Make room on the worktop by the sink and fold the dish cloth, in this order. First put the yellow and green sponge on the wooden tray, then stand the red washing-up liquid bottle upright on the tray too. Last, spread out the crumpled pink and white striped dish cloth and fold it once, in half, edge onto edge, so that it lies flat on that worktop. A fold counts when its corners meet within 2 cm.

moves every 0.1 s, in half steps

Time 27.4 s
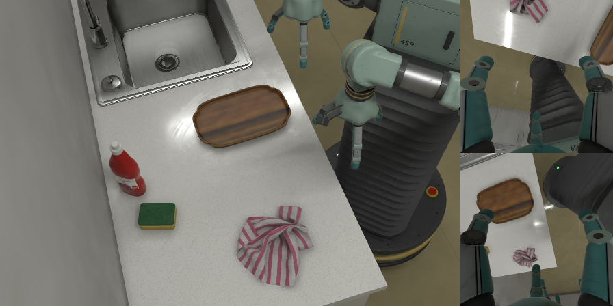C557 R528749491500600500588500452142t500418647i571541647m429541647e505682556 L553759425500600500412500548142t500582647i571459647m429459647e621709408

R504498500 L504498500
hold
R500496500498500500500
R494496499496502500500
R488494499494504499500
R480492498490506497500e494516519
R472492497488508497500e493520527
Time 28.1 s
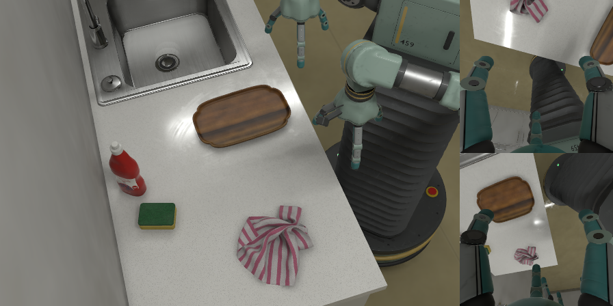C557 R527749490501600497587498451142t500418647i571541647m429541647e504683558 L553759425500600500412500548142t500582647i571459647m429459647e621709408

R464490494485508494500e490526535
R457492493481510494500e487534539
R448492494479512494500e485542543
R442494495477512491500e483552546
R434498494475514491500e480560548
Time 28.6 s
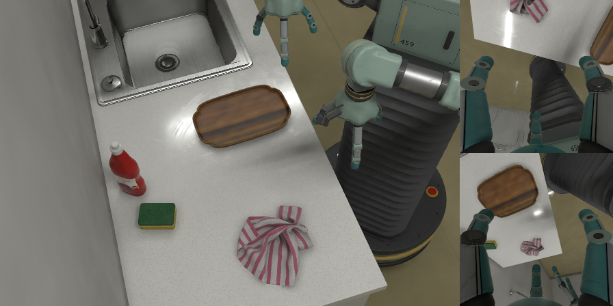C557 R519747489505599486584489446142t500418647i571541647m429541647e502690567 L553759425500600500412500548142t500582647i571459647m429459647e621709408

R428502494473512491500e478568548
R424506493473514491500e477574544
R418512493473512491500e473582541
R416522492473512489500e472590535
R415530488471510489500
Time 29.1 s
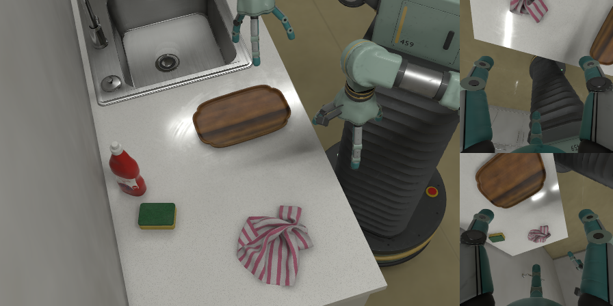C557 R504749487510594468578473443142t500418647i571541647m429541647e497705576 L553759425500600500412500548142t500582647i571459647m429459647e621709408

R415540482473508489500
R418550474473506491500e464608502
R423560467477502491500e463608492
R431568456477500493500e461610475
R440576443481496494500e458610461
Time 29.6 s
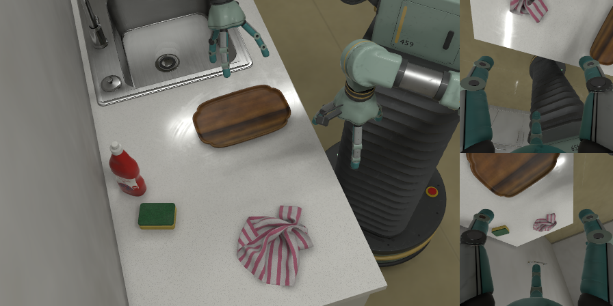C557 R486759481515585449572455447142t500418647i571541647m429541647e491726578 L553759425500600500412500548142t500582647i571459647m429459647e621709407

R450582430482492496500e456604443
R459584417486488498500e458602427
R471584406490486503500e460590413 Le498500502
R480582395491482507500e461576401
R491576384494478513500e465562387
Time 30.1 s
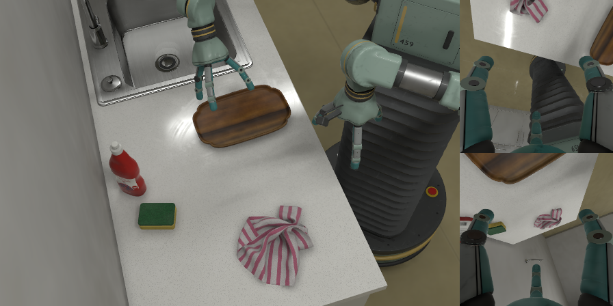C557 R477775466521579443575449457142t500418647i571541647m429541647e483744565 L553759425500600500412500548142t500582647i571459647m429459647e621709407

R500570375496474518500e468546376
R509560374499472524500e473528368
R512552375501472528500e479510367
R512540375502470532500e485496365
R512528379504470539500e492480364
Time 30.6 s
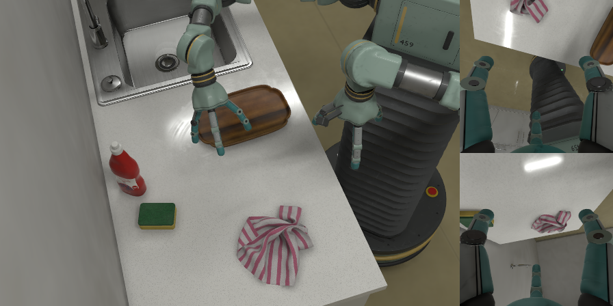C557 R477788441520582446588461473142t500418647i571541647m429541647e478750542 L553759425500600500412500548142t500582647i571459647m429459647e621709407

R509516384505468543500e499468371
R504506394508470549500e505454374
R497498403510472552500e512444379 Le496502502
R490494414514474556500e519438387 L504498502
R480492427519476561500e525434388
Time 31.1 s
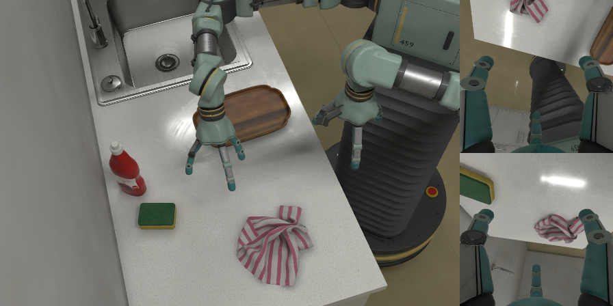C557 R476791420504589454599491491142t500418647i571541647m429541647e478741518 L553759425500600500412500548142t500582647i571459647m429459647e621709408

R470490442523480563500e530434397
R461486457529486566500e536434401
R453484470530492568500
R450480482532498570500
R451474488528500568500
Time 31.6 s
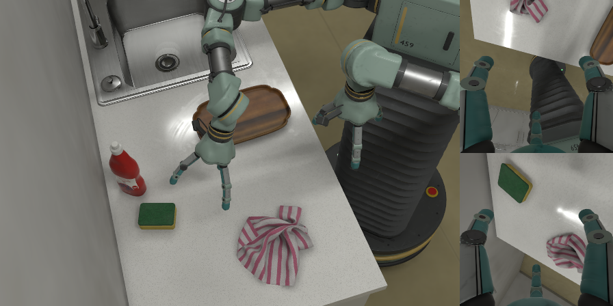C557 R467790412469590470594534504142t500418647i571541647m429541647e484729500 L553759425500600500412500548142t500582647i571459647m429459647e621709408

R455470493525504561500
R460468495520506555500
R466466498517506548500
R474466499513506542500e527488455
R480466498510504537500e523496460
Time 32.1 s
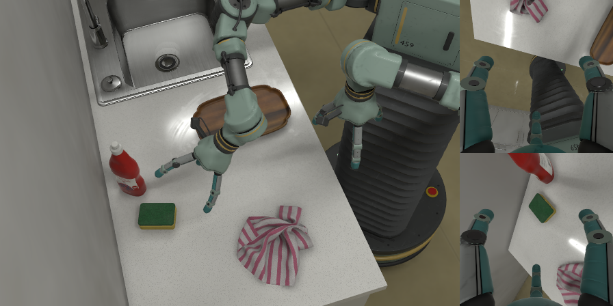C557 R458784411437576484576564508142t500418647i571541647m429541647e490723490 L553759425500600500412500548142t500582647i571459647m429459647e621709408

R486470498508504531500
R490476497505504525500
R494480499504502517500
hold
hold
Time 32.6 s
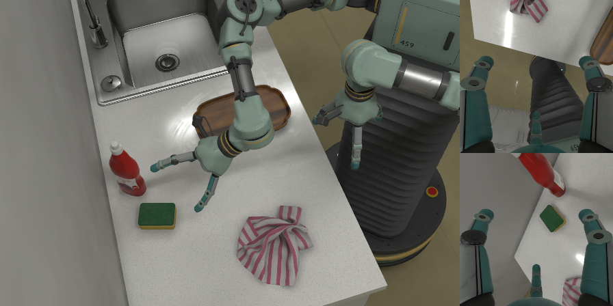C557 R455780411426566488566575510142t500418647i571541647m429541647e493721486 L553759425500600500412500548142t500582647i571459647m429459647e621709408

hold
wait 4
R506494503
R506492503
hold
hold
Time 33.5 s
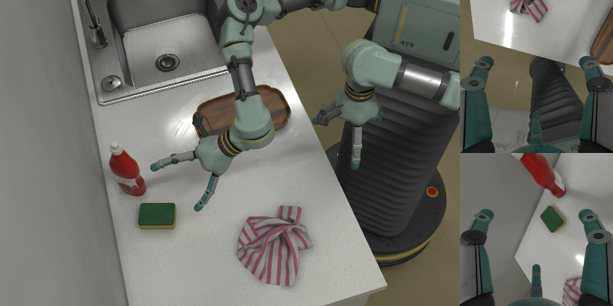C557 R455779411426566489565575510142t500418647i571541647m429541647e493721486 L553759425500600500412500548142t500582647i571459647m429459647e621709408

hold
R492512499t500504500i497498500m503498500
R480528498t500512500i490494500m510494500
R464550494t500512500i490494500m510494500
R451564492500500502500t500510499i491495499m509495499
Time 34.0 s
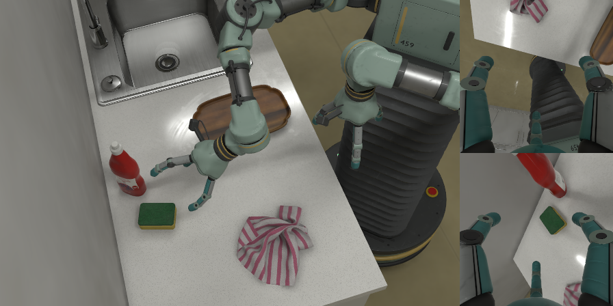C557 R451784410426566489565575510124t500430647i561535647m439535647e492724485 L553759425500600500412500548142t500582647i571459647m429459647e621709408

R443572491t500506500i491495500m509495500
R441576491t500505500i496498500m504498500
R441576489498500502500t500505500i496498500m504498500
R443574489t500503500i499500500m501500500
R451564492t500504501i487492500m513492500
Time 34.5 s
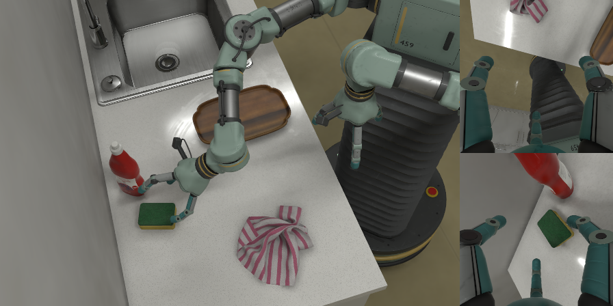C557 R439799408425566489565575510109t500438647i554531647m446531647e492737482 L553759425500600500412500548142t500582647i571459647m429459647e621709408

R462550496t500499500i498498500m502498500
R478530499t500504500i494497500m506496500
R490514501t500501500i504502500m496502500
Rt500501500
hold
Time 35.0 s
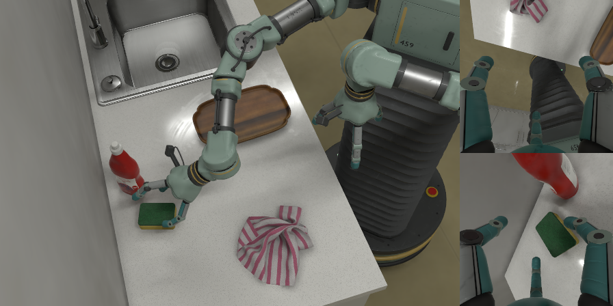C557 R435805407425565488565576510103t500440647i551529647m449529647e493743480 L553759425500600500412500548142t500582647i571459647m429459647e621709408

hold
hold
R498514502
R490532501
R484552500
R482558500t500503500i498499500m502499500
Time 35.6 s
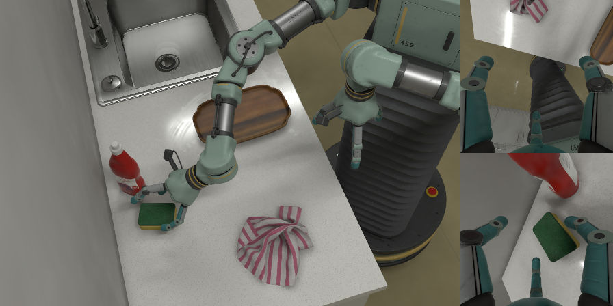C557 R433809407425565489565576509103t500440647i552529647m448529647e494747479 L553759425500600500412500548142t500582647i571459647m429459647e621709408

R482560500502500500500t500505500i496498500m504498500
R484552500i498499500m502499500
R490536501t500510500i492496500m508496500
R496520502i490495500m510495500
Rt500507500i490495500m510495500
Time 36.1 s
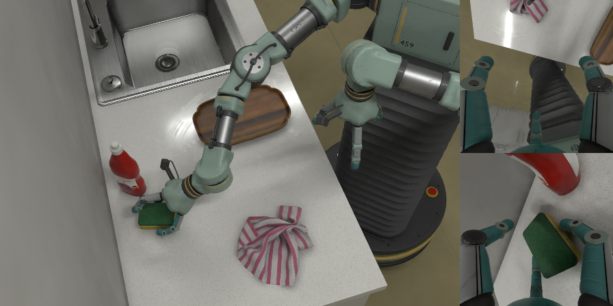C557 R429819407425566489565575510082t500451647i542525647m458525647e498755476 L553759425500600500412500548142t500582647i571459647m429459647e621709408

Rt500505500i490494500m510494500
Rt500511500i490494500m510494500
Rt500512500i489494500m511494500
Rt500513499i489495499m511494499
Rt500503499i494497498m506497498
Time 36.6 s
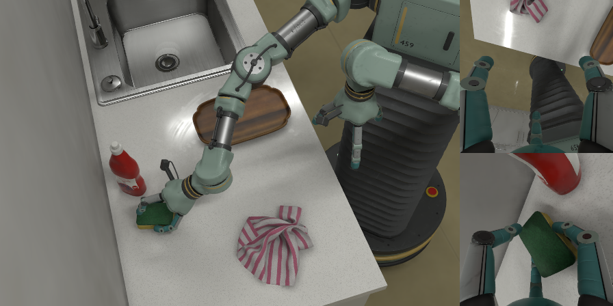C557 R429820407425566489565576510057t500466647i533518647m467518647e498756475 L553759425500600500412500548142t500582647i571459647m429459647e621709408

Rt500506498i488495497m511495497
Rt500501500i497500499m503500499
Rt500504500i493498499m507498499
Rt500506499i490496497m510496497
R506494505t500508498i486494496m514494496
Rt500500501i496500499m503500499
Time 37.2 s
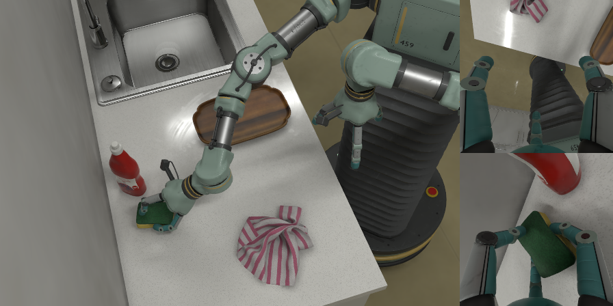C557 R429820407425566489565576510048t500472645i530515646m470515646e498756475 L553759425500600500412500548142t500582647i571459647m429459647e621709408

R505494507t500502500i493499499m507499499
Rt500499501i497501500m503501500
R506494505t500496501i496501501m504501501
hold
Ri494501499m506500500
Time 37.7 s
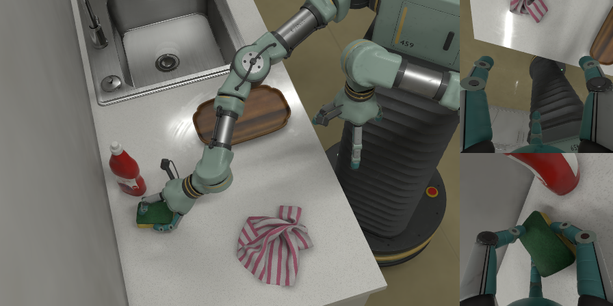C557 R429819407425566489565576510051t500470647i532516648m468516647e498755476 L553759425500600500412500548142t500582647i571459647m429459647e621709408

Ri492500499m507499499
Ri491500498m508499499
R508482503m509499499
R514460504i491499498m509499498
R523428509i490498498m510498498
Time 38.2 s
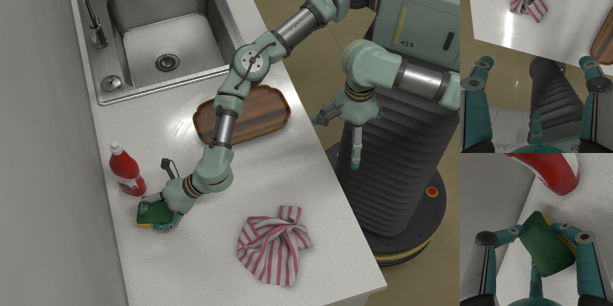C557 R430818407425566489565576510050t500469647i530517647m470517648e497754476 L553759425500600500412500548142t500582647i571459647m429459647e621709408

R533400514
R547392532500506500500i490498498m510498498
R564404556500516500500i490498498
R581430584500528500500i490498497m509498497
R592460609500536500500i490499497m509498497e482432536
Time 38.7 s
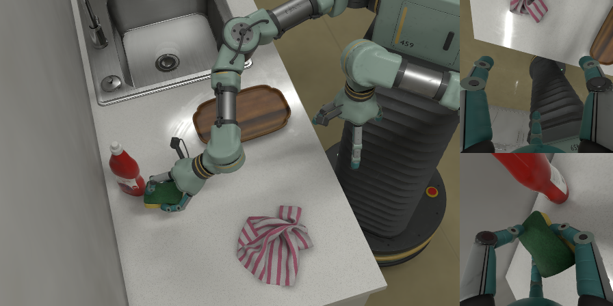C557 R437802412425565492565576507048t500469647i528516647m472516647e491738484 L553759425500600500412500548142t500582647i571459647m429459647e621709408

R598482626500542500500i490499497m509498497
R603496635500546498500i490499497
R605502639502548498500
R605504641502548498500
R603504641502548500500
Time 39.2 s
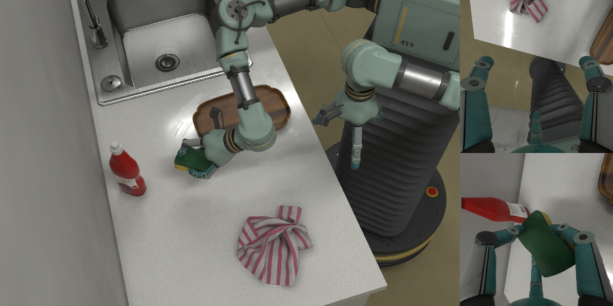C557 R458799439426566514565575487046t500469647i527515646m473515646e488728492 L553759425500600500412500548142t500582647i571459647m429459647e621709408

R603502639502548500500
R603502639502548500500
R605504639502548500500
R605504639502548500500
R603504639502546500500i491500498e492500515
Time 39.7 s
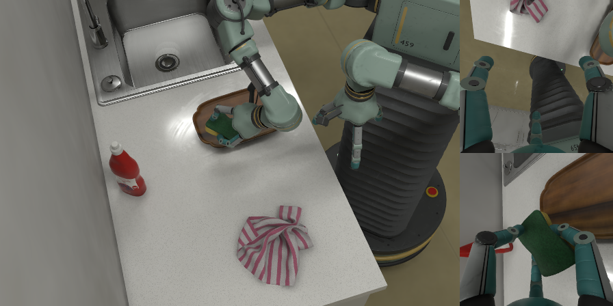C557 R478801465434566536558575468046t500469647i527515646m473515646e486725496 L553759425500600500412500548142t500582647i571459647m429459647e621709408

R601504636502548498500e490506519
R597504634502550498500m508499499
R589514619502546500500
R575526601502536500500e489538511
R556544575502524500500
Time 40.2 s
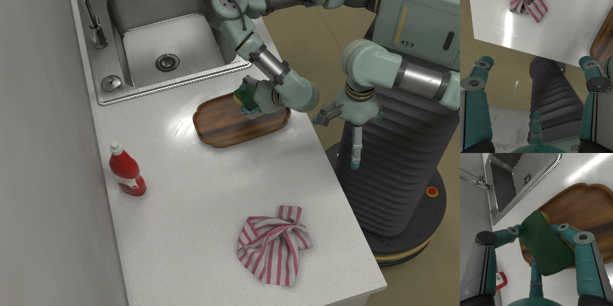C557 R496803490447566554546575453046t500469647i527516647m473516647e484729500 L553759425500600500412500548142t500582647i571459647m429459647e621709408

R537560547m509499498
R523570527
R513572512
R507558505
R504536502m509499497
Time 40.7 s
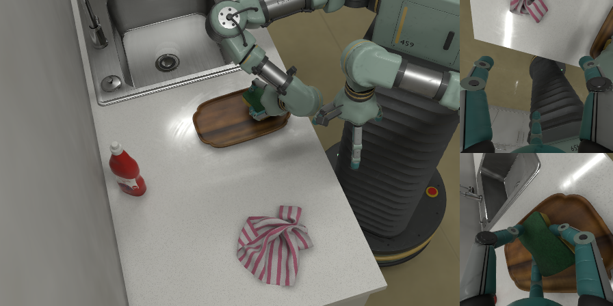C557 R501814496450565557544576451046t500469647i527516647m473516647e484740498 L553759425500600500412500548142t500582647i571459647m429459647e621709408

R504516500498500500500
Rm508498497
hold
hold
hold
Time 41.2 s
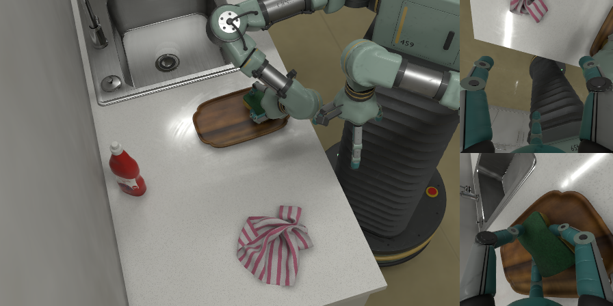C557 R501818496450566557544575451046t500469647i527516647m474516646e484742498 L553759425500600500412500548142t500582647i571459647m429459647e621709408

hold
R500498500
R500498498
hold
Rm507499499
hold
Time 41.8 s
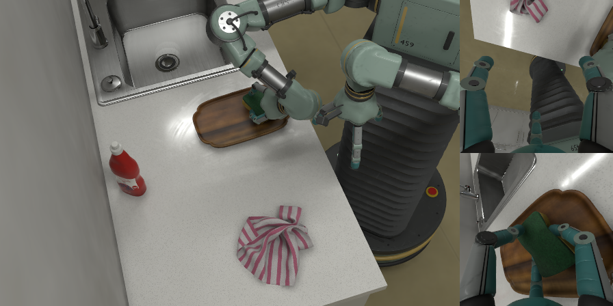C557 R501818495450566557544575451046t500469647i527516647m473516646e484742498 L553759425500600500412500548142t500582647i571459647m429459647e621709408

hold
Rm508498498
Rt500492500i499504499m500502499
Rt500483500i508509499m491508499
Rt500481500i515512499m485511499
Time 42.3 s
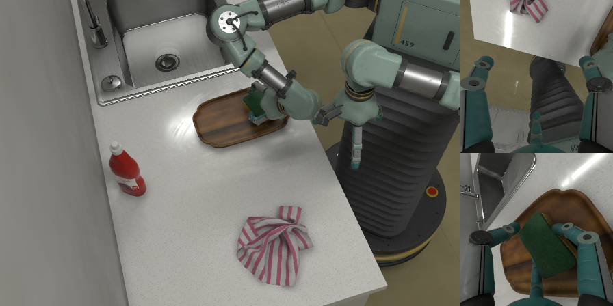C557 R501818495450566557544575451066t500457647i533522646m465521647e484742498 L553759425500600500412500548142t500582647i571459647m429459647e621709408

Ri514511499m486510499
Ri512508499m489508499
Ri506502500m495502500
Ri503498501m499499501
Ri501497501m500498501
R502486502t500491500i507502501m494502501
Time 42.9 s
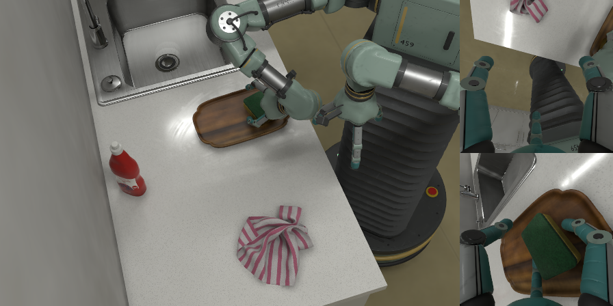C557 R501818495450566557544575451090t500448647i546527646m454527647e484742498 L553759425500600500412500548142t500582647i571459647m429459647e621709408

R502464502t500483500i514507500m486507500
R500432500t500483500i514508500m486508500 L497502494500500502500
R498402496 L486512478497500506500
R482390480498498502500 L471526458497500508500
R457394455495492506500 L457538439497500512500
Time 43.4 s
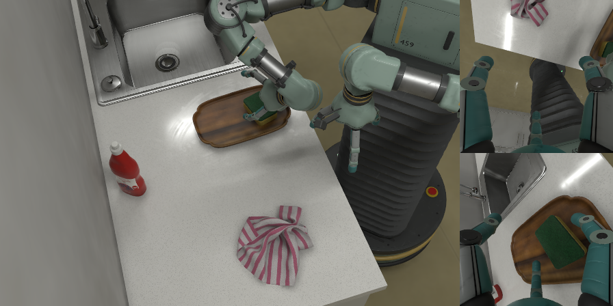C557 R500806494450566556544575451124t500430647i561535647m440535647e483732501 L550761422498600499412499548142t500582647i571459647m429459647e620710407

R430416429491488509500 L446546425496500514500
R408440407486482513500 L441550419496500516500
R395460395484480516500 L439550416494500517500
R390470391482478516500 L441552417494500517500
R388474388482478518500 L441552417494500517500
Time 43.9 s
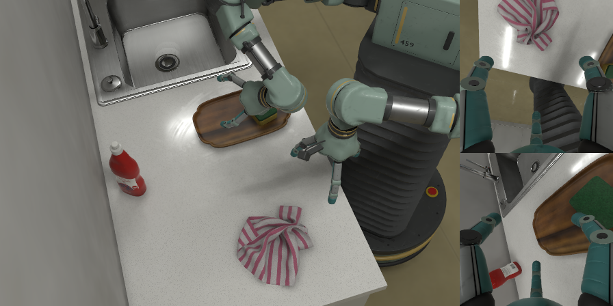C557 R482795477440566545544574449125t500430647i561535647m439535647e486719502 L538771407489599497413491548142t500582647i571459647m429459647e616719407

R386476386482478516500 L441550417494500517500
R386478386482478518500 L446546423494500515500
R387478384482478516500 L455540434494500513500
R386478386482478516500 L469528454495500509500
R386478386482478516500 L483516474
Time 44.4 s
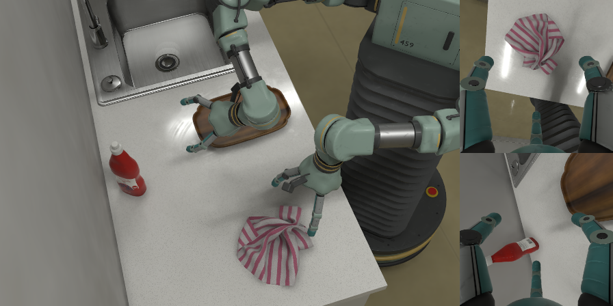C557 R459791455429564529544572447125t500430647i561535647m439535647e487719499 L527780393480598495414485548142t500582647i571459647m429459647e609727409

R390480391482478516500
R395480395484478516500
R410484409486480515500
R428486427488484513500
R452492448491488509500
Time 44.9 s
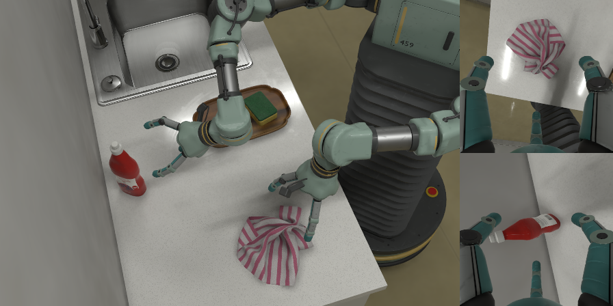C557 R440788437421559514544572445125t500430647i561535647m439535647e488725493 L526781391478597494414484548142t500582647i571459647m429459647e608728410

hold
hold
hold
hold
hold
hold
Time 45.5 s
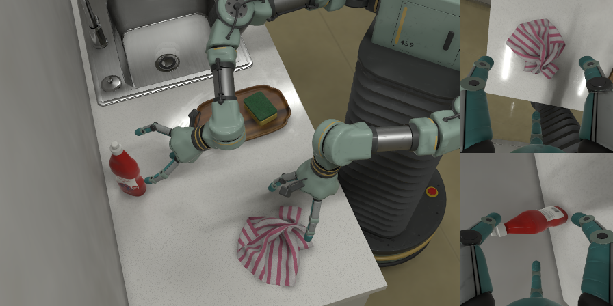C557 R435787431419557509544571445125t500430647i561535647m439535647e488727492 L526780391478597494414484548142t500582647i571459647m429459647e608728410

hold
L508496503
L507494505
hold
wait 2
R484508502
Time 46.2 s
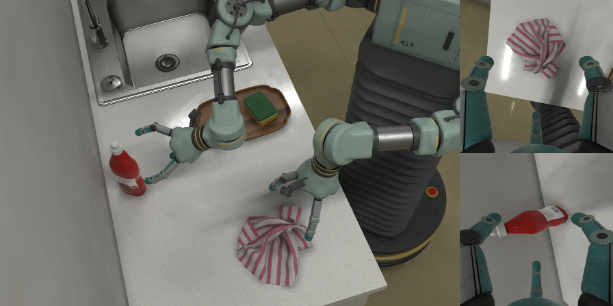C557 R435787431419557509544571445125t500430647i561535647m439535647e488728492 L526780391478597494414484548142t500582647i571459647m429459647e609728409

R463522504
R443536505
R431544508
R427550508
R426550510t500505500i497498500m503498500
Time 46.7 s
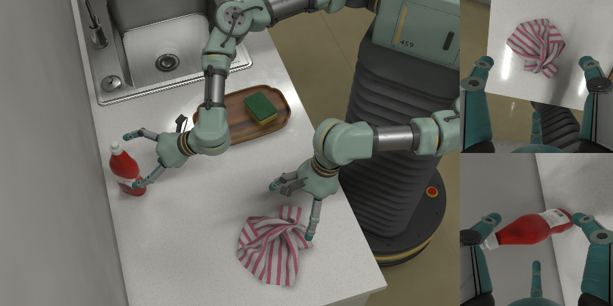C557 R424794432419557510544571445125t500430647i561535647m439535647e487735492 L526780391478597494414484548142t500582647i571459647m429459647e609728409

R435546509t500506500i496498500
R445538510i496498500m503498500
R465524506i496498500m503498500
Ri496498500m503498500
Rt500501500i496498500m504498500 L506498503
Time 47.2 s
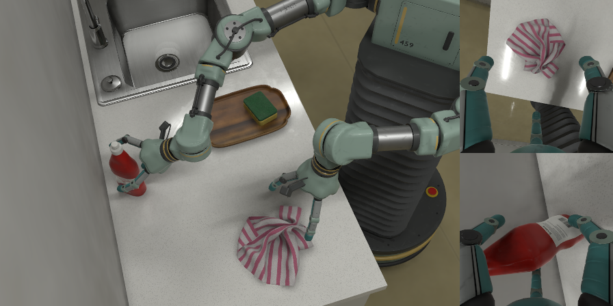C557 R414802433419557510544571445113t500436647i556532647m444533647e487743490 L526780391478597494414484548142t500582647i571459647m429459647e609728409

R502496502498500500500t500502500i496498500m504498500
Rt500503500i496498500m504498500
Rt500503500i496497500m504498500
Rt500503500i496497500m504498500
Rt500503500i496497500m504498500
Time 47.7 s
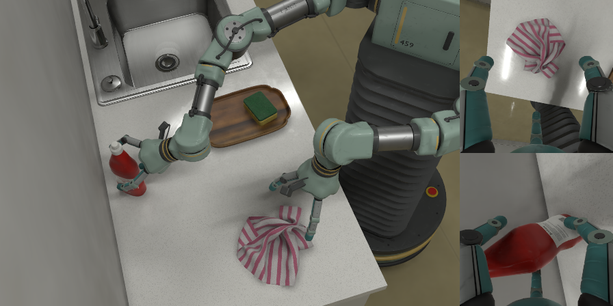C557 R414802433419558509544571444102t500439647i550529647m449530647e487743490 L526780391478597494414484548142t500582647i571459647m429459647e609728409

Rt500503500i496498500m504498500
Rt500503500i496498500m504497500
Rt500504500i496498500m504497500
Rt500504500i496498500m504497500
Rt500504500i496498500m504498500
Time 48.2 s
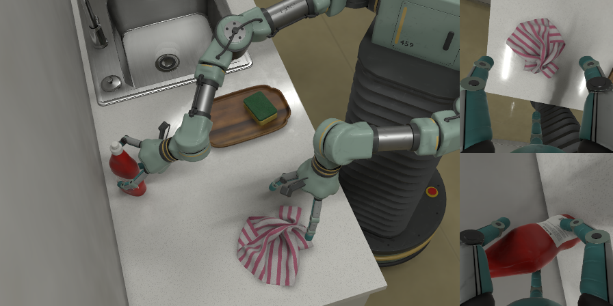C557 R414802433419558509544571444091t500444647i545526647m454526647e487743490 L526780392478597494414484548142t500582647i571459647m429459647e609728409

R506494505t500503500i496498500m504498500
Rt500503500i496498500m504498500
Rt500504500i496497500m504498500
Rt500504500i496497500m504497500
Rt500505500i496497500m504497500
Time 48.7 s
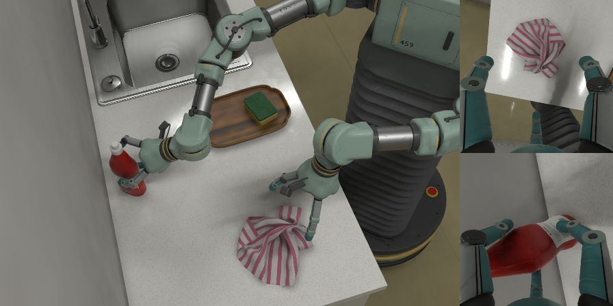C557 R414802434419558509544571444077t500450647i539522647m460523647e487743491 L526780392478597494414484548142t500582647i571459647m429459647e609728409

Rt500505500i496498500m504497500
Rt500505500i495498500m505498500
Rt500505500i495498500m505498500
Rt500505500i495498500m501500500
Rt500500499i496497500 L506498503500494500500t500492500i493504500m507504500
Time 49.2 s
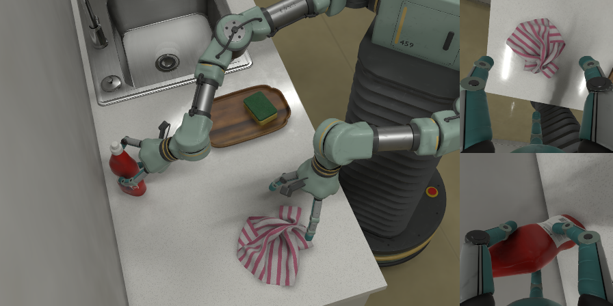C557 R414802434419558509544571444066t500456647i532519647m464521647e487743491 L526780391478597494414484548142t500582647i571459647m429459647e609728409

Ri496497500 L508502503502484500500t500488500i489506500m511506500
R512486503i496497500 L512508503504472498500t500489500i490506500m510506500
R522466505i495497500 L514512504506460499500t500491500i491505500m509505500
R537442508i495498500 L515514506506452499500t500494500i490506500m510506500e492520501
R555420514t500505500i494497498m507496498 L517514506506448499500t500495500i490506500m510506500
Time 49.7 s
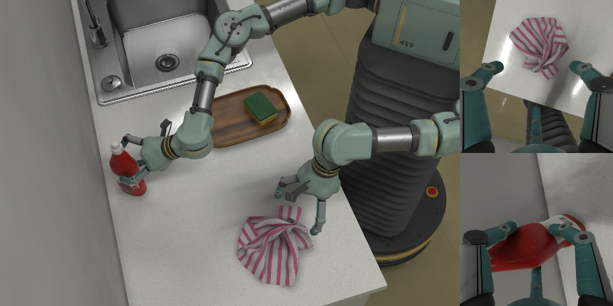C557 R416799434419558509544571444063t500455646i528515647m463522647e486740492 L527782392481598492406484531114t500566647i556468647m444468647e609729409

R569416530500506500500t500516497i482490491m521488493e493428525 L519516508506448497500t500495500i491505500m509505500
R581428550500514500500t500525493i472484484m532481486e495430526 L519514508506446497500t500493500i490506500m510506500
R590448571502524500500t500523492i474485483m530483485e499436524 L517516508508446497500t500492500i490506500m510506500
R598470590502532500500t500519494i481489490m522487490e499448524 L515518508508446497500t500492500i490506500m510506500
R603482602502536500500t500513497i488494497m512493496e499456524 L515518506508446497500t500492500i490506500m510506500
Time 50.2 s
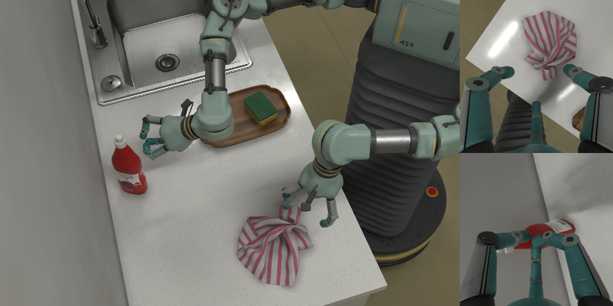C557 R431786443420557516538571441003t500484638i502498633m492503635e485726499 L530786393486599491401485495084t500556647i541476647m459476647e609731408

R604488609502538500500t500488508i514512513m487508511e501458522 L515516506506446497500t500491500i490506500m511506500
R606490611502540500500t500493507i510509512m491506510 L515516506506446497500t500492500i490505500m510505500
R608490613502540500500t500502505i508507509m494504507 L517516506506448497500t500489500i495503500m505503500
R608490613500540500500t500472504i501501503m500500502 L517516506506446497500t500488500i496502500m503502500
R606492611500540500500t500452500i496498500m504498500 L518516504506446497500t500488500
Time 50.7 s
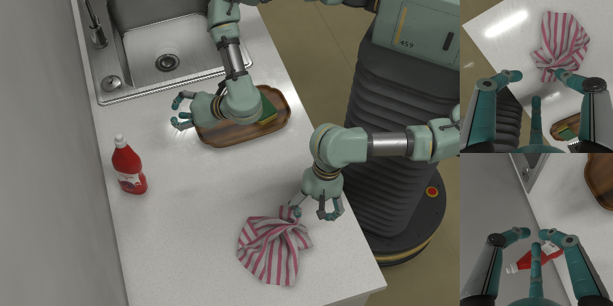C557 R451785464426557535523571433020t500476648i511506647m484509647e485718505 L533789393491599492409489460057t500541647i530483647m470483647e608734409

R606492611500540500500t500460498i496498500m505498500 L516516504506446497500t500493498i488507496m512507496
R604494609502542498500t500484496i496498500m504498500e503478510 L515516506508446497500t500497500i499500500m501500500
R597500602502538498500t500504498i496498500m504498500e503484506 L515516506508446499500t500499500i502499500
R583514586502532500500t500509500i496498500m505497500e500500500 L517516506508446499500
R561534563502524500500t500509500 L518516504506446497500
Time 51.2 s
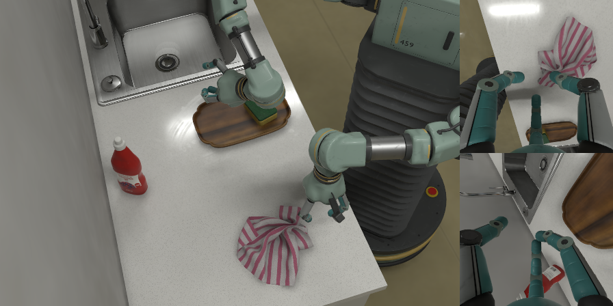C557 R470785484437557552506571430034t500442646i506503647m490506647e485713509 L535793394495600495430493429049t500533647i528484646m473484647e608736408

R540556541t500507500m505497500 L518516504506446497500
R522564523t500505500m505497500 L516516504506446497500
R511560511t500505500 L515516506506448497500
R506550505t500505500m504498499 L515514506506452497500
R504538502t500505500 L515512506506458499500
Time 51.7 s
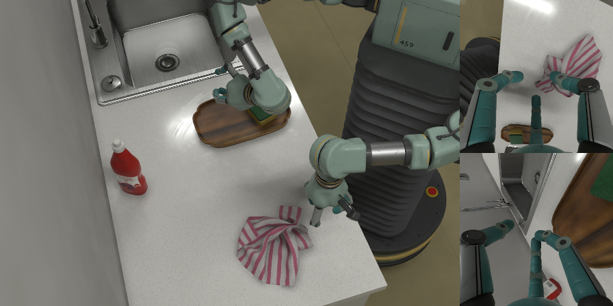C557 R475795489440557557502571430026t500451647i506502647m493503648e483722507 L537796395499600498456497410050t500533647i529483646m472483647e608739408

R504526500t500505500 L514508504504470498500
R504514500t500505500 L510504503502482500500
Rt500505500
Rt500505500
Rt500505500
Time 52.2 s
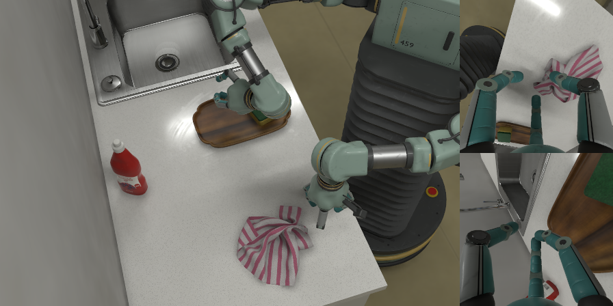C557 R475800489440557557502571430021t500459647i506502647m493503648e483725506 L539798395500600500472500404050t500533647i529483646m472483647e609741408

Rt500505500
Rt500505500
Rt500505500
Rt500505500
R502498500t500505500
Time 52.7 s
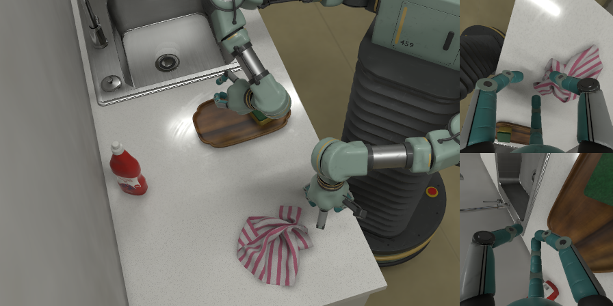C557 R475800489441557557502571430015t500467647i506502647m493503648e483725506 L539798395500600500472500404050t500533647i529483646m472483647e609741407

Rt500505500
Rt500505500
Rt500505500
Rt500505500
Rt500505500
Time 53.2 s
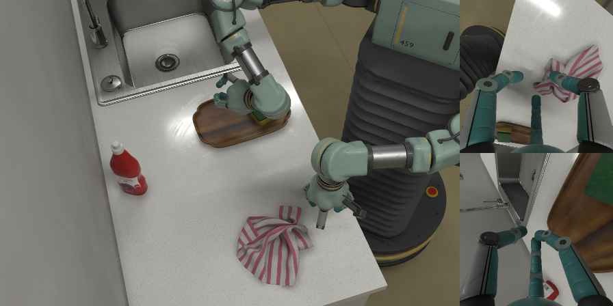C557 R475800489441557557502571430010t500475647i506502647m493503648e483725506 L539798395500600500472500404050t500533647i529483646m472483647e609741408

Rt500505500
Rt500505500
Rt500505500
Rt500505500
Rt500505500
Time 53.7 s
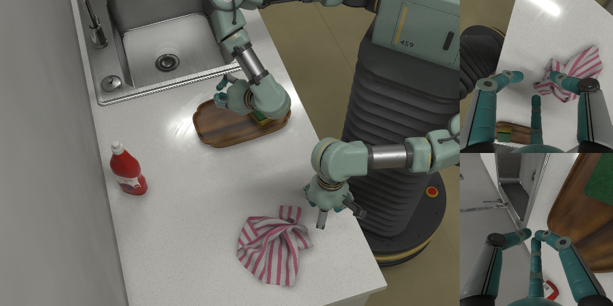C557 R475800489441557557502571430005t500482647i506502647m493503648e483725506 L539798395500600500472500404050t500533647i529483646m472483647e609741407

R500496498t500502500i507506499m494504498
R492494485500496500500t500492500i514510499m487509498
R480490467500492500500t500483500i521513500m480512499
R470486450500486500500t500477500i524514500m476514500
R462484441500484500500t500475500i525514500m475514500
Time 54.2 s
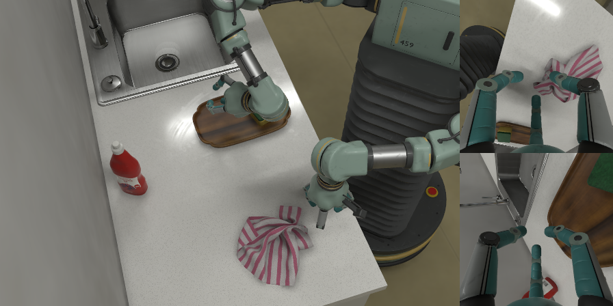C557 R472799485439557555504571430042t500469647i525514647m476514647e483724504 L539798395500600500472500404050t500533647i529483646m472483647e609741408

R461484437500484500500t500474500i525514500m475514500
R459484435498484500500t500473500i525514500m475514500
R459482435498482502500t500480500i518511500m481511500
R459482437498482502500t500489499
R459482437500482502500i504503499
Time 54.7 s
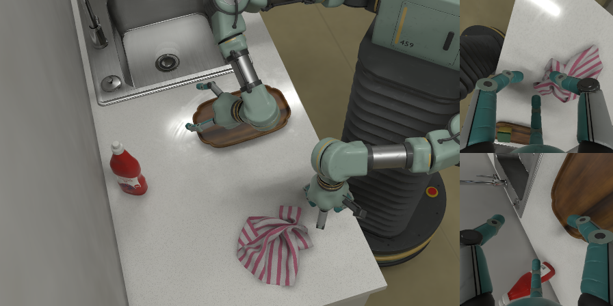C557 R463797472433557547512571431115t500434647i556532647m443533647e485723500 L539798395500600500472500404050t500533647i529483646m472483647e609741408

R459484437500482500500
R459484435500482500500
R459484435500482500500
R459482435500482500500
R459482437500482500500
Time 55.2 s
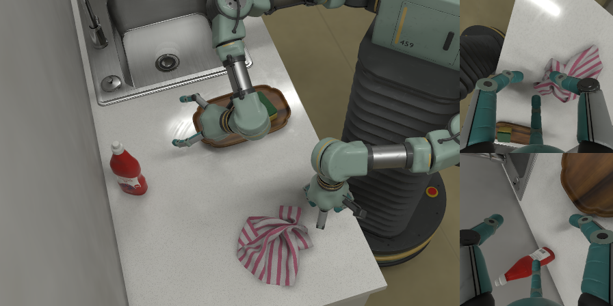C557 R455795461429558540519571432118t500433646i558533647m442533647e487723496 L539798395500600500472500404050t500533647i529483646m472483647e609741407

R459482437498482502500
R461484437498484502500
R459484435498484502500
R459484435500482500500
R459484435500482500500
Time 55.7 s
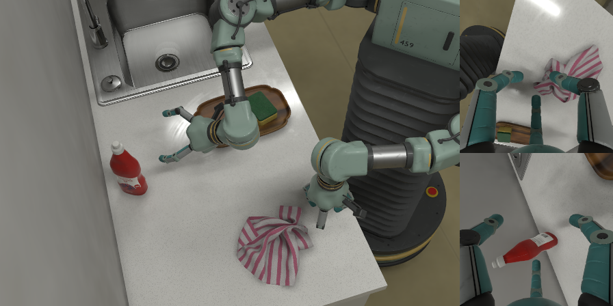C557 R446792447424558531527571435118t500433646i558533647m442533647e489725491 L539798395500600500472500404050t500533647i529483646m472483647e609741407

R459482437500482500500
R459482437500482502500
R461482439500482502500
R462482441498484502500
R468484450498486500500
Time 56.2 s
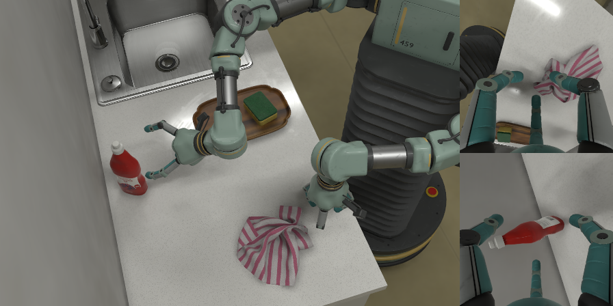C557 R437789434421558523534571439118t500433646i558533647m442533647e491728486 L539798395500600500472500404050t500533647i529483646m472483647e609741407

R480488465
R490492481
hold
R502496498500498502500
hold
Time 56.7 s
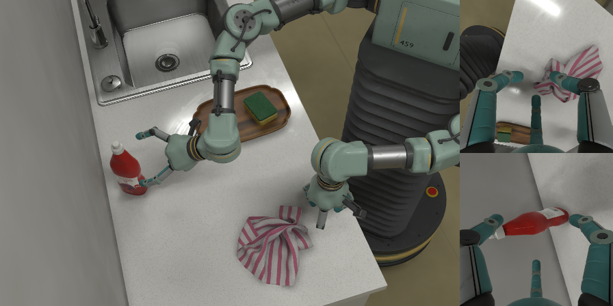C557 R434788429421558519537571440118t500433646i558533647m442533647e492730484 L539798395500600500472500404050t500533647i529483646m472483647e609741407

R504496502
R502498502
R487510505
R471524509
R452538513
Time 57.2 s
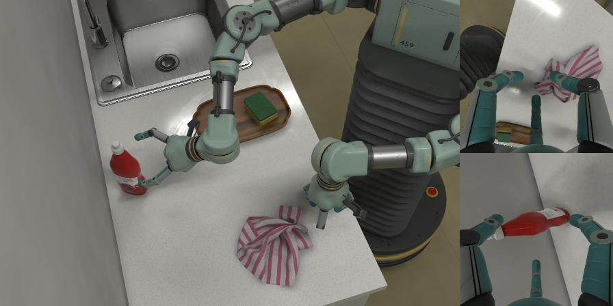C557 R432790429420557519537571440118t500433646i558533647m442533647e492731484 L539798395500600500472500404050t500533647i529483646m472483647e609741407

R440548515
R433552518
R431550518
R438542517
R450534516t500508500i496498500m503499499
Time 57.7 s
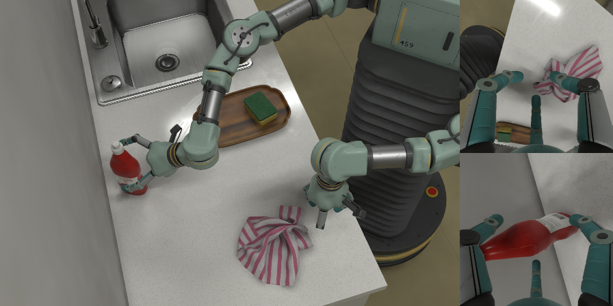C557 R419800432421558519537571440118t500433646i558533647m442533647e491742483 L539798395500600500472500404050t500533647i529483646m472483647e609741407

R468520512t500516500i489494500m509495499
Rt500514500i489494500m510494500
R498500504t500507500i490494500m511494500
Ri496497500m505497500
Rt500501500i496497500m504497500
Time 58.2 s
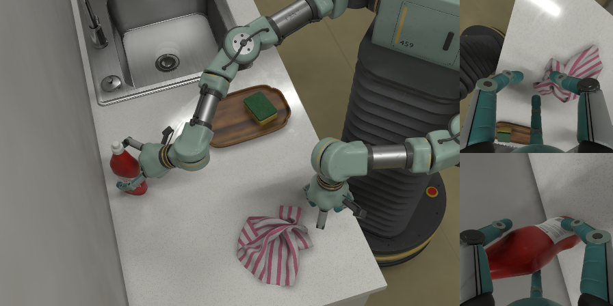C557 R414803433420558519537571440090t500448646i546527646m453527647e492746483 L539798395500600500472500404050t500533647i529483646m472483647e609741407

Rt500497500i496497500m504497500
Rt500500501i496498500m505497500
Rt500505500i495498500m505498500
Rt500504500i496498500m505498500
Rt500504499i496497500m504498500
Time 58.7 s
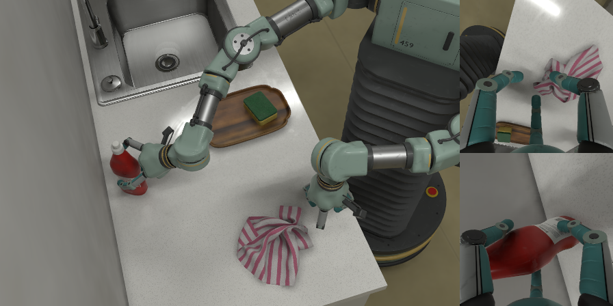C557 R414803433420557519537571440078t500451647i540523646m460523646e492746483 L539798395500600500472500404050t500533647i529483646m472483647e609741407

Rt500505500i496497500m504497500
Rt500505500i496497500m504497500
Rt500505500i496498500m504497500
Rt500501500i496498500m504498500
Rt500499500i496498500m504498500
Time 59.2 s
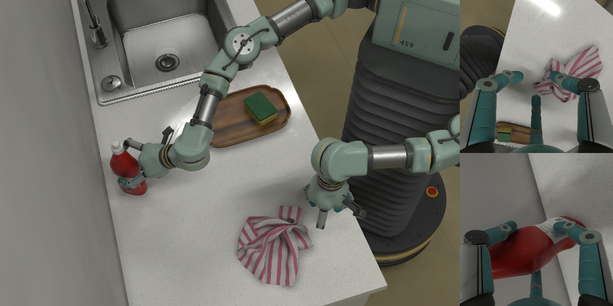C557 R414803433420557519537571440067t500455647i535520647m466520647e492746483 L539798395500600500472500404050t500533647i529483646m472483647e609741407

Rt500499500i496498500m504498500
Rt500505499i494497499m505497499
Rt500517497i481490494m518490494
Rt500527493i470483486m530483486
Rt500528491i469484484m534480482
Rt500523492i472489486m536479481
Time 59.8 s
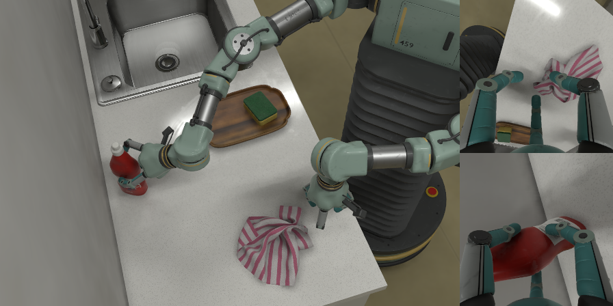C557 R414803433420557519537571440051t500464645i525508643m467520646e492746483 L539798395500600500472500404050t500533647i529483646m472483647e609741407

Ri476497491m534479483
Ri476500491m533478483
Ri475502491m533477483
hold
Rt500518494i474503491m533476483
hold
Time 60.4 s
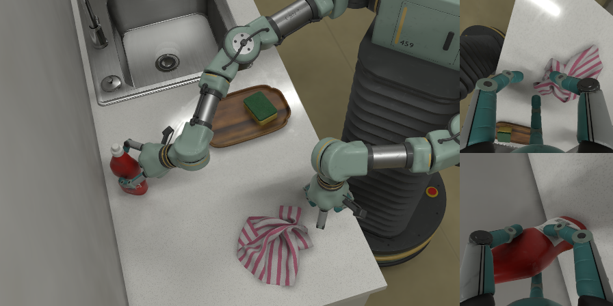C557 R414803433420558519537571440050t500466645i524508643m466520646e492746483 L539798395500600500472500404050t500533647i529483646m472483647e609741407

Ri474504491m533476483
hold
R506494503t500517494i475504491m534475482
hold
Rt500516495i476505492
hold
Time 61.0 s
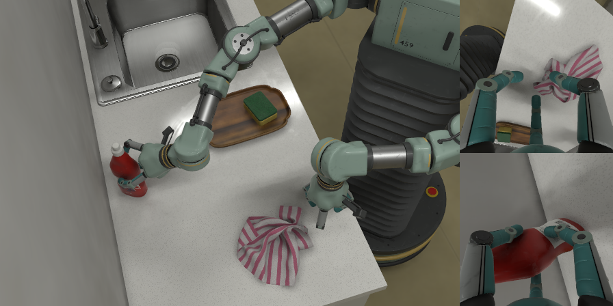C557 R414803433421558519537571440050t500467645i522511643m464520646e492746483 L539798395500600500472500404050t500533647i529483646m472483647e609741407

Rt499515495i476506492
hold
R506494503500500502500
R512484503t499514495i477507492
R522464505
R537440508
R554416516
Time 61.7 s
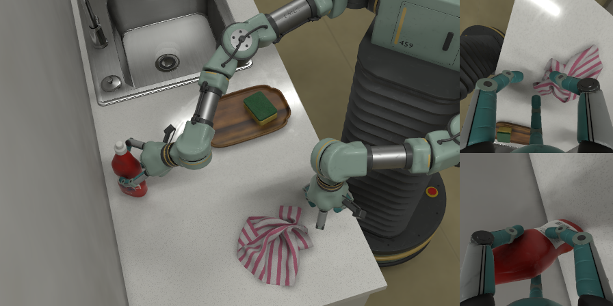C557 R416800434420557519537571440051t500468644i521514644m462521647e491742485 L539798395500600500472500404050t500533647i529483646m472483647e609741407

R573412533500504500500t499513496i479503492m537475481
R586422556500512500500
R598444578500522500500t499512496m538476481
R602466596500528500500e491438539
R604480607500530500500t499512496i480503493e494444538
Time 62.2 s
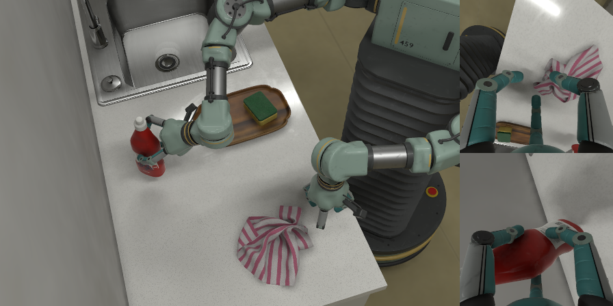C557 R432788444422557525532571437050t500468645i521514644m463521647e487727494 L539798395500600500472500404050t500533647i529483646m472483647e610741407

R606486613500532500500t499512496
R607488615500532500500t499512496
R607488615500532500500t499511496
R607488615500532500500t499511496
R608488613500532500500t499511496
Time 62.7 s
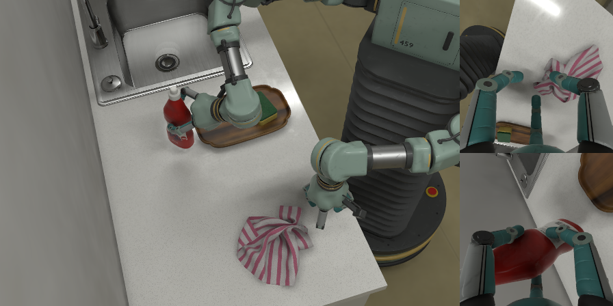C557 R452787465428557540519571432051t500469645i522514644m463522647e486717503 L539798395500600500471500404050t500533647i529483646m472483647e609741407

R608490613500534500500
R606490611500536500500
R595502602502532500500
R581518584502524500500
R559540561502516498500
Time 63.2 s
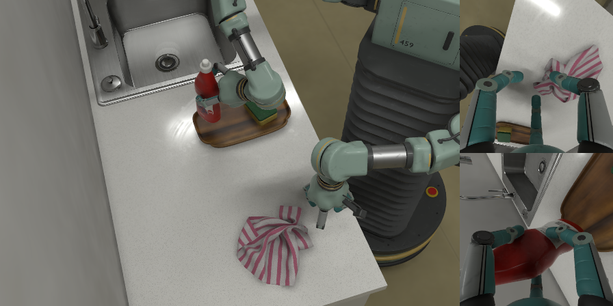C557 R469786484437558552506571429051t500469645i522514644m463522647e485715509 L539798395500600500472500404050t500533647i529483646m472483647e609741407

R536558536
R518562518
R509554507t499511496m538476480
R506542503t499511496
R506530503t499511496
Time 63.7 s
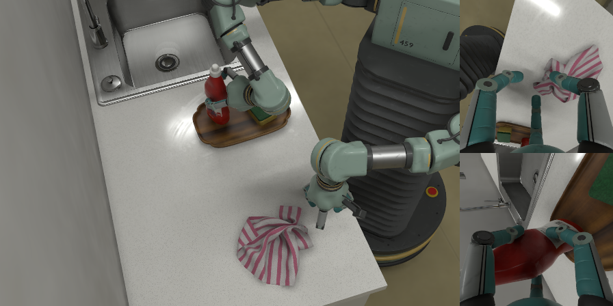C557 R475798490440557556503571430051t500469644i522514644m463522647e483724508 L539798395500600500472500404050t500533647i529483646m472483647e609741407

R506520503t499511496
R504510502498500502500t499511496
R504502500t499510496
Rt499511496
Rt499511496
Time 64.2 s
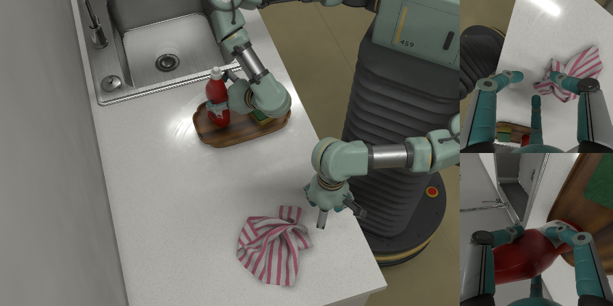C557 R475801490440558556502571429050t500468645i522513644m463521647e482726507 L539798395500600500472500404050t500533647i529483646m472483647e609741407

Rt499511496
Rt499511496
R504494500t499512496
Rt499512496
Rt499512496
Rt499512496
Rt499512496
Rt499511496
Rt499511496
Rt499511497
Rt499508497i485502495m528483488
Rt500502499i496501499m509495498
R504496500t500499500i501500500m499500500
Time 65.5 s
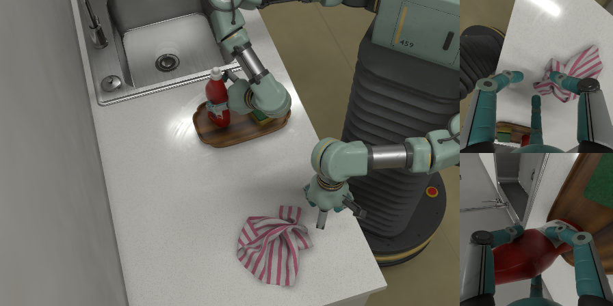C557 R475801490440558556502571429051t500467644i522513644m463522646e482726507 L539798395500600500472500404050t500533647i529483646m472483647e609741407

Rt500498500i502501500m499500500
Rt500496500i503502500m498501500
Rt500495500i505504500m498501500
Rt500485502i518511502m489506500
R502498502t500478502i525514502m480511499
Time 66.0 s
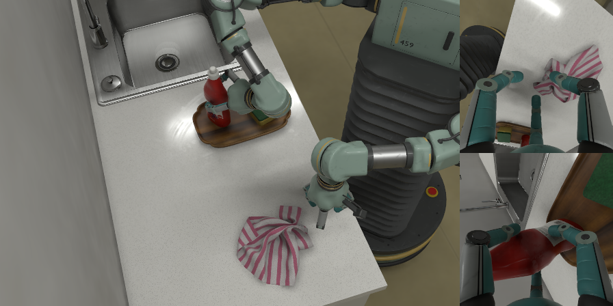C557 R475801490440558556502571429067t500460645i529517645m457525647e482726507 L539798395500600500472500404050t500533647i529483646m472483647e609741407

Rt500481501i522513501m485508499
R502498502t500489500m494503499
Ri506504500m503498500
Rt500498500
hold
hold
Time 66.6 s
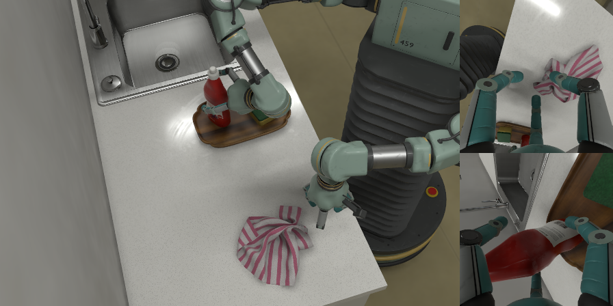C557 R475801490440558556502571429105t500440646i552530647m447531646e482726507 L539798395500600500472500404050t500533647i529483646m472483647e609741408

R506494499
R519482488
R535466474
R553446456
R567432443
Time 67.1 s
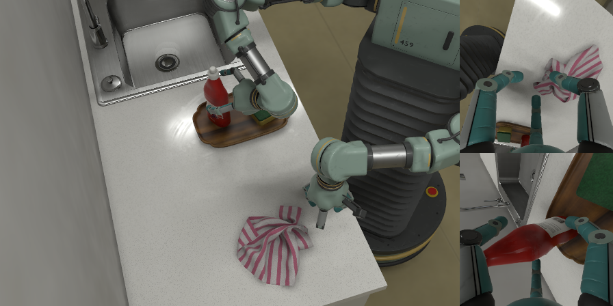C557 R479797487440558556502571429105t500440646i552530647m447530647e484724503 L539798395500600500472500404050t500533647i529483646m472483647e609741408

R572424434e549442423
R569426427500496498500t500505500i496498500m505497500
R554440420500482486500t500512500i490494500m511494500
R537456410499464472500m511494500
R516472399499448460500t500508500i490494500m511494500
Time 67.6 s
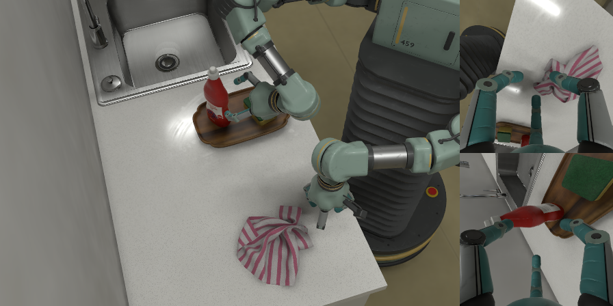C557 R490785470439563549516570430084t500451647i544525647m457525647e492713492 L539798395500600500472500404050t500533647i529483646m472483647e609741408

R502484392498436451500i490494500m510494500
R493494382496432447500t500503500i490494500m510494500
R492500378496428447500t500510500i490494500m510494500
R492508376498428449500t500512500i495497500m504498500
R494516378498426451500t500511500i495497500m504498500
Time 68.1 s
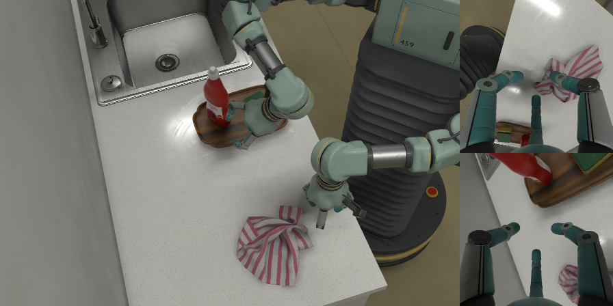C557 R489786446449583522567554449057t500462647i531518647m469518647e491714494 L539798395500600500472500404050t500533647i529483646m472483647e609741408

R497524389501424458500t500502500i495497499m505497499
R500528397500422462500t500506498i487492496m513492496
R501534403502420468500t500504499i496498499m503498499
R503540406501418470500t500510498i492495497m507496498 L502498504
R503544404501418470500t500499501i506504502m494504502 L490504513500500502500
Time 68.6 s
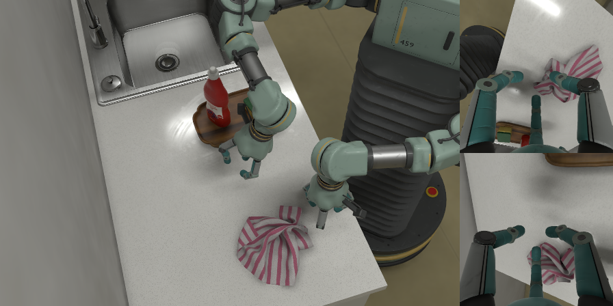C557 R488792427465593503593536488039t500470645i523513645m477513645e489721492 L539798395500600500472500404050t500533647i529483646m472483647e609741408

R505548402503418470500 L475514525500500504500
R505550402503418470500i507504502 L453526543499500508500
R505552402501418472500 L437534555497500510500
R505552404501420472500 L428538562497500512500
R504548410501426474500 L428536562497500512500
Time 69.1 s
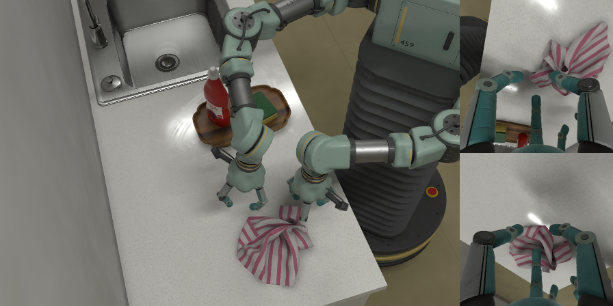C557 R489803405489599491588514545050t500467646i528517646m472517646e493732482 L528804404495600499472497404050t500533647i529483646m472483647e603745413

R505540426501438478500 L439532553497500510500
R506530444500452484500 L455522541497498508500
R506516466499470490500 L475512525
L490504515500500504500
hold
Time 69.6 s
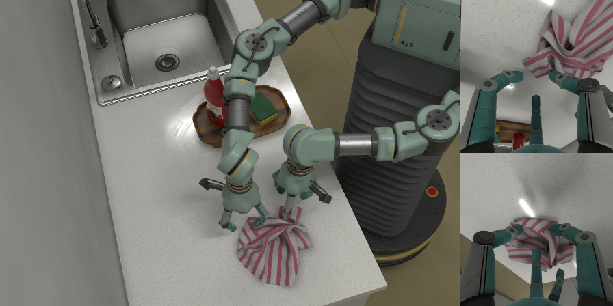C557 R490808396501599490575506566050t500467646i529517646m472517646e500739472 L520808410491600497472495404050t500533647i529483646m472483647e596748419

hold
R504498502
hold
R504502502 L504502502
R502516500 L502516500
R502534500 L500534500
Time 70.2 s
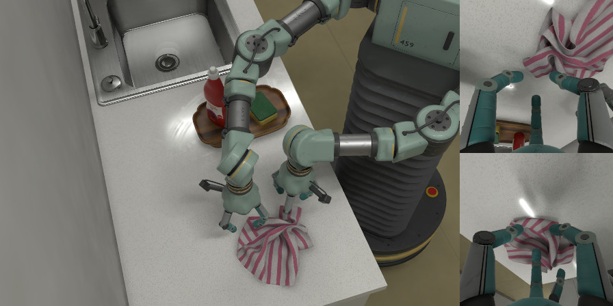C557 R490809396501599490575506566050t500467646i529517646m472517646e500739472 L520809410490599498472495404050t500533647i529483646m472483647e596749419

R500552498 L498550500498500500500
R500562498 L496560502
R500562498 L498560500
R502556500 L500556502
R504548502 L502548502
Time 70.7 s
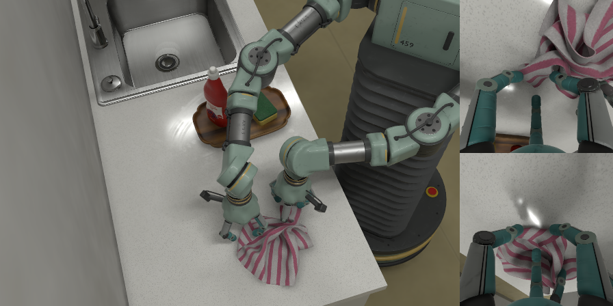C557 R489821395501599490575506566050t500467646i529517646m472517646e502747469 L518821410491600497472495404050t500533647i529483646m472483647e594755423

R504540502 L504540502
R504526502 L506526503
Lm501501500
R504510502t500504499i496497499m505497499 L504512502500500502500t500494498i494503499m508505497
R504510502t500508498i491495498m510494497 Lt500489497i489506497m514508495
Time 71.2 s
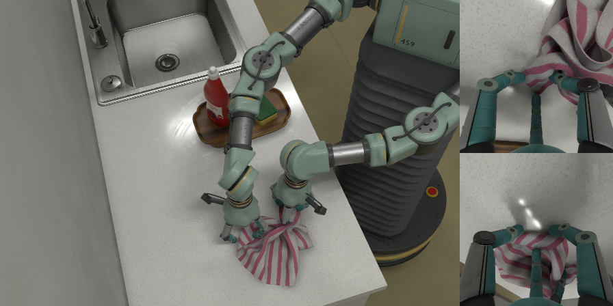C557 R489824395501599490575506566048t500468646i527515645m472516646e504750468 L519824410491600497472494404045t500532646i526486644m474485646e593758425

R504510500t500511497i486492496m514491495 L502510500t500486496i486508496m517510493
R504510500t500507498i490495498m509495497 L502508500t500489497i489506497
R504506500t500510497i489494497m511494496 L504506500t500492498i492504498m509505497
Rt500508498i492496498m508495497 Lt500494499i494503499m506503499
R504504504t500507499i493496499m507496498 L506504505t500495500m504503500
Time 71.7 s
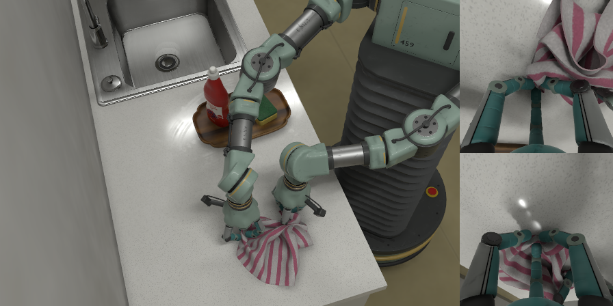C557 R489826395501599490575506566011t500483642i510506640m490506640e504751468 L518826409490599496472494404008t500515641i509495640m492495640e594759424

Rt500505499i495497499m505497499 Lt500496500i496502500m504503499
R506502505t500505499i496497499m504498499 L506504505m503502499
Rt500503500i497498500m503499500 Lt500500502i501500502m500500502
Rt500502501m503499500 Lt500499501i500500501m500501501
Rt500504500i495498498m505497499 Lt500498501i499501500m501502500
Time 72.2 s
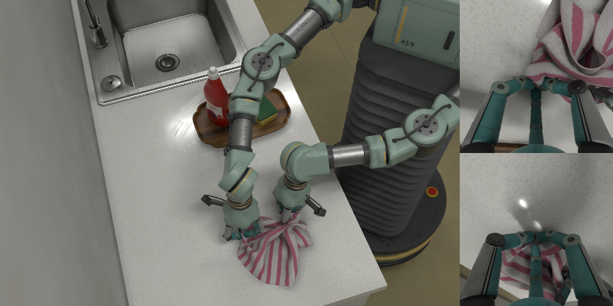C557 R489826395501599489575507566005t500487642i509504642m491505641e504751468 L518825409489599496472493404006t500514643i508495642m493495642e594759424

Rt500505499i494498498m506497498 Lt500496499i496503498m504503498
Rt500506498i493498497m507497497 Lt500494498i494504497m506504497
Ri493498497m507496497 Li494504497
Rt500506498m508496497 Lt500494498i494504497
Ri493498497 Lm506505496
Li494504497
Rt500506497i492497496m509496496 Lt500493498
Rt500507497
hold
Ri491498496 Lm507505496
Rm509495496 Li494505496
hold
R506500505 L506502505
R504484504 L506486505
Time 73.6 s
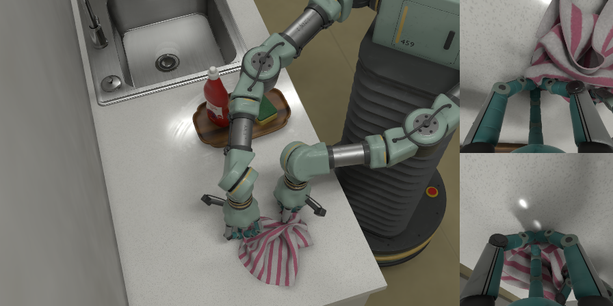C557 R489826395501599489575507566003t500489644i508502642m492504642e504751468 L518825409489599496472493404003t500513643i507495642m495495642e594759424

R504466504t500507497 L506466505t500493497
R504442502i491497495m510495495 L506444505i493505496
R506428503t500507497 L507428505t500492497m506506496
R506426505i491497495 L507428505
R506436505i490497495 L508436503
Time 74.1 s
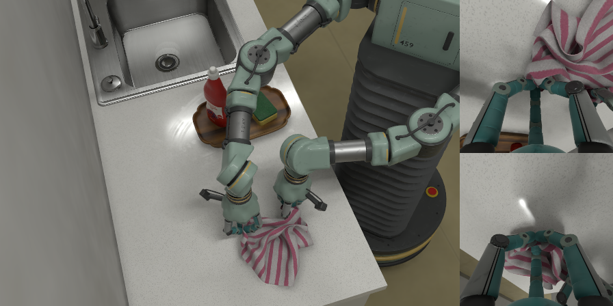C557 R489817395501599490575506566002t500490644i508501642m492505643e502745470 L518817410490599497472494404002t500512644i507494642m495495642e595753422

R506456505t500507497m511494494 L506456503i492506496m507506496
Lt500492496
Lt500491496
Rt500507496i490497495 Li492506495m508507495
hold
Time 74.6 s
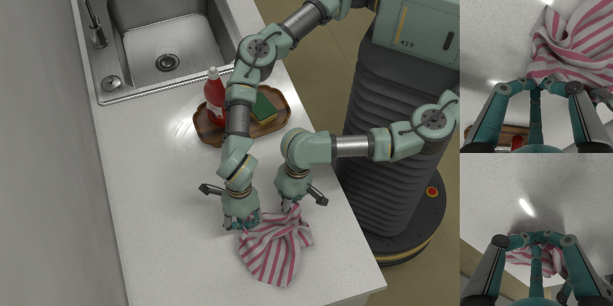C557 R489812395501599490575506566002t500491644i507501643m492505643e501742470 L518812410490599497472494404002t500512645i506495643m496495643e595750421

Rm512493494 Li491507494
Lt500490495m508507494
Rt500507496
R502498504t500508496i489497494m512493493
hold
L504498502
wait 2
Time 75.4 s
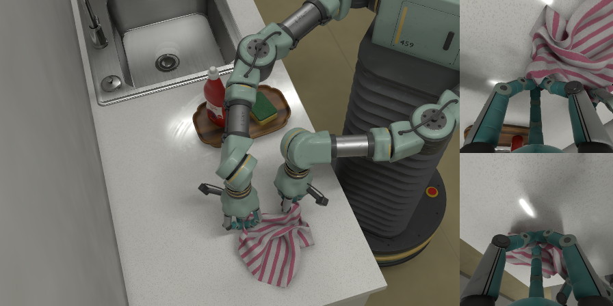C557 R489812395501599490575506566001t500491644i507501643m492505644e501742470 L518812410490599497472494404002t500512645i506495643m496495643e595750421

R506492505 L506492503
R506472505 L506472503
R503446506 L506446505
R500424518500502502500 L504426517500506502500e500464498
R494414532 L505414531500516502500e500460498
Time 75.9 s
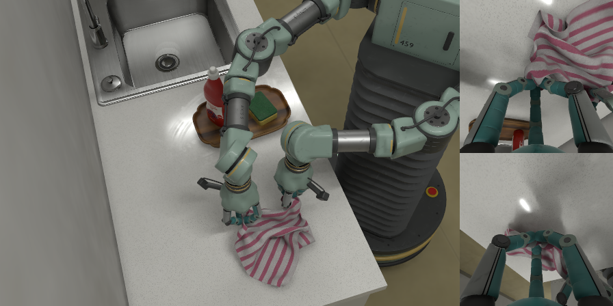C557 R489805396501599490575506566001t500491644i507501643m492505644e500738472 L518804411489599497471494405002t500512645i506495643m496495643e595746420

R491416545502504500500 L503418543497530506500
R488422553504506500500 L502424549497542508500
R485426561506508499500 L502428557497552510500
R484428567506508501500 L503428563497556510500
R484424571506508501500 L502426567497558510500
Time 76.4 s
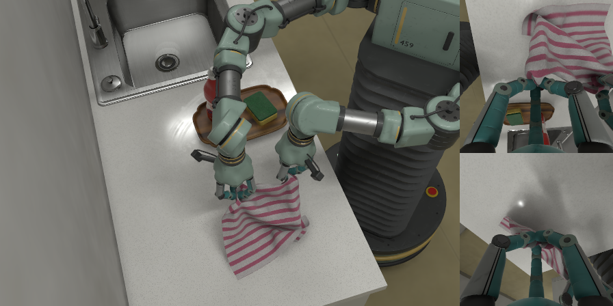C557 R486791405500600492577505563001t500491644i507501643m492505644e494728481 L518791420484599498448490415002t500512645i506495643m495495643e598739418

R484422573506508501500 L502424569497558510500
R481422574506506501500 L502422571497558512500
R481422574506506499500 L502422571497558512500
R481422574506506499500 L502422571497558512500
R484422573506508501500 L500424570497558510500
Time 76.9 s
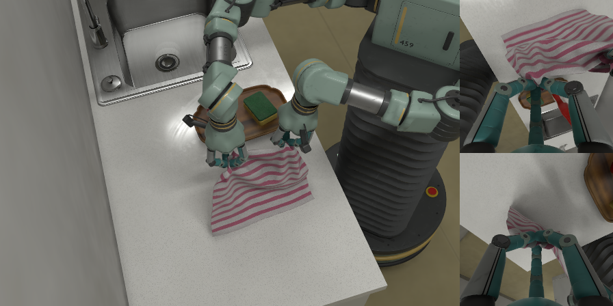C557 R481775421500600495580503559001t500491644i507501643m492505644e490718493 L517775434477597504418483445002t500512645i506495643m495496643e599731417

R482422572506508501500 L500424570497558510500
R481422574506508501500 L500424570497558510500
R482422572506508501500 L502424569497556510500
R484426571506508501500 L502426567497554510500
R487434561 L501434559499548510500
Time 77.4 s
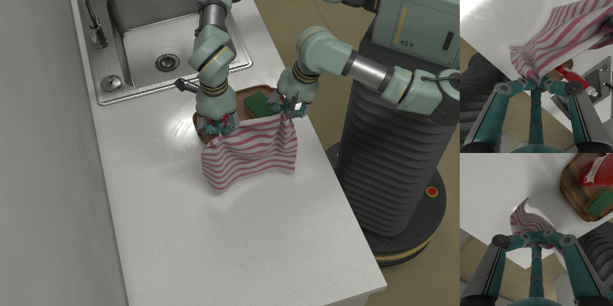C557 R477761435499600499583501555001t500491644i507501643m492505644e488710504 L517761448474596511405476480002t500512645i506495643m494496643e598722421

R490448549504504500500 L501448546499538508500
R494466532 L503466530499526506500
R498480518502502500500
hold
hold
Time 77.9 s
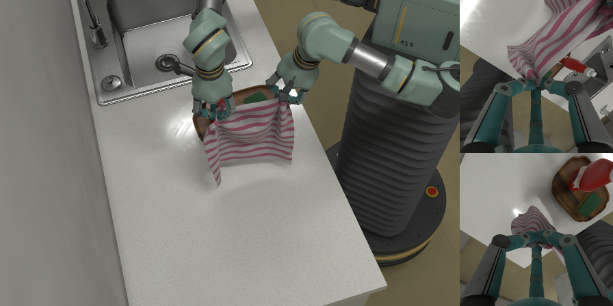C557 R476756440500600500584500554001t500491644i507501643m492505644e488706509 L517756452473595515404473494002t500512645i506495643m494496643e598718423

L504496500
hold
hold
hold
hold
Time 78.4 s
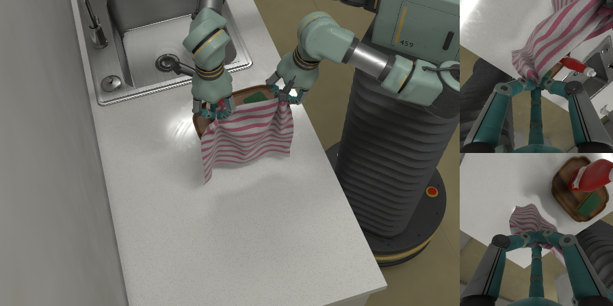C557 R476756440499600500584500554001t500491644i507501643m492505644e488706509 L517756452473595515404473494002t500512645i506495643m494496643e598718423

R504498500
hold
hold
hold
hold
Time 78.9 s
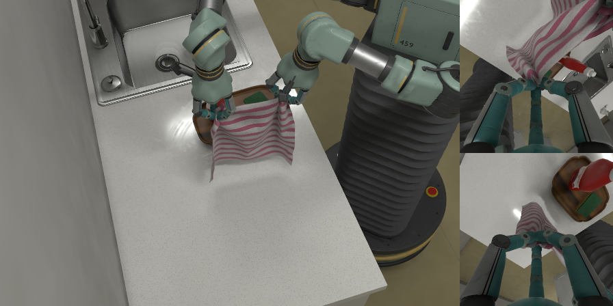C557 R476756440499600500584500554001t500491644i507501643m492505644e488706509 L517756452473595515404473494002t500512645i506495643m494496643e598718423

hold
hold
hold
hold
hold
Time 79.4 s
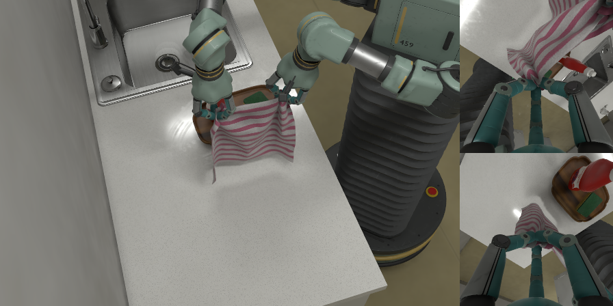C557 R476756440499600500584500554001t500491644i507501643m492505644e488706509 L517756452473595515404473494002t500512645i506495643m494496643e598718423

hold
hold
hold
hold
hold
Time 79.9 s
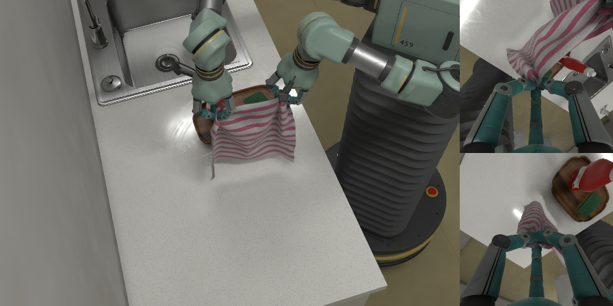C557 R476756440499600500584500554001t500491644i507501643m492505644e488706509 L517756452473595515404473494002t500512645i506495643m494496643e598718423

hold
hold
hold
hold
hold
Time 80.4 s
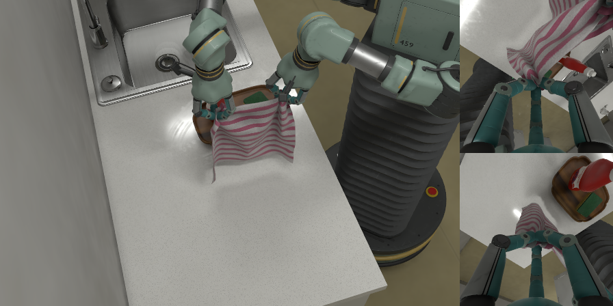C557 R476756440499600500584500554001t500491644i507501643m492505644e488706509 L517756452473595515404473494002t500512645i506495643m494496643e598718423

hold
hold
hold
hold
hold
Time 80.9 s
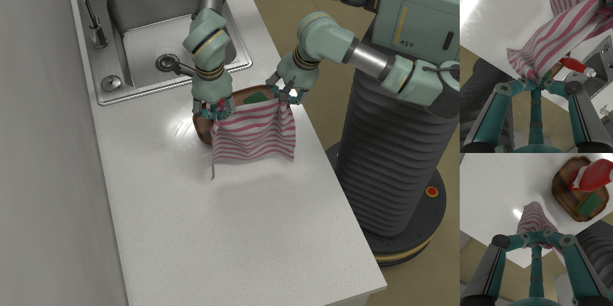C557 R476756440499600500584500554001t500491644i507501643m492505644e488706509 L517756452473595515404473494002t500512645i506495643m494496643e598718423

hold
hold
hold
hold
hold
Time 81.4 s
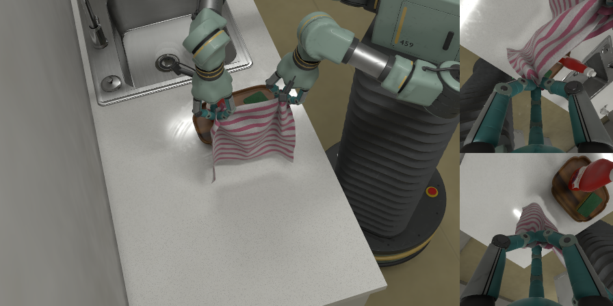C557 R476756440499600500584500554001t500491644i507501643m492505644e488706509 L517756452473595515404473494002t500512645i506495643m494496643e598718423

hold
hold
hold
hold
hold
hold
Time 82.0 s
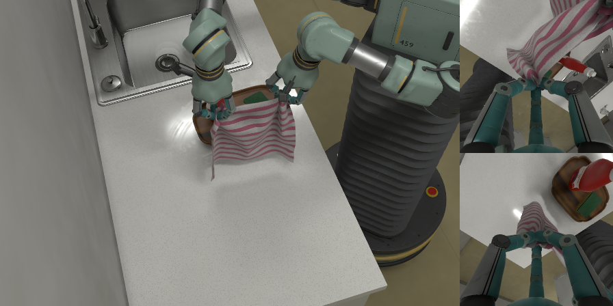C557 R476756440499600500584500554001t500491644i507501643m492505644e488706509 L517756452473595515404473494002t500512645i506495643m494496643e598718423

hold
R504498502500510500500 L504498502502492498500
R504500500500520500500 L504500502504484498500
R504502500500534500500 L504504502506474497500
R502504500500546500500 L504506500509466495500
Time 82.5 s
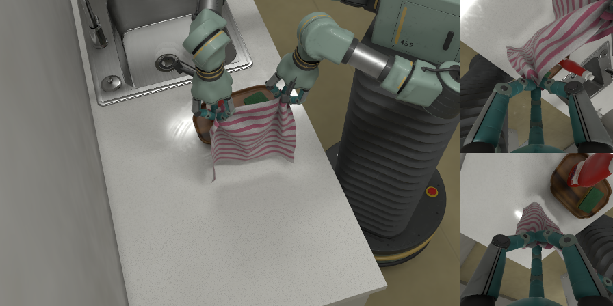C557 R476756440500600500590500544001t500491644i507501643m492505644e488706509 L516756453473595514404475485002t500512645i506495643m494496643e597719423

R502506502500554500500 L504506500511460493500e494518501
R502506502500558500500 L504506500513458493500
R504506500500558500500 L504506502513456493500
R504506500500560500500 L504506502513456493500
R504506500500558500500 L504506502513456493500
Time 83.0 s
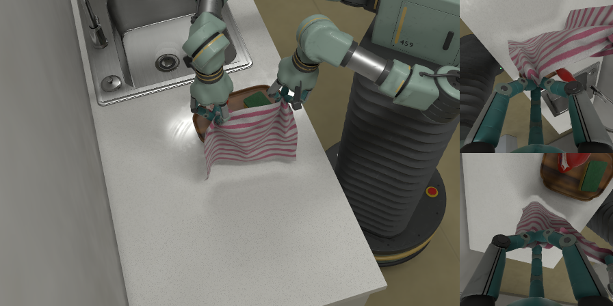C557 R476758439500600500600500507001t500491644i507500643m492506644e487708509 L516758452473595515412482456002t500512645i505495643m495496643e597721422

R502508502500556500500 L504506500511458493500
R502506502498548500500 L504504500509466495500
R504504502498538500500 L504504500506474497500
R504500500 L504502502504482498500
R504498500500512500500
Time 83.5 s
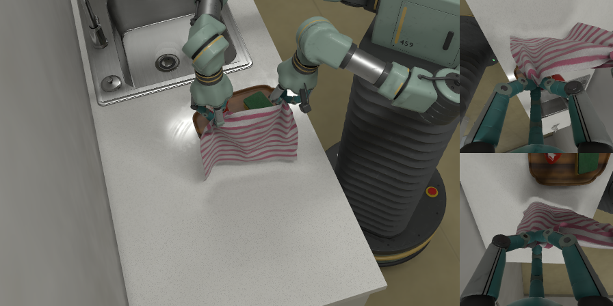C557 R475760439500600500598500480001t500491644i507500643m492506644e486710509 L516759452473595514422487439002t500512645i506495643m495496643e597723422

L504498500502496500500m509507494
hold
L504496500
R504498502
hold
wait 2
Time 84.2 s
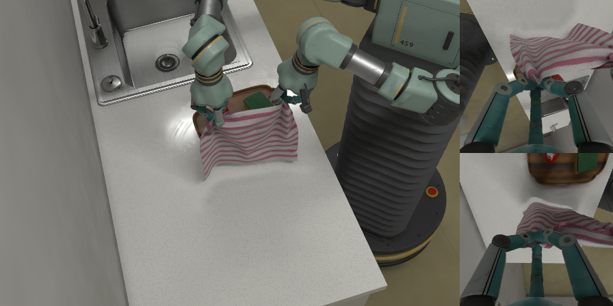C557 R475760439500600500598500478001t500491644i507500643m492506644e486710509 L516759452473595515423487438002t500512645i506495643m495496643e597723422

hold
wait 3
R507516489 L507516489498500496500
R513536475 L511536475495500491500
R520554452 L520554452492500485500
R526562431 L524564430488500481500
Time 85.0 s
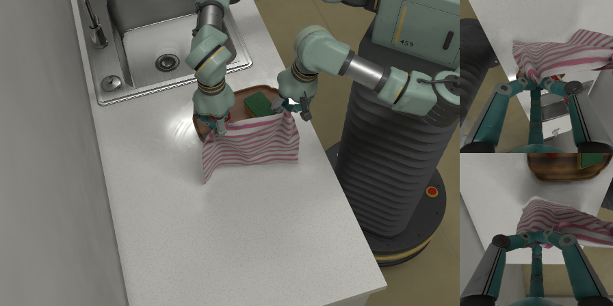C557 R477765435500600500598500478001t500491644i507500643m492506644e486712506 L518765448478597512422490438002t500512645i506495643m495496643e597725421

R532562415 L530564415487500476500
R537562408 L533562409487500476500
R537562406 L535560407485500476500
R537564408 L535560409486500478500
R534570411496500504500 L534566411490500483500
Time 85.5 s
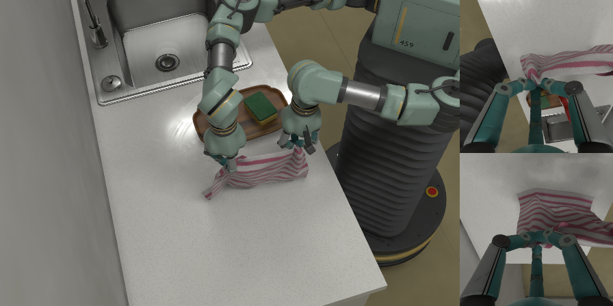C557 R483778417500600500598500478001t500491644i507500643m492506644e491720489 L523778430493600503421496439002t500512645i506495643m495496643e598726420

R534574415491500505500 L534572415493500489500
R533580419487500507500 L532580417495500493500
R533582421487500507500 L531584419496500496500e515560476
R531584423485500504500 L531584421498500496500
R531584423485500504500 L531584421498500496500
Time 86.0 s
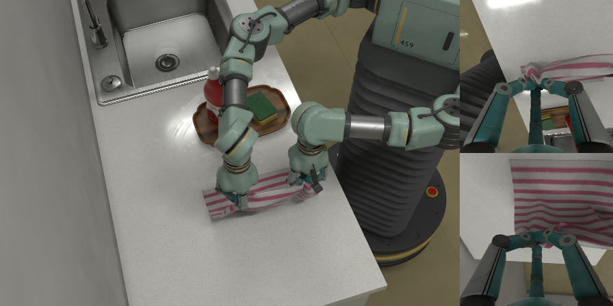C557 R488794400497600493598502478001t500491644i507500643m492506644e498730476 L529794413498600501421499439002t500512645i506495643m495496643e601735415

R531584423485500504500 L531584421498500496500
R531582423485500506500 L531582421
R533580421481500510500 L533580419496500500500
R533578421475500511500 L534578417494500503500
R535574420468500514500 L536574416491500507500
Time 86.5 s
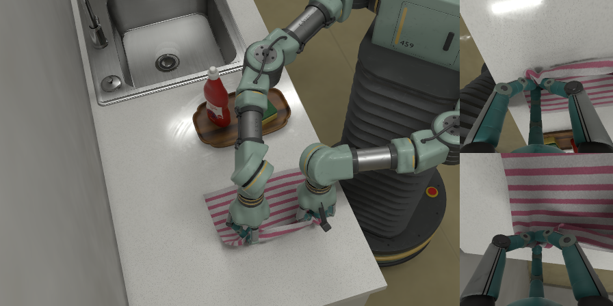C557 R493811384492598482597504478001t500491644i507500643m492506644e506743466 L534810397499600499421498439002t500512645i506495643m495496643e604745412

R535570422464500514500 L536570416491500511500
R532560429466500514500 L531560425491500511500
R527548443471500511500 L527548439493500511500
R518528462481500508500 L518530462
hold
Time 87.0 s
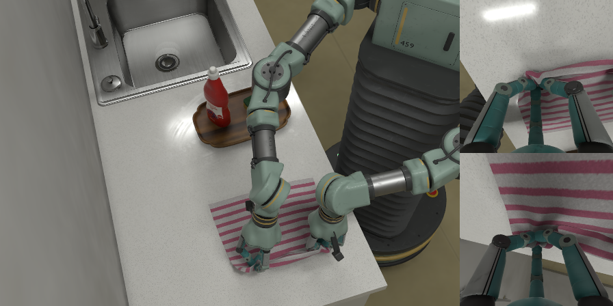C557 R497821371484592464597507477001t500491644i507500643m492506644e510753463 L538821384492600495421491439002t500512645i506495643m495496643e610753407

L507502495498500502500
R504498502 L504498500
hold
hold
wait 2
Rt500505497i492499496m510493494 Lt500492496i494505496m507505495
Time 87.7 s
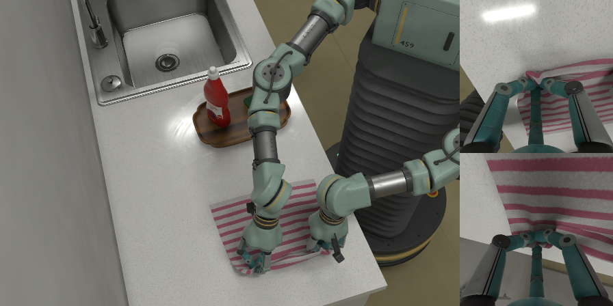C557 R497822370484592463597508477001t500491644i507500643m492506644e511754462 L538821383492599494421490439002t500512645i506495643m495496643e611753407

Rt500496500i501504500m500499498 Lt500501499i503500500m497500499
Rt500486502i512511503m489505502 Lt500511502i514494503m486493503
Rt500483503i516513504m485508503 Lt500514502i517492504m482491504
Ri515511504m485508503 Lt500513502i515492503m484491503
Ri508505502m492504501 Lt500506500i508496501m492496501
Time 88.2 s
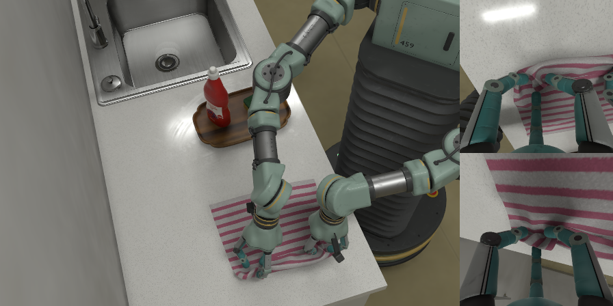C557 R497822371484592463597508477035t500474647i522513647m478513647e511754462 L538821383492599494421490439036t500527647i522487647m478487647e611753407

Ri503502500 Li503498500
Rt500499500
R504484502 L504484502
R504462502 L504464502
R499436512t500495500i504503500m496503500 L503438510500502500500t500505500i504498500m496497500
R491414527502502498500 L501416526500504500500
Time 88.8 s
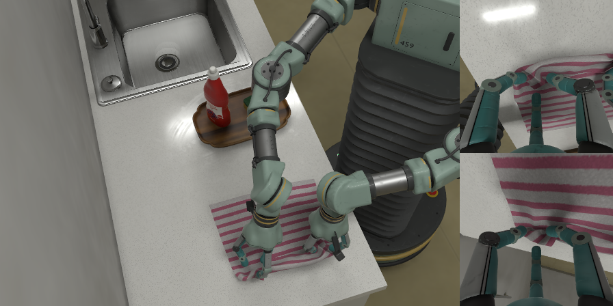C557 R497818370484592463597508477040t500472647i524514646m476514647e510751463 L538817384492599494421490439040t500528646i524486646m476486647e611751407

R475418556511510493500i504502500 L496418554500518498500m496498500
R458438588522520486500 L490440587503538494500i502499500
R443466612530528481500m499500500 L485468615503556490500
R433488627535532478500 L480490635503566490500e463498524
R431498629537532478500 L478500640503566490500e460502530
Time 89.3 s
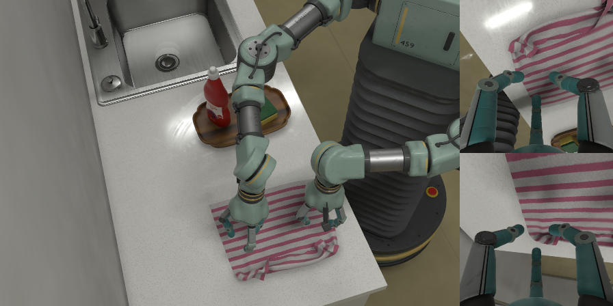C557 R489808387488597477594504466048t500468647i528516646m473516647e501742471 L536807399495600496408494461048t500532646i528484647m472484647e610743407

R433502627535530478500 L480504641505564491500
R443500612531526479500 L483504627505558491500
R453500593526522485500 L488502603503548492500
R470498565519516490500 L494500572502532496500
R486498537 L497500540502518498500
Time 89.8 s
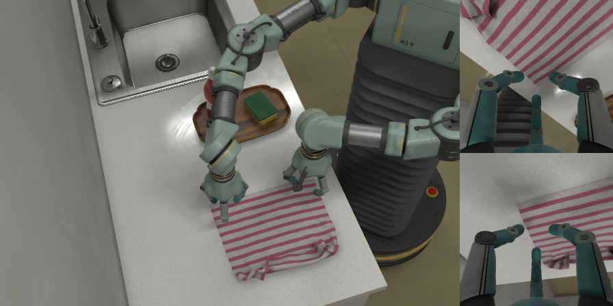C557 R478808408498600497587500450048t500468647i528516646m472516647e495740478 L532808422500600499400500496048t500532646i528484647m472484647e603743413

L502500518
hold
R504496504500500500500
hold
hold
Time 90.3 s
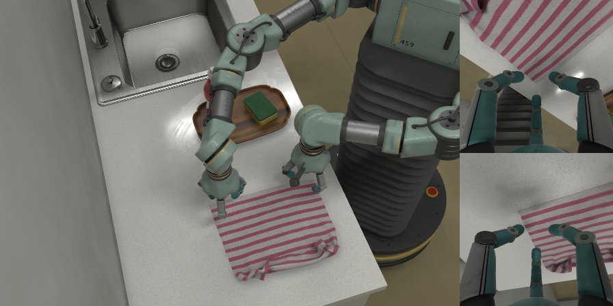C557 R477809410499600500586500449048t500468647i528516646m472516647e495740478 L532809425500600500400500500048t500532646i528484647m472484647e602743414

hold
R504514504500498500500 L504514502498502500500
R506532505500494500500 L504532502498504500500
R505552507500490498500 L504552502498508500500
R505562509500490498500 L502560502500508500500
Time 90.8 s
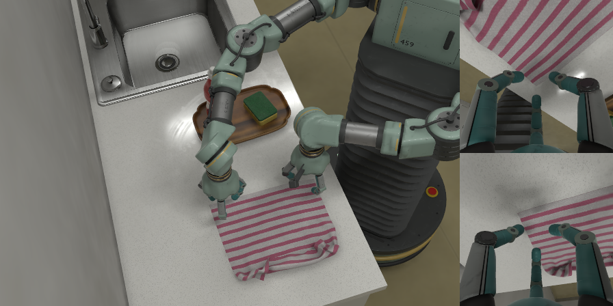C557 R477813410500600500587500451048t500468647i528516646m472516647e495742478 L532813425500600500400500501048t500532646i528484647m472484647e601745414

R503560506500492500500 L504560502
R505556507 L504554502
R506548505 L504548502
R506542505 L504540500
R504526502 L504528502
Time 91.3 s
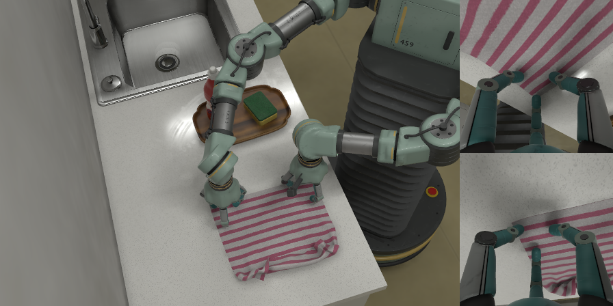C557 R477824411500600500589500454048t500468647i528516646m472516647e495749478 L532824425500600500400500504048t500532646i528484647m472484647e601752415

R504514502t500502500i498499500m502499500 Lt500498500i498501500m502501500
R506508503t500505499i495497499m505497499 L502508502t500497500i495503499m505503499
R506508503t500510497i489494496m511493496 L500510500t500492498i488506497m511506497
R506510503t500514495i483490493m517490493 Lt500487495i483509493m517509493
Rt500511496 L500510498t500487496i486508494m514508494
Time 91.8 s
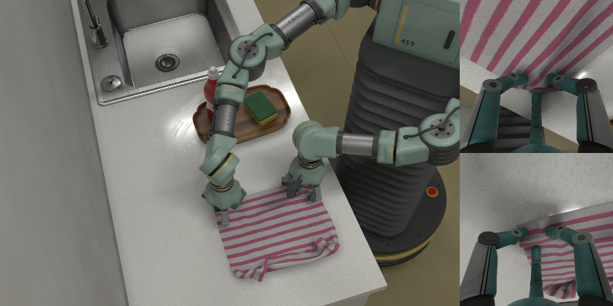C557 R478825411500600500589500454028t500478643i520512644m482510643e496750478 L531825425500600500400500504029t500526645i517490644m482490643e600754416

R506506503t500507498i488493495m509495496 Lt500489497i491506496m510506496
R504504504t500504500i490493497m505497499 L504506500t500492498i495503499m505503499
R504506504t500503500i490494497 L506508501t500492498m503502500
Rt500503500i491494497m503499500 L504508500t500491498i497502500m503502500
R502506502t500503500i491494497m503498499
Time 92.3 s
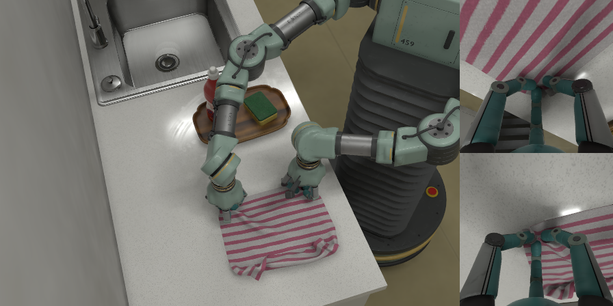C557 R479826411501600500589499454009t500488641i514509642m492504640e495750478 L530825425499600499400499504009t500520643i508496640m493496640e600754416

Ri491494497m503498499 L504508500t500491498i497502499m503502499
R502506502t500502500i491494497m503498499 Lt500491498i496502499m504502499
Rt500502500i491494497m504498499
R502506502t500503500 L506510499t500492497i495502498
Ri491494497 L506510499t500491497m505502498
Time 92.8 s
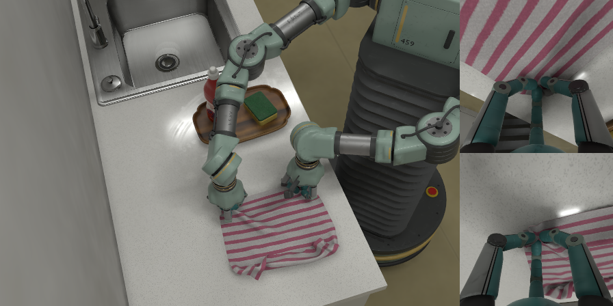C557 R479826411501600500589499454005t500489642i511508642m493504641e495750478 L530825425499600499400499504005t500517644i507497641m493497641e599754417

Rt500504499i491494496m505497498
Li495502498
Rt500504499i491493496 Lm506502497
Lt500492498i494502498
Ri490493495m506496497
Rt500505498 Lt500492497i494502497m507502497
Lt500491497i494502497m508503497
R500506502 L510508501
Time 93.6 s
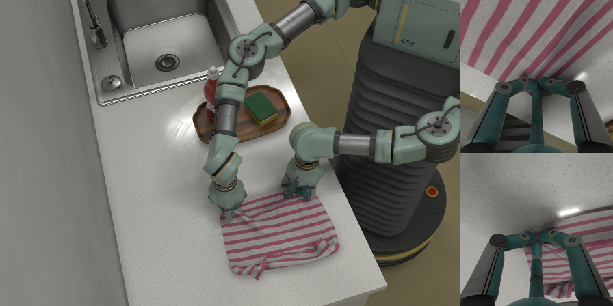C557 R480826411500600500589499454004t500490643i510507643m493504641e495750478 L529825424499600499400499504002t500514644i506498641m494498642e599754417

R500494502 L510496501i493502497m508503496
R498480502 L510482501t500491496
R498462502m507495497 L510464501i493502497m507503496
R500446504t500506498i490493495 L508448503t500491496i493503496m508503496
R506442505500500500500 L506442505
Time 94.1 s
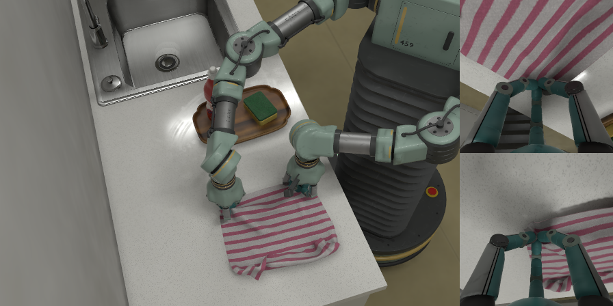C557 R479821411500600500589500454003t500490644i509505643m493504643e494748479 L530821424500600500400500504000t500512644i505498642m495497642e599751416

R505448507t500507497m508495495 L506450505i492503496
R506464505t500508497i490494494m509495495 L504466504t500491496m508505495
hold
Ri489493494 Lm509505495
Rt500508496m509494494
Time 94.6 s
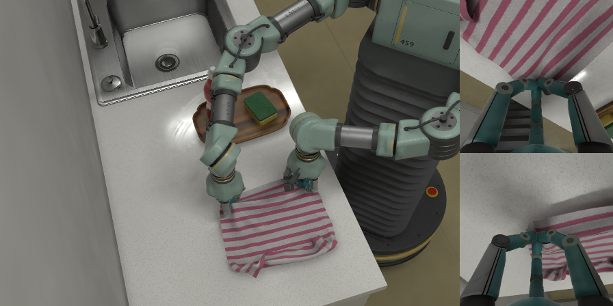C557 R479816411500600500589500454002t500491644i509506644m493505643e494744480 L530816425500600500400500504000t500511645i505498642m495497643e599747416

Rm510494494 L504496500t500491495i491504495
Ri489493493
hold
Rt500509496m510494494
hold
hold
Ri488492493
Rm511493494
hold
Rt500509495m511493493
Rt500510495
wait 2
R504472502i487492492 L504472502
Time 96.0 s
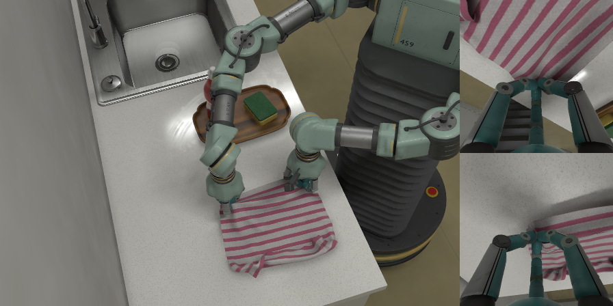C557 R479816411500600500589500454002t500491645i508505645m493504644e494744480 L530816425500600500400500504000t500511645i505498642m494497643e600747416

R503446506 L504446504
R499414522500504500500 L500416518502498504500e502460498
R497396542500508500500 L498398538505496509500
R495390564500514500500 L493390560509492513500
R493388580500518500500 L490388573510488515500
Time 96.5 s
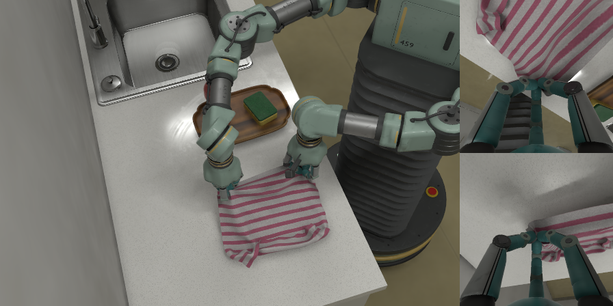C557 R478802416500600500587500451002t500491645i508505645m493504644e490735486 L529801429497600502400497502000t500511645i505498642m494497643e601739415

R492390590500520500500 L488392583512486518500
R491392594500520500500 L488392585512486518500
R491392594502520500500 L488394587514486518500
R491394594502520500500 L488392587514486518500
R491392594502520500500 L488394587514486518500
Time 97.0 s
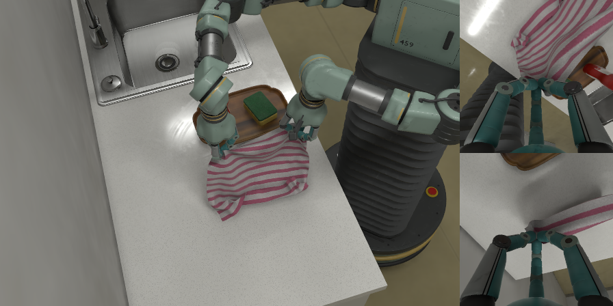C557 R476783431500600499581500441002t500491645i508505645m493504644e484723504 L526783443486599508401486493000t500511645i505498642m494497643e601731416

R491392594500520500500 L488394587514486518500
R489394593500520500500 L488394587514486518500e485472522
R490398589502518500500 L486398583512486518500
R491410577502516500500 L490412573510488515500
R495428562502514500500 L491428557509490513500t500491496
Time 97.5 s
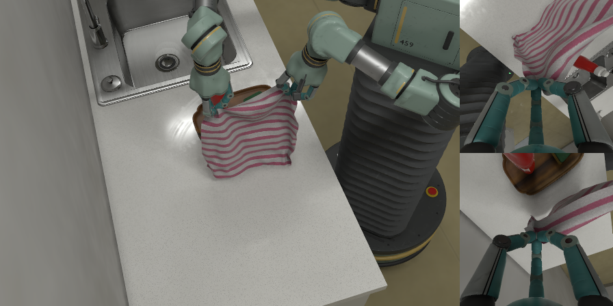C557 R474761451499600499572500430002t500491645i508505645m493504644e483714520 L522761462472595515405475481000t500511644i505498642m494496643e598724420

R499452540 L498452536
hold
Li491505495m510506494
L504496502502500502500
Lt500491495
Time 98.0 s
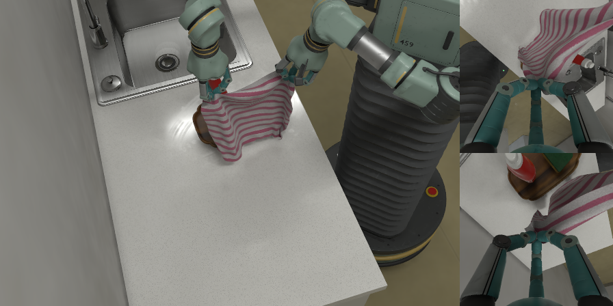C557 R473756455500600500569500427002t500491645i508505645m493504644e483711524 L522756466469594517406473478000t500510645i505498643m494496643e597722421

L504498502i490505494m510507493
hold
hold
hold
Lm511507493
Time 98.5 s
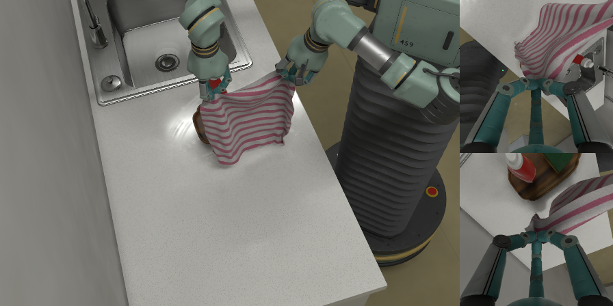C557 R473756456500600500569500427002t500491645i508505645m493504644e483711524 L521756466468593517407472478000t500510645i505498643m494496643e598722421

hold
hold
hold
hold
hold
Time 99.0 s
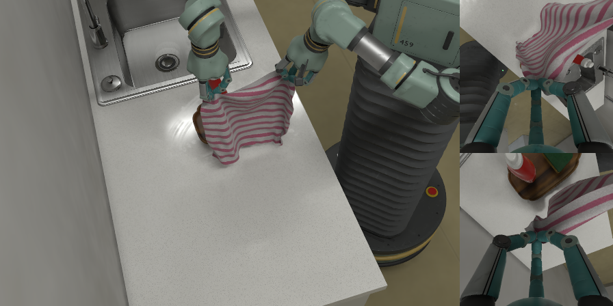C557 R473756455500600500569500427002t500491645i508505645m493504644e483711524 L521756466468593517407472478000t500510645i505498643m494496644e598722421

hold
hold
hold
hold
hold
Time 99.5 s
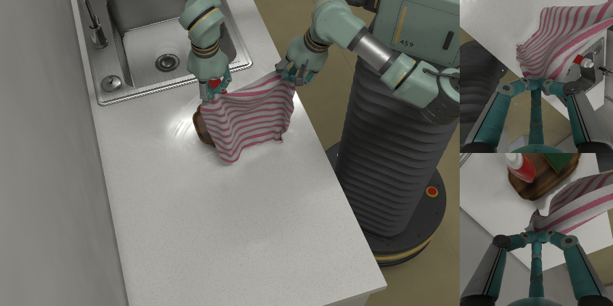C557 R473756455500600500569500427002t500491645i508505645m493504644e483711524 L521756466468593517407472478000t500510645i505498643m494496644e598722421

hold
hold
hold
hold
hold
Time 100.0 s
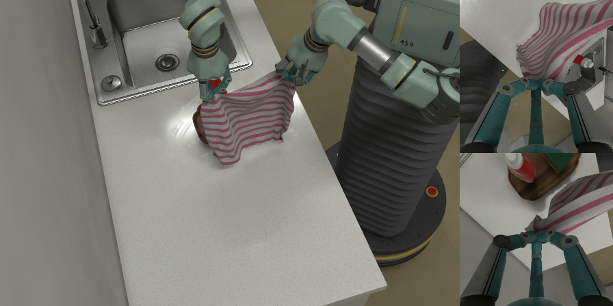C557 R473756455500600500569500427002t500491645i508505645m493504644e483711524 L521756466468593517407472478000t500510645i505498643m494496644e598722421

hold
hold
hold
hold
hold
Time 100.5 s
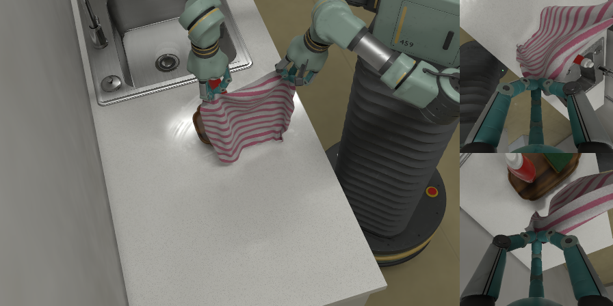C557 R473756455500600500569500427002t500491645i508505645m493504644e483711524 L521756466468593517407472478000t500510645i505498643m494496644e598722421

hold
hold
hold
hold
hold
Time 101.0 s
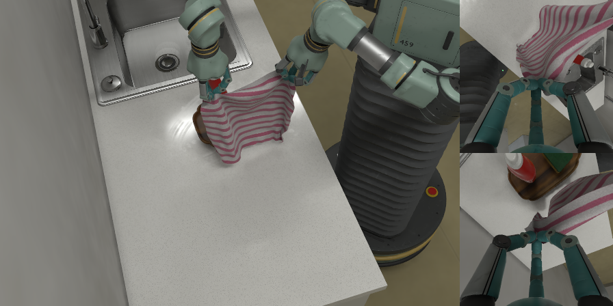C557 R473756455500600500569500427002t500491645i508505645m493504644e483711524 L521756466468593517407472478000t500510645i505498643m494496644e598722421

hold
hold
hold
hold
hold
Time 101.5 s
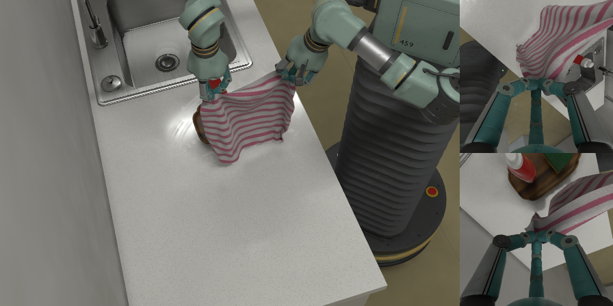C557 R473756455500600500569500427002t500491645i508505645m493504644e483711524 L521756466468593517407472478000t500510645i505498643m494496644e598722421

hold
hold
hold
hold
hold
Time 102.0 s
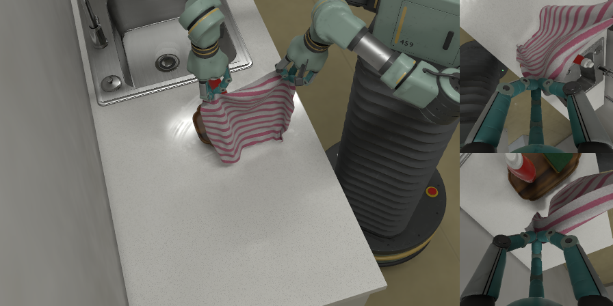C557 R473756455500600500569500427002t500491645i508505645m493504644e483711524 L521756466468593517407472478000t500510645i505498643m494496644e598722421

hold
hold
hold
hold
hold
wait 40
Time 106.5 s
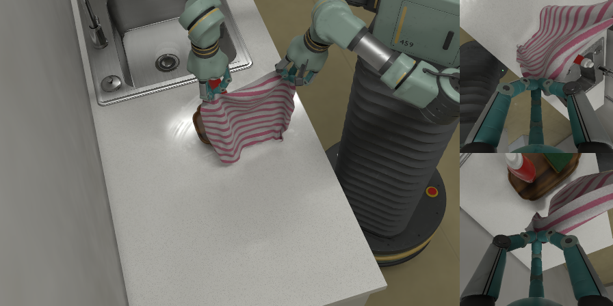C557 R473756455500600500569500427002t500491645i508505645m493504644e483711524 L521756466468593517407472478000t500510645i505498643m494496644e598722421

R504498498500498500500 L504494498502492498500
R504500496500496500500 L503492494505482494500
R505502494500492500500 L503486490507470491500
R507504493500490500500 L504484486509460489500
R507504493500488500500 L506482485512456487500
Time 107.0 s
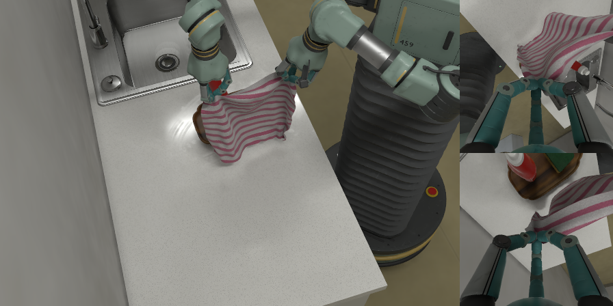C557 R473756454500600500572500430002t500491645i508505645m493504644e483711523 L521754464470594516410478462000t500510645i505498643m494496644e597721422

R507506493498488500500 L506484485512454487500
R507504493498488500500 L506484487509460489500
R505504494 L503488488507468493500
R504500496500494500500 L503490494505480494500
hold
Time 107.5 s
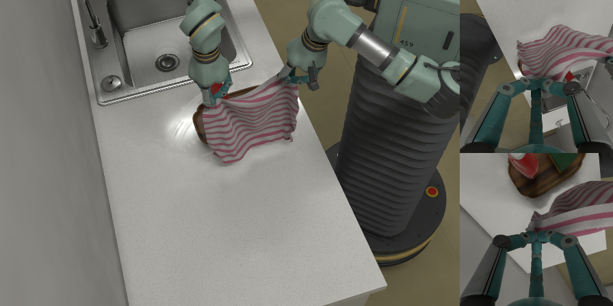C557 R474758453500600500576500435002t500491645i508505645m493504644e483712522 L522752462472595515419486442000t500510645i505499643m494496644e597719423

hold
L504498500500498500500
hold
hold
hold
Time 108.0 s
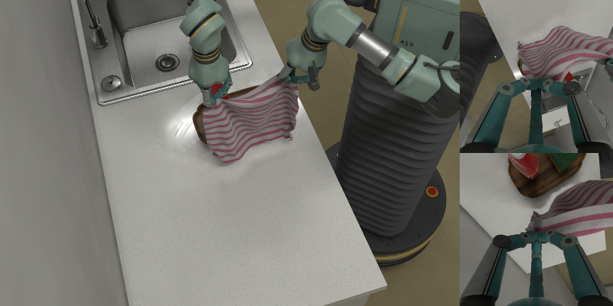C557 R474758453500600500576500435002t500491645i508505645m493504644e483712522 L522752462473595515421486441000t500510645i505499643m494496644e597719423

hold
hold
hold
hold
hold
R504498502
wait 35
R507516491e501502488 L507518495498500498500
R510536479e499514474 L508538485496500496500
R515554461 L511558471495500491500
R516562446 L513564457493500487500
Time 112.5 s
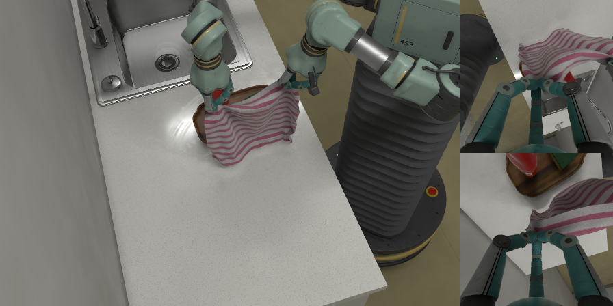C557 R474762450500600500576500435002t500491645i508505645m493504644e483713520 L522757460475596513420487441000t500510645i505499643m494496644e597721422

R520562432 L517564442490500483500
R521560424 L518562430488500479500
R523556420 L521558422487500476500
R524556418 L521556420487500476500
R523558420 L524560418488502481500
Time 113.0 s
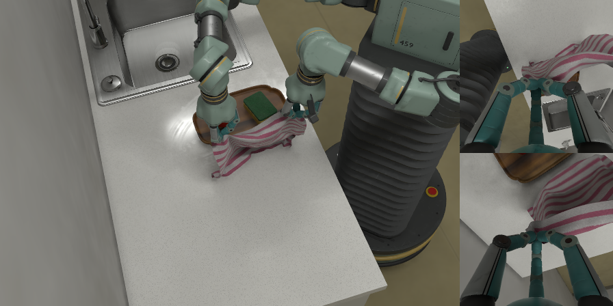C557 R477774436500600500576500435002t500491645i508505645m493504644e484719506 L525770446488599506419494442000t500510645i504499642m494496644e598723420

R523562422 L524564418490506485500
R523566424 L524574416493510489500e508542479
R523570426500498500500 L524580416495514491500e513554475
R522572428 L524586416496516496500e515560472
R522574430 L524586418496516496500
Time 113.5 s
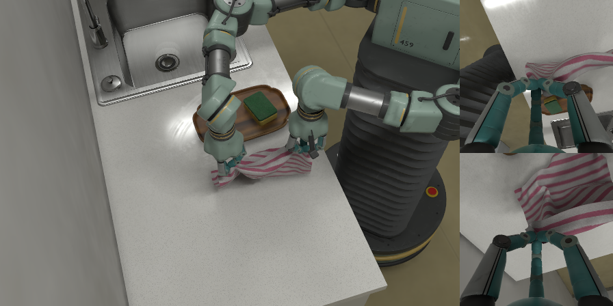C557 R481786422500600501576500436002t500491645i508505645m493504644e489726491 L528782431496600502416498446000t500510645i504499642m494496644e600730416

R520574432498498500500 L524586418496516498500
R520574432498496500500 L523586420496516498500
R520574432 L524588418498518498500
R522574430498496502500 L524588418498518498500
R523574426491496505500 L524584414496522500500
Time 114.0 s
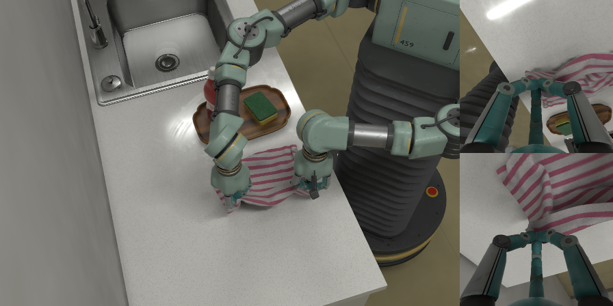C557 R484803407501600500578500437002t500491645i508505645m493504644e497736476 L532802413499600501410499457000t500510645i504500642m494496644e604740412

R525572422483496510500 L526582412496526502500
R526572418474496515500 L526578410494530503500
R528570419468496518500 L526572410493532505500
R527560427468496518500 L525562420493530505500
R523548440472496515500 L522550434493526505500
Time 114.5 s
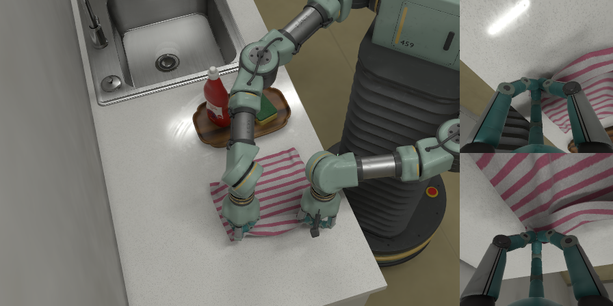C557 R487816392493599488580498439002t500491645i508505645m493504644e503747468 L536816397497600498404497473000t500510644i504500642m494496644e608749409

R517530460481496510500 L515532459496518504500
hold
hold
hold
hold
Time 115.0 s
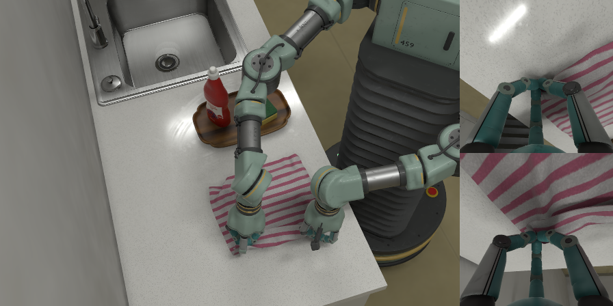C557 R489821385488597478581496441002t500491645i508505645m493504644e505751467 L537821390495600497402495483000t500510644i504500642m494496644e609752408

Lt500491496
hold
hold
Lt500491495
hold
hold
hold
hold
Lm511508493
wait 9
R506494503 L506494505500502500500
R509482505504492500500 L504480519502510498500
R513468508508484499500 L504462539502520496500
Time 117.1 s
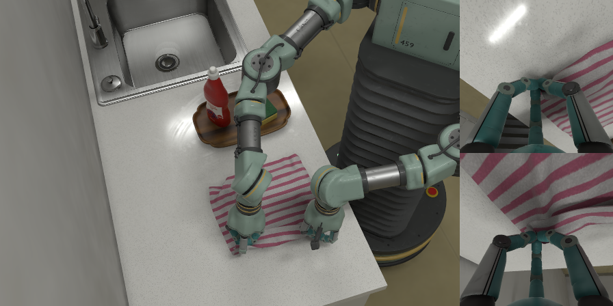C557 R489821385488597478581496442002t500491645i508505645m493504644e505751467 L537821391496600497401495484000t500509645i504500642m495495644e609751408

R517452514512472497500 L501442563505532494500
R515444524516466498500 L499430582505538493500
R507442543521470494500 L491426596505534493500
R495444562525480493500 L482430603503524494500
R481450580527490489500 L474440606502512496500
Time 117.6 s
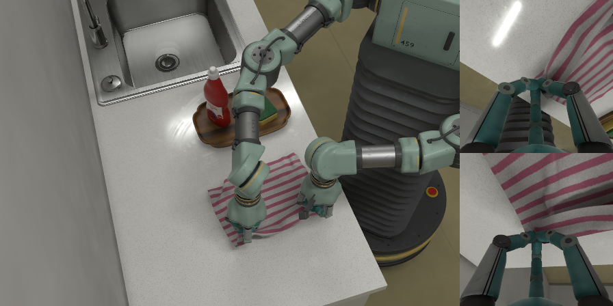C557 R491812390494599487590500457002t500491645i508505645m493504644e504743468 L536809405499600500400499505000t500509645i504500642m494495644e607742409

R471460591527494489500 L468452605506506501500
R472472583521498490500m512493493 L472468587520502504500
R478484570 L478482568533500510500
R486492553 L487494547545500511500
R489498545 L490500537551500514500
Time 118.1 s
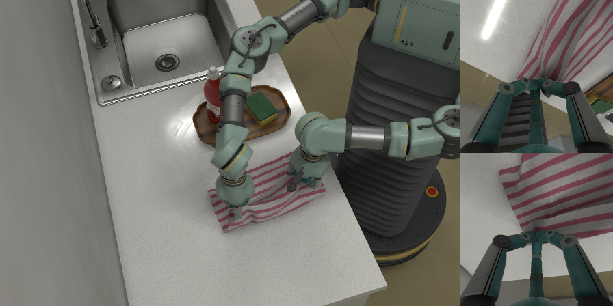C557 R485807405500600499591500459002t500490645i508505645m493504644e498738475 L530803422497599513400496507000t500509645i504500642m494495644e603742412

R489502541 L492504533553500514500
R487504541 L492508533551500514500
R490504535 L492508531545500513500
R493502529 L493506525535500510500
R498500520 L496502516523498507500
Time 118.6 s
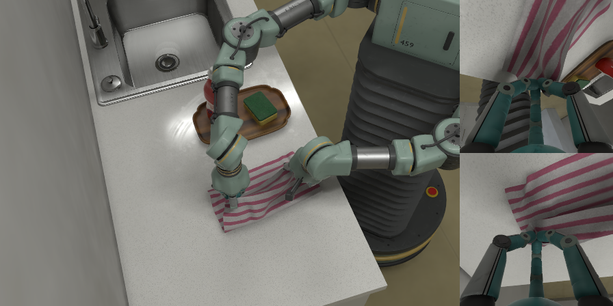C557 R483808412500600500591500459002t500490645i508505645m493504644e492738482 L528805429489589544401486504000t500509645i504500642m494495644e605751411

L501500508
hold
L506498503
hold
hold
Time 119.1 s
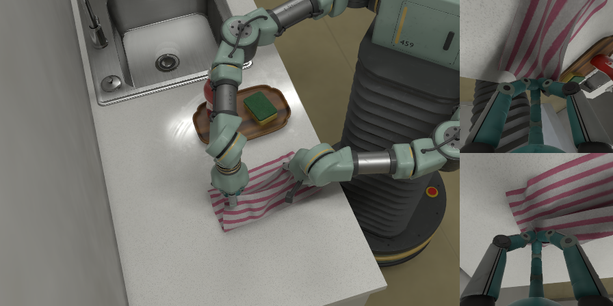C557 R483808413500600500591500459002t500490645i508505645m493504644e492738483 L527805430488586549401485503000t500509645i504500642m494495644e605753411

hold
hold
hold
R501502508507500505500 L502500504
R499508512513502510500 L501504506
R496512518520502514500 L499508508500498502500
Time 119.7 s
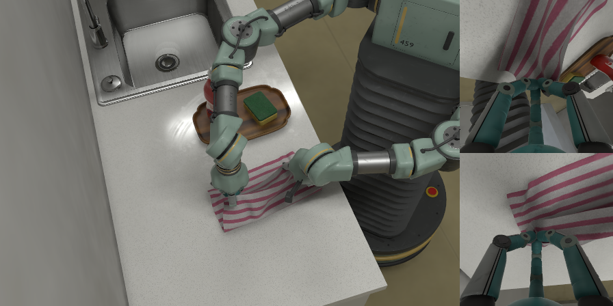C557 R482809414498600503591502459002t500490645i508505645m493504644e492738482 L527805430488587549401485503000t500509645i504500642m494495644e605753412

R494514519524502517500 L497510510
R494516521526504517500 L497510510500496500500
R493518523526504519500 L497510510500496500500
R493518523526504519500 L497512510500496500500
R493518523528502519500 L497512512500496500500
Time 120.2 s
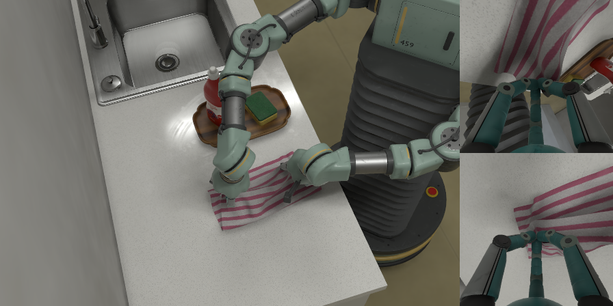C557 R480812417489598517589517459002t500490645i508505645m493504644e497738475 L526807431487586548401484501000t500510645i504500642m495495644e604755413

R494518521528504517500 L497512512500496502500e493520509
R496520518528504517500 L499512510500496502500
R498526516520502514500 L499516512500496500500
R498534516515502510500 L497520512t500490495
R500540514 L496524516
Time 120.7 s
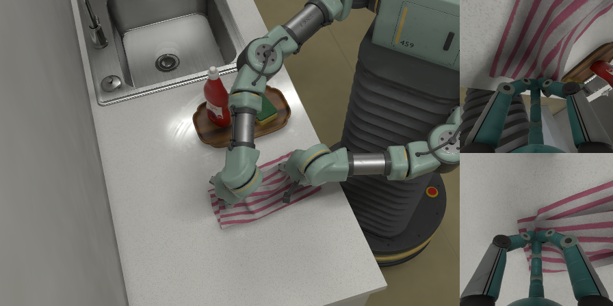C557 R478818421479591535586535462002t500490645i508505645m493504644e504742468 L525811433485586548401484498000t500510645i504500642m495495644e604758414

R501542512502500502500 L496526516
R499530508492500497500t500507497i492495495m507495496 L499518512
R499516506483500490500t500499499i500500499m499500499 Lm512509492
R497504506478500485500t500491501i508505502m491505502
R497500508474500483500t500493501i506504502m492504502 Li490504495
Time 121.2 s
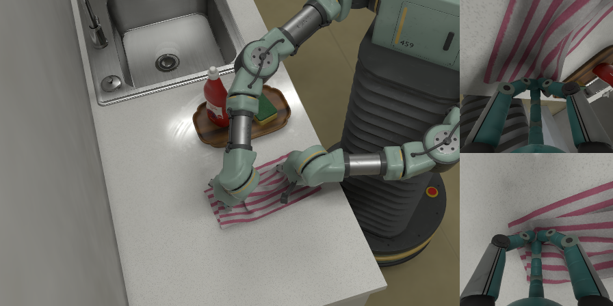C557 R477824422482593531586530460006t500488645i510505645m491505644e501745471 L523815435485586548401485498000t500509645i505499642m495495645e603760415

R495500507472500483500t500489502i510506502m487508503
R495500506472500485500t500495501i505503501m493504502
R495502506472500485500t500493500i507504500m488507501 Li489504494
R495504506472500483500t500497500i503502500m490505502
R495506506472500483500t500494500i506503500m486508502
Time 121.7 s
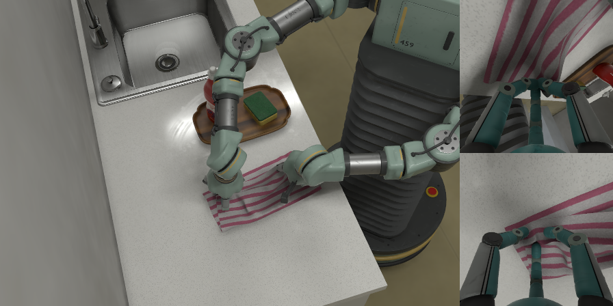C557 R476824423492599512589513456029t500476647i520512647m482511645e492746483 L524815435485586548401484498000t500510645i504500643m495495645e603760415

R495506506474500483500t500496500i504502500m488507502
R495506506481500488500t500494500i508505500m484509502
R498506504489500493500
R498506504t500492500i511506500m485508501
R498506504t500491501i510505501
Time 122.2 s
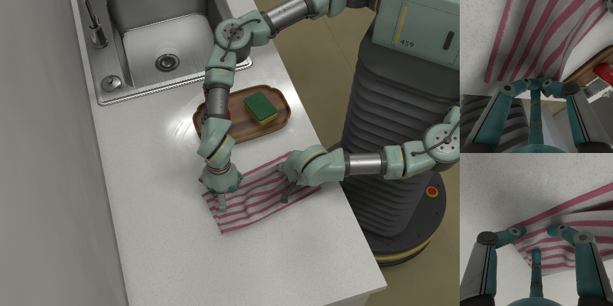C557 R475825423500600500589500455047t500472646i526515646m468518646e487748491 L524815435485586548401484498000t500510645i504500643m495495645e603760415

R496504504t500487501i512506501m489506501
R495504506t500486501i512507501m490505501
R495504506t500485501i513507501m491504501
R493504505t500492501 L502498502
R488506501t500505499i500498500m500498500 L496498500
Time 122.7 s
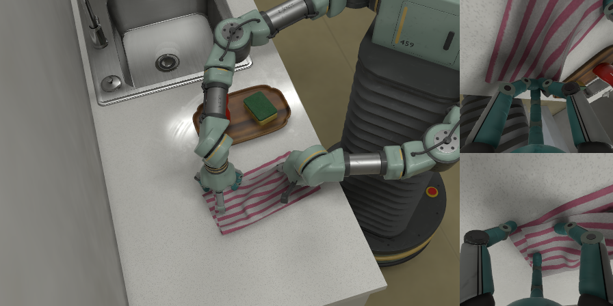C557 R474825423500600499589499455071t500455647i535522646m462524646e487748491 L524815435485586548401485498000t500510645i504500643m495495645e603760415

R480506496t500514498i490493499m509493499 L489498495
R473506493t500504500i499498501m503496501 L481496492
R469504492t500503500i496496500m505495500 L477496491
R467504490t500506499i491494498m509493498 L475496491
R467506490i491494498m508494498 L475498493
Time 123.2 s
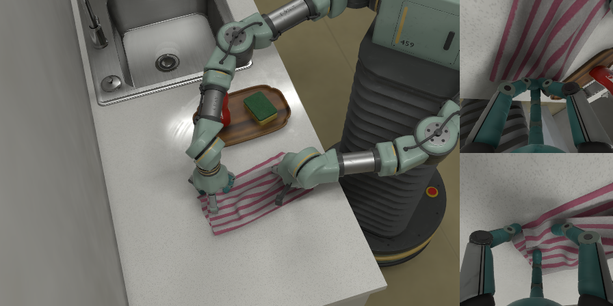C557 R469825421501600499589499455052t500465646i529517645m471518645e489749488 L520815434485586548401485498000t500510645i504500643m495495645e597759420

R467504490t500504500i495496500m504496500 L477498491
R471502491t500501500 L481496494498500502500
R478502495t500499501i500499502m498500502 L488496497
L496496500
Ri500499501m497501501
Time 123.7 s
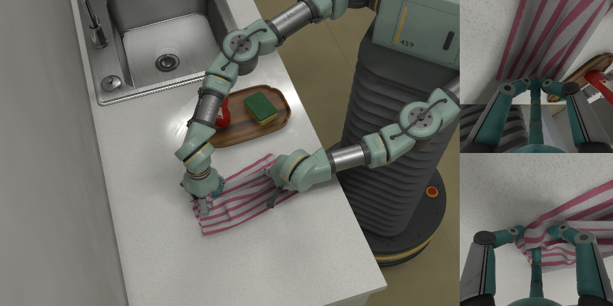C557 R463825419501600500589499455043t500469646i526516645m476515645e492750483 L515815432485587548401484498000t500510645i504500643m495495645e590756428

R500504502
hold
Ri500499501m498501501
Rt500499501m498501501
Ri500499501 L505498511497504506500
Rm498501501 L502500518497508510500
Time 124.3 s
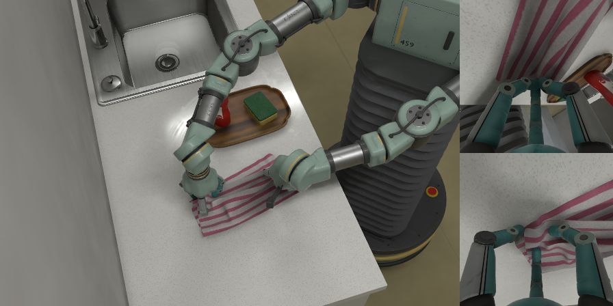C557 R463825419501600500589499455045t500468646i526516646m474515645e492750482 L515815432485587547401484498000t500510645i504500643m495495645e590756428

L499500526494512515500
L499500530494514517500
L496502532494516519500
Rt500501500 L496502532494516521500
L496502532494516521500t500489494
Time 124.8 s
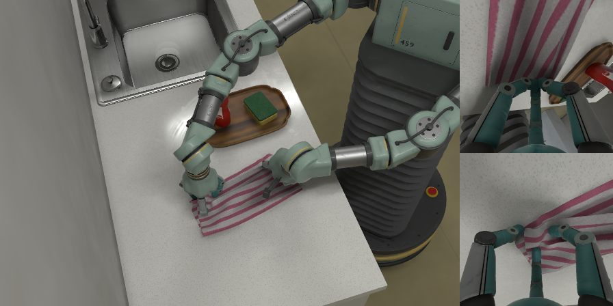C557 R463825419501600500589499455046t500469647i526516646m474516646e492750482 L513816437479587545404473508000t500510645i504500643m495495645e595759423

L496500532494516521500
L496500532494516519500
L494500532492516519500
Rm499500501 L495500530492516519500
L497500528494514517500
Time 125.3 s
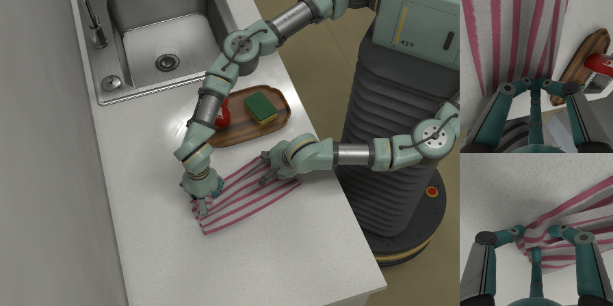C557 R463825419501600500589499455045t500469647i526516646m474516646e492750482 L511816443473586544410461520000t500510645i504500643m495495645e598763420

L500500520497510512500
hold
hold
L504498504500502502500
hold
hold
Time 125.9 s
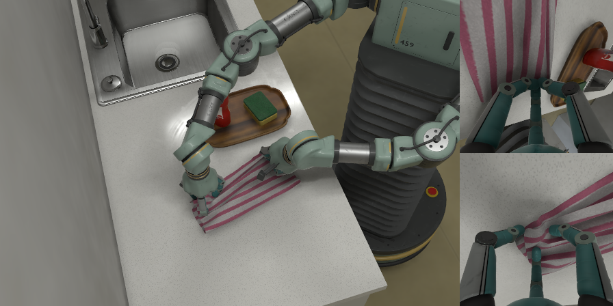C557 R463825419501600500589499455046t500469647i527516646m474515646e492750482 L510817445470585543413457524000t500510646i504500643m494495645e599764420

L495502511
L486510520498500502500
L479514526496500504500
L481516524494498503500
L486514518492496503500
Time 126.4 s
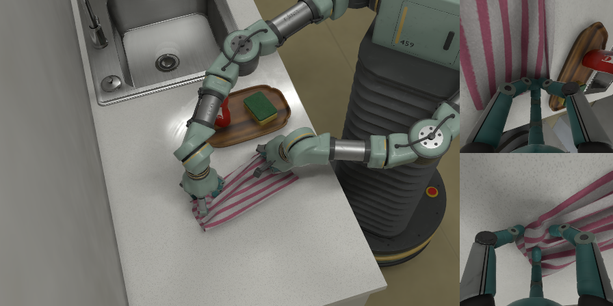C557 R463825419501600500589499455045t500469647i527516646m474515646e492750482 L507819448469585542414456525000t500510646i504500643m494495645e597765423

L493512511492496503500
L497508508490496503500
L499506506490496503500
L500506504488496503500
L500506502488496503500
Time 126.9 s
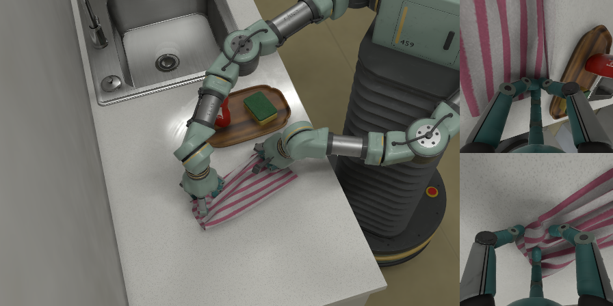C557 R463825419501600500589499455045t500469647i527516646m474515646e492750482 L506821449466587535414456525000t500510646i504500643m494495645e596766424

L500506502488496503500
L500506502490496503500
Ri499499500 L500506504490494503500
L502508504490494503500
L502508504488496503500
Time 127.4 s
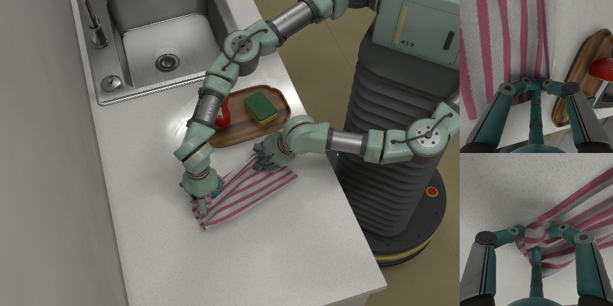C557 R463825419501600499589499455045t500469647i526516646m474515646e492750482 L505823449463589528414457526000t500510646i504500643m494496645e597766423

L502508504488496503500t500489494
L500502504480492500500t500493496i495501497m508505495
L499498506472488495500t500500499i503496501m499501499
L501494508465486492500t500509501i512491504m490495502
L501492508463486492500t500506501i509493504m492496502
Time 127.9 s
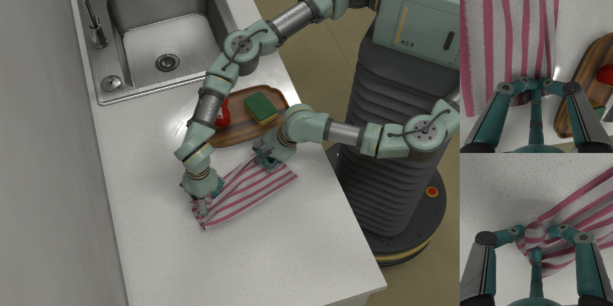C557 R463825419500600499589499455044t500469647i526515646m475515646e492750482 L505824450463592513412461527004t500512646i508497644m492495645e594763425

L503492508461484491500t500511501i512492503m488493502
L503494508463486492500t500504500i505496501m493496501e463470540
L503494506473488493500t500508500i508495500m488493501
L504494504484494496500t500503500i503498500m491494501
Lt500507500i507496500m486492501
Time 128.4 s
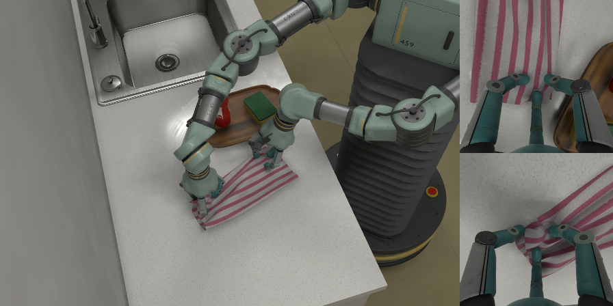C557 R463825419500600499589499455044t500469647i526515646m474516646e492750482 L505823450468594490408471526030t500524647i520489647m481489645e589757430

Lm487492501
Lm488493502
Lt500504500i504498500m488492502
L504498502m489492502
L504498502t500505500i504497500m487491502
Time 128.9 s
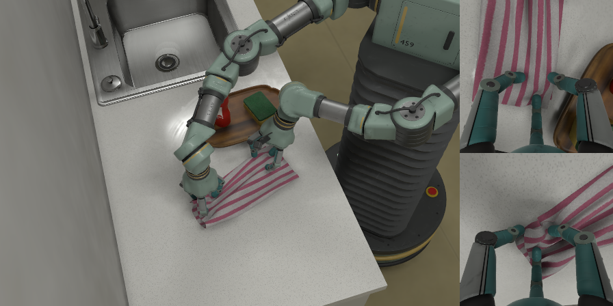C557 R463825419500600499589499455044t500469647i526515646m474515646e492750482 L505823450468594489408472526045t500530646i526485647m473485645e589757431

L504498502m487491502
Lm488492502
hold
R504502504 Li501500500m491493503
R504486504i500500501
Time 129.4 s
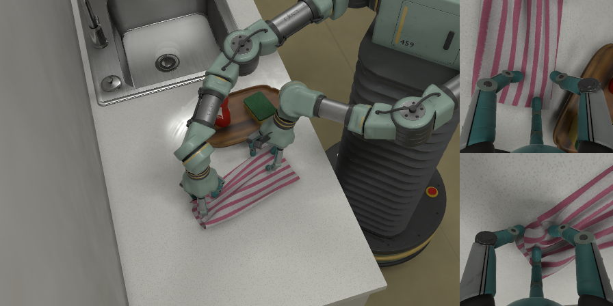C557 R463825419500600499589499455044t500469647i526515646m474515646e492750482 L505822450468594489408472526053t500534646i529483647m468482646e589756431

R502468504t500499500i502501501m497501501 Lm492494503
R496454502497500506500t500498500i503501501 L504502502m493494503
R490450499495500511500
R484458498490500517500 Lm494495503
R480470498485500522500
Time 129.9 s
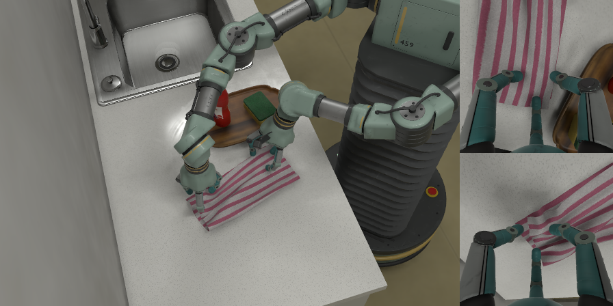C557 R461818419496600497589503455049t500467647i528516647m472516647e490746485 L505822450468594489408472526053t500534646i529483647m469482647e589756430

R476480495483498524500
R474484495483498526500 Lm494495502
R476488495483498524500 Lm494495502
R480490496486500520500
R488492497 Lm494495502
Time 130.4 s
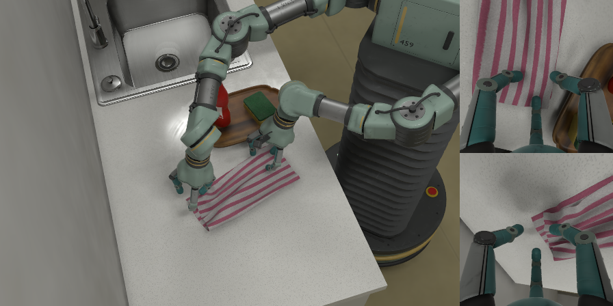C557 R455816418479597486588513455049t500467647i529516647m472516647e486744492 L505822450468594489408472526053t500534646i529483647m469482647e589756430

Lm495495502
Lm495496502
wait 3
Lm495496501
R502498500
Lm496496501
hold
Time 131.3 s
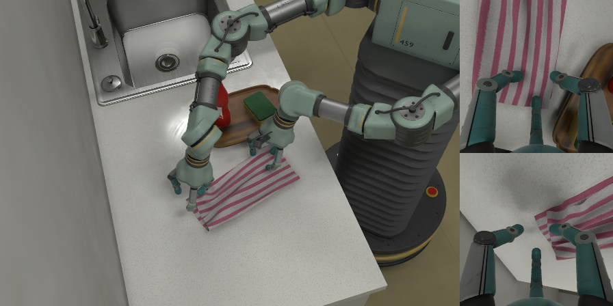C557 R454815417477596485588514454049t500467647i529516647m472516647e486744493 L505822451468594489408472526053t500534646i529483647m470482647e589756430

hold
R509498513504508498500t500501500i498499500m501499500 Lm496497501
R513500526508518497500t500504499i494497498m506497498
R519502542517530494500t500501500i499500500m501500500
R524502553521538490500
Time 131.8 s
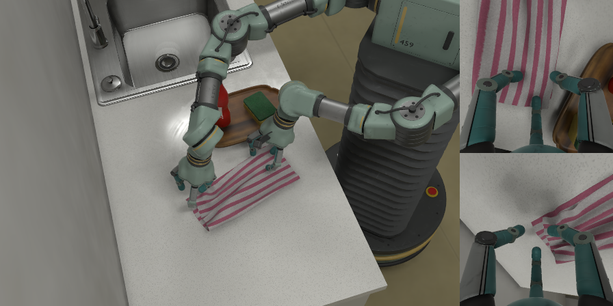C557 R455816420478597490585514449043t500470646i525515646m475515646e486743493 L505822451468594489408472526053t500534646i529483647m470483646e589756430

R526504555523542489500i502501501m498501501
R526504551521542488500 Lm497497502
R521510541517534492500
R515516530513522495500
R510524517508512497500
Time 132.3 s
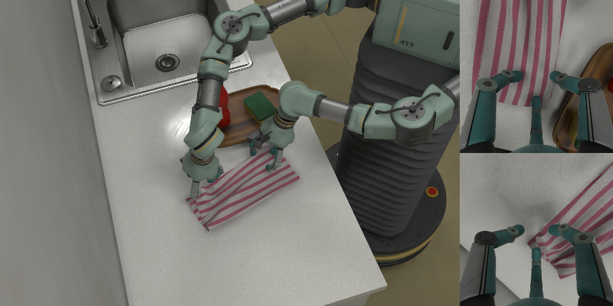C557 R460818430484598508570517431046t500469647i527516647m473516647e487743492 L505822451468594489408472526052t500534646i529483647m470483647e589756430

R507528511
R506530505
R504530502 L502500500
L502484500
R502512502t500497500i502501500m498501500 L502464500m497497501
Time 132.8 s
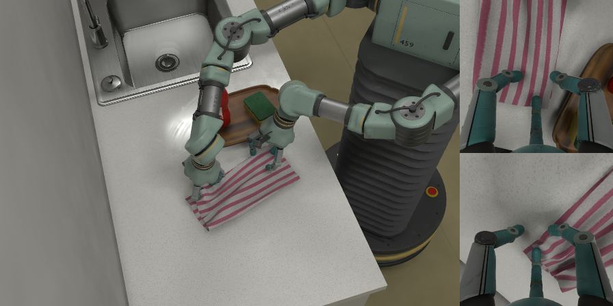C557 R460824430485598510569517430046t500469647i527515646m473516647e487746491 L505821450468594489408472526053t500534646i529483647m469481648e589756430

R500504502i503502500 L504446500
R498502502500502500500t500496500i505504500m496502500 L508432499m501501499
R496502502t500497500i506504501m495503500 L516420498502500500500m503503499
R494502501t500497500i507505501m493504500 L525408497506500499500
R494502501500502500500t500497500i508506501m492504500 L531398495510502499500
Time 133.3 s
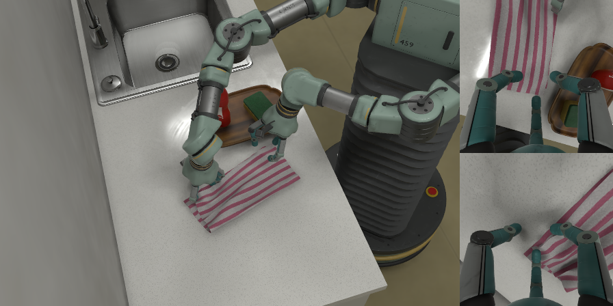C557 R459824430486599510569517429057t500463647i531517646m468518646e488747490 L507807450468594490408472526052t500534646i529483647m470483647e590747427

R494502501t500496500i509506501m492504500 L535394496510502497500
R496502502500504500500t500496500i510507501m493504500 L535404496510502497500
R496502502t500496500i510508501m493504500 L529422497508502497500
R496502502t500496500i511508501m494504500 L520448498
R496502502502502502500t500495500i512508501m493504500
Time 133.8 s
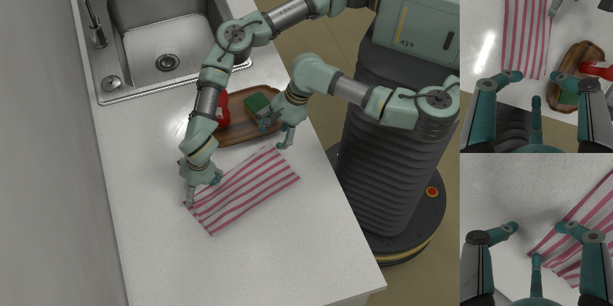C557 R457824430487599510567516428071t500458647i537521645m460523646e488747489 L512793449469595496408471526052t500534646i529483647m470483647e594737422

R496502502t500496500i511508502 L506486501502500500500
R498502502t500495500i512508501m494503500 L504494500
R498502502i511508501
R496504502500502500500t500495500i512508500m499501500
R496504502m502499500
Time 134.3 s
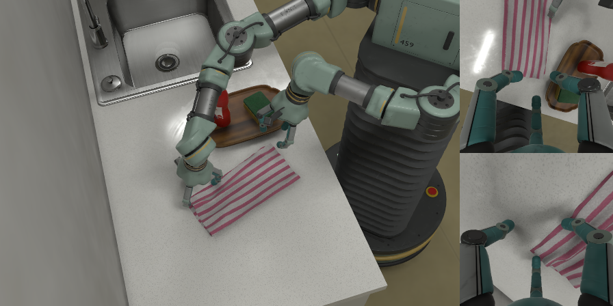C557 R456823430487599511567517427090t500450647i548527646m453527646e489747487 L513791449469595497408471525052t500534646i529483647m470483647e594736422

R496504502t500495500i510507500m500500501
R496504502
Ri505505501
R500504502i502503501
Ri500502501
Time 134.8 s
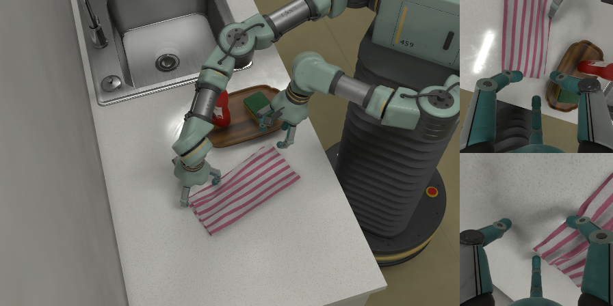C557 R455823430488599511566516427097t500447647i553531646m453527647e490748486 L513791449469595497408471525052t500534646i529483647m470483647e595736421

R502504502i499501501
Ri497500501
Ri496500501
Ri495499501
Ri494498501
Ri493498501
Ri492497501 L502498500
Ri491497501
hold
Ri492498501 L502498500
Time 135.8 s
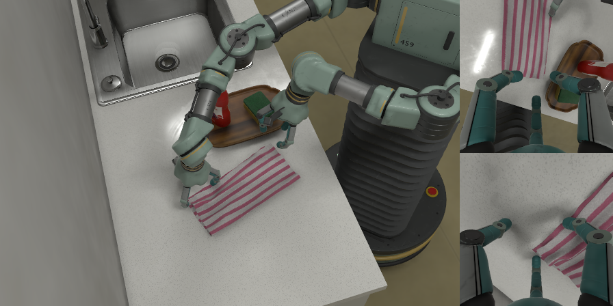C557 R455823429488599511566516427092t500446647i548528647m453527647e490748486 L513791449469595497408471525052t500534646i529483647m470483647e594736422

hold
Ri494498500
L502498500
hold
Ri498500501
Ri499501501
R502494502i500501501
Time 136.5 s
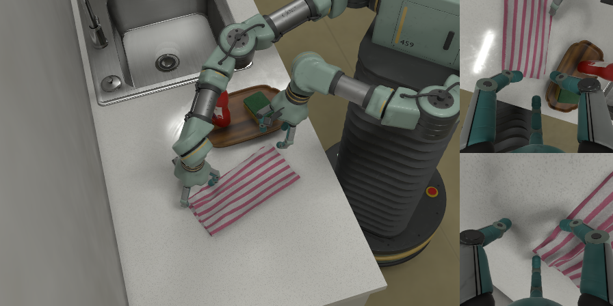C557 R455823429488599511566516427089t500446647i544526646m453527647e490748486 L512791449469595497408471525052t500534646i529483647m470483647e594736422

R502478502
R506470505t500505500i495497500m506496499
R509470505502494502500i496497500m508495500
R515478508502490502500t500505500m504498500
R519486508502486500500t500505500i498498500m504498500
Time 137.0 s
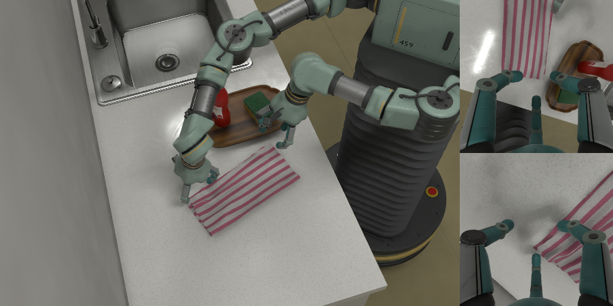C557 R455820430487599511567517428080t500450647i540524647m459524647e489745488 L512791449469595497408471525052t500534646i529483647m470483647e594736422

R519494508502484500500t500502500i498498500
R519498506500484498500t500506499i491495498m509495498
R517504506500486498500t500502500i497498500m503499500
R513512506i501501500m499501500
R509518505
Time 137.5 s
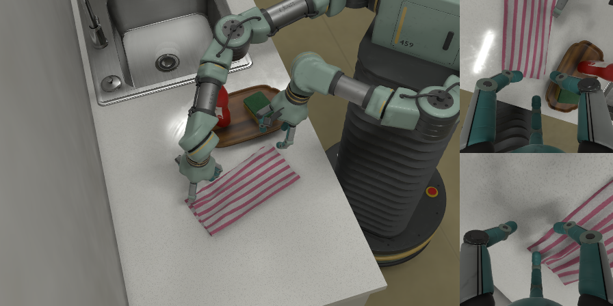C557 R458821431486599510574517435069t500456646i536521646m464521646e487744490 L512791449469595497408471525052t500534646i529483647m470483647e594736422

R506524503i503502500
R504520502
R504512500
Rt500498500i503501500m498501500
R500504502i503502500m497502500
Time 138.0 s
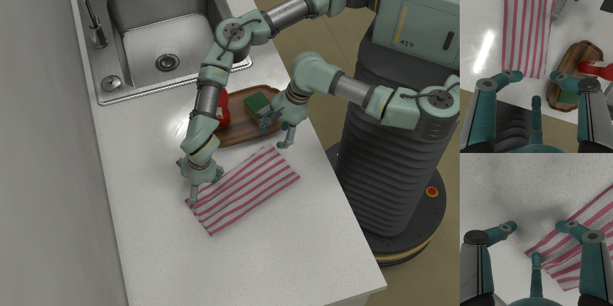C557 R458824431487599510575517436073t500455647i538522646m462522646e488746490 L512791449469595497408471525052t500534646i529483647m470483647e594736422

R498502502502502500500t500496500i505504501m494503501
R496502502i506504501m494504501
R498502502t500496500i507505501m492504501
R498504502500502502500t500497500i507505500m493504500
R498504502t500496500i508506500m491505500
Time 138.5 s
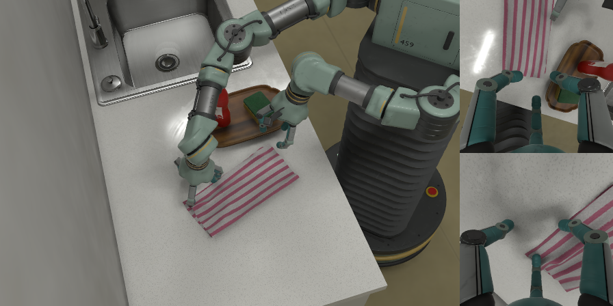C557 R457824430487599510574517435083t500450647i543524647m457525646e488747489 L512791449469595497408471525052t500534646i529483647m470483647e594736422

R498504502502502502500i508506500m491505500
R498504502502502500500i508505500
Rt500499500i507505500
hold
hold
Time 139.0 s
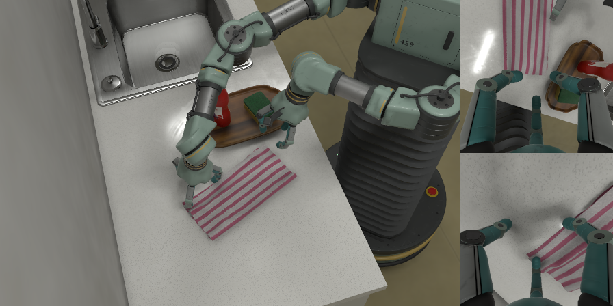C557 R456824430487599510574516434095t500447647i549528646m451528646e488747488 L512791449469595497408471525052t500534646i529483647m470483647e594736422

Rm498501500
Ri502502501
Rm500500501
Ri501501501 L498508502500500502500t500508500i507496500m493496500
Ri501501501m501499501 L487524505497502508500t500515500i513492500m487493500
Ri500501500m501499500 L475548507494506513500i512493500
Ri500501500m502499500e505510491 L462568512494508519500e491572511
Ri499501500 L456582513493510523500
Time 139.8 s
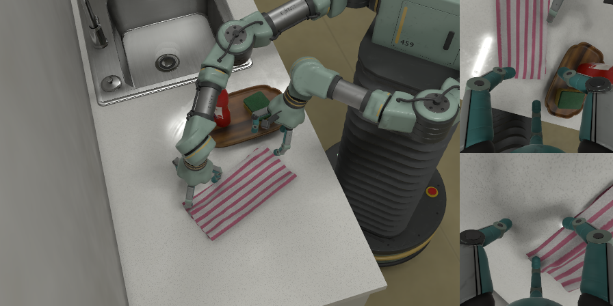C557 R456823430487599510574516434094t500447647i549528647m451528647e489747488 L509797450464593496410467528080t500548646i541476647m459476647e594741422

Rm503499500 L452590515491510525500
Ri498501500 L454584513491510525500
Rm504499500 L460572512494510521500
Ri497500501 L473552509494508515500
L485528504497504510500
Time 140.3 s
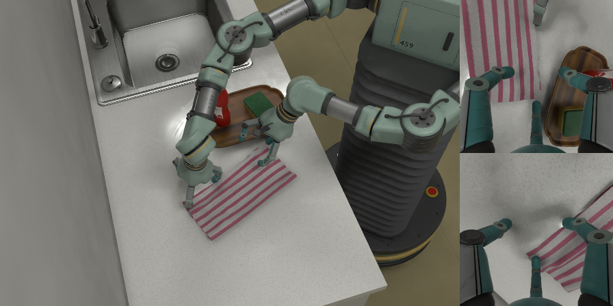C557 R456824430487599510574516435092t500447647i548528646m453527646e488747488 L500813452451587494418456535082t500549646i542476647m458476647e592756425

Rm503500501
Ri496500501 L500502502
hold
Ri496499500
hold
Ri495499500 L502502500
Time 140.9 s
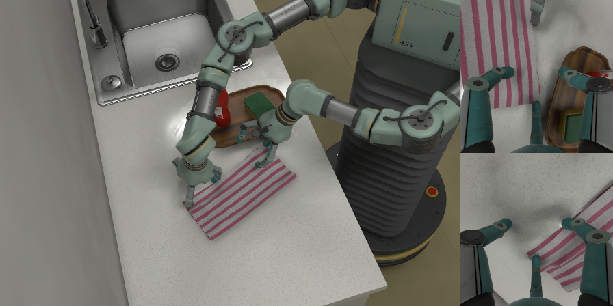C557 R456823430487599510574516434090t500447647i547527647m454526647e489747488 L499814453449586494419454536082t500549646i542476647m458476647e592758426

L502508500
L502518500
L502522500
L502524500
Rm501501500 L502520500
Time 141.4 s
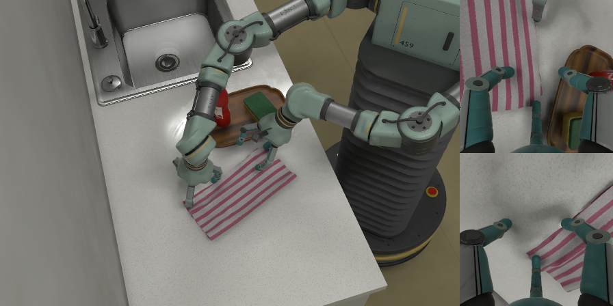C557 R456823430487599510574516434090t500447647i546527647m454526647e488747488 L499818452449586494419454536082t500549646i542476647m458476647e592760426

Ri496499500 L500514500
L498506498
L494500495
L493496495
L493492493m500498500
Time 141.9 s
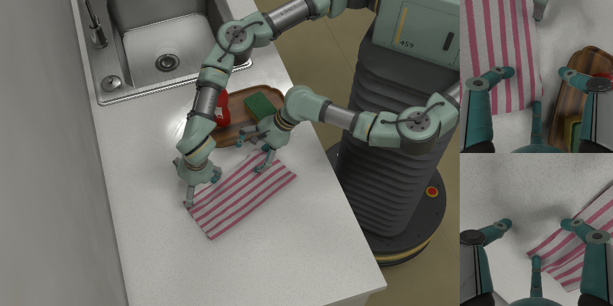C557 R456824430487599510574516434089t500447647i545526646m454526646e488747488 L497819452449586494419454536081t500549646i542476647m458477647e592761427

Rm501502501 L491490493
Ri498500501 L491490493
L491492493
L493498493
L496504496
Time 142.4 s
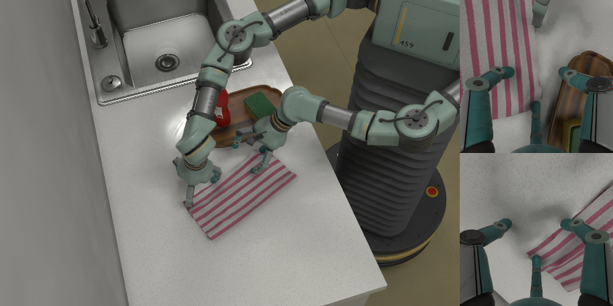C557 R456823430487599510574516434089t500447647i545527647m454527647e488747488 L495819450449586494419454536082t500549646i542476647m458475647e591760428

Ri499499500m500501500 L498508498
hold
R504504504502500502500 L502504500m499500500
Ri500499500 L506502503
Ri501500500 L507502505
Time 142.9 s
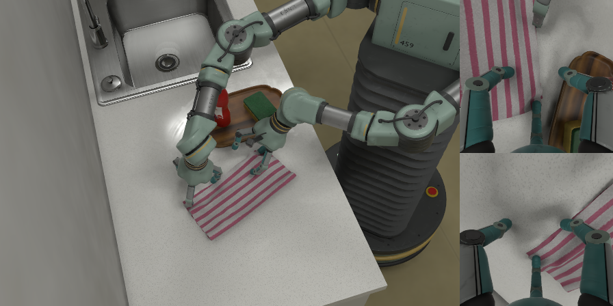C557 R456823430487599510574516434089t500447647i545526647m454526647e488747488 L495820450449586494419454536080t500549646i542476647m459477646e591761429

Ri501500500 L509502507
Rm500502500 L511500509m497498501
L513500512m497497501
L513500512m496496501
Ri501500501 L513500510m496496500
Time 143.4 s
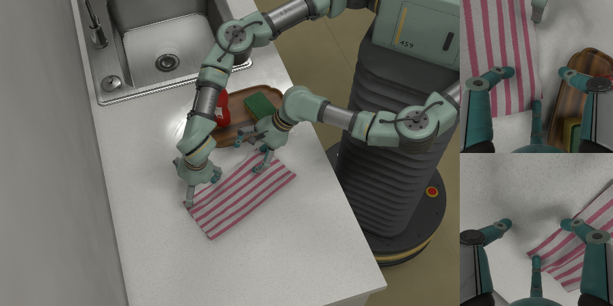C557 R456824430487599510573517434089t500447647i545526646m454527647e488747489 L497820452449586494419454536080t500549646i542476647m460477647e591761428

Lm495496500
Ri502500501 Lm495495500
L506502503
Lm495495500
Ri503500500
Lm495495501
Lm495494501
Rm499501500 L504494500m494494501
Ri503500500 L504482500
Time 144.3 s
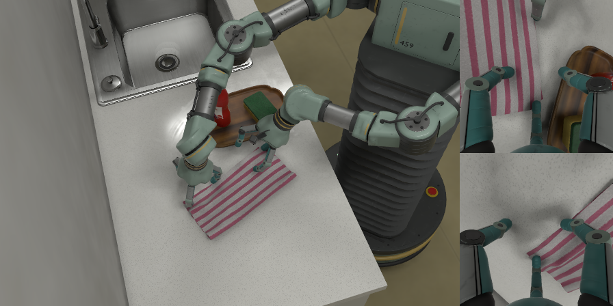C557 R456823430487599510573517434090t500447647i545526646m454527647e488747488 L497819452449586494419454536081t500549646i542476647m458476646e591761428

L500470502500502502500
Ri504501501 L489464505502502504500m496496500
L479464508501504508500m501501500
L472472513503504510500m504504500
L475480511
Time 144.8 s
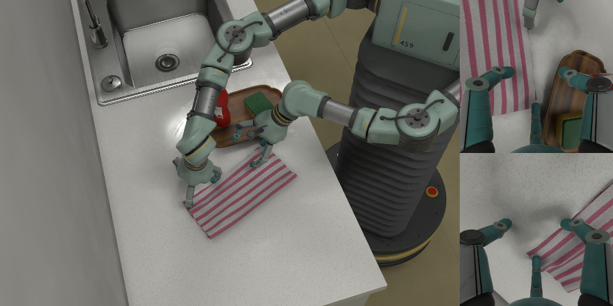C557 R456823430487599510573517434090t500447647i545526647m454527646e488747488 L494814453446584496421451537084t500549646i542475647m455473647e591759428

Ri505501500 L483490508501502506500
hold
hold
hold
hold
L508504503
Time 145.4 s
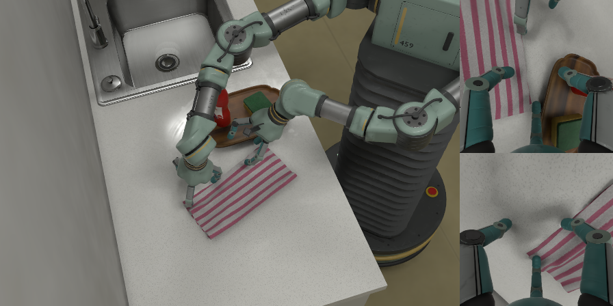C557 R456823430487599510573517434090t500447647i546526646m454527646e488747488 L492813454444583497422449537082t500549646i542475647m457475647e590759429

Rm499501501 L510512503
L510518503
L508522503
L504522500
L502520500
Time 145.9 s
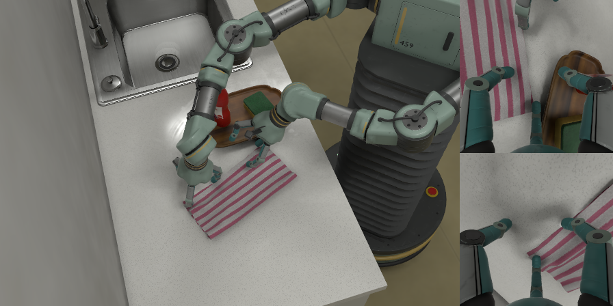C557 R456823430487599510573517434091t500447647i547526646m454527647e488747489 L493817455444583497422449537082t500549646i542475647m457475647e590761429

L502516500
Rm498500500 L504510500
L504506500
Ri502502501 L504504500
hold
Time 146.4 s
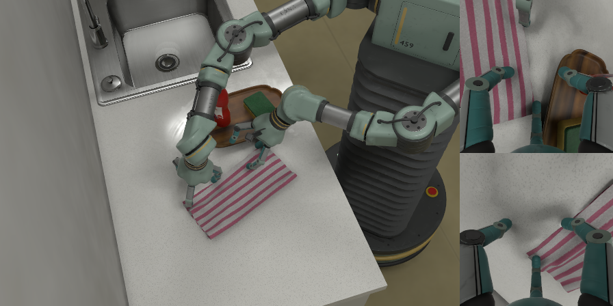C557 R456823430487599510574517434091t500447647i547526647m453526647e488747489 L493819455444583497422449537081t500549646i542475647m458476647e591763430

Rm499501500 Lm500499500
R500504502
R498504500 Lm499498500
R496504496
R494504495i501501500
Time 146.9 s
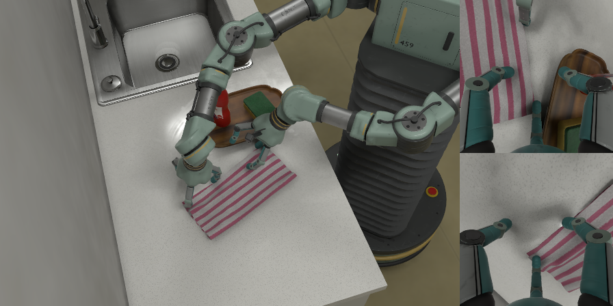C557 R456823430487599511574517434092t500447647i549527647m454527647e489747487 L493819455444583497422449537081t500549646i542475647m458477646e591763430

R493504493
R493504493i498501500 Lm498497500
R493504493i496500500
R494504495i495500500 Lm498496500
Ri494500500
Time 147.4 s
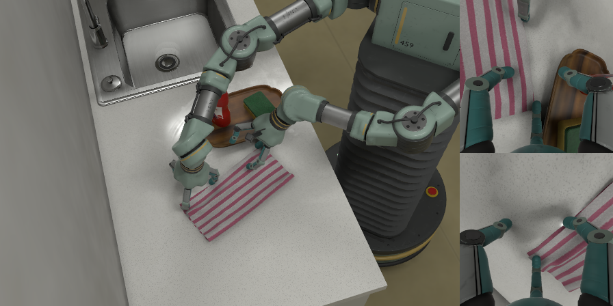C557 R454823428487599510574517435092t500447647i549528646m454527647e491748485 L493819455444583497422449537081t500549646i542475647m458477646e591763430

hold
Ri494499500
R502504502 Lm498496500
hold
Ri496499501
R502500502 L502496500m497495501
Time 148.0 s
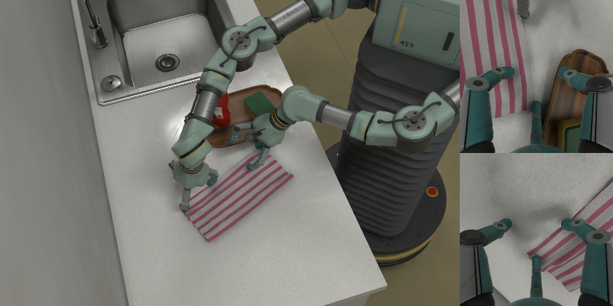C557 R454823428487599510574517434090t500447647i546527646m454527647e491748484 L493819455444583497422449537081t500549646i542475647m458476646e591763430

R502484502i497499501 L502480500
R502466502 L504462500
R504444502i499499500m498500500 L508442499
R510426503i502500500m500499500 L516428498500500500500m501502500
R513410506498500500500 L531416490501500492500m502503500
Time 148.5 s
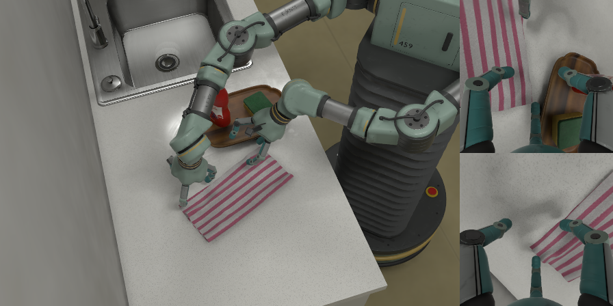C557 R453816428486598511574517435090t500447647i544526647m453527647e490744485 L494811454444583497422449537084t500549646i542475647m456473647e591758428

R517400506i503501500m501500500 L546408481502500484500m502503500
R519390506496502500500 L562400473503500478500
R524384505496502500500 L572394468505498474500e522416466
R524384505494502499500 L577394465505498472500
R524388505 L574400468505498474500
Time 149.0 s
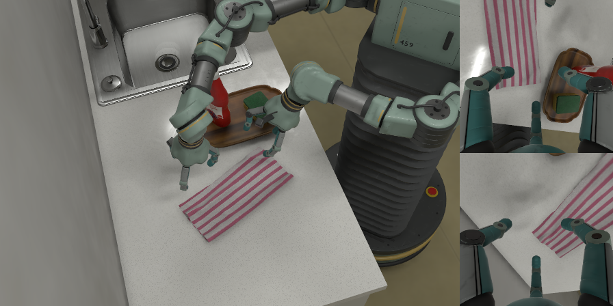C557 R457795428487599508573515433091t500447647i546527647m453527647e488731490 L506792448457590498415460536082t500549646i542476647m457475647e595743421

R520408504496500500500 L562416473503500478500
R515428506 L549436479502500484500
R512454503 L532458488
L517478494501500494500
hold
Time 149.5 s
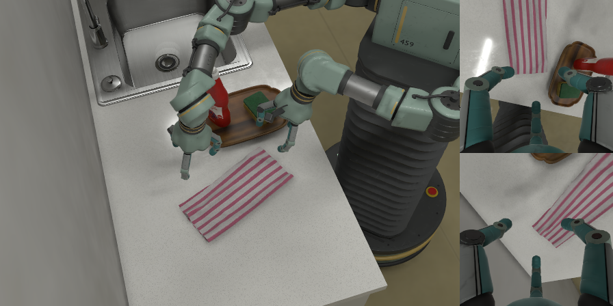C557 R459784429487599507573514433091t500447647i546527647m453527647e488724493 L513783445465594499412468535082t500549646i542476647m457475647e598732418

hold
R504496502
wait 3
L506496501
hold
hold
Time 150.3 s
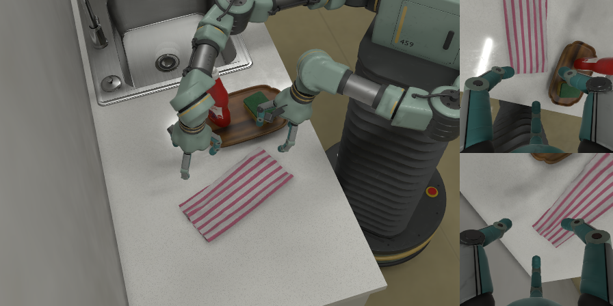C557 R459784429487599507573514433091t500447647i546527647m453527647e488723492 L513783445466594499412468535082t500549646i542476647m457475647e598732418

hold
hold
hold
L504498502
hold
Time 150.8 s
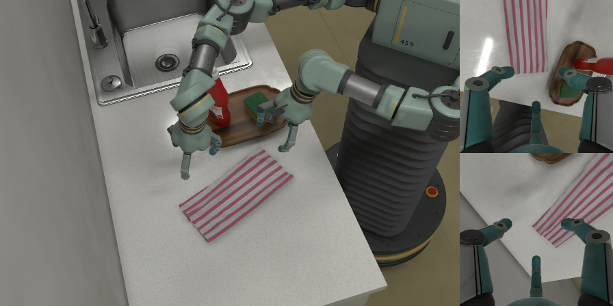C557 R459784429487599507573514433091t500447647i546527647m453527647e488723492 L513783445466594499412468535082t500549646i542476647m457475647e598732418

hold
hold
hold
hold
hold
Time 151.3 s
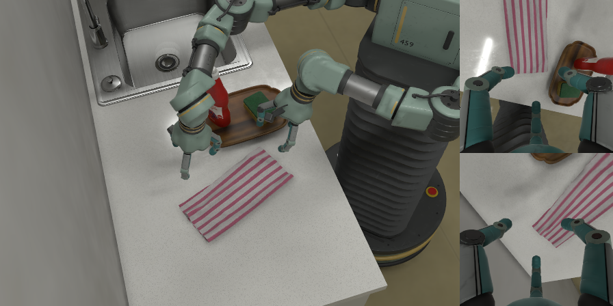C557 R459784429487599507573514433091t500447647i546527647m453527647e488723492 L513783445466594499412468535082t500549646i542476647m457475647e598732418

done
